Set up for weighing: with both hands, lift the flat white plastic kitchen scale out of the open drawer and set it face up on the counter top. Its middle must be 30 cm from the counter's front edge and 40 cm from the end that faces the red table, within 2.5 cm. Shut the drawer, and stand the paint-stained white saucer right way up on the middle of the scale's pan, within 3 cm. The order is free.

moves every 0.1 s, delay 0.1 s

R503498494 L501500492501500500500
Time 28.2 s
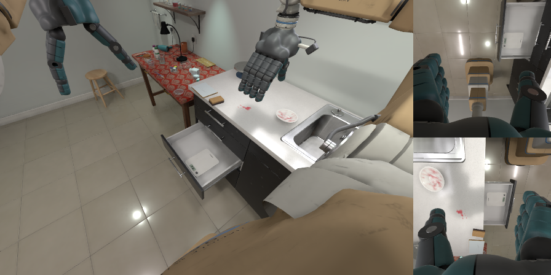C549 R557574392501600499419500441156t500404681i543593684m514593684r486593684l457593684e608513326 L416550366500600500581500559156t500597680i543407683m514407683r486407683l457407683e429511287

R503498494
R502499494500499500500
R501500494500498501500
R499501495501497502500
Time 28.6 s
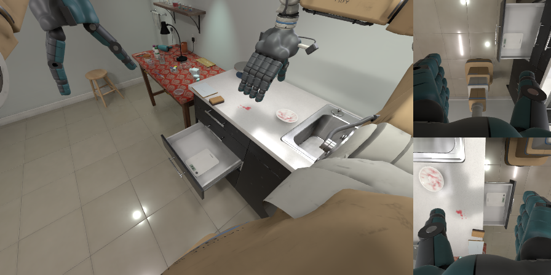C549 R557574391501600499420500440156t500404681i543593684m514593684r486593684l457593684e609515326 L416550366500600501581500559156t500597680i543407683m514407683r486407683l457407683e428513287

R498502495501496503500
R495502494500494504500
R493503494500493505500
R492505495500492506500
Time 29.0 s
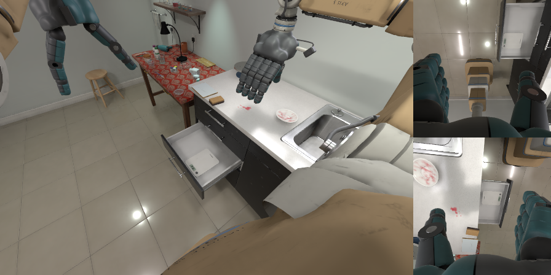C549 R554576392496600499425496434156t500404681i543593684m514593684r486593684l457593684e609515326 L417550366500600501581500559156t500597680i543407683m514407683r486407683l457407683e428513288

R491505495501490506500
R488505495501489507500
R486505495501488508500
R484506496502487509500
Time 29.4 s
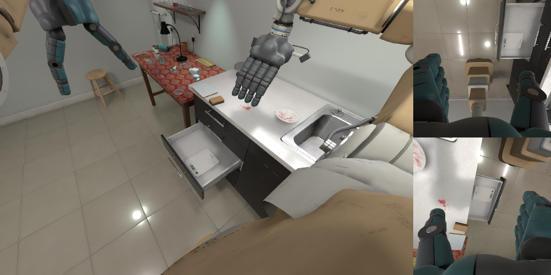C549 R548579392486599498436490424156t500404681i543593684m514593684r486593684l457593684e609518327 L417550366500600501581500559156t500597680i543407683m514407683r486407683l457407683e428513287

R483507496503487510500
R481507495503486511500
R479505495504485511500
R477505496505484512500
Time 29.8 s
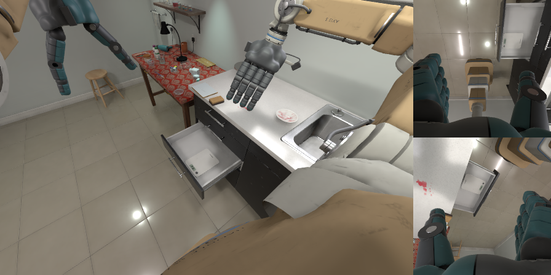C549 R539583391472596497456484411156t500404681i543593684m514593684r486593684l457593684e610523328 L417550366500600501581500559156t500597680i543407683m514407683r486407683l457407683e428513287

R476505496506484513500
R475504496507484514500
R474503496508483515500
R473501496509483515500
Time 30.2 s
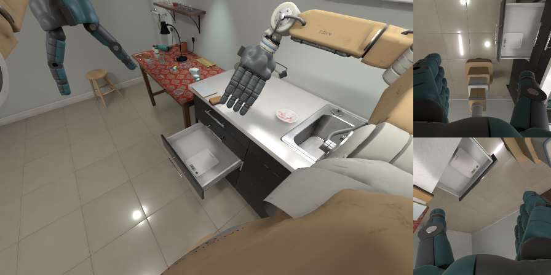C549 R527586391455589496484487402156t500404681i543593684m514593684r486593684l457593684e610531329 L417550366500600501581500559156t500597680i543407683m514407683r486407683l457407683e428513287

R472500497510484515500
R471499497511485516500
R472498498513485517500
R472497498514486518500
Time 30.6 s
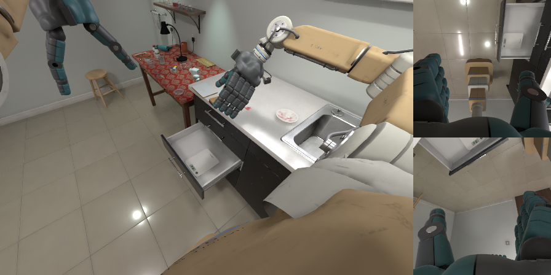C549 R514587391437577495511502401156t500404681i543593684m514593684r486593684l457593684e609541330 L417550366500600501581500559156t500597680i543407683m514407683r486407683l457407683e428513287

R472495498515487518500
R473493499517488517500
R473492500518489518500
R474491500519491518500
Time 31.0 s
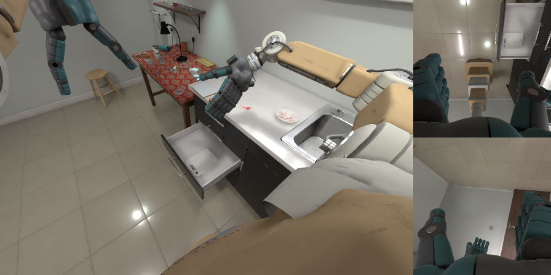C549 R501585392420559496527530409156t500404681i543593684m514593684r486593684l457593684e608551330 L417550366500600501581500559156t500597680i543407683m514407683r486407683l457407683e428513287

R475490501520493518500
R477488503521495517500
R479487504522497517500
R480487505522499517500
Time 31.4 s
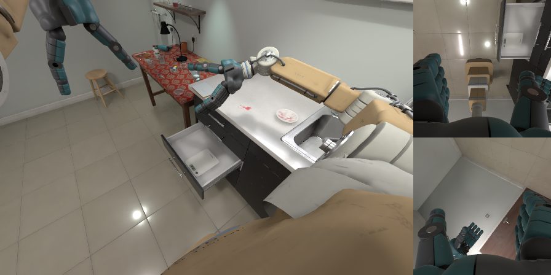C549 R490581394407536502524563426156t500404681i543593684m514593684r486593684l457593684e605563329 L417550366500600501581500559156t500597680i543407683m514407683r486407683l457407683e428513287

R481486506521501517500
R483484509520504518500
R485482512518508519500
R487480518512514522500
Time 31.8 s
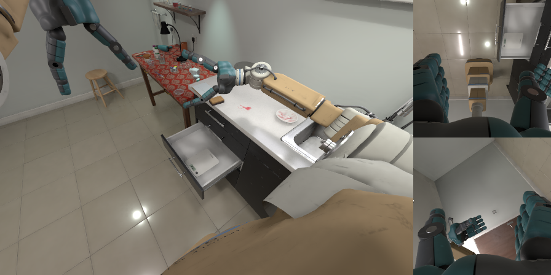C549 R481575398401509512502587451156t500404681i543593684m514593684r486593684l457593684e601575327 L417550366500600501581500559156t500597680i543407683m514407683r486407683l457407683e428513287

R493480524500518526500
R500486528486518528500
R506495529475515528500
R509505528468511528500
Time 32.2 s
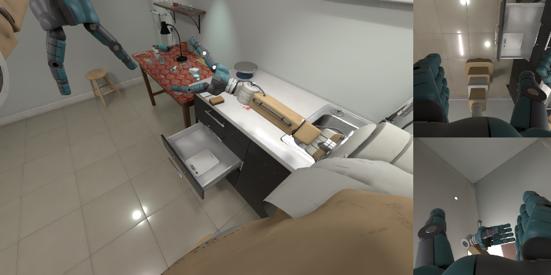C549 R479568410411474537458575450156t500404681i543593684m514593684r486593684l457593684e592592322 L417550366500600501581500559156t500597680i543407683m514407683r486407683l457407683e428513287

R509514526463507528500
R507522524460504528500
R504529520459502528500
R501535515457500529500
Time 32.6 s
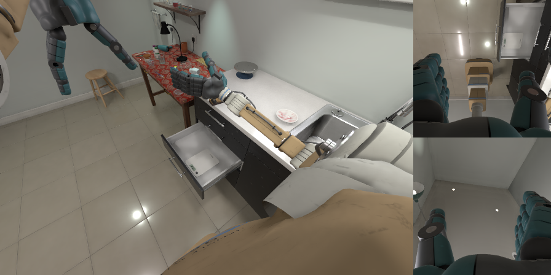C549 R483575423428469562432515428156t500404681i543593684m514593684r486593684l457593684e582603317 L417550366500600501581500559156t500597680i543407683m514407683r486407683l457407683e428513288

R497540510456499529500
R492543505456498528500
R487546499456496528500
R481546492455495529500
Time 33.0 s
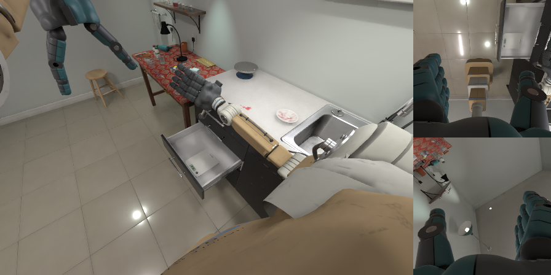C549 R480595429436486576445440442156t500404681i543593684m514593684r486593684l457593684e573610312 L417550366500600501581500559156t500597680i543407683m514407683r486407683l457407683e428513288

R474545486454494529500
R468543482452493528500
R460539477449491527500
R454530475450489522500
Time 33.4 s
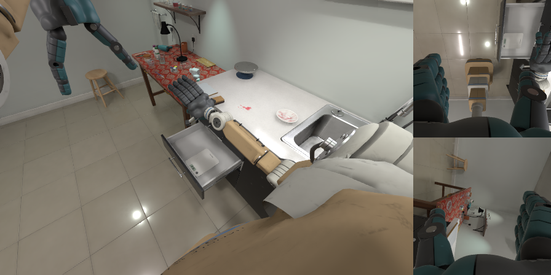C549 R468617424431510571486401500156t500404681i543593684m514593684r486593684l457593684e565615309 L417550366500600501581500559156t500597680i543407683m514407683r486407683l457407683e429513288

R456517476456488514500
R464505480466488504500
R474498486475488497500
R483492492482489492500
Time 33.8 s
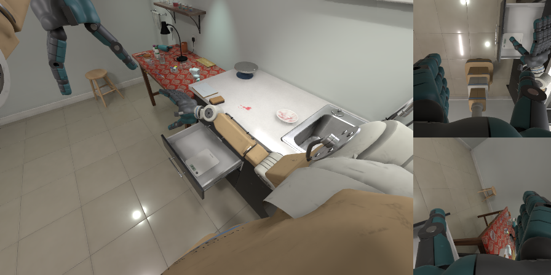C549 R450626414417533546499418557156t500404681i543593684m514593684r486593684l457593684e555613315 L417550366500600501581500559156t500597680i543407683m514407683r486407683l457407683e429513288

R491489497487491488500
R498487502490493485500
R505486504492495484500
R509484506493496484500
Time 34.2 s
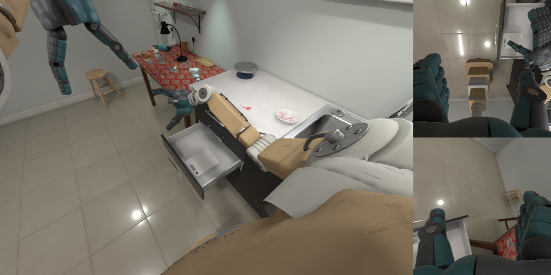C549 R447622414421555528479433571156t500404681i543593684m514593684r486593684l457593684e549604328 L417550366500600501581500559156t500597680i543407683m514407683r486407683l457407683e429513287

R513482507493498484500 L501500491
R516482507494500485500
R518482507495501485500
R520482506495501484500
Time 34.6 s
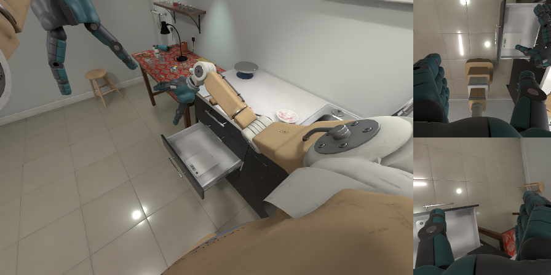C549 R453616417435574519464448577156t500404681i543593684m514593684r486593684l457593684e544594339 L417550366500600501581500559156t500597680i543407683m514407683r486407683l457407683e429514287

R521482505495502484500
R521484505495503485500
R521486504496503485500 L501500491500500500500
R520490501496502485500
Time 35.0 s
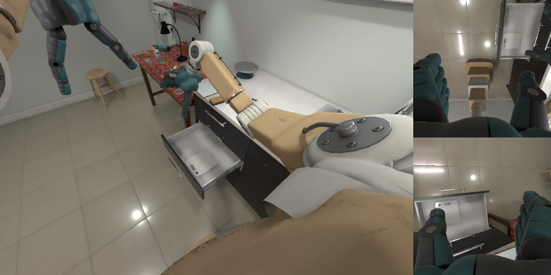C549 R463610420454588514457464583156t500404681i543593684m514593684r486593684l457593684e539583346 L417550366500600501581500559156t500597680i543407683m514407683r486407683l457407683e429514287

R518495499496501484500
R515500497496500484500
R511505495496499486500
R509509494497497487500
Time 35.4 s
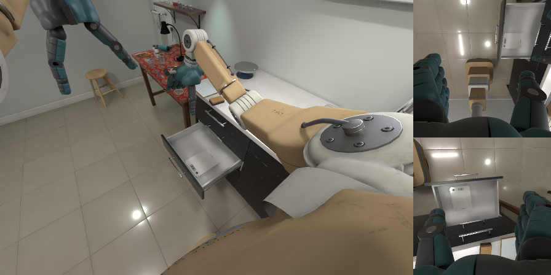C549 R471610420476597509451480585156t500404681i543593684m514593684r486593684l457593684e532576350 L417550366500600501581500559156t500597680i543407683m514407683r486407683l457407683e429512287

R506510493498497489500
R504509492498497491500
R503508492498497492500
R503507492498497493500
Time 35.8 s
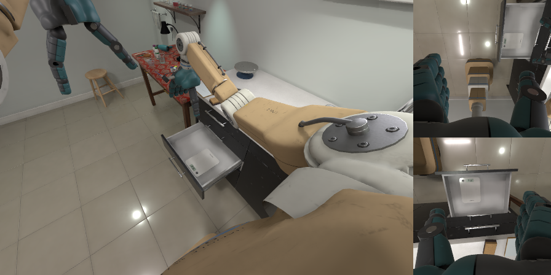C549 R474615418491599503445492583156t500404681i543593684m514593684r486593684l457593684e526575349 L417550366500600501581500559156t500597680i543407683m514407683r486407683l457407683e429512287

R502505493499497494500
R501504494499497496500
R501503495499498497500
R502501496499499498500
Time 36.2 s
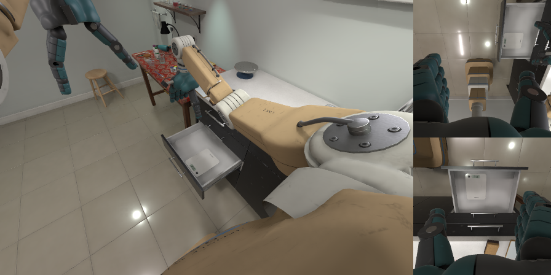C549 R475618416498600500441499581156t500404681i543593684m514593684r486593684l457593684e522574349 L417550366500600501581500559156t500597680i543407683m514407683r486407683l457407683e430512287

R501499496500500499500
R500498497
hold
hold
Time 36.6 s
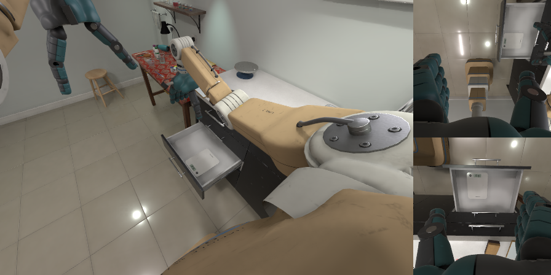C549 R475618415500600500441500581156t500404681i543593684m514593684r486593684l457593684e521574348 L417550366500600501581500559156t500597680i543407683m514407683r486407683l457407683e430512287

L501501490
hold
R500501497e494496502 L501504491e504494499
R500505497e494500502 L502507491e505496499
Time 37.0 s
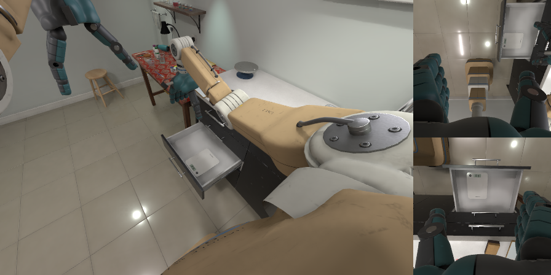C549 R475618415500600500441500581156t500404681i543593684m514593684r486593684l457593684e521574348 L417550366500600501581500559156t500597680i543407683m514407683r486407683l457407683e429514287

R501510497e494505502 L502512491e503505499
R501514498e494509502 L501516491e502511500
R500517498e494513502 L500520491500500500500e501515500
R500520498e494514502 L501523491e499522501
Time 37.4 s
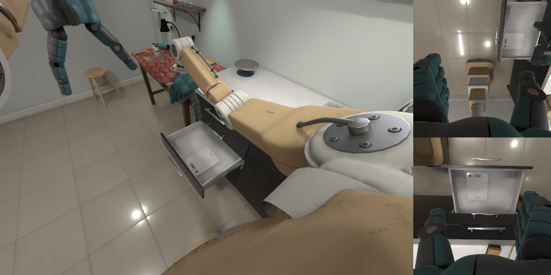C549 R475619415500600500441500581156t500404681i543593684m514593684r486593684l457593684e521573348 L418551366500600500581500559156t500597680i543407683m514407683r486407683l457407683e429512287

R500522498e494515501 L501525491e498526502
R500522497e494515501 L501524492e500522501
R500518497e494514502 L501520490e502512500
R501515498500500500500e494513503 L502517489e503508500
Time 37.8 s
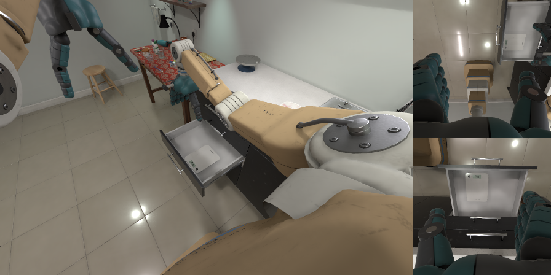C549 R476621415500600500441500581156t500404681i543593684m514593684r486593684l457593684e522575348 L418553366500600501581499559156t500597680i543407683m514407683r486407683l457407683e428517288

R501518498e494515503 L501520489e503512500
R500520498e494516502 L501522490e503512500
R500520498e495517502 L501523490498500499500e503512500
R500519497e495517502 L501523491e502514501
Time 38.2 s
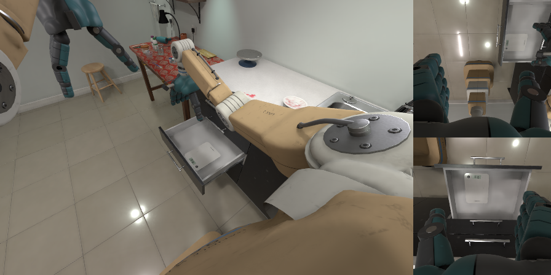C549 R476620414500600500441500581156t500404681i543593684m514593684r486593684l457593684e522574348 L418552366500600501581500559156t500597680i543407683m514407683r486407683l457407683e428516288

R501518497e495516502 L500523491e502514501
R500517498e494515503 L500523491e503513501
R500519498e494516503 L501524491498500500500e502514501
R500519498e495516502 L500525491e502515501
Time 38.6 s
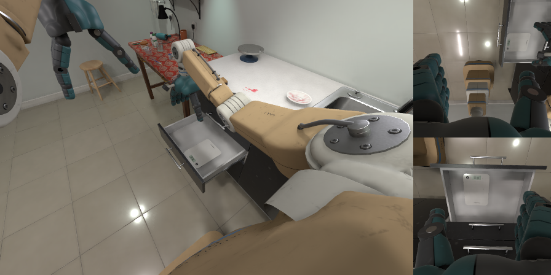C549 R476620414500600500441500581156t500404681i543593684m514593684r486593684l457593684e523575347 L418554365500600500581500559156t500597680i543407683m514407683r486407683l457407683e428517288

R501517498e495515503 L500524492499500499500e501513501
R501516498e495515503 L500523492499500499500e501512501
R500516498e495515503 L500523492499500499500e502513501
R500516498e495516503 L501523492e502513502
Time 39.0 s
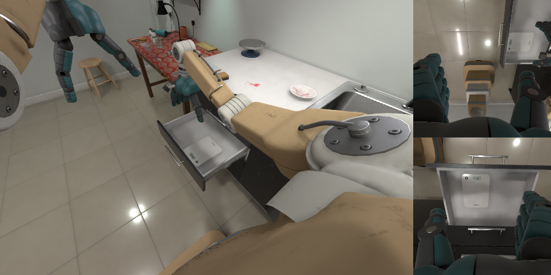C549 R477621413500600500441500581156t500404681i543593684m514593684r486593684l457593684e524576347 L419556365501600498581500559156t500597680i543407683m514407683r486407683l457407683e429518288

R501517498e495517503 L500525493499500499500e502514502
R501519498e495517503 L500527493e501516502
R500519498e495517503 L500526494499500499500e501516502
R500518498e495517503 L500526494e501515502
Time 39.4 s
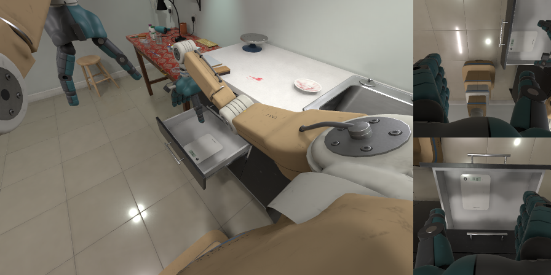C549 R478621412500600500441500581156t500404681i543593684m514593684r486593684l457593684e525577346 L419559364503600497581500559156t500597680i543407683m514407683r486407683l457407683e429519287

R501517498e495517503 L500525494e501515502
R500516498e495516504 L500524495500500500500e501515502
R500516498e495517504 L500525495499500499500e501514503
R500516498e495518504 L500526495e501515503
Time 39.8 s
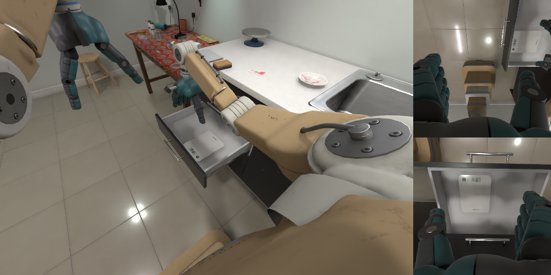C549 R479621410500600500441500581156t500404681i543593684m514593684r486593684l457593684e526578346 L420561363503600495581500559156t500597680i543407683m514407683r486407683l457407683e429520287

R500518498e495518504 L499528495499500499500e500517503
R500517498e495518504 L500528495e500517503
R500513498e496517504 L500523495500500499500e500515503
R501509499e496515505 L500517495500500499500e500511503
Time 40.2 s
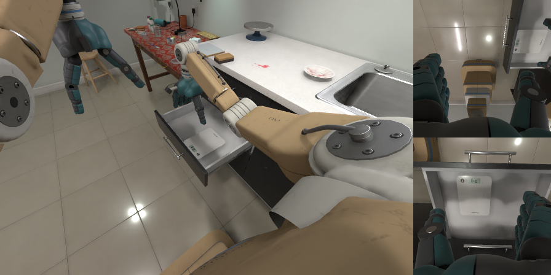C549 R480620408500600500441500581156t500404681i543593684m514593684r486593684l457593684e528579345 L420565362505600493581500559156t500597680i543407683m514407683r486407683l457407683e430521287

R501505499e495508504 L500510494e501505502
Re495501502 L501505493
R500497498
hold
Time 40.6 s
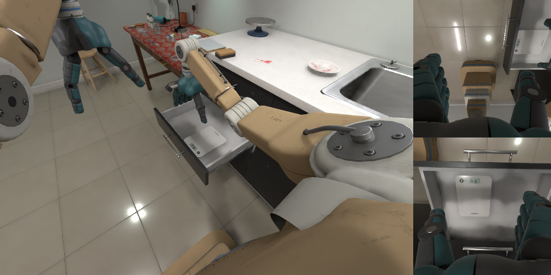C549 R481618408500600500441500581156t500404681i543593684m514593684r486593684l457593684e529580345 L421564362506600493581500559156t500597680i543407683m514407683r486407683l457407683e429522287

hold
hold
R500508497501500501500 L500505494501503498500t500498500i500502500m500502500r500502500l500502500
R501518496501499502500 L499510495503506495500t500493500i500507500m500507500r500507500l500507500
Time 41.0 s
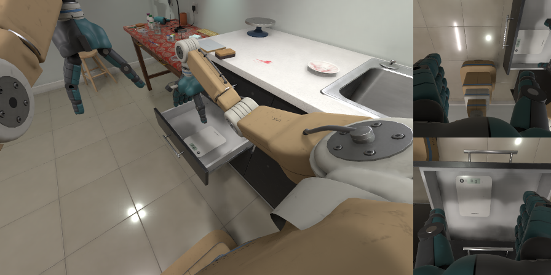C549 R481618408500600500441500581156t500404681i543593684m514593684r486593684l457593684e529580346 L421564362506600493581500559156t500597680i543407683m514407683r486407683l457407683e429522287

R501529494499500500500 L497517497505510492500t500488500i500512500m500512500r500512500l500512500
R500534494498500498500 L495522498507513489500t500489500i500512500m500512500r500512500l500512500
R501539493498500497500 L494525498509515488500t500490500i500511500m500511500r500511500l500511500
R501540493 L494526498510515488500t500490500i500511500m500511500r500511500l500511500
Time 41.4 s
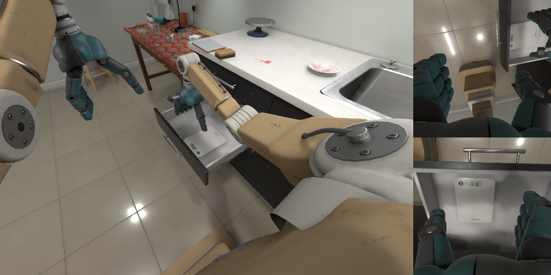C549 R481632406501600498441502580156t500404681i543593684m514593684r486593684l457593684e529585342 L419573363518598499589484543141t500586681i543419684m514419684r486419684l457419684e423532286

R501539494500500499500 L495525497511515488500t500490500i500511500m500511500r500511500l500511500
R500537494499500499500 L494524496511515489500t500490499i500511500m500511500r500511500l500511500
R498534496499500499500 L494524495512515490500t500491499i500511500m500511500r500511500l500511500
R496532496499500499500 L494523494512514490500t500491499i500511500m500511500r500511500l500511500
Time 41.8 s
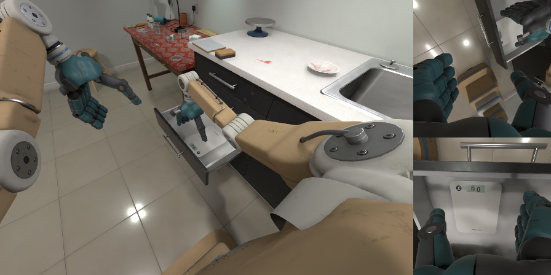C549 R482650404503600496441505580156t500404681i543593684m514593684r486593684l457593684e528590338 L417584363535593508592464517118t500575681i543431684m514431684r486431684l457431684e415548282

R495525495 L493523492513513491500t500490500i500511500m500511500r500511500l500511500
R492516492500500500500 L494521490513513492500t500489500i500511500m500511500r500511500l500511500
R489508490 L495521488514512493500t500488500i500511500m500511500r500511500l500511500
R486502488 L495519487514512493500t500489500i500511500m500511500r500511500l500511500
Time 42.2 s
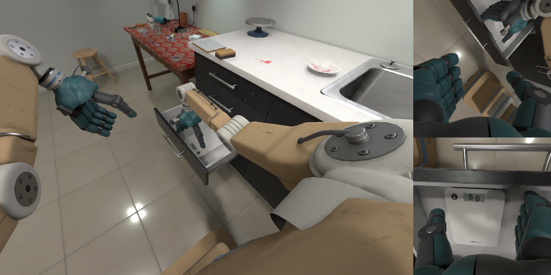C549 R479661402504600494441508580156t500404681i543593684m514593684r486593684l457593684e523590337 L414594361549586517587452490095t500565681i543444684m514444684r486444684l457444684e409562275

R483500486501500500500 L495519485515512493500t500489500i500512500m500512500r500512500l500512500
R478500482 L495518485515511494500t500489500i500512500m500512500r500512500l500512500
R475499480 L495518483515510495500t500489500i500512500m500512500r500512500l500512500
R475498480 L496517481515510496500t500488500i500506500m500506500r500506500l500506500
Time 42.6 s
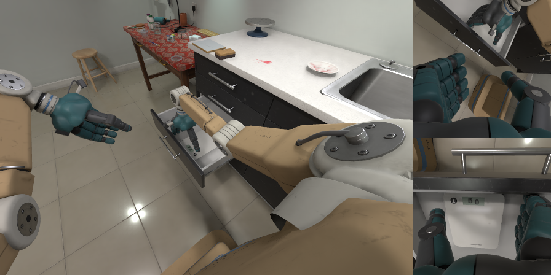C549 R471662397504600495442506581156t500404681i543593684m514593684r486593684l457593684e520593334 L412603355560576526579450463071t500554681i543457684m514457684r486457684l457457684e404576266

R475498480 L498516480516510496500t500488500i500505500m500505500r500505500l500505500
R477498480 L498514479516509496500t500499499i500502499m500502499r500502499l500502499
R479498482 L499513477516509497500t500494499i500505499m500505499r500505499l500505499
R482498485 L500513475516509498500t500498500i500501500m500501500r500501500l500501500
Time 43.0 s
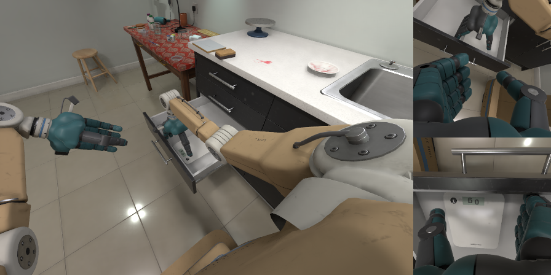C549 R462662390504600495442506581156t500404681i543593684m514593684r486593684l457593684e514594330 L411610347568565534569459441056t500545680i543463684m514463684r486463684l457463684e402588254

R487497488 L501512474516509498500t500495500
R492497492 L502511474516508498500t500495500
R501496499 L503509474516507499500t500494499i500502499m500502499r500502499l500502499
R509494505 L504507474514507499500t500486497i500506499m500506499r500506499l500506499
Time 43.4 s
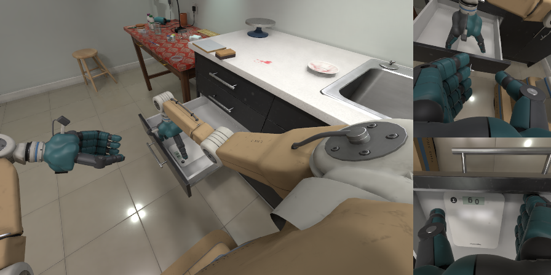C549 R457662386504600495442507581156t500404681i543593684m514593684r486593684l457593684e510594328 L412616337574555540560475424052t500542680i543464684m514464684r486464684l457464684e402599241

R518491511 L504505480511505499500t500498500i500501500m500501500r500501500l500501500
R523490515 L502502487507503500500i500498500m500498500r500498500l500498500
R526489517 L502500493503502500500
R526487518
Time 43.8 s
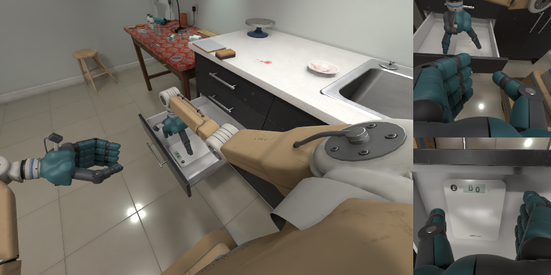C549 R465659392504600495441507580156t500404681i543593684m514593684r486593684l457593684e514594331 L413618329576548543555487417045t500537680i543466683m514466683r486466683l457466683e403605231

R520489513
R514492508
R507496503
hold
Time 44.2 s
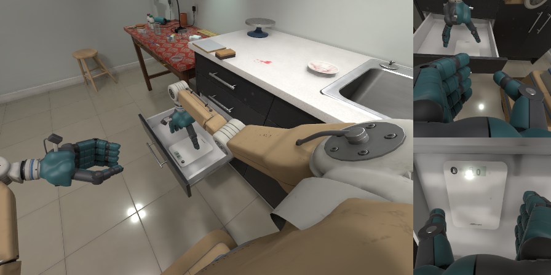C549 R472655398504600494441507580156t500404681i543593684m514593684r486593684l457593684e520592335 L413618329577548542554487417048t500538680i543464683m514464683r486464683l457464683e402606231

hold
hold
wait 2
L500497498
hold
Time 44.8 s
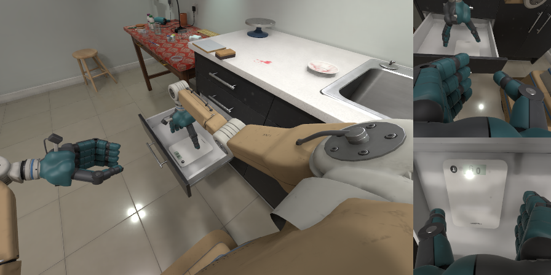C549 R472655398504600494441507580156t500404681i543593684m514593684r486593684l457593684e520592335 L413618329577548542554487417048t500538680i543464683m514464683r486464683l457464683e402605231

hold
hold
R502499499 L504500505
R504501500 L509503512500499500500
R505505501 L515506521500499499500
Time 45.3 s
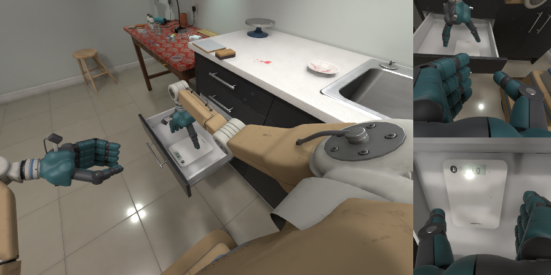C549 R472655398504600495441507580156t500404681i543593684m514593684r486593684l457593684e520592335 L413618330577548542554487417048t500538680i543464683m514464683r486464683l457464683e403605231

R505507500499500500500 L521508528501499499500
R505510500499500499500 L526509532501499500500
R504511500 L529510531
R503512499499501500500 L533509531500499501500
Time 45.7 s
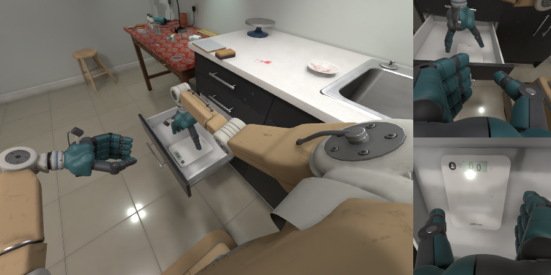C549 R474659398505600493441508580156t500404681i543593684m514593684r486593684l457593684e520591335 L422622341577547543555486417048t500538680i543464683m514464683r486464683l457464683e410605240

R502512499499501500500 L535509529
R501511498500500499500 L536508526500500502500
R500510497500500499500 L535508522
R500507498 L527505516500500501500
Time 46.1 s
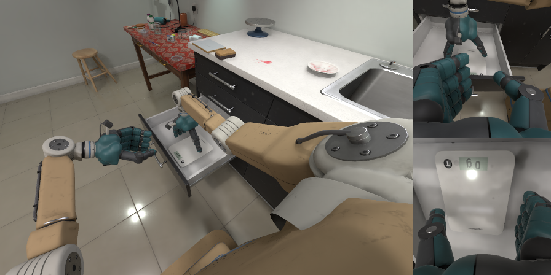C549 R475666398506599491442510580156t500404681i543593684m514593684r486593684l457593684e518590335 L437627355577548543555486417048t500538680i543464683m514464683r486464683l457464683e420603250

R501505498500500500500 L518502508500500501500
R501503497 L509499503500500501500
R501501497
R501499498500500500500
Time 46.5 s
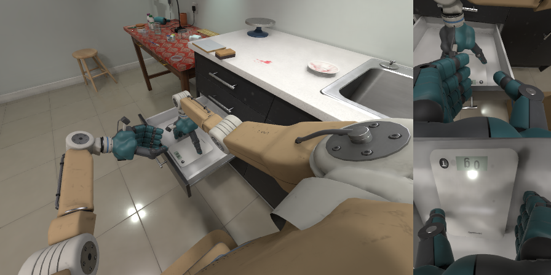C549 R475670398506599491442511580156t500404681i543593684m514593684r486593684l457593684e517589336 L445630360576549542554487417048t500538680i543464683m514464683r486464683l457464683e425602254

hold
hold
hold
hold
hold
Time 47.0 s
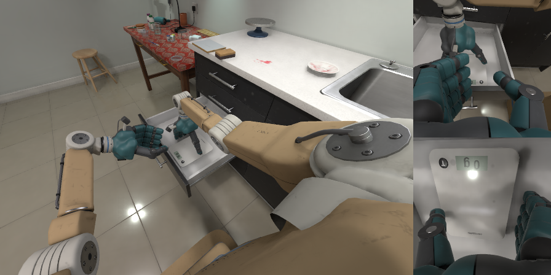C549 R475670398506599491442511580156t500404681i543593684m514593684r486593684l457593684e516589336 L445629360576549542554487417048t500538680i543464683m514464683r486464683l457464683e425602254

R501496496
R501495496 L500498498
hold
hold
hold
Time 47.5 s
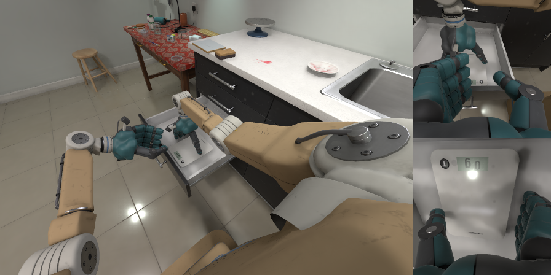C549 R475669398506599491442511580156t500404681i543593684m514593684r486593684l457593684e517590335 L445629360576549542554487417048t500538680i543464683m514464683r486464683l457464683e425602254

hold
R501498498
R501501497
R501503497
R500503497
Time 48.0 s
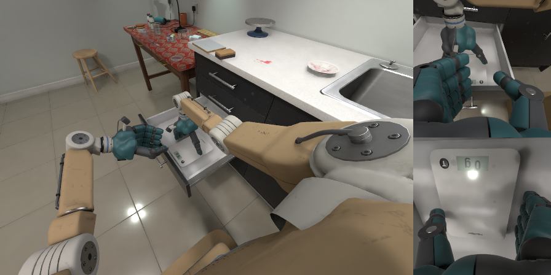C549 R475671398506599490442512580156t500404681i543593684m514593684r486593684l457593684e517589335 L445630360576549542554487417048t500538680i543464683m514464683r486464683l457464683e425602254

R500502498
R501502497
R501502497
R501503497
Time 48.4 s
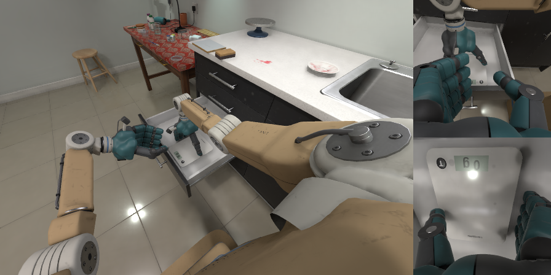C549 R475673398507599490442512580156t500404681i543593684m514593684r486593684l457593684e516589336 L445629360576549542554487417048t500538680i543464683m514464683r486464683l457464683e425602254

R501497497
R501496497
hold
hold
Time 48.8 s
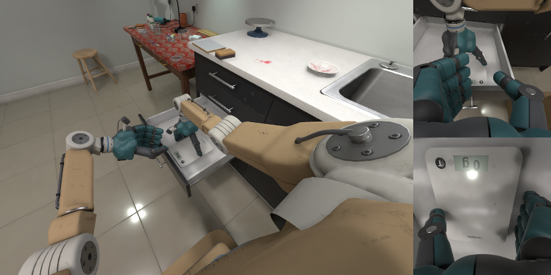C549 R475673398506599491442511580156t500404681i543593684m514593684r486593684l457593684e516589335 L445630360576549542554487417048t500538680i543464683m514464683r486464683l457464683e425602254

hold
L500498498
hold
R502497496
R504497494
R508497489500499499500
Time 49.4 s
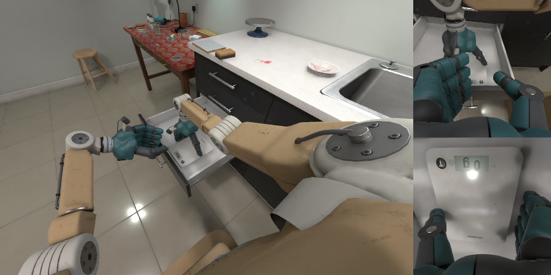C549 R475673397506599491442511580156t500404681i543593684m514593684r486593684l457593684e516589335 L445629360576549542554487417048t500538680i543464683m514464683r486464683l457464683e425602254

R512495482499499499500
R515495477498500499500
R517496476497500498500
R516497478
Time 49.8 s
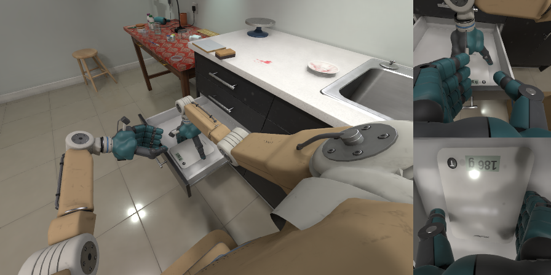C549 R481672390508599490441513580156t500404681i543594683m514594683r486594683l457594683e523598330 L445629360576549542554487417048t500538680i543464683m514464683r486464683l457464683e425602254

R513498481
R510499486
R507499490i500498501m500498501r500498501l500498501
R503498496
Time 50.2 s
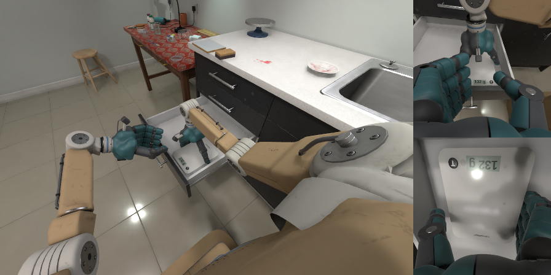C549 R485671384508599489441514580156t500404681i543595683m514595683r486595683l457595683e530605325 L445629360576549542554487417048t500538680i543464683m514464683r486464683l457464683e425602254

R498497502
R495497505499500499500t500506500
R495497506499500499500t500511500i500499500m500499500r500499500l500499500
R493497508499500499500t500511500i500500499m500500499r500500499l500500499
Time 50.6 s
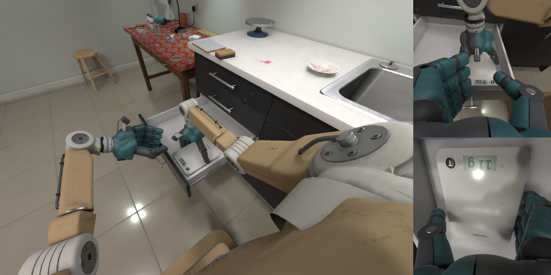C549 R484671385509599488441515580156t500406681i543593684m514593684r486593684l457593684e529603326 L445629360576549542554487417048t500538680i543464683m514464683r486464683l457464683e425602254

R491498511498500498500t500510499i500501500m500501500r500501500l500501500
R491498510t500509499i500501500m500501500r500501500l500501500
R493498507499500499500t500510499
R497498503t500510499
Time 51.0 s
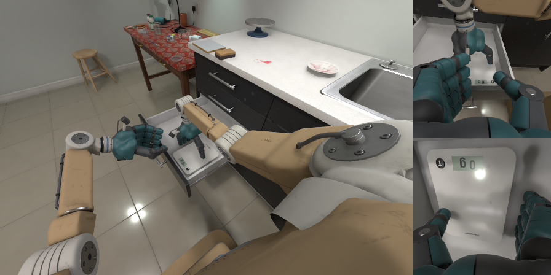C549 R481671390511598485442519579149t500418681i543593684m514593684r486593684l457593684e522596332 L445630360576549542555487417048t500538680i543464683m514464683r486464683l457464683e425602254

Rt500511500
Rt500502500i500498500m500498500r500498500l500498500
R501499498t500511502i500492502m500492502r500492502l500492502
Rt500522502i500487503m500487503r500487503l500487503
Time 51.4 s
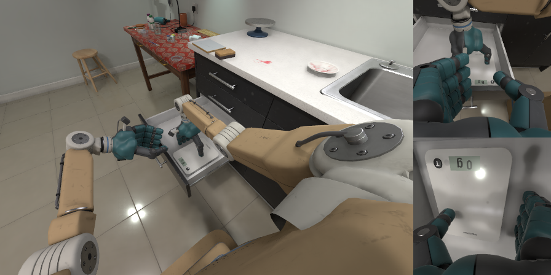C549 R480671391511598485442519579139t500427681i543592684m514592684r486592684l457592684e520594333 L445630360576549542554487417048t500538680i543464683m514464683r486464683l457464683e425602255

Rt500530500i500485503m500485503r500485503l500485503
R502500497t500527499i500487502m500487502r500487502l500487502e493490503 L500499498
Rt500522497i500487501m500487501r500487501l500487501e491484503 Le498488503
R502500496t500516497i500483499m500483499r500483499l500483499e488477504 Le498483503
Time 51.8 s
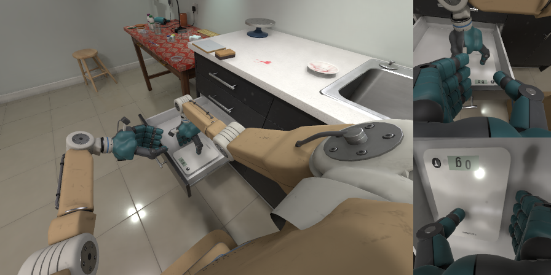C549 R480672391511598485442518579100t500452682i543578687m514578687r486578687l457578687e520594333 L445630360576549542554487417048t500538680i543464683m514464683r486464683l457464683e425602255

Rt500477499i500491497m500490497r500490497l500490497e486471504 Le498480504
R502499495i500494497m500493496r500494496l500494496e485468505 Le498478504
Rm500499497r500497495l500497495e484466506 L501498498e498478505
R501496497m500500499r500499498e483465507 Le497479505
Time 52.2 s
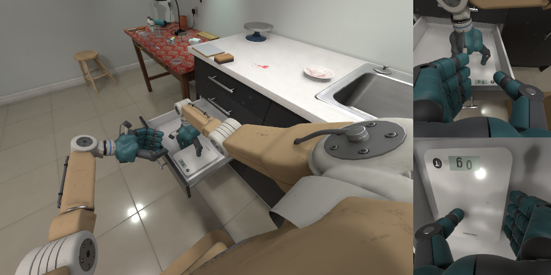C549 R480679392512598484442520579097t500442681i543565684m514565684r486565684l457565684e516592334 L444636361576549542554487417048t500538680i543464683m514464683r486464683l457464683e424602256

Rr500500499l500500499e484469507
R501495497r500501501e488478506 L500497499
Rl500501501
hold
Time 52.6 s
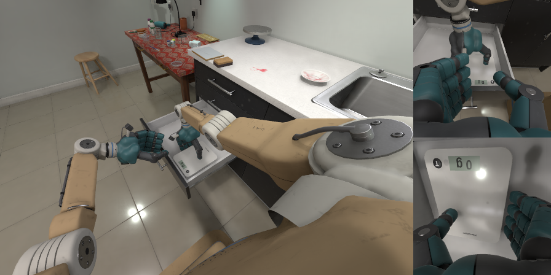C549 R479682393512598484442520579107t500433680i543565683m514565683r486565683l457565683e511585337 L443640362576549542554487417048t500538680i543464683m514464683r486464683l457464683e424600257

hold
hold
hold
R504496493
R506497490
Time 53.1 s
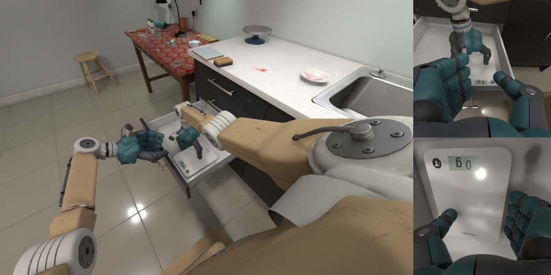C549 R479682393512598484442520579108t500432680i543566684m514566684r486566684l457566684e511586337 L443640362576549542554487417048t500538680i543464683m514464683r486464683l457464683e424600257

R509499487501500501500
R510499485
R512500483501500501500m500499500r500499500l500499500
R512500482
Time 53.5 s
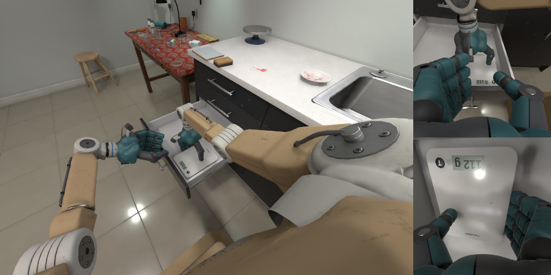C549 R482682389511598486442518579109t500432680i543567684m514567684r486567684l457567684e520597331 L444640362576549542554487417048t500538680i543464683m514464683r486464683l457464683e424600257

R512500483i500498500m500498500r500498500l500498500
R510500484 L500498498
R508500487
R506499491i500498500m500498500
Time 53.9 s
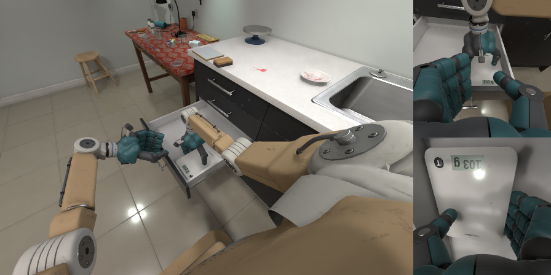C549 R486683383510599487441516579109t500432680i543566684m514566684r486566684l457566684e528605324 L443640362576549542554487417048t500538680i543464683m514464683r486464683l457464683e424600257

R505495492499500499500r500497500
R505491493500500500500i500495500m500495500l500496500
R504488493i500494500m500494500r500494500l500494500
R504486493499500500500i500493500m500493500r500493500
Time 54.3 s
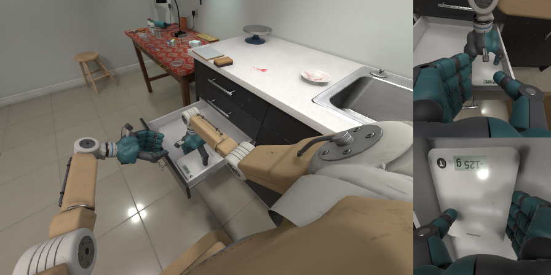C549 R487681382509599489442514580111t500432680i543569683m514569683r486569683l457569683e531607322 L443640362576549542554487417048t500538680i543464683m514464683r486464683l457464683e424600256

R505484493500500500500i500492501m500492501r500492501l500493501
R506482492500500500500i500492501m500492501r500492501l500492501
R507480491500500500500i500491501m500491501r500492501
R508479490500500500500r500492501l500492501
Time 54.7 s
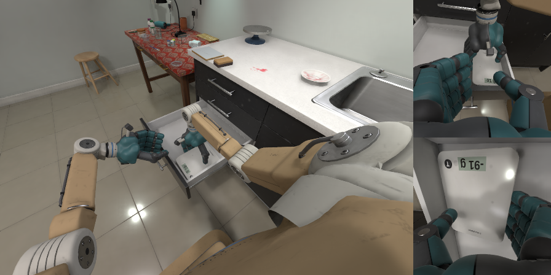C549 R487674381507599491441511580110t500432680i543568683m514568683r486568683l457568683e534609321 L443640362576549542554487417048t500538680i543464683m514464683r486464683l457464683e424600256

R509480489500500500500
R510482488500500500500i500492500m500492500r500493500
R510482487500500500500l500494500
R510483487500500500500i500494500m500494500 L501498498
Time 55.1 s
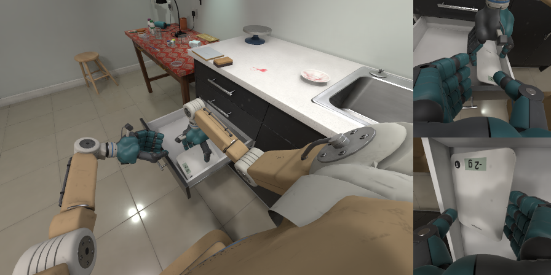C549 R489665378504600495441507580107t500432680i543564684m514564684r486564684l457564684e539611319 L443640362576549542554487417048t500538680i543464683m514464683r486464683l457464683e424600257

R511484486500500501500
R512486485501500502500i500497501m500497501r500497501l500497501
R512489485501500503500r500498501l500498501
R512490485501500503500i500498501m500498501r500499501l500499501
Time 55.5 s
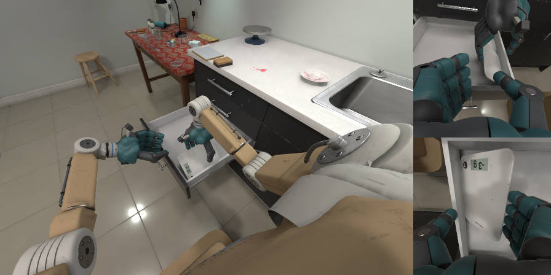C549 R493657374500600499441501581104t500432680i543562683m514562683r486562683l457562683e546613315 L443640362576549542554487417048t500538680i543464683m514464683r486464683l457464683e424600257

R511493486500500502500i500499500m500499500l500499500
R510495488500500501500r500499500l500499500
R510495489499500501500i500499500m500499500r500499500l500499500
R508495490499500501500r500501500l500501500
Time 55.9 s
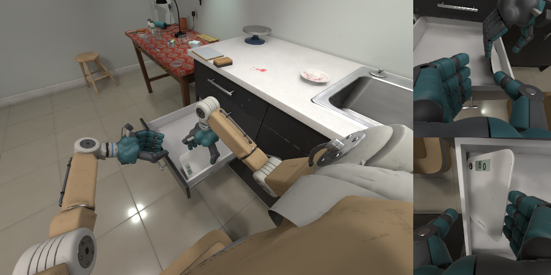C549 R496654369495600502441496580105t500432680i543563684m514563684r486563684l457563684e555615312 L443640362576549542554487417048t500538680i543464683m514464683r486464683l457464683e424600257

R506494492500500501500i500501500m500501500r500502500l500502500
R504495494
R502497496m500501500r500502500l500502500
Ri500501500m500501500
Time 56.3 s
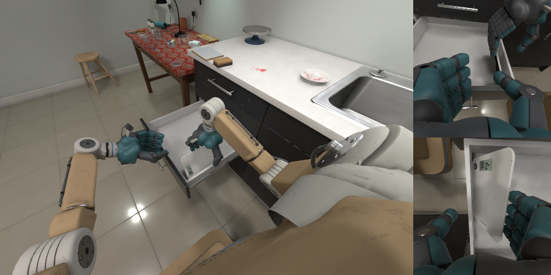C549 R499652365494600502441494580106t500432680i543564684m514564684r486564684l457564684e559615310 L443640362576549542554487417048t500538680i543464683m514464683r486464683l457464683e423600257

Rm500501500
hold
hold
Ri500500499m500501499
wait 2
R500498500
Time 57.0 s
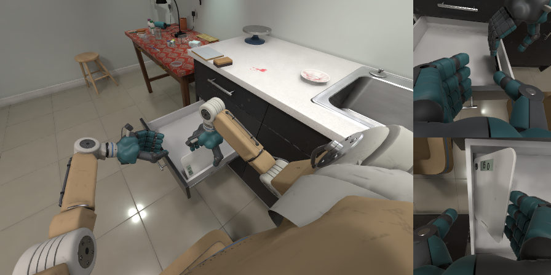C549 R499652365494600502441495580108t500432680i543566684m514566684r486566684l457566684e559615310 L443640362576549542554487417048t500538680i543464683m514464683r486464683l457464683e423600257

hold
R500498499
hold
R501500497t500502500i500499500m500499500
R502503496501500498500t500508500i500497500m500497500r500497500l500497500
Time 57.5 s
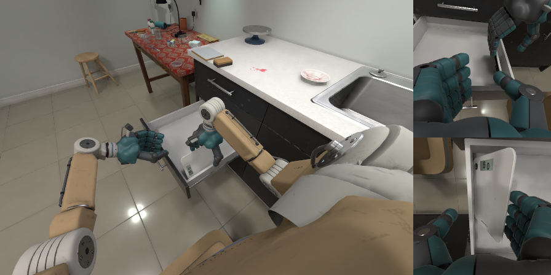C549 R499652365494600502441495580108t500432680i543566683m514566683r486566683l457566683e559615310 L443640362576549542554487417048t500538680i543464683m514464683r486464683l457464683e423600257

R502505495502500498500t500515500i500494500m500494500r500494500l500494500
R502507495504500499500t500525499i500489500m500489500r500489500l500489500
R503509495504500501500
R504512494504500502500t500516499i500491501m500491501r500491501l500491501
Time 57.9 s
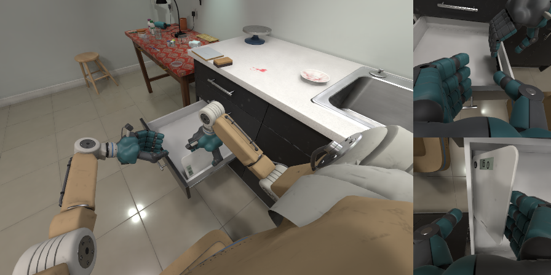C549 R500654365494600507441491580090t500446680i543562683m514562683r486562683l457562683e558617306 L443640362576549542554487417048t500538680i543464683m514464683r486464683l457464683e424600257

R504514493503500502500t500492500i500493500m500493500r500493500l500493500 L500498499
R505515493503500502500i500493500m500493500r500493500l500493500
R502510497503500502500t500490501i500492500m500493500r500493500l500493500
R500502499503500501500t500495500m500496500r500496500l500496500
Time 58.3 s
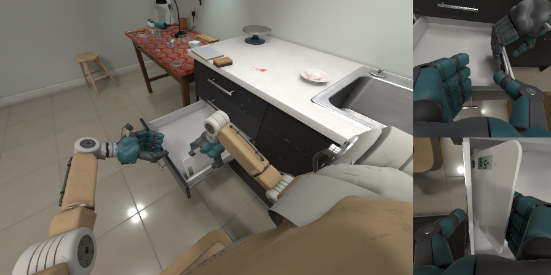C549 R501659363489598514442482579082t500447680i543555683m514555683r486555683l457555683e562620298 L443640362576549542554487417048t500538680i543464683m514464683r486464683l457464683e423600257

R499501499502500501500t500501500i500501500m500495500r500495500l500495500
R499501499502500501500t500505500i500499500m500499500r500499500l500499500
R500500499501500501500t500513499i500497500m500497500r500497500l500497500
R500499500t500522497i500493500m500493500r500493500l500493500
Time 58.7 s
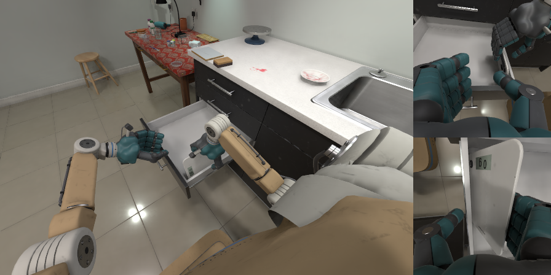C549 R500660364488598517442479579079t500447680i543552683m514552683r486552683l457552683e563621295 L443640362576549542554487417048t500538680i543464683m514464683r486464683l457464683e423600257

R499498501t500521496i500492499m500492499r500492499l500492499
R498498501t500520495i500492499m500492499r500492499l500492499
R498498501t500513497i500491499m500491499r500491499l500491499
R498498501t500490503i500496501m500496501r500497501l500497501
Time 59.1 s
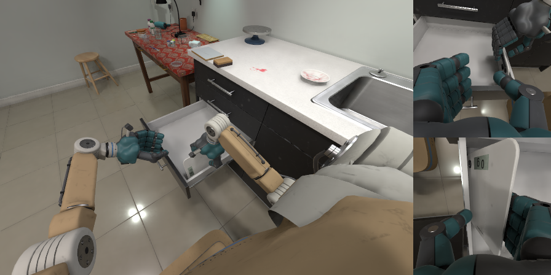C549 R500660364488598517442479579051t500468677i543544683m514544683r486544683l457544683e563620296 L443640362576549542554487417048t500538680i543464683m514464683r486464683l457464683e423600257

R498497501t500488504i500502501m500497501r500497501l500497501
R498497502i500498501m500498501r500498501l500498501
R498497502t500496502i500495500m500495500r500495500l500495500
R498498501i500499500m500499500r500499500l500499500
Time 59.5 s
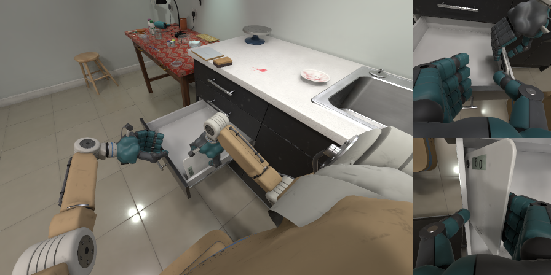C549 R499660366488598517442479579055t500460680i543541684m514541684r486541684l457541684e562620297 L443640362576549542554487417048t500538680i543464683m514464683r486464683l457464683e423600257

R498498501t500508499i500498500m500498500r500498500l500498500
R498497501t500517496i500495499m500495499r500495499l500495499
R499497501t500520495i500494499m500494499r500494499l500494499
R499498501t500523492i500491498m500491498r500491498l500491498
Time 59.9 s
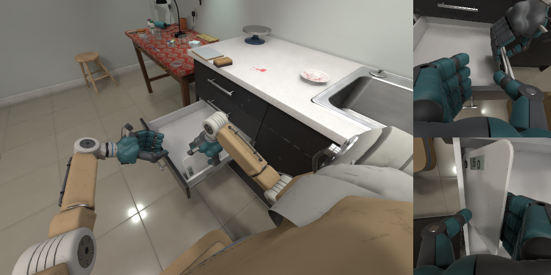C549 R498660366488598517442479579044t500467679i543537683m514537683r486537683l457537683e561620298 L443640362576549542554487417048t500538680i543464683m514464683r486464683l457464683e423600257

R498498502t500512496i500496499m500496499r500496499l500496499
R498497502t500511496i500495499m500495499r500495499l500495499
Rt500504499i500498500m500498500r500498500l500498500
Rt500508499i500491499m500491499r500491499l500491499
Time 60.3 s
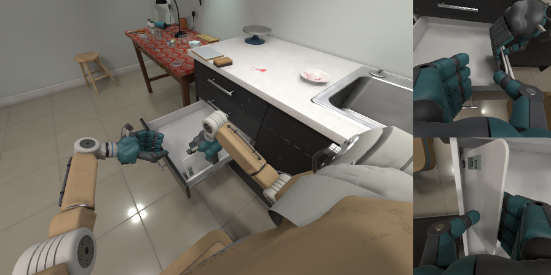C549 R497660368488598517442479579023t500483674i543531682m514531682r486531682l457531682e561620299 L443640362576549542554487417048t500538680i543464683m514464683r486464683l457464683e423600257

R500498499t500504500
Rt500508498i500491499m500491499r500491499l500491499
Rt500509497i500493499m500493499r500493499l500494499
Ri500495499m500495499r500495499
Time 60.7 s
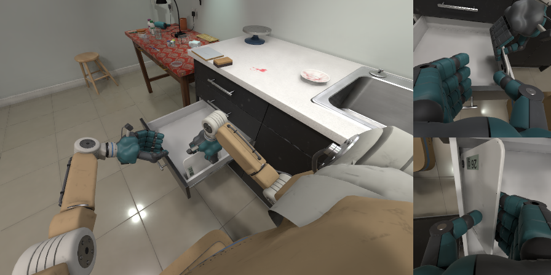C549 R497659368488598517442479579012t500487674i543524682m514524682r486524682l457524682e560620299 L443640362576549542554487417048t500538680i543464683m514464683r486464683l457464683e423600257

Rt500513495i500492498m500492498r500492498l500492498
Rr500491498
Ri500492498m500491498l500492498
Rt500513495i500492498l500492498
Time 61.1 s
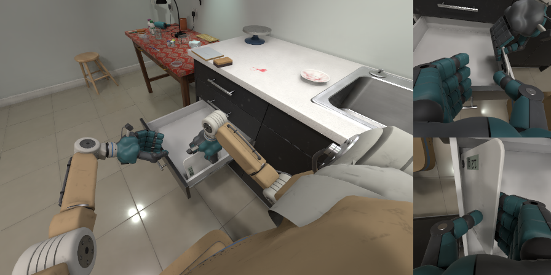C549 R497659368488598517442479579010t500488674i543523682m514523682r486523682l457523682e560620300 L443640362576549542554487417048t500538680i543464683m514464683r486464683l457464683e423600257

hold
R500499500t500514495i500492498l500492498
R497499503r500491498 L502499498
R494499507 L503500499501500501500
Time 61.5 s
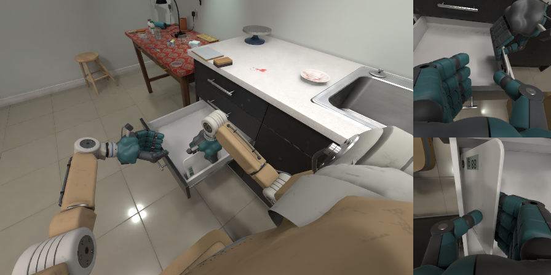C549 R497659368488598517442479579010t500488675i543523682m514523682r486523682l457523682e560620300 L443640363576549542554487417048t500538680i543464683m514464683r486464683l457464683e423600257

R489499513 L505502500
R485498519t500508497i500494498m500494498r500494498l500494498 L507504500502500501500
R483498522t500507498i500494499l500494499 L507505500502500501500
R483498522 L507505500502500501500
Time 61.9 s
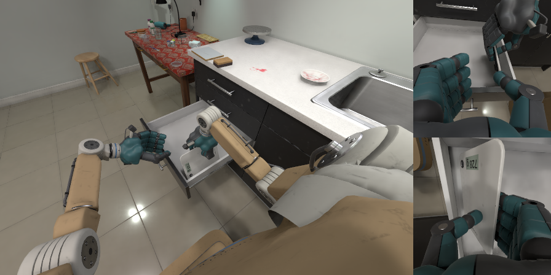C549 R492660375488598516442480579010t500488675i543523683m514523683r486523683l457523683e555618305 L446642363576549543555489417048t500538680i543464683m514464683r486464683l457464683e425600257

R484498520 L509505501502500501500
R485498517 L511505502501500501500
R490497512 L513506504501500501500
R495497506 L514507505
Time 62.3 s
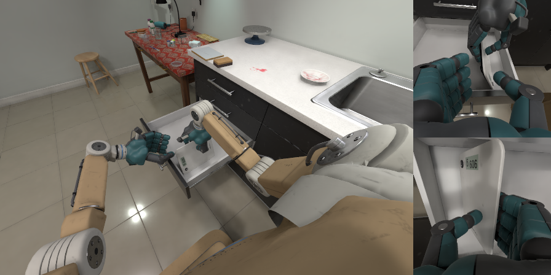C549 R486659383489598516442481579010t500487675i543523683m514523683r486523683l457523683e548615313 L450645365575549544555492417048t500538680i543464683m514464683r486464683l457464683e428601257

R498497502 L515508506
L515508507t500498500i500502500m500502500r500502500l500502500
L515507507t500495500i500504500m500504500r500504500l500504500
Rt500509497m500494498r500493498 L514507506
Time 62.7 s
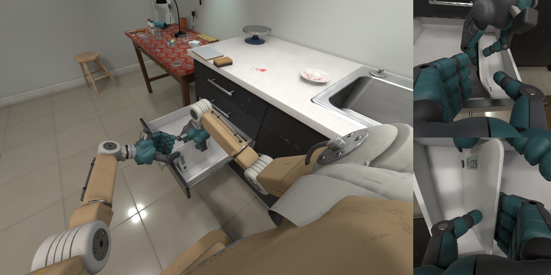C549 R485659385488598516442480579010t500487675i543523683m514523683r486523683l457523683e546614314 L456650368575549544554492416047t500538680i543465683m514465683r486465683l457465683e430599261

L511504504i500504500m500504500r500504500l500504500
L507502501t500496500i500504500m500504500r500504500l500504500
Lt500496500i500504500m500504500r500504500l500504500
Lt500496500i500504500m500504500r500504500l500504500
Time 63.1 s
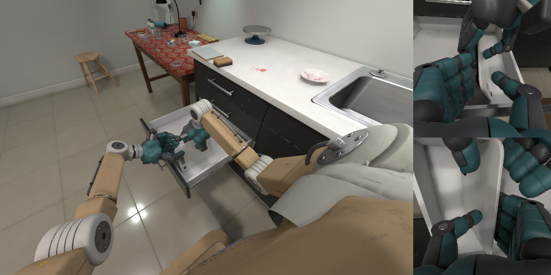C549 R485659385488598517442480579010t500487675i543523683m514523683r486523683l457523683e546614313 L460653371575549544555492417038t500533680i543469683m514469683r486469683l457469683e432596264

R500498499 Lt500496500i500504500m500504500r500504500l500504500
Lt500496500i500504500m500504500r500504500l500504500
L501497498t500496500i500504500m500504500r500504500l500504500
Lt500496500i500504500m500504500r500504500l500504500
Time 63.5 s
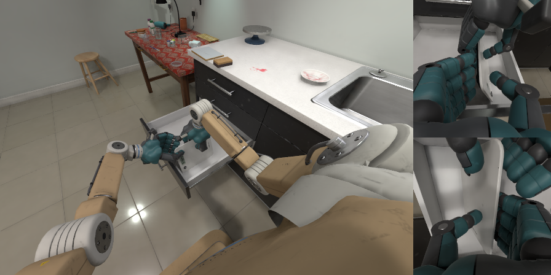C549 R485659385488598516442480579010t500487675i543523683m514523683r486523683l457523683e547614314 L460653371575549544555492417029t500529680i543474683m514474683r486474683l457474683e432596264

Lt500496500i500504500m500504500r500504500l500504500
Lt500496500i500504500m500504500r500504500l500504500
Lt500496500i500504500m500504500r500504500l500504500
Lt500496500i500504500m500504500r500499500l500504500
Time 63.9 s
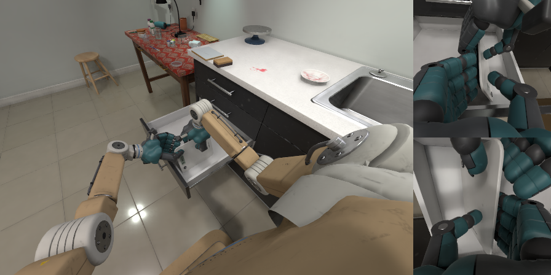C549 R485659384488598516442480579010t500487675i543523683m514523683r486523683l457523683e547614314 L460653371575549545555492417021t500525680i543478683m514478683r486478683l457478683e432596264

Rt500512495i500493498m500493498r500492498l500493498 Lt500496500i500504500m500504500l500504500
Rt500515493i500492497m500492497r500491497l500492497 Lt500496500i500504500m500504500l500504500
Rt500517492i500491497m500490497r500490497l500491497 Lt500496500i500504500m500504500r500497500l500504500
Rm500491497 Lt500496500i500505500m500505500l500505500
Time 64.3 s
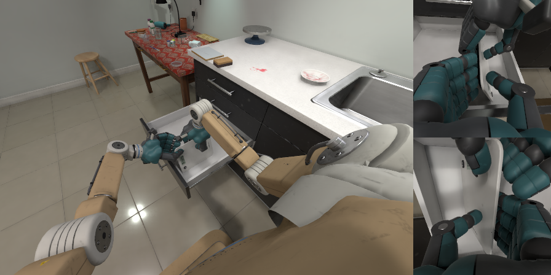C549 R485659384488598516442480579010t500487675i543523683m514523683r486523683l457523683e547614313 L460653371575549545555492417016t500522680i543480683m514480683r486480683l457480683e432596264

Rt500517492i500491497m500490497l500491497 Lt500496500
Lt500496501i500505500m500505500l500505500
Lt500496501i500505500m500505500l500505500
Lt500501501i500505500m500505500l500505500
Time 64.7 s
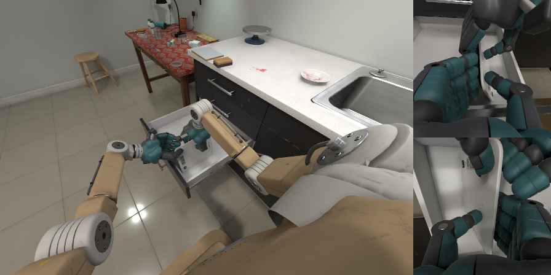C549 R485659384488598516442480579009t500487675i543522683m514522683r486522683l457522683e547614314 L460652371575549545555493417011t500518680i543481684m514481684r486481684l457481684e432595264

Lt500502500i500506500m500506500l500506500
hold
Li500506499m500506499l500506499
Li500507499m500507499l500507499
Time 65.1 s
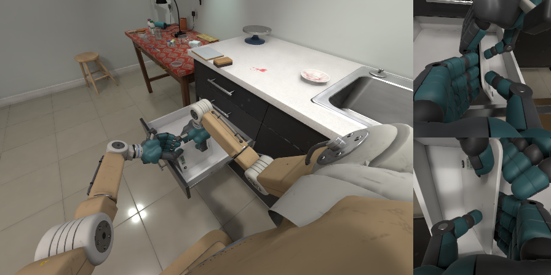C549 R485659384488598516442480579009t500487675i543522683m514522683r486522683l457522683e547614314 L460652371574549545555493417011t500520681i543482684m514482684r486482684l457482684e432596264

hold
hold
hold
hold
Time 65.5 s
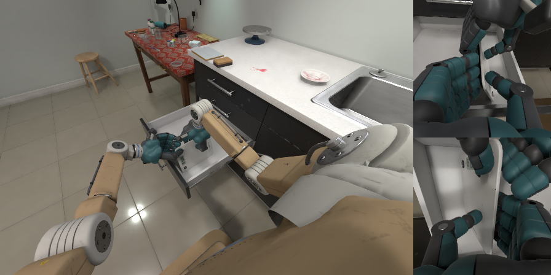C549 R485659384488598516442480579009t500487675i543522683m514522683r486522683l457522683e547614314 L460652371574549545555493417011t500520681i543483684m514483684r486483684l457483684e432595264

hold
Lt500494498i500503499m500503499r500503499l500503499
Lt500484493i500507497m500507497r500507497l500507497
Lt500475488i500512495m500512495r500512495l500512495
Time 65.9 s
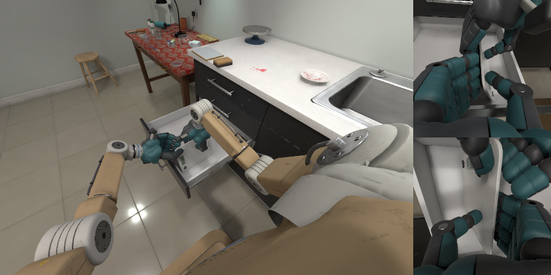C549 R485659384488598516442480579009t500487675i543522683m514522683r486522683l457522683e547614314 L460652371574549545555493417010t500520680i543484684m514484684r486484684l457484684e432595264

Lt500473487i500513495m500513495r500513495l500513495
Lt500475487r500513495
hold
hold
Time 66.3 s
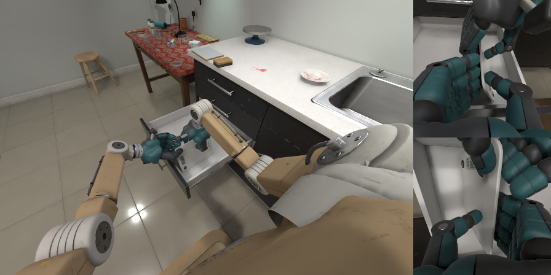C549 R485659384488598516442480579009t500487675i543522683m514522683r486522683l457522683e547614313 L460653371574550545555493417006t500517679i543485683m514485683r486485683l457485683e432596264

R499494499502501501500 L501493496500501500500
R499489499504502502500 L501488497502502500500
R499480499507504503500 L500480498504504501500
R498472500509505504500 L499473499506505502500
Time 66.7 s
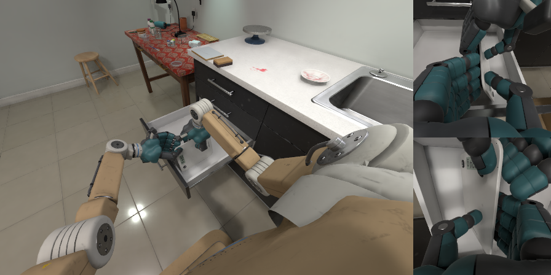C549 R485657384487597519443477579009t500487675i543522683m514522683r486522683l457522683e547615313 L460650371574550545554496416006t500517679i543485683m514485683r486485683l457485683e433597263

R497465500510505503500 L497466499508505502500
R496459501511505503500 L496462501510505501500
R495454503512505502500 L494458503511506500500
R495451504513505501500 L494455504511506499500
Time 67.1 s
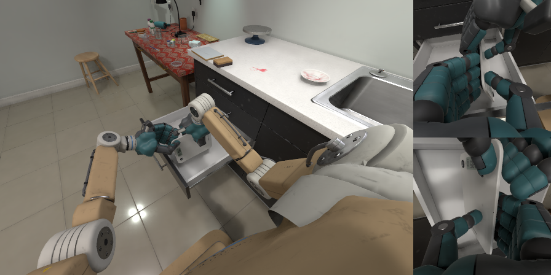C549 R484642385484593534450463578009t500487675i543522683m514522683r486522683l457522683e548616311 L458636372575546547548511413006t500517679i543485683m514485683r486485683l457485683e433598261

R496448506514505500500 L495453506512505499500
R498448507514505499500 L498454507512504498500
R501448509514504499500 L500455509512504497500
R503448511514504499500 L503454511511504497500
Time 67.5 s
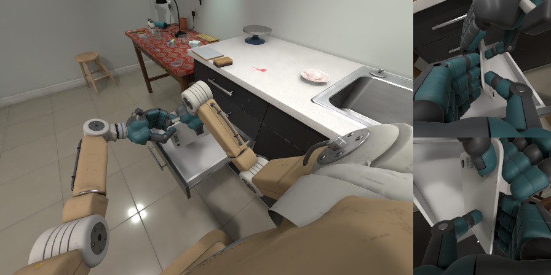C549 R482620388487585551455449573009t500487675i543522683m514522683r486522683l457522683e542615312 L456616376578537550542528414006t500517679i543485683m514485683r486485683l457485683e430596263

R505449513514503498500t500518491m500491497 L505456512511503497500
R507449514513502498500 L507457513511503497500
R509452514512502498500 L509459513510502497500
R509454515512502498500 L510461513509502498500
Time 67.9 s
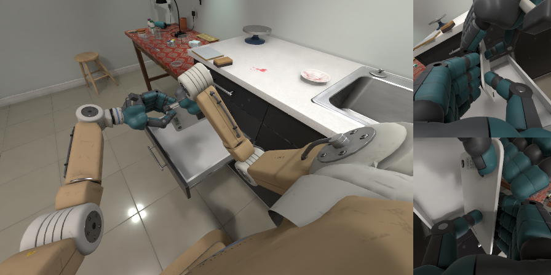C549 R485599394491575566456438565009t500487675i543522683m514522683r486522683l457522683e539611319 L459598383581526552540541418006t500517679i543485683m514485683r486485683l457485683e428590267

R510457514512501498500 L511463512508502498500
R510459513511501499500 L511465512508501497500
R509462512510500499500 L511468510507500497500
R509463512509500498500 L510469510506500498500
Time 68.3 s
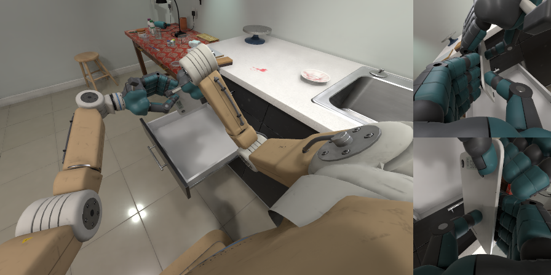C549 R489582400494565575456431557009t500487675i543522683m514522683r486522683l457522683e540604328 L463583389582517554540551424006t500517679i543485683m514485683r486485683l457485683e428583272

R509467511508500499500 L510472509506501498500
R509469511508500499500 L510474509505501498500
R509473510507500499500t500516493i500492498m500492498l500492498 L511477508504501498500
R509474510506501499500t500517492m500491497r500491497 L511479508503501498500
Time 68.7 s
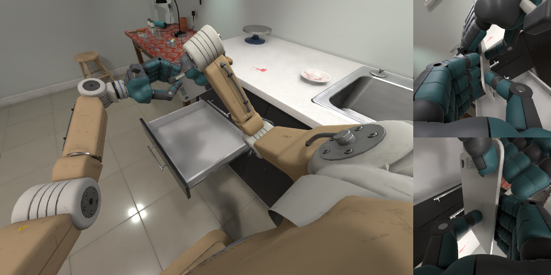C549 R493570405495558581454427550009t500487675i543522683m514522683r486522683l457522683e545596336 L467572395583510555541557429006t500517679i543485683m514485683r486485683l457485683e429577276

R510479510505501499500t500518491i500491497r500490497 L512483508502501498500
R510483509504501499500l500491497 L512486507
R510487508502501499500 L512491505500502499500
R509491506501501499500 L511494504499503498500
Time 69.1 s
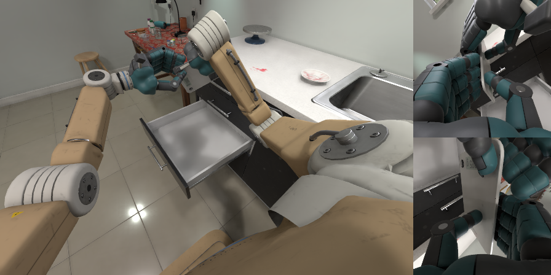C549 R498562410497555583453425548009t500487675i543522683m514522683r486522683l457522683e550589341 L471565400583506555541559430006t500517679i543485683m514485683r486485683l457485683e430569280

R506495504501501499500 L508497501
R503496502 L505498497
R501497499
hold
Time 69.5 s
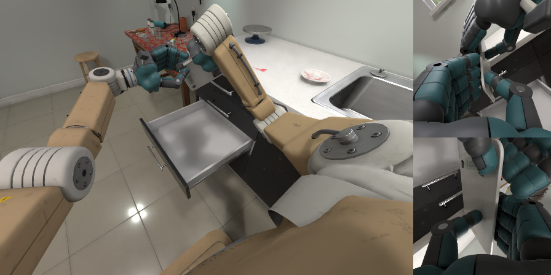C549 R500561412499556583453427549009t500487675i543522683m514522683r486522683l457522683e553585344 L474565403584505553541558430006t500517679i543485683m514485683r486485683l457485683e431560284

hold
hold
R500498498 L502499493
R500500498 L502501493
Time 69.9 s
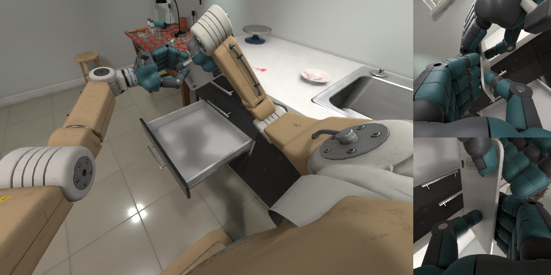C549 R501561412500555583453426549009t500487675i543522683m514522683r486522683l457522683e554585343 L474565403584505553541558430006t500517679i543485683m514485683r486485683l457485683e431560284

R500502498 L502502492
R500504498 L502503492
R500504499 L502504493
R500497500500500501500 L501495494
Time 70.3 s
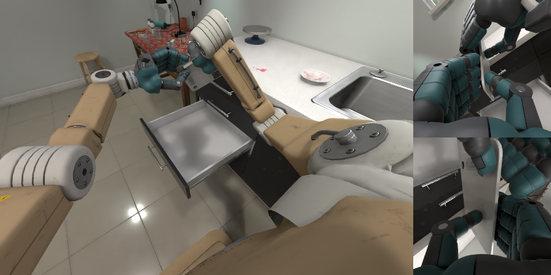C549 R501563412500554584452426548009t500488675i543522683m514522683r486522683l457522683e554587343 L474567403584505553541558430006t500517679i543485683m514485683r486485683l457485683e431559285

L502493494
hold
hold
R500498498
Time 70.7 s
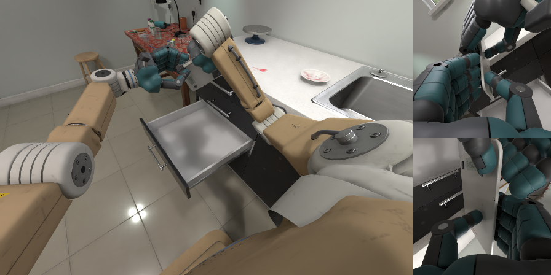C549 R501562412500555583453427549009t500488675i543522683m514522683r486522683l457522683e553587343 L474566403584505553541558430006t500517679i543485683m514485683r486485683l457485683e431558285

hold
L502496491t500486495i500506498m500506498r500507498l500506498
Lt500499500i500501500m500501500r500501500l500501500
Lt500501500i500499500m500499500r500499500l500499500
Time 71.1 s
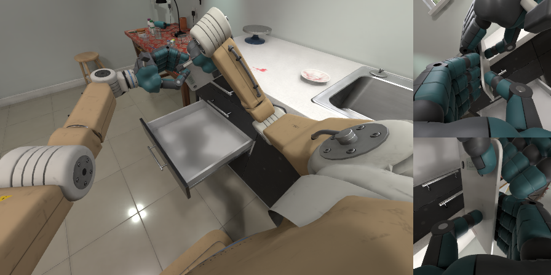C549 R501562412500555583453427549009t500488675i543522683m514522683r486522683l457522683e553586343 L474566403584505553541558430007t500518680i543485683m514485683r486485683l457485683e431559284

Lt500501500i500498500m500498500r500498500l500498500
Lt500501499i500498499m500498499r500498499l500498499
Lt500502499i500497499m500497499r500497499l500497499
Lt500508500i500492500m500492500r500491500l500492500
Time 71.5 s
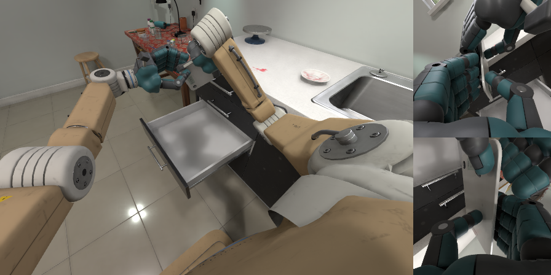C549 R501562412500555584453426548009t500488675i543522683m514522683r486522683l457522683e554587343 L474566402585505553541558429012t500520680i543482683m514482683r486482683l457482683e431560284

Lt500516500i500487500m500487500r500486500l500487500
Lt500518500i500484500m500484500r500481500l500484500
Lt500514500i500488500m500488500r500487500l500488500
Lr500493500
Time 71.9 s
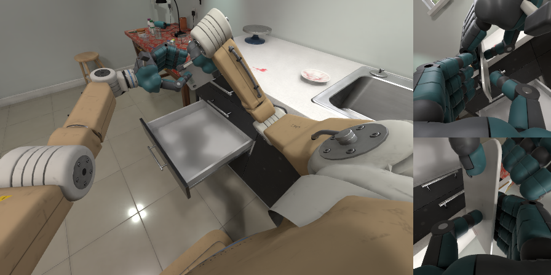C549 R501562412500555584453426548009t500488675i543522683m514522683r486522683l457522683e553587343 L474566402585505553540557429038t500533680i543468683m514468683r486468683l457468683e431559284

hold
hold
hold
hold
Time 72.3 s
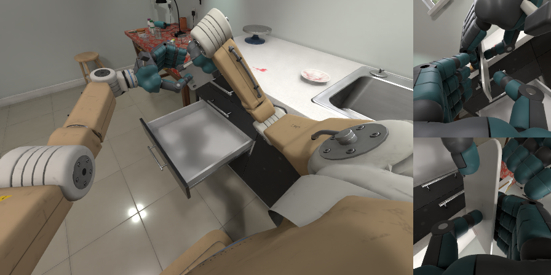C549 R501562412500555584453426548009t500488675i543522683m514522683r486522683l457522683e553587343 L474566402585506553540557429048t500539680i543464683m514464683r486464683l457464683e431559284

hold
hold
R502497499
R505497499501500500500 L500497493
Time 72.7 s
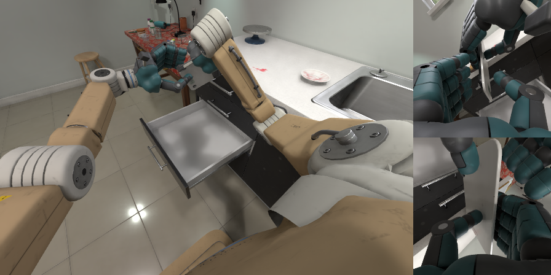C549 R501562412500555584453426548009t500488675i543522683m514522683r486522683l457522683e554587343 L474566402585506553540557429048t500539680i543464683m514464683r486464683l457464683e431559284

R508497498501499499500 L497497491
R509497498501499499500 L492496488
R510498499501500499500 L485495485
R508498499 L480495482
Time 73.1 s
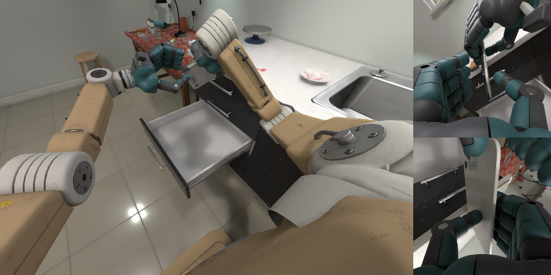C549 R504562412500554584451426547009t500487675i543522683m514522683r486522683l457522683e559585343 L471565401585506553541557429049t500539680i543464683m514464683r486464683l457464683e430563283

R506498499 L477495480
R505498500500500499500 L475494478
L473492475
L472492473
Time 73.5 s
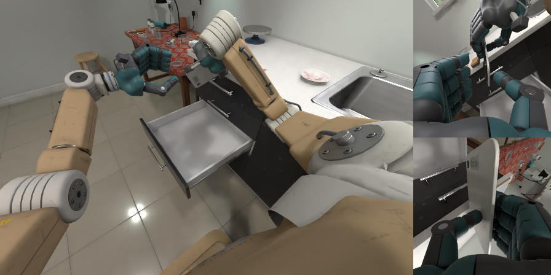C549 R506562412500553585450427546008t500488675i543522683m514522683r486522683l457522683e563584343 L460564393584506553541557429049t500539680i543464683m514464683r486464683l457464683e424572278

L472492474
L476493477
L484494483
L492496490
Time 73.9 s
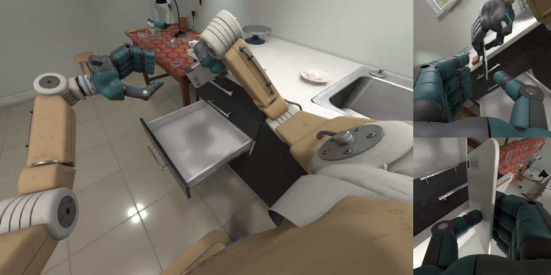C549 R506562412500553585450427546008t500488675i543522683m514522683r486521683l457522683e564583343 L449561383584506553541557429049t500539680i543464683m514464683r486464683l457464683e418579272

L498497495
hold
hold
L500498498
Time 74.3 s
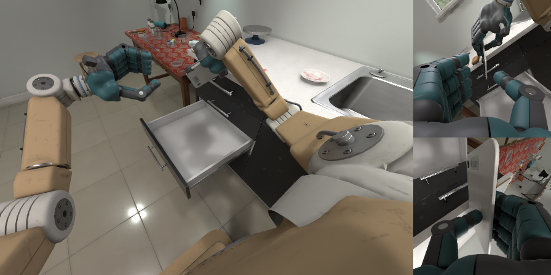C549 R506562412500553585450427546008t500488675i543522683m514522683r486522683l457522683e564583343 L447561382585506553540557429049t500539680i543464683m514464683r486464683l457464683e416580270

L500497498
R501499499 L500495498
Re496503494 L500491498e500487502
Re496502491 L500488498e500482502
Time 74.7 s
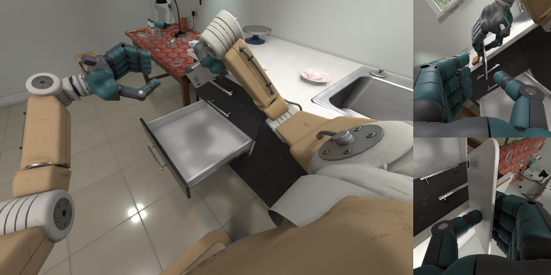C549 R506562412500553585450427546008t500488675i543522683m514522683r486522683l457522683e564584343 L447560382585506553540557429049t500539680i543464683m514464683r486464683l457464683e416580271

R500499499e496502489 L501486497e500479502
Re495502488 L501485497e500478502
Re495501486 L500481498e500475502
Re496499486 L500480498e500472502
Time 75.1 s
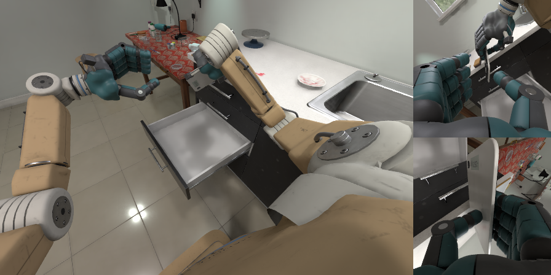C549 R506569414500553585450427546008t500488675i543522683m514522683r486521683l457522683e563590340 L447561383585506553540557429049t500539680i543464683m514464683r486464683l457464683e415580271

Re496498484 L500479498e500471502
R501499498500500501500e497497484 L501478498e500470502
Re498495484 L501478498e500470503
Re497495485 L500478497e500470502
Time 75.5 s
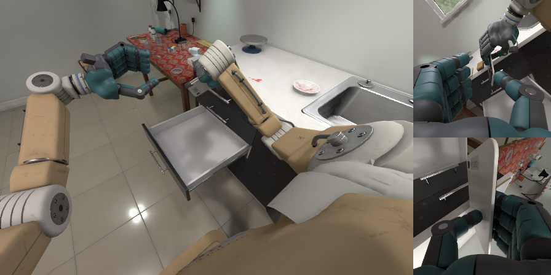C549 R505577415500553585450427546008t500488675i543521683m514521683r486521683l457522683e561597335 L446561384585506553540557429049t500539680i543464683m514464683r486464683l457464683e415579272

R500498499e495494485 L500478497e500471502
Re495494486 L500480498e500472502
R500498499e496496492 L500482498e499479504
Re496493489 L500485498e500477502
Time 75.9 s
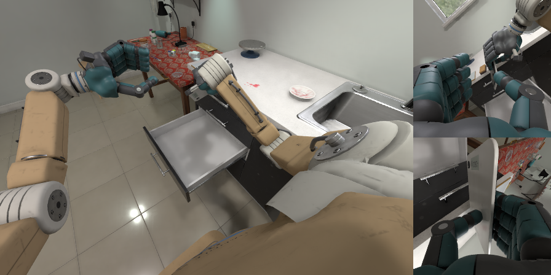C549 R504585416500553585450427546008t500488675i543521683m514521683r486521683l457521683e560602330 L445559385585506552540557429049t500539680i543464683m514464683r486464683l457464683e414576273

R500496499e496491487 L501485497e501475501
Re496494491 L501490497e500481502
L500494497e499486503
hold
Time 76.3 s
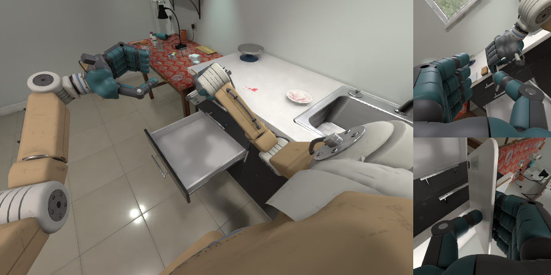C549 R503591416500553585450427546008t500488675i543521683m514521683r486521683l457521683e559606325 L444561386585506553540557429049t500539680i543464683m514464683r486464683l457464683e414576273

hold
hold
hold
R504494499499501502500 L497497494
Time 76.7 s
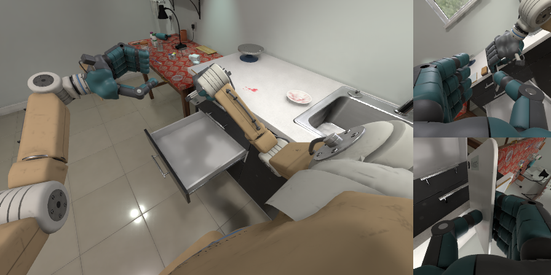C549 R503591416500553585450427546008t500488675i543521683m514521683r486521683l457521683e559606325 L444562386585506553540557429049t500539680i543464683m514464683r486464683l457464683e414576273

R508491500496501503500 L491498489
R513488501493502505500 L484499482
R518485502491503506500 L478499476
R523483502489503507500 L472499471
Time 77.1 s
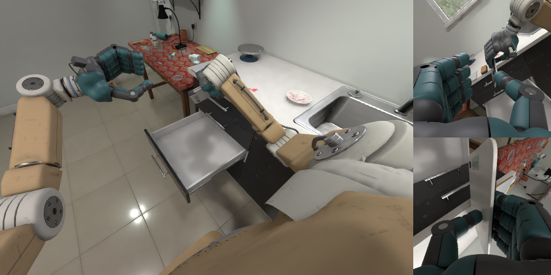C549 R507589417499559581455427552008t500488675i543521683m514521683r486521683l457521683e565599330 L439562381585506553540557429049t500539680i543464683m514464683r486464683l457464683e412578271

R527483503487503508500t500519491i500493498l500493498 L467500466
R530483504486503509500 L464500464
R531485504486503510500 L464500464
R533487505485503510500 L464500465
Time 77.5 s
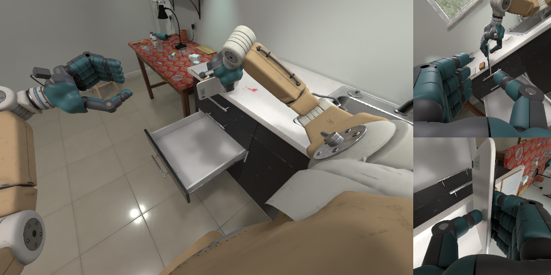C549 R518583419494573568466434567008t500488675i543521683m514521683r486521683l457521683e586576339 L424563367584506553541558429049t500539680i543464683m514464683r486464683l457464683e403584261

R535489505485503509500 L464501465
R534490506485502506500 L464500465
R534491507485501503500 L464500465
R533492509486501499500t500520489i500492498 L463501465
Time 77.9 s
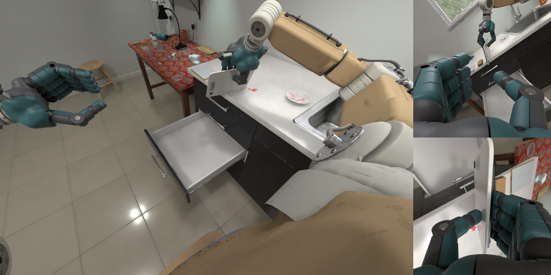C549 R532580422487585551475447581008t500488676i543521683m514521683r486521683l457521683e602549337 L409563352584506553540558429049t500539680i543464683m514464683r486464683l457464683e393587250

R531494509487500497500 L464501465
R525496510489496496500 L464501465
R518497510491492495500 L465500466
R509498511493488495500 L469500469
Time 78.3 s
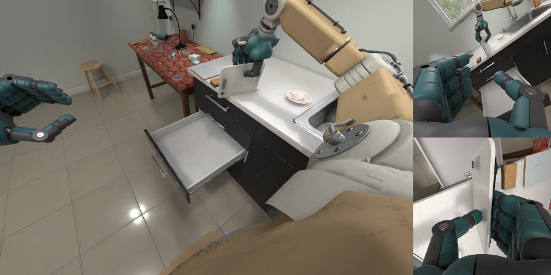C549 R545578427488593534470464589008t500488676i543521683m514521683r486521683l457521683e599546340 L393564338585506553540557429049t500539680i543464683m514464683r486464683l457464683e383586239

R502498513494484496500 L474499474
R499499514495482496500 L482499482
R498499513495482496500 L489499488
R497499512496481495500 L495499493
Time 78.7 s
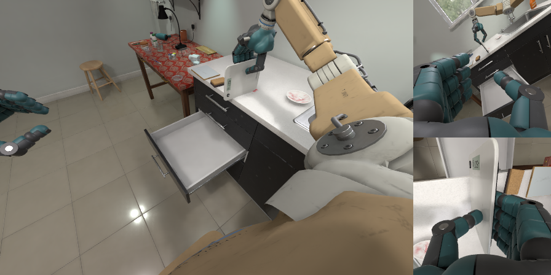C549 R546578433486597521447475581007t500489675i543522683m514522683r486522683l457522683e585550349 L383565329585506553540557429049t500539680i543464683m514464683r486464683l457464683e378583231

R495499511497481495500m500490496r500489496l500491497
R493498510497482495500 L500498498
R492498508497482494500
R491498506498481494500
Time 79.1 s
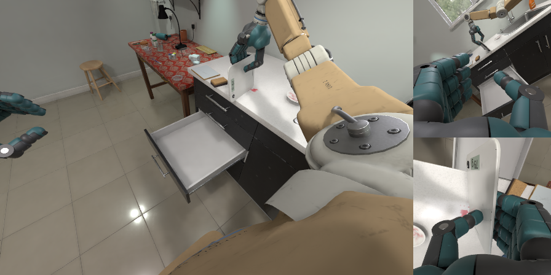C549 R544579439488599509425485564007t500489675i543522683m514522683r486522683l457522683e569547356 L383565328585506553540557429049t500539680i543464683m514464683r486464683l457464683e377583230

R491499506498481495500
R492499505498482494500
R492499503499482494500
R491499499500481494500
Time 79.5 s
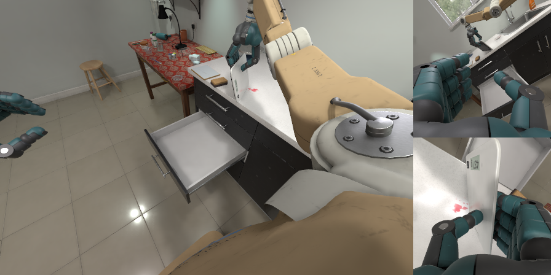C549 R541580442495600501409495541007t500489675i543522683m514522683r486522683l457522683e553538360 L383565327585506553540557429049t500539680i543464683m514464683r486464683l457464683e377583230

R492499497500481494500
R492500496500482493500
R492500494500482494500
R494501494500481494500
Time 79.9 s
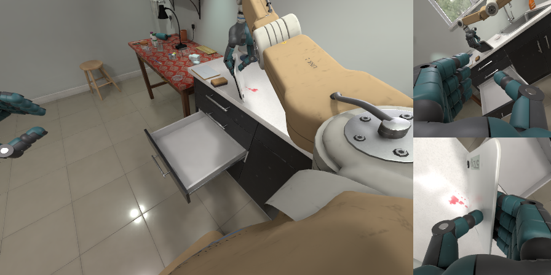C549 R537581442504600499401504513007t500489675i543522683m514522683r486522683l457522683e543531361 L383565327585506552540557429049t500539680i543464683m514464683r486464683l457464683e377583230

R497501494501481494500
R501501495501481494500
R507502496501481495500
R511502496502482496500
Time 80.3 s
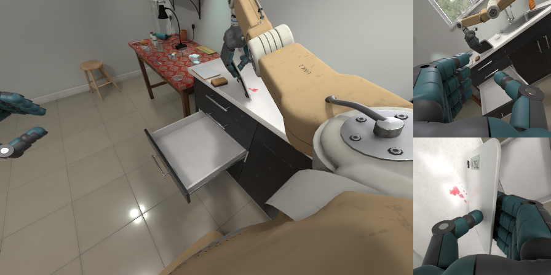C549 R537582443514599502402514483007t500489675i543522683m514522683r486522683l457522683e541537361 L383565327585506552540557428049t500539680i543464683m514464683r486464683l457464683e378583230

R514502496502482495500
R516502497502481495500
R516502497503481496500
R517502497503481496500
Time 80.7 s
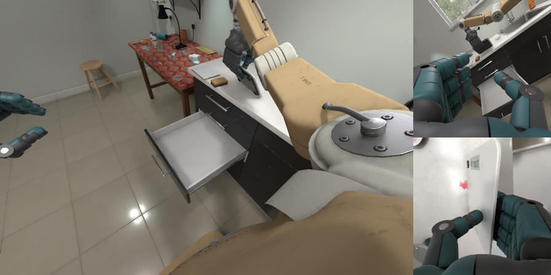C549 R543584443520597510413522457007t500489675i543522683m514522683r486522683l457522683e548546360 L383565328585506552540557428049t500539680i543464683m514464683r486464683l457464683e378583230

R519502497503482496500t500518491i500490497
R520502496503482497500
R522502496504481497500
R522502497504482497500
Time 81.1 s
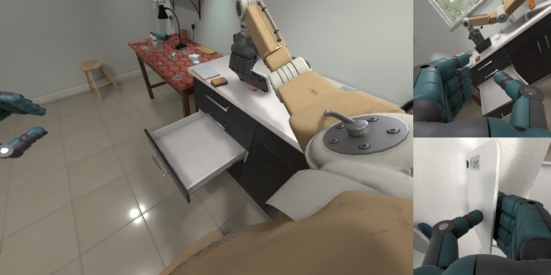C549 R551585442522595521430530435007t500489674i543522683m514522683r486522683l457522683e561555357 L383565327585506552540557429049t500539680i543464683m514464683r486464683l457464683e377583230

R521502497503484498500
R515501497502488499500
R510500497502493500500
R505499498501497500500
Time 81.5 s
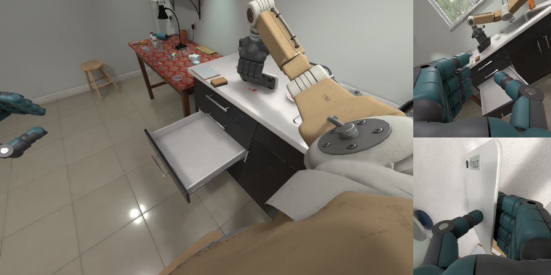C549 R559587442521593530447536423007t500489674i543522683m514522683r486522683l457522683e574558352 L383565328585506552540557429049t500539680i543464683m514464683r486464683l457464683e377583230

hold
R500498498499500501500
hold
R500497498
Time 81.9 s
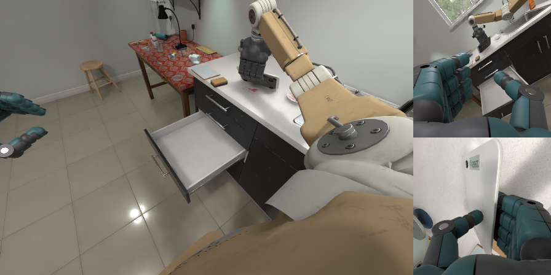C549 R559587442520593530449537422007t500489674i543522683m514522683r486522683l457522683e576558351 L383565328585506552540557429049t500539680i543464683m514464683r486464683l457464683e377583230

hold
R499500496502500499500
R497503493505500497500
R496506491508500496500
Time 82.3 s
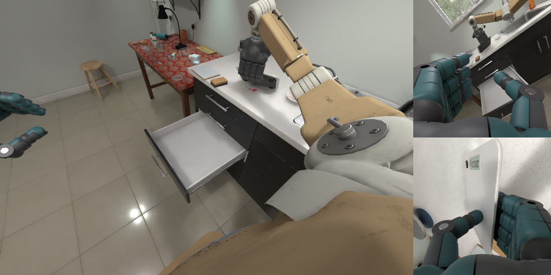C549 R559588442522592533449539423007t500489674i543522683m514522683r486522683l457522683e577559351 L383565328585506552540557429049t500539680i543464683m514464683r486464683l457464683e377583230

R496508490510499495500
R495510489511499493500
R495510490511500493500t500513494i500492498m500492497r500491497l500493498
R496507492509500495500t500504498i500497499m500497499r500497499l500498499
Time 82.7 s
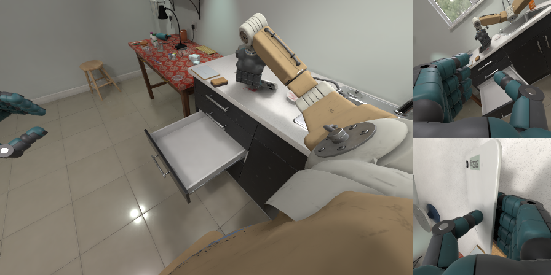C549 R557592438530583547455556430007t500489674i543522683m514522683r486522683l457522683e583566346 L383565328585506552540557429049t500539680i543464683m514464683r486464683l457464683e377583230

R497504494506500497500t500499500i500501500m500501500r500501500l500501500
R499501496i500501500m500501500r500501500l500501500
R501498499t500498500i500502500m500502500r500502500l500502500
R503496502498500501500t500497501i500502500m500502500r500502500l500502500
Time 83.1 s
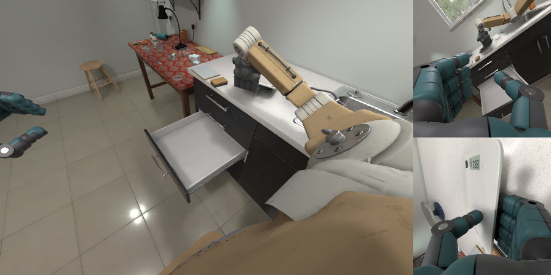C549 R556595437534577553458563435011t500488674i543525684m514525684r486525684l457525684e584573342 L383565328585506552540557429049t500539680i543464683m514464683r486464683l457464683e377583230

R504496504t500490502i500505500m500505500r500505500l500505500
R505497505498500502500t500480504i500511499m500511499r500511499l500511499
R504498503497500502500t500488504i500504499m500504499r500502499l500504499
R502501501496500503500t500486503i500507499m500507499r500504499l500507499
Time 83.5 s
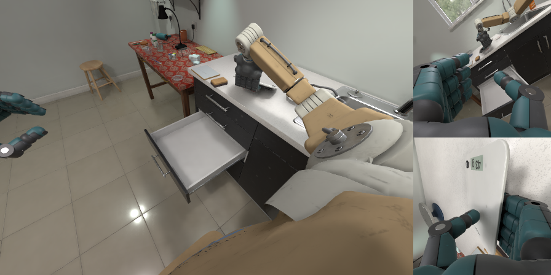C549 R558594439533580550456560433028t500478677i543532684m514532684r486532684l457532684e583571343 L383565328585506552540557429049t500539680i543464683m514464683r486464683l457464683e377583230

R500505499494500504500t500490503i500504500m500504500r500502500l500503500
R500507498492499505500t500486502i500511499m500511499r500508500l500507500
R499508497492499506500t500491502i500507500m500507500r500504501l500503501
R498507495493500506500t500488501i500511499m500511499r500508500l500505500
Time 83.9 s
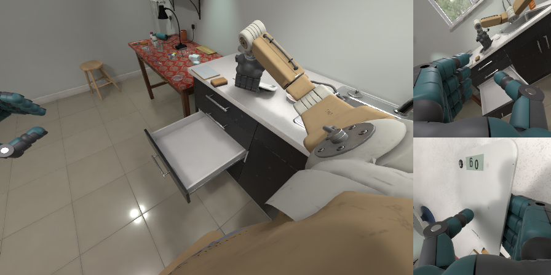C549 R558598439527587542453550427047t500467680i543539683m514539683r486539683l457539683e582569345 L383565328585506552540557429049t500539680i543464683m514464683r486464683l457464683e377583230

R497505493493500504500t500493500i500507499m500507499r500502500l500501500
R496502491494500503500t500489500i500512499m500512499r500508500l500505500
R494501489496500503500t500494500i500508499m500508499r500503500l500501500
R493500487497500503500t500490500i500512499m500512499r500505500l500504500
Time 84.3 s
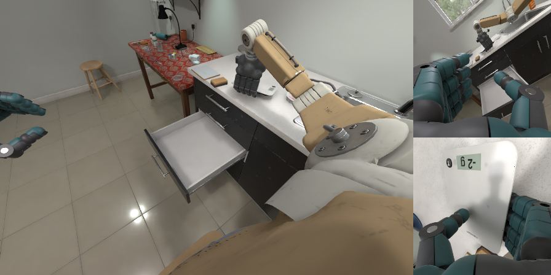C549 R556601437522592534450540423064t500457680i543547683m514547683r486547683l457547683e581567346 L383565328585506552540557429049t500539680i543464683m514464683r486464683l457464683e377583230

R493498486497500502500t500494500i500509500m500509500r500500501l500500501
R494495487497500502500t500490500i500514500m500514500r500506501l500505501
R494491488496500502500t500494500i500510500m500510500r500502501l500500501
R497484492496500502500t500490500m500508500r500505500l500504500
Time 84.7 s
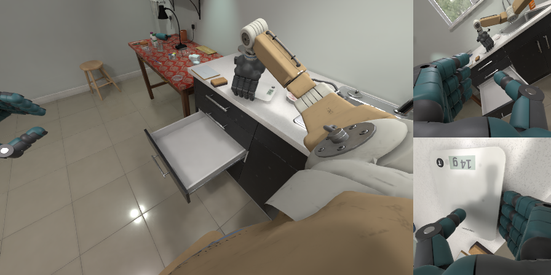C549 R553601432518594530449535421079t500450680i543555683m514555683r486555683l457555683e582567345 L383565328585506552540557429049t500539680i543464683m514464683r486464683l457464683e377583230

R499477496495500503500t500494500i500501500m500501500r500500501l500499500
R501471500494500504500t500490500i500505500m500505500r500505500l500505500
R503469503494500504500t500495500i500501500m500501500r500501500l500501500
R504474504495500503500t500491500i500507500m500507500r500507500l500507500
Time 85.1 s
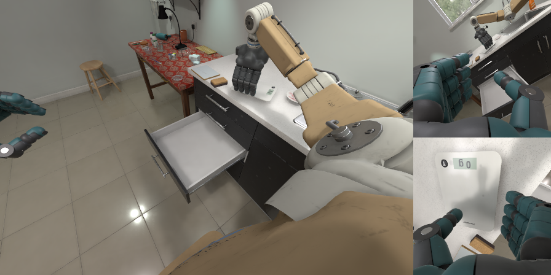C549 R552591431514597522448526419091t500442680i543559683m514559683r486559683l457559683e580561349 L383565328585506552540557429049t500539680i543464683m514464683r486464683l457464683e377583230

R503481503497501502500t500489500i500508500m500508500r500508500l500508500
R501490500499501501500i500507500m500507500r500507500l500507500
R501496498500500500500t500493500
Ri500501500m500501500r500501500l500501500
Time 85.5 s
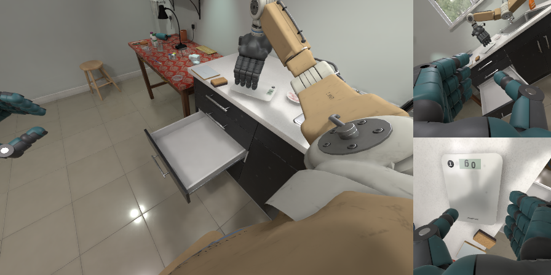C549 R553585433511598517447520418107t500433681i543566684m514566684r486566684l457566684e576555352 L383565328585506552540557429049t500539680i543464683m514464683r486464683l457464683e377583230

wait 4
R500498497
hold
hold
hold
R504496497502500501500t500494500i500506500m500506500r500506500l500506500
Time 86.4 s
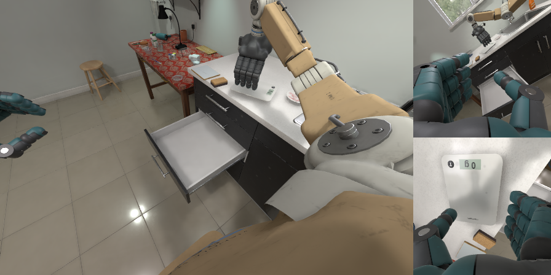C549 R553585432511598518447521418109t500431681i543566684m514566684r486566684l457566684e577555352 L383565328585506552540557429049t500539680i543464683m514464683r486464683l457464683e377583230

R508493496503500502500t500488500i500511500m500511500r500511500l500511500
R514490494t500483500i500514500m500514500r500514500l500514500
R520488494499500500500t500485500i500511500m500511500r500511500l500511500
R527491493497501500500t500487499i500511500m500511500r500511500l500511500
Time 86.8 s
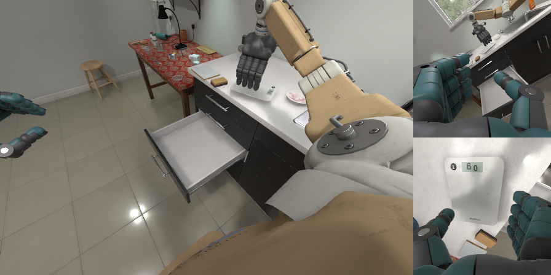C549 R556583432510597520446522418126t500423681i543575684m514575684r486575684l457575684e582554350 L383565328585506552540557429049t500539680i543464683m514464683r486464683l457464683e377583230

R532494492496503500500i500508500m500508500r500508500l500508500
R538499491496504501500
R540502490496504502500t500498500
R542504489496504503500
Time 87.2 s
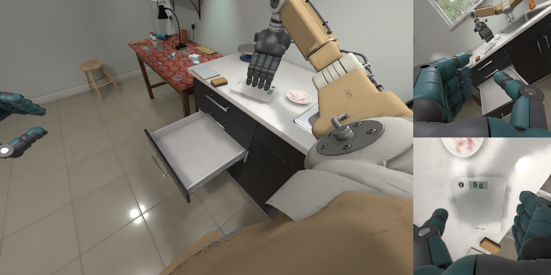C549 R570581429510598514444517419150t500411680i543586684m514586684r486586684l457586684e589548347 L383565328585506552540557429049t500539680i543464683m514464683r486464683l457464683e377583230

R542504489497504503500
R542503489497504503500
R541503489497504503500
R541504489497504502500
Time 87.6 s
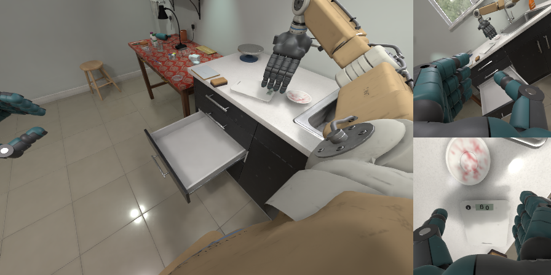C549 R588584425506600508438510422151t500410680i543587684m514587684r486587684l457587684e598542341 L382565328585506552540557429049t500539680i543464683m514464683r486464683l457464683e377583230

R541504489496505502500
R539503490497504502500
R534503490497503502500
R526502492498503501500
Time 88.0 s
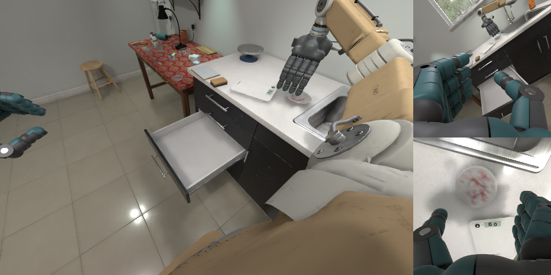C549 R606586422501600503433503426151t500410680i543587684m514587684r486587684l457587684e601539339 L382565328585506552540557429049t500539680i543464683m514464683r486464683l457464683e377582231

R515500494499502500500
R506499495
hold
hold
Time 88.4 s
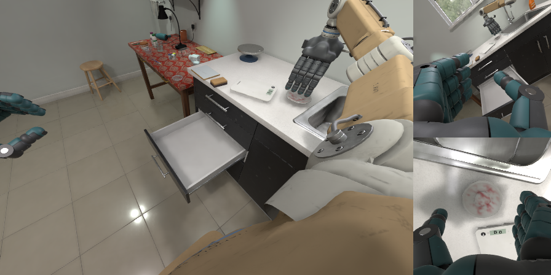C549 R614587420499600500431499428151t500410680i543587684m514587684r486587684l457587684e600538340 L382565328585506552540557429049t500539680i543464683m514464683r486464683l457464683e377582230

R500503496t500503500i500498500m500498500r500498500l500498500
R501509496500501500500t500503501i500499500m500499500r500499500l500499500
R501516495t500506502i500498501m500498501r500498501l500498501
R500521494499500501500t500501500i500501500m500501500r500501500l500501500
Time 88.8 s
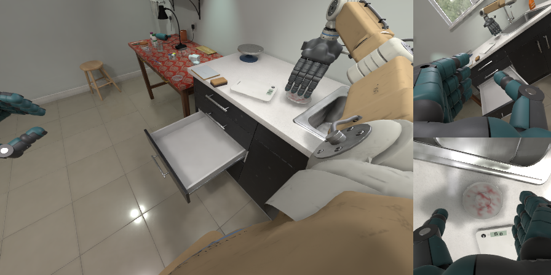C549 R614589420500600500431500428148t500412680i543586684m514586684r486586684l457586684e601539339 L382565328585506552540557429049t500539680i543464683m514464683r486464683l457464683e377582231

R500523495t500505501i500498500m500498500r500498500l500498500
R500521496t500508502i500496501m500496501r500496501l500496501
R500519496t500510503i500495501m500495501r500495501l500495501
R499516496t500500498i500497499m500497499r500497499l500497499
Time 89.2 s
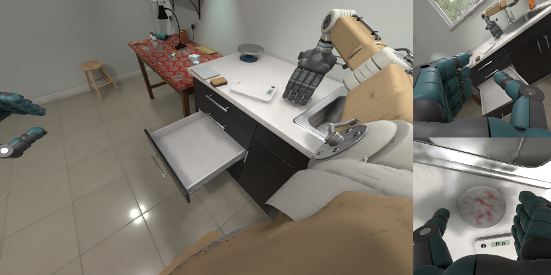C549 R615600420499600499431499428143t500416682i543584684m514584684r486584684l457584684e601543338 L382565328585506552540557429049t500539680i543464683m514464683r486464683l457464683e377582230

R499511496t500503498i500493499m500493499r500493499l500493499
R500507496t500505498i500491499m500491499r500491499l500491499
R500502497t500508499i500489500m500489500r500489500l500489500
Rt500510500i500489500m500489500r500489500l500489500
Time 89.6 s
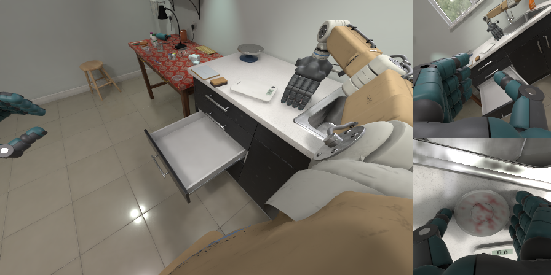C549 R615606419499600499431499428131t500420681i543577684m514577684r486577684l457577684e602546338 L382565328585506552540557429049t500539680i543464683m514464683r486464683l457464683e377582231

Rt500511500i500490500m500490500r500490500l500490500
Rt500502500i500500499m500500499r500500499l500500499
R499499496t500507501i500499500m500499500r500499500l500499500
Rt500510501i500498500m500498500r500498500l500498500
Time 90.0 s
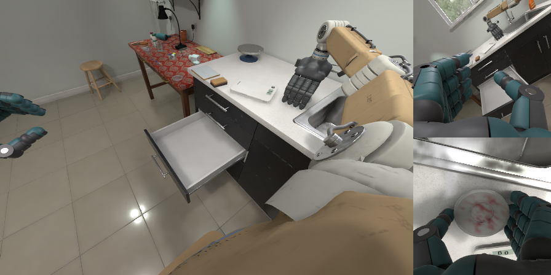C549 R615606420500600499431499428114t500427680i543567684m514567684r486567684l457567684e602546338 L382565328585506552540557429049t500539680i543464683m514464683r486464683l457464683e377582231

Rt500512501
Rt500512501i500495501m500495501r500495501l500495501
Rt500512501m500495501r500494501
Ri500495500m500494500l500495500
Ri500495500m500495500r500495500l500495500
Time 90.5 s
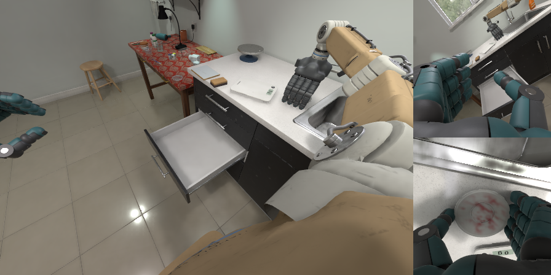C549 R615606420500600500431500428111t500429681i543566684m514566684r486566684l457566684e602546338 L382565328585506552540557429049t500539680i543464683m514464683r486464683l457464683e377582231

hold
R499498496t500512501
R499495496
R498491496
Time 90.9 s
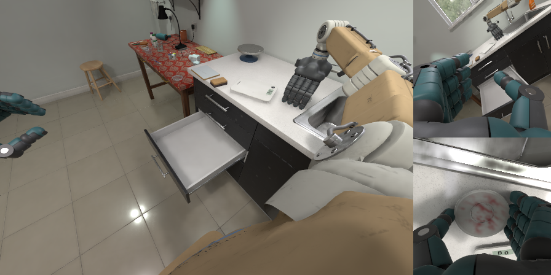C549 R615606420500600499431499428111t500429681i543566684m514566684r486566684l457566684e602546338 L382565328585506552540557429049t500539680i543464683m514464683r486464683l457464683e377582231

R498483497
R497477498
R493476499
R488478501
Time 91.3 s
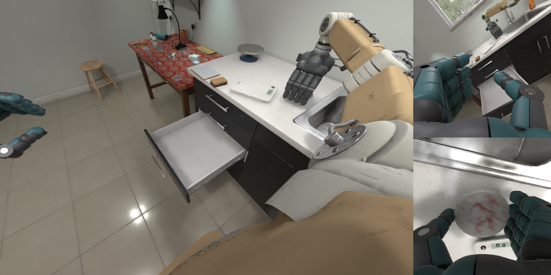C549 R614599420499600499431499428111t500430681i543566684m514566684r486566684l457566684e601544338 L382565328585506552540557429049t500539680i543464683m514464683r486464683l457464683e377582230

R480484505500498500500
R471491509500497500500
R464496512501496500500
R462497513501496500500
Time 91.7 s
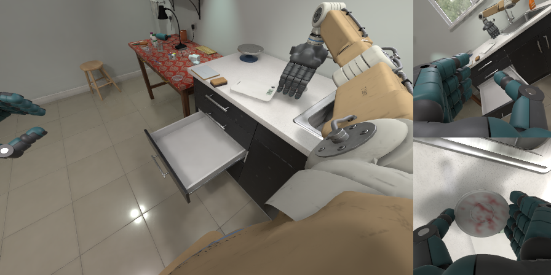C549 R604594424499600499433499426111t500430681i543566684m514566684r486566684l457566684e596543343 L382565328585506553540557429049t500539680i543464683m514464683r486464683l457464683e377582230

R462497513501496500500
R461497513501496500500
R461498514501496500500
R461498514501496500500
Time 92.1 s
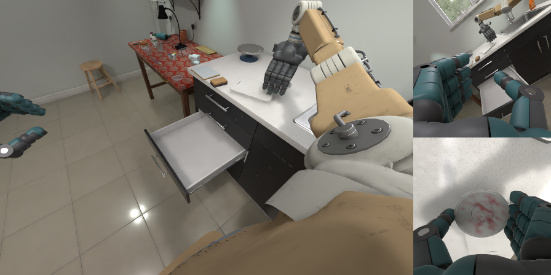C549 R587594432499600500438499422111t500430681i543566684m514566684r486566684l457566684e585546349 L382565328585506552540557429049t500539680i543464683m514464683r486464683l457464683e377583230

R461497513501496500500
R461498513502496500500
R465500511502497500500
R470502509501498500500
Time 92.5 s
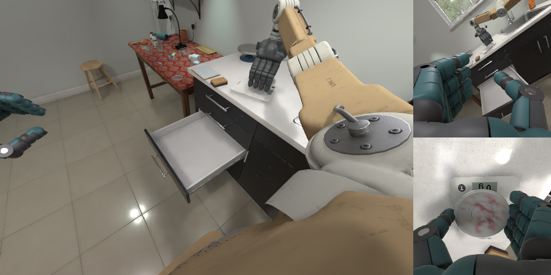C549 R570595439499600501443500418111t500430681i543566684m514566684r486566684l457566684e570545356 L382565327585506553540557429049t500539680i543464683m514464683r486464683l457464683e377583230

R478505506501498500500
R484508504
R491510501e471476507
R494508497e474473504
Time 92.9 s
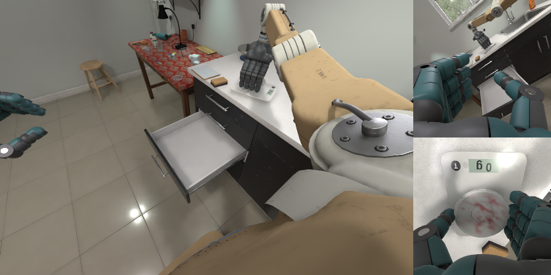C549 R562599444499600501445500417111t500430681i543566684m514566684r486566684l457566684e558539359 L383565327585506552540557429049t500539680i543464683m514464683r486464683l457464683e377583230

R496504493e487492502
R498500493e502515500
hold
R501499492
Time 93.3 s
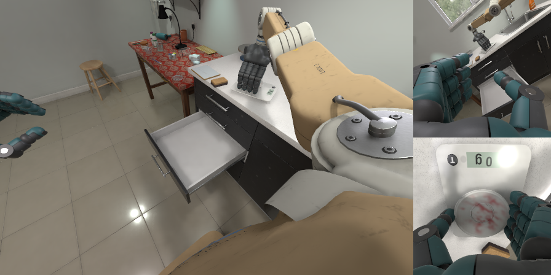C549 R561601444499600501445500417111t500430681i543566684m514566684r486566684l457566684e553535360 L383565327585506552540557429049t500539680i543464683m514464683r486464683l457464683e377583230

hold
R500498492500500500500
R499498493
hold
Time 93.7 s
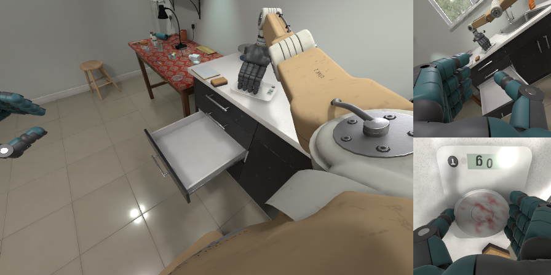C549 R561601444499600501445500417111t500430681i543566684m514566684r486566684l457566684e556539360 L383565327585506552540557429049t500539680i543464683m514464683r486464683l457464683e377583230

R499497493
hold
hold
hold
hold
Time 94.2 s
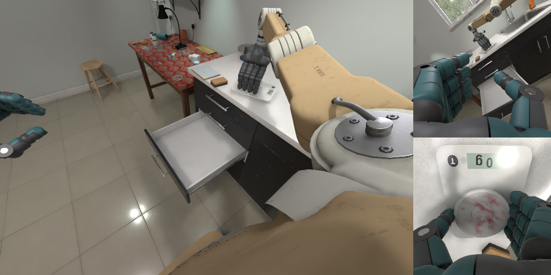C549 R561601444499600501445500417112t500429680i543567683m514567683r486567683l457567683e555537360 L383565327585506552540557429049t500539680i543464683m514464683r486464683l457464683e377583230

Rt500506500i500498500m500498500r500498500l500498500
Rt500499500i500501500m500501500r500501500l500501500
hold
Rt500498500i500502500m500502500r500502500l500502500
Rt500498500i500502500m500502500r500502500l500502500
R499498492t500497500i500503500m500503500r500503500l500503500
Rt500491500i500509500m500509500r500510500l500509500
Rt500487500i500511500m500511500r500512500l500510500
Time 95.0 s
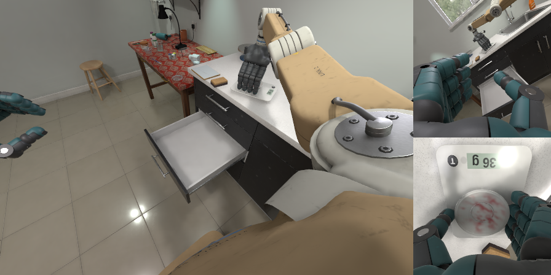C549 R561601444499600501445500417116t500427680i543569684m514569684r486569684l457569684e555538360 L383565327585506552540557429049t500539680i543464683m514464683r486464683l457464683e377583230

Rt500491500i500509500m500509500r500509500l500509500
Rt500496500
hold
hold
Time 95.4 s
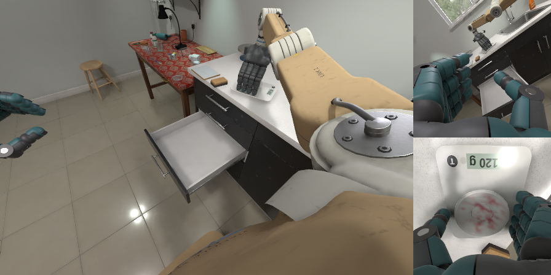C549 R561601444499600501445500417136t500417680i543579684m514579684r486579684l457579684e555538360 L383565327585506552540557429049t500539680i543464683m514464683r486464683l457464683e377583230

hold
hold
R499496493
R500493493
R500488492
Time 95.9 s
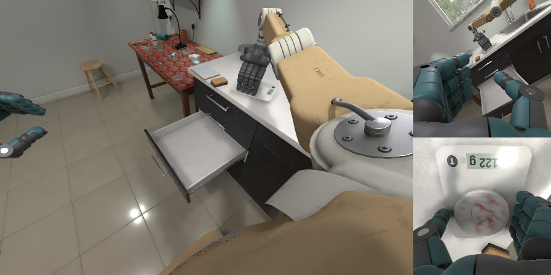C549 R561601444499600501445500417137t500417680i543579684m514579684r486579684l457579684e555538360 L383565327585506552540557429049t500539680i543464683m514464683r486464683l457464683e377583230

R499483491
R499481490
R499481489
R500483490
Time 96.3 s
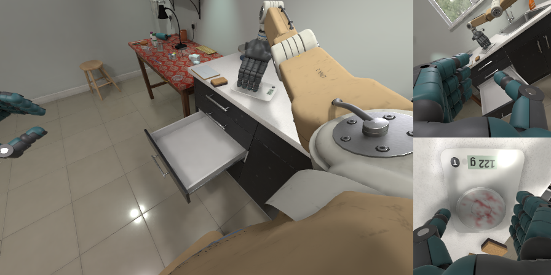C549 R561595443499600501445500417137t500417680i543579684m514579684r486579684l457579684e558539359 L383565327585506552540557429049t500539680i543464683m514464683r486464683l457464683e377583230

R500487492
R499492494
hold
hold
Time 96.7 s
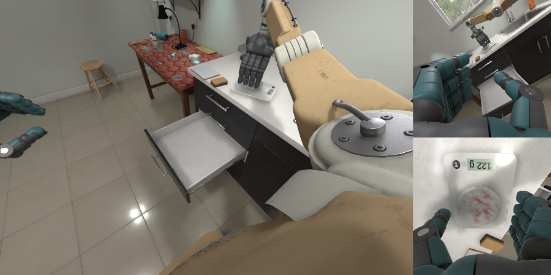C549 R561590442499600501445500417137t500417680i543579684m514579684r486579684l457579684e559539359 L383565328585506552540557429049t500539680i543464683m514464683r486464683l457464683e377583230

hold
hold
hold
R499498494
R499498493
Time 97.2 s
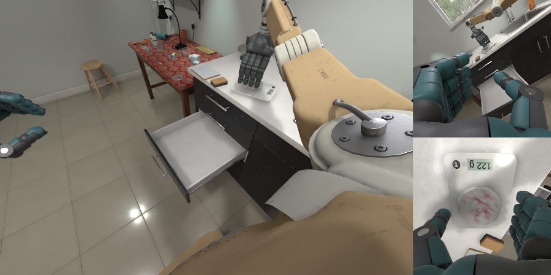C549 R560590442499600501445500417137t500417680i543579684m514579684r486579684l457579684e559539359 L383565328585506552540557429049t500539680i543464683m514464683r486464683l457464683e377583230

R500498492
hold
R500498495
hold
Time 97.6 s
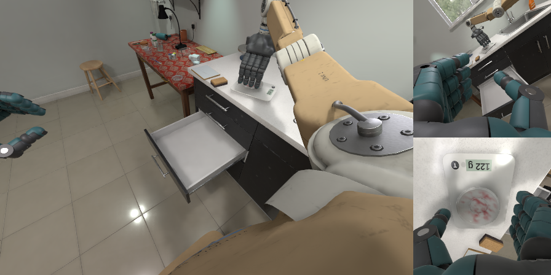C549 R560590441499600501445500417137t500417680i543579684m514579684r486579684l457579684e561541359 L383565327585506552540557429049t500539680i543464683m514464683r486464683l457464683e377583230

hold
R500497495503500499500
R499495492505500497500
R500494488508501495500
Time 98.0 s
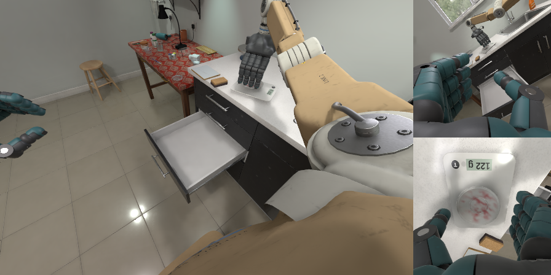C549 R560590441501600504445503417137t500417680i543579684m514579684r486579684l457579684e563543358 L383565327585506552540557428049t500539680i543464683m514464683r486464683l457464683e377583230

R499492486510501493500
R498491483511500492500
R497490483512500492500
R497492484513500492500
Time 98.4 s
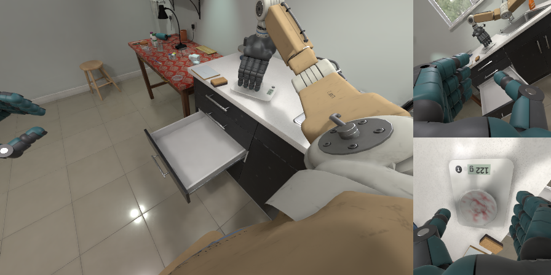C549 R559587436512597519446523419137t500417680i543579684m514579684r486579684l457579684e576554352 L382565327585506552540557429049t500539680i543464683m514464683r486464683l457464683e377583230

R497495485513500491500
R497503486513500491500
R497513489513500492500
R498518492511500493500
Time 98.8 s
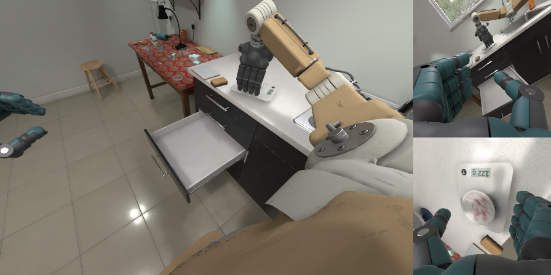C549 R558587431526588539451547427137t500417680i543579684m514579684r486579684l457579684e587560345 L383565328585506552540557429049t500539680i543464683m514464683r486464683l457464683e377583231

R500516496509500494500
R503512502506500496500
R506507508
R509502512
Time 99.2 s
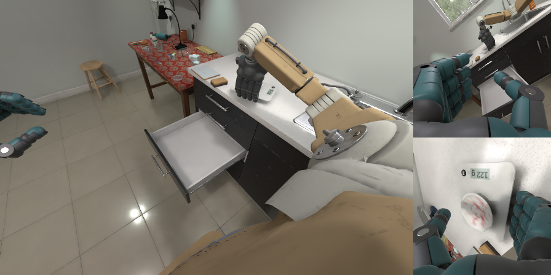C549 R558594431533580550455559433137t500417680i543579684m514579684r486579684l457579684e590568341 L383565328585506552540557429049t500539680i543464683m514464683r486464683l457464683e377583231

R511500515
R514499518
R515500521i500498500m500498500r500498500l500498500
R515500521
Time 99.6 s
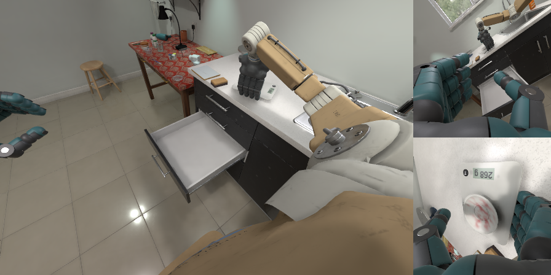C549 R563595439532582548455558432139t500417680i543581683m514581683r486581683l457581683e588567343 L383565328585506553540557429049t500539680i543464683m514464683r486464683l457464683e377583231

R515499520i500497501m500497501r500497501l500497501
R515499520i500497501m500497501r500497501l500497501
R515499520i500496501m500496501r500496501l500496501
R515499520
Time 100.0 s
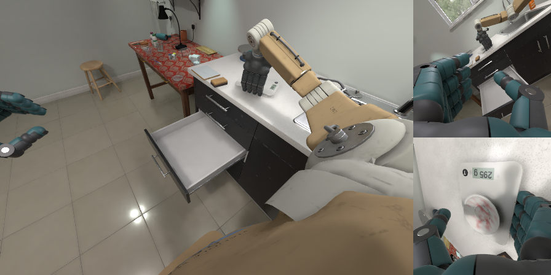C549 R568595448531582548455557431138t500417680i543581683m514581683r486581683l457581683e585566345 L383565328585506552540557429049t500539680i543464683m514464683r486464683l457464683e377583231

R515499521
R515498521
R515498520i500497501m500497501r500497501l500497501
R514498519
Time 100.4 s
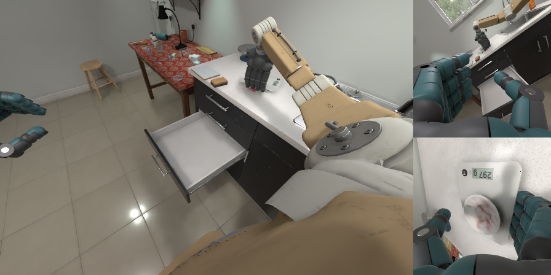C549 R575595457531582548455557432137t500417680i543580683m514580683r486580683l457580683e580563348 L383565328585506553540557429049t500539680i543464683m514464683r486464683l457464683e377583231

R512498517m500497501r500497501l500497501
R511498515
R509498512
R506498508
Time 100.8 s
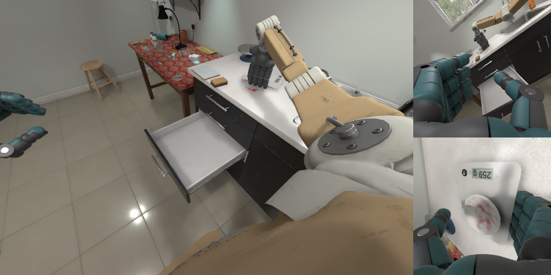C549 R580595465532582548455557432136t500417680i543579684m514579684r486579684l457579684e574559352 L383565328585506553540557429049t500539680i543464683m514464683r486464683l457464683e377583231

R504498504
hold
hold
Ri500499500
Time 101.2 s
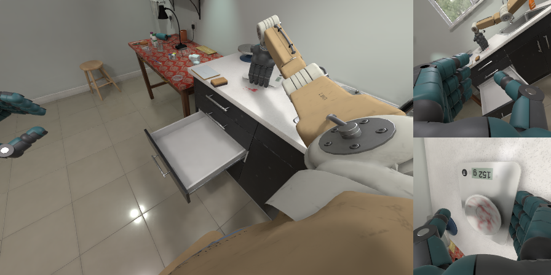C549 R581595467532582548455558432136t500417680i543578684m514578684r486578684l457578684e571557354 L383565328585506552540557429049t500539680i543464683m514464683r486464683l457464683e377583230

Rm500499500r500499500l500499500
hold
R500497498t500506500i500501500m500501500r500501500l500501500
R499493496t500511500
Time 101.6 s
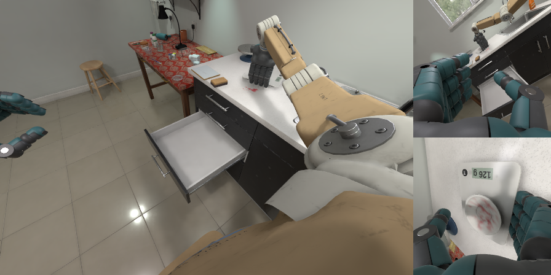C549 R581595467532581549455558432136t500417680i543579684m514579684r486579684l457579684e571558353 L383565328585506552540557429049t500539680i543464683m514464683r486464683l457464683e377583230

R496487492t500512500
R493481488t500511500
R487478482499501502500t500511500
R478479477497501504500t500512500
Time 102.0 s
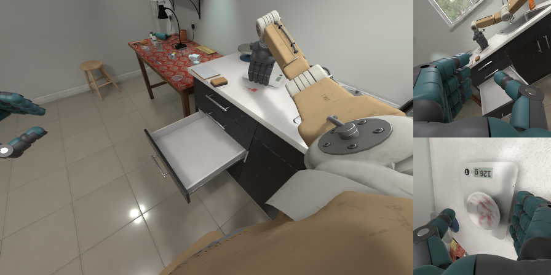C549 R579590464533581549455559433125t500428680i543580684m514580684r486580684l457580684e573558352 L382565327585506552540557429049t500539680i543464683m514464683r486464683l457464683e377583230

R468483471496502507500t500512500
R459490466494504510500t500511500
R454493463492504511500t500512500
R451494462491504511500t500512500
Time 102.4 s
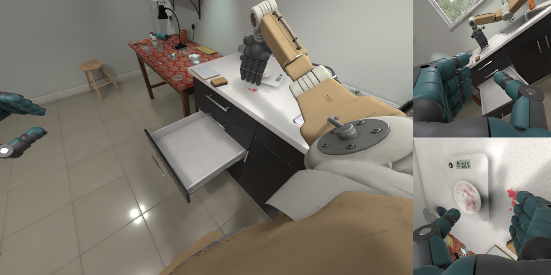C549 R563584451525587543446549431114t500440681i543579684m514579684r486579684l457579684e576558351 L382565328585506552540557429049t500539680i543464683m514464683r486464683l457464683e377583230

R451495461491504512500t500512500
R450496461491503513500t500512500
R451499460493503514500t500512500
R452505460495503514500t500512500
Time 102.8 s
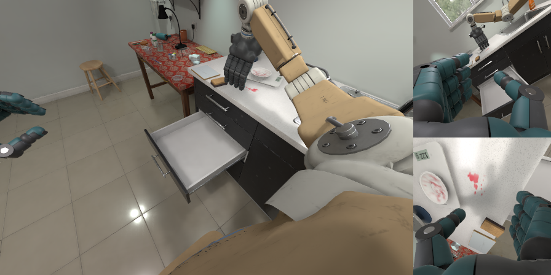C549 R541583435510594532436531430102t500452681i543579684m514579684r486579684l457579684e574560352 L383565328585506552540557429049t500539680i543464683m514464683r486464683l457464683e377583230

R454513460495504513500t500512500
R454520461494505512500t500512500
R453525460494505511500t500513500
R453528460494505510500t500503499i500499500m500499500r500499500l500499500
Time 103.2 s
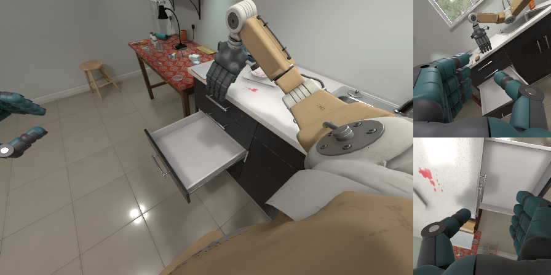C549 R521591419495596526427515433090t500463681i543579684m514579684r486579684l457579684e574567350 L383565328585506552540557429049t500539680i543464683m514464683r486464683l457464683e377583230

R453529460494505510500t500510497i500493501m500493501r500493501l500493501
R453529461493504509500t500504500i500496500m500496500r500496500l500496500
R454532461493503508500t500505501i500491500m500491500r500491500l500491500
R456534464494502507500t500503501i500490499m500490499r500490499l500490499
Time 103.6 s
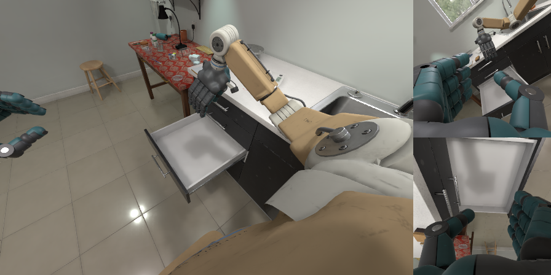C549 R500604403484597519421500439078t500471680i543575684m514575684r486575684l457575684e566581345 L383565328585506552540557429049t500539680i543464683m514464683r486464683l457464683e377583231

R458537466495501506500i500490499m500490499r500490499l500490499
R459538468495500504500i500489500m500489500r500489500l500489500
R459541467495500502500i500488500m500488500r500488500l500488500
R458541468496500501500i500487500m500487500r500487500l500487500
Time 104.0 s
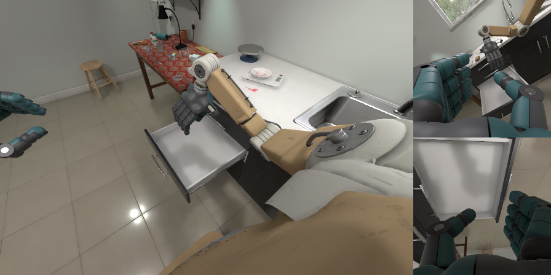C549 R481622389478597512420490440065t500473680i543563683m514563683r486563683l457563683e552598335 L383565328585506552540557429049t500539680i543464683m514464683r486464683l457464683e378583231

R458540469496500499500i500488500m500488500r500488500l500488500
R458540469496500496500i500488500m500488500r500488500l500488500
R458541468495500494500i500488500m500488500r500488500l500488500
R458541469494499492500i500488500m500488500r500488500l500488500
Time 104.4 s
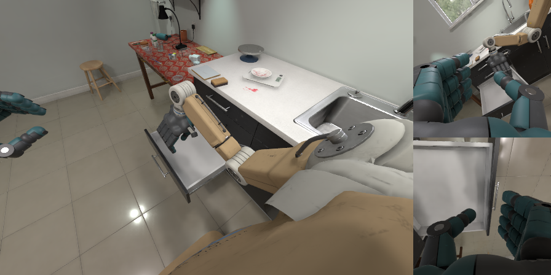C549 R463641375482598505420489441050t500473680i543549684m514549684r486549684l457549684e531610320 L383565328585506552540557429049t500539680i543464683m514464683r486464683l457464683e378583231

R458541469494499493500i500488500m500488500r500488500l500488500
R459540470495499497500i500488500m500488500r500488500l500488500
R461540470496499500500i500488500m500488500r500488500l500488500
R464541472497500501500i500488500m500488500r500488500l500488500
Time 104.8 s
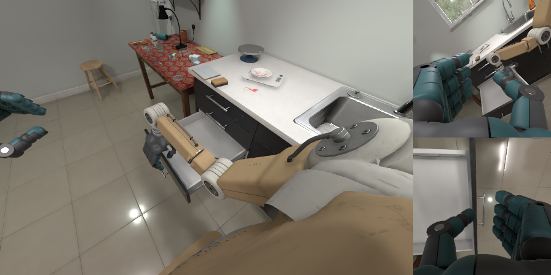C549 R444660362491600496420491441036t500473680i543535684m514535684r486535684l457535684e511610309 L383565328585506553540557429049t500539680i543464683m514464683r486464683l457464683e378583231

R469541476498500501500t500507497i500498499m500498499r500498499l500498499
R476540482t500517494i500495498m500495498r500495498l500495498
R484539487500501501500t500499500i500496500m500496500r500496500l500496500
R492536494501501500500t500504499i500496500m500496500r500496500l500496500
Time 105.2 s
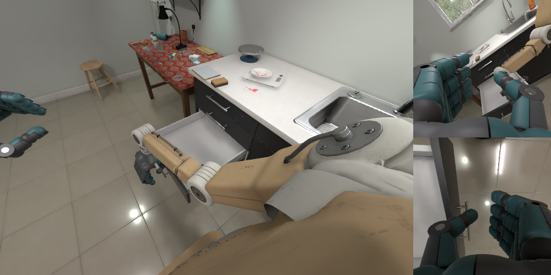C549 R431679352492599493420489441022t500480678i543528683m514528683r486528683l457528683e501607303 L383565328585506553540557429049t500539680i543464683m514464683r486464683l457464683e378583231

R499533498502500500500t500492503i500501501m500501501r500501501l500501501
R502527502502500500500t500496501i500501500m500501500r500501500l500501500
R504520503502501500500t500494502i500499501m500499501r500499501l500499501
R504511503
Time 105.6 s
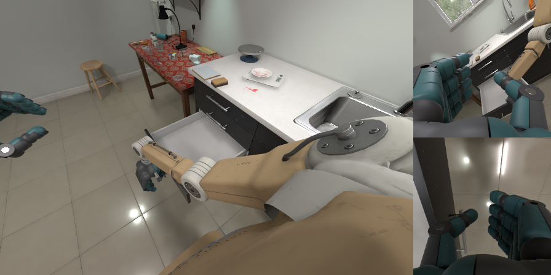C549 R429694351494600494420492441024t500477679i543526683m514526683r486526683l457526683e497603305 L383565328585506553540557429049t500539680i543464683m514464683r486464683l457464683e378583231

R504506501i500498500m500498500r500498500l500498500
hold
hold
hold
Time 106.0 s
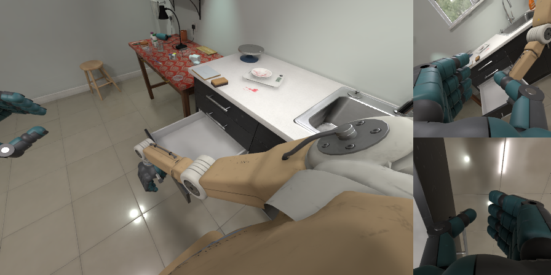C549 R430697351494600495419492441024t500474680i543524683m514524683r486524683l457524683e496602306 L383565328585506552540557429049t500539680i543464683m514464683r486464683l457464683e378583231

hold
R506498502
R510498505501500500500
R518499510501499499500
R525501514501499498500
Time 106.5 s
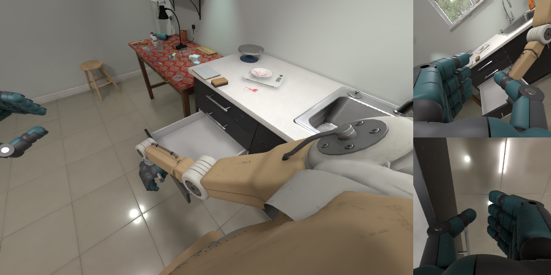C549 R432697353494600496419493441024t500474680i543524683m514524683r486524683l457524683e498604306 L383565328585506552540557429049t500539680i543464683m514464683r486464683l457464683e378583231

R533501518503500497500
R541502522505500495500
R550504524506500494500t500496501
R553504524506500494500t500495501
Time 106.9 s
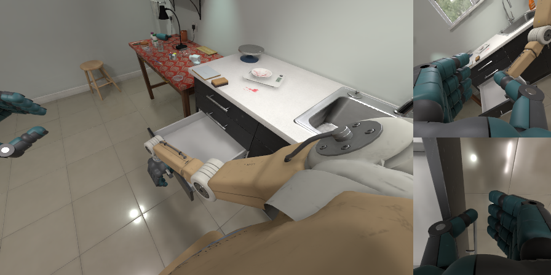C549 R444697361499600501420499440021t500477680i543524683m514524683r486524683l457524683e505608307 L383565328585506552540557429049t500539680i543464683m514464683r486464683l457464683e379583231

R553504524506500494500t500494501
R553504525507500493500t500494501
R552504524507500493500t500493501
R552504524507500493500
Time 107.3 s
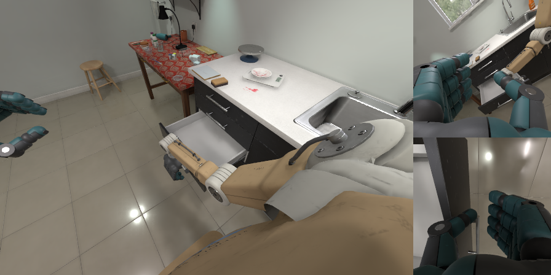C549 R465699371508599511421513440023t500475680i543524683m514524683r486524683l457524683e516614305 L383565328585506552540557429049t500539680i543464683m514464683r486464683l457464683e378583231

R552503525507500493500t500494501
R552503524507500493500
R552503524508500493500
R552503524508500493500t500496501
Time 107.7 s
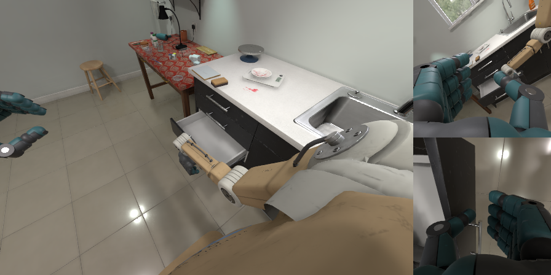C549 R486700382518596521423527442026t500472680i543524683m514524683r486524683l457524683e526617305 L383565328585506552540557429049t500539680i543464683m514464683r486464683l457464683e378583231

R552503525507500493500
R552503525507501493500
R551503524508501493500t500497501
R547502522507500494500
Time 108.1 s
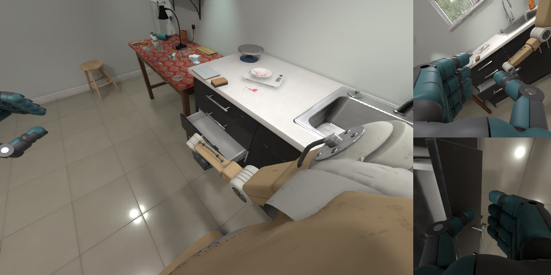C549 R507702393528591531427541445026t500472680i543524683m514524683r486524683l457524683e535618307 L383565328585506552540557429049t500539680i543464683m514464683r486464683l457464683e378583231

R541501520506499495500t500498501
R536501520506499496500
R530500518505500497500t500499501
R526500515504500497500t500499501
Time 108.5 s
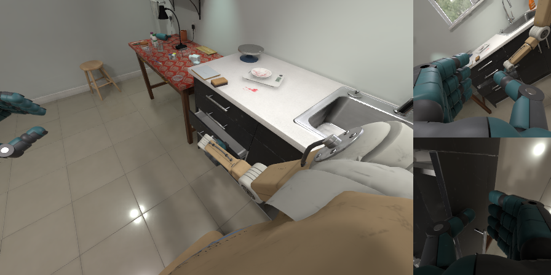C549 R524703402535585540432552449026t500472681i543524683m514524683r486524683l457524683e542617309 L383565328585506552540557429049t500539680i543464683m514464683r486464683l457464683e378583231

R522499514504499498500
R520499512503499498500
R517499510t500499500
R513499508
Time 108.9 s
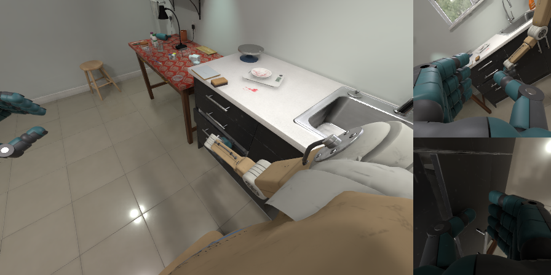C549 R533703408537581545434557451025t500473681i543524683m514524683r486524683l457524683e546616311 L383565328585506553540557429049t500539680i543464683m514464683r486464683l457464683e378583231

R509498505
R505498503t500499500
R502498501
Rt500501500
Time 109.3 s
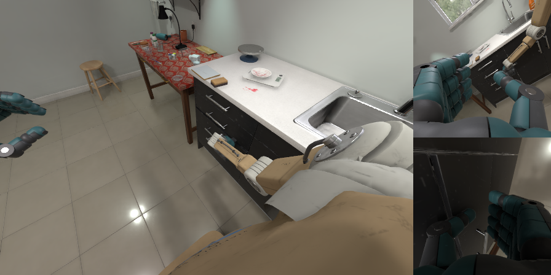C549 R537703411538581545434558451026t500472681i543524683m514524683r486524683l457524683e547615314 L383565328585506552540557429049t500539680i543464683m514464683r486464683l457464683e378583231

hold
hold
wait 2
R501498501
R501498502
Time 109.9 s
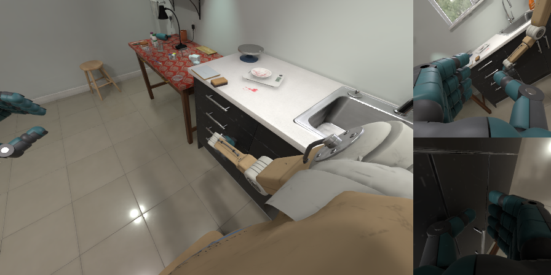C549 R537703411538581545434557451025t500473681i543524683m514524683r486524683l457524683e547615314 L383565328585506552540557429049t500539680i543464683m514464683r486464683l457464683e378583231

hold
hold
hold
R495497494t500496499i500504500m500504500r500504500l500504500
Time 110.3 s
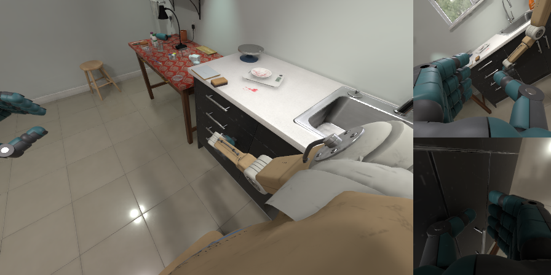C549 R537703412538581545434557451025t500473681i543524683m514524683r486524683l457524683e547615314 L383565328585506552540557429049t500539680i543464683m514464683r486464683l457464683e378583231

R488494489t500497499i500503500m500503500r500503500l500503500
R478489483t500492499i500508500m500508500r500508500l500508500
R471483479t500497500i500502500m500502500r500502500l500502500
R471479477t500493500i500506500m500506500r500506500l500506500
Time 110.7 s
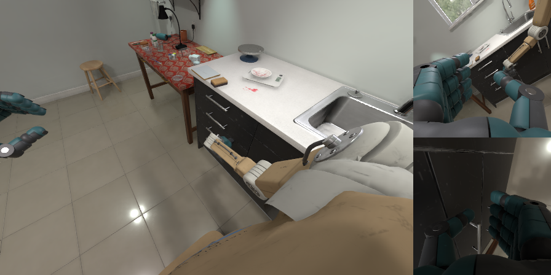C549 R530701407537581545434557451034t500469680i543529683m514529683r486529683l457529683e546617311 L383565328585506552540557429049t500539680i543464683m514464683r486464683l457464683e377583231

R473477479t500493500i500506500m500506500r500506500l500506500
R481481485i500506500m500506500r500506500l500506500
R489487491
R495493496t500497500
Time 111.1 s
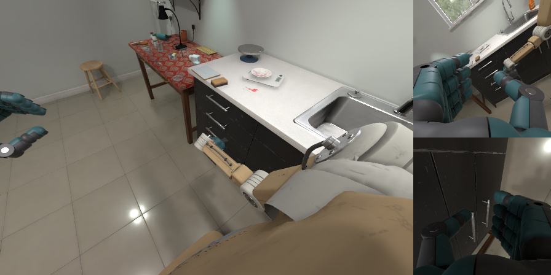C549 R520692399537581545434557451046t500463680i543535683m514535683r486535683l457535683e543620303 L383565328585506552540557429049t500539680i543464683m514464683r486464683l457464683e378583231

hold
hold
R501498499
hold
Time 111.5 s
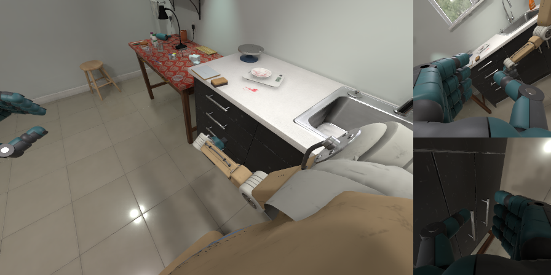C549 R519692399538581545434558451048t500461680i543536683m514536683r486536683l457536683e542620303 L383565328585506552540557429049t500539680i543464683m514464683r486464683l457464683e378583231

hold
hold
hold
hold
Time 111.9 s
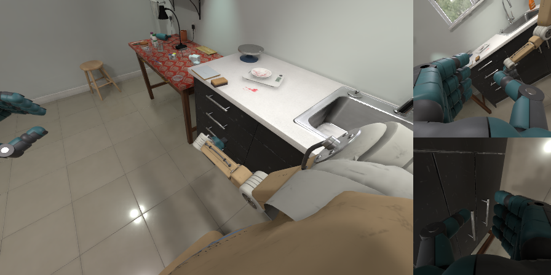C549 R519691399538581545434558451048t500461680i543536683m514536683r486536683l457536683e542620302 L383565328585506552540557429049t500539680i543464683m514464683r486464683l457464683e378583231

hold
hold
hold
hold
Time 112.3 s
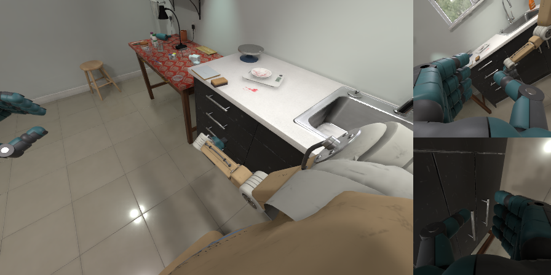C549 R519691399538581545434558451049t500461680i543536683m514536683r486536683l457536683e542620302 L383565328585506552540557429049t500539680i543464683m514464683r486464683l457464683e378583231

done
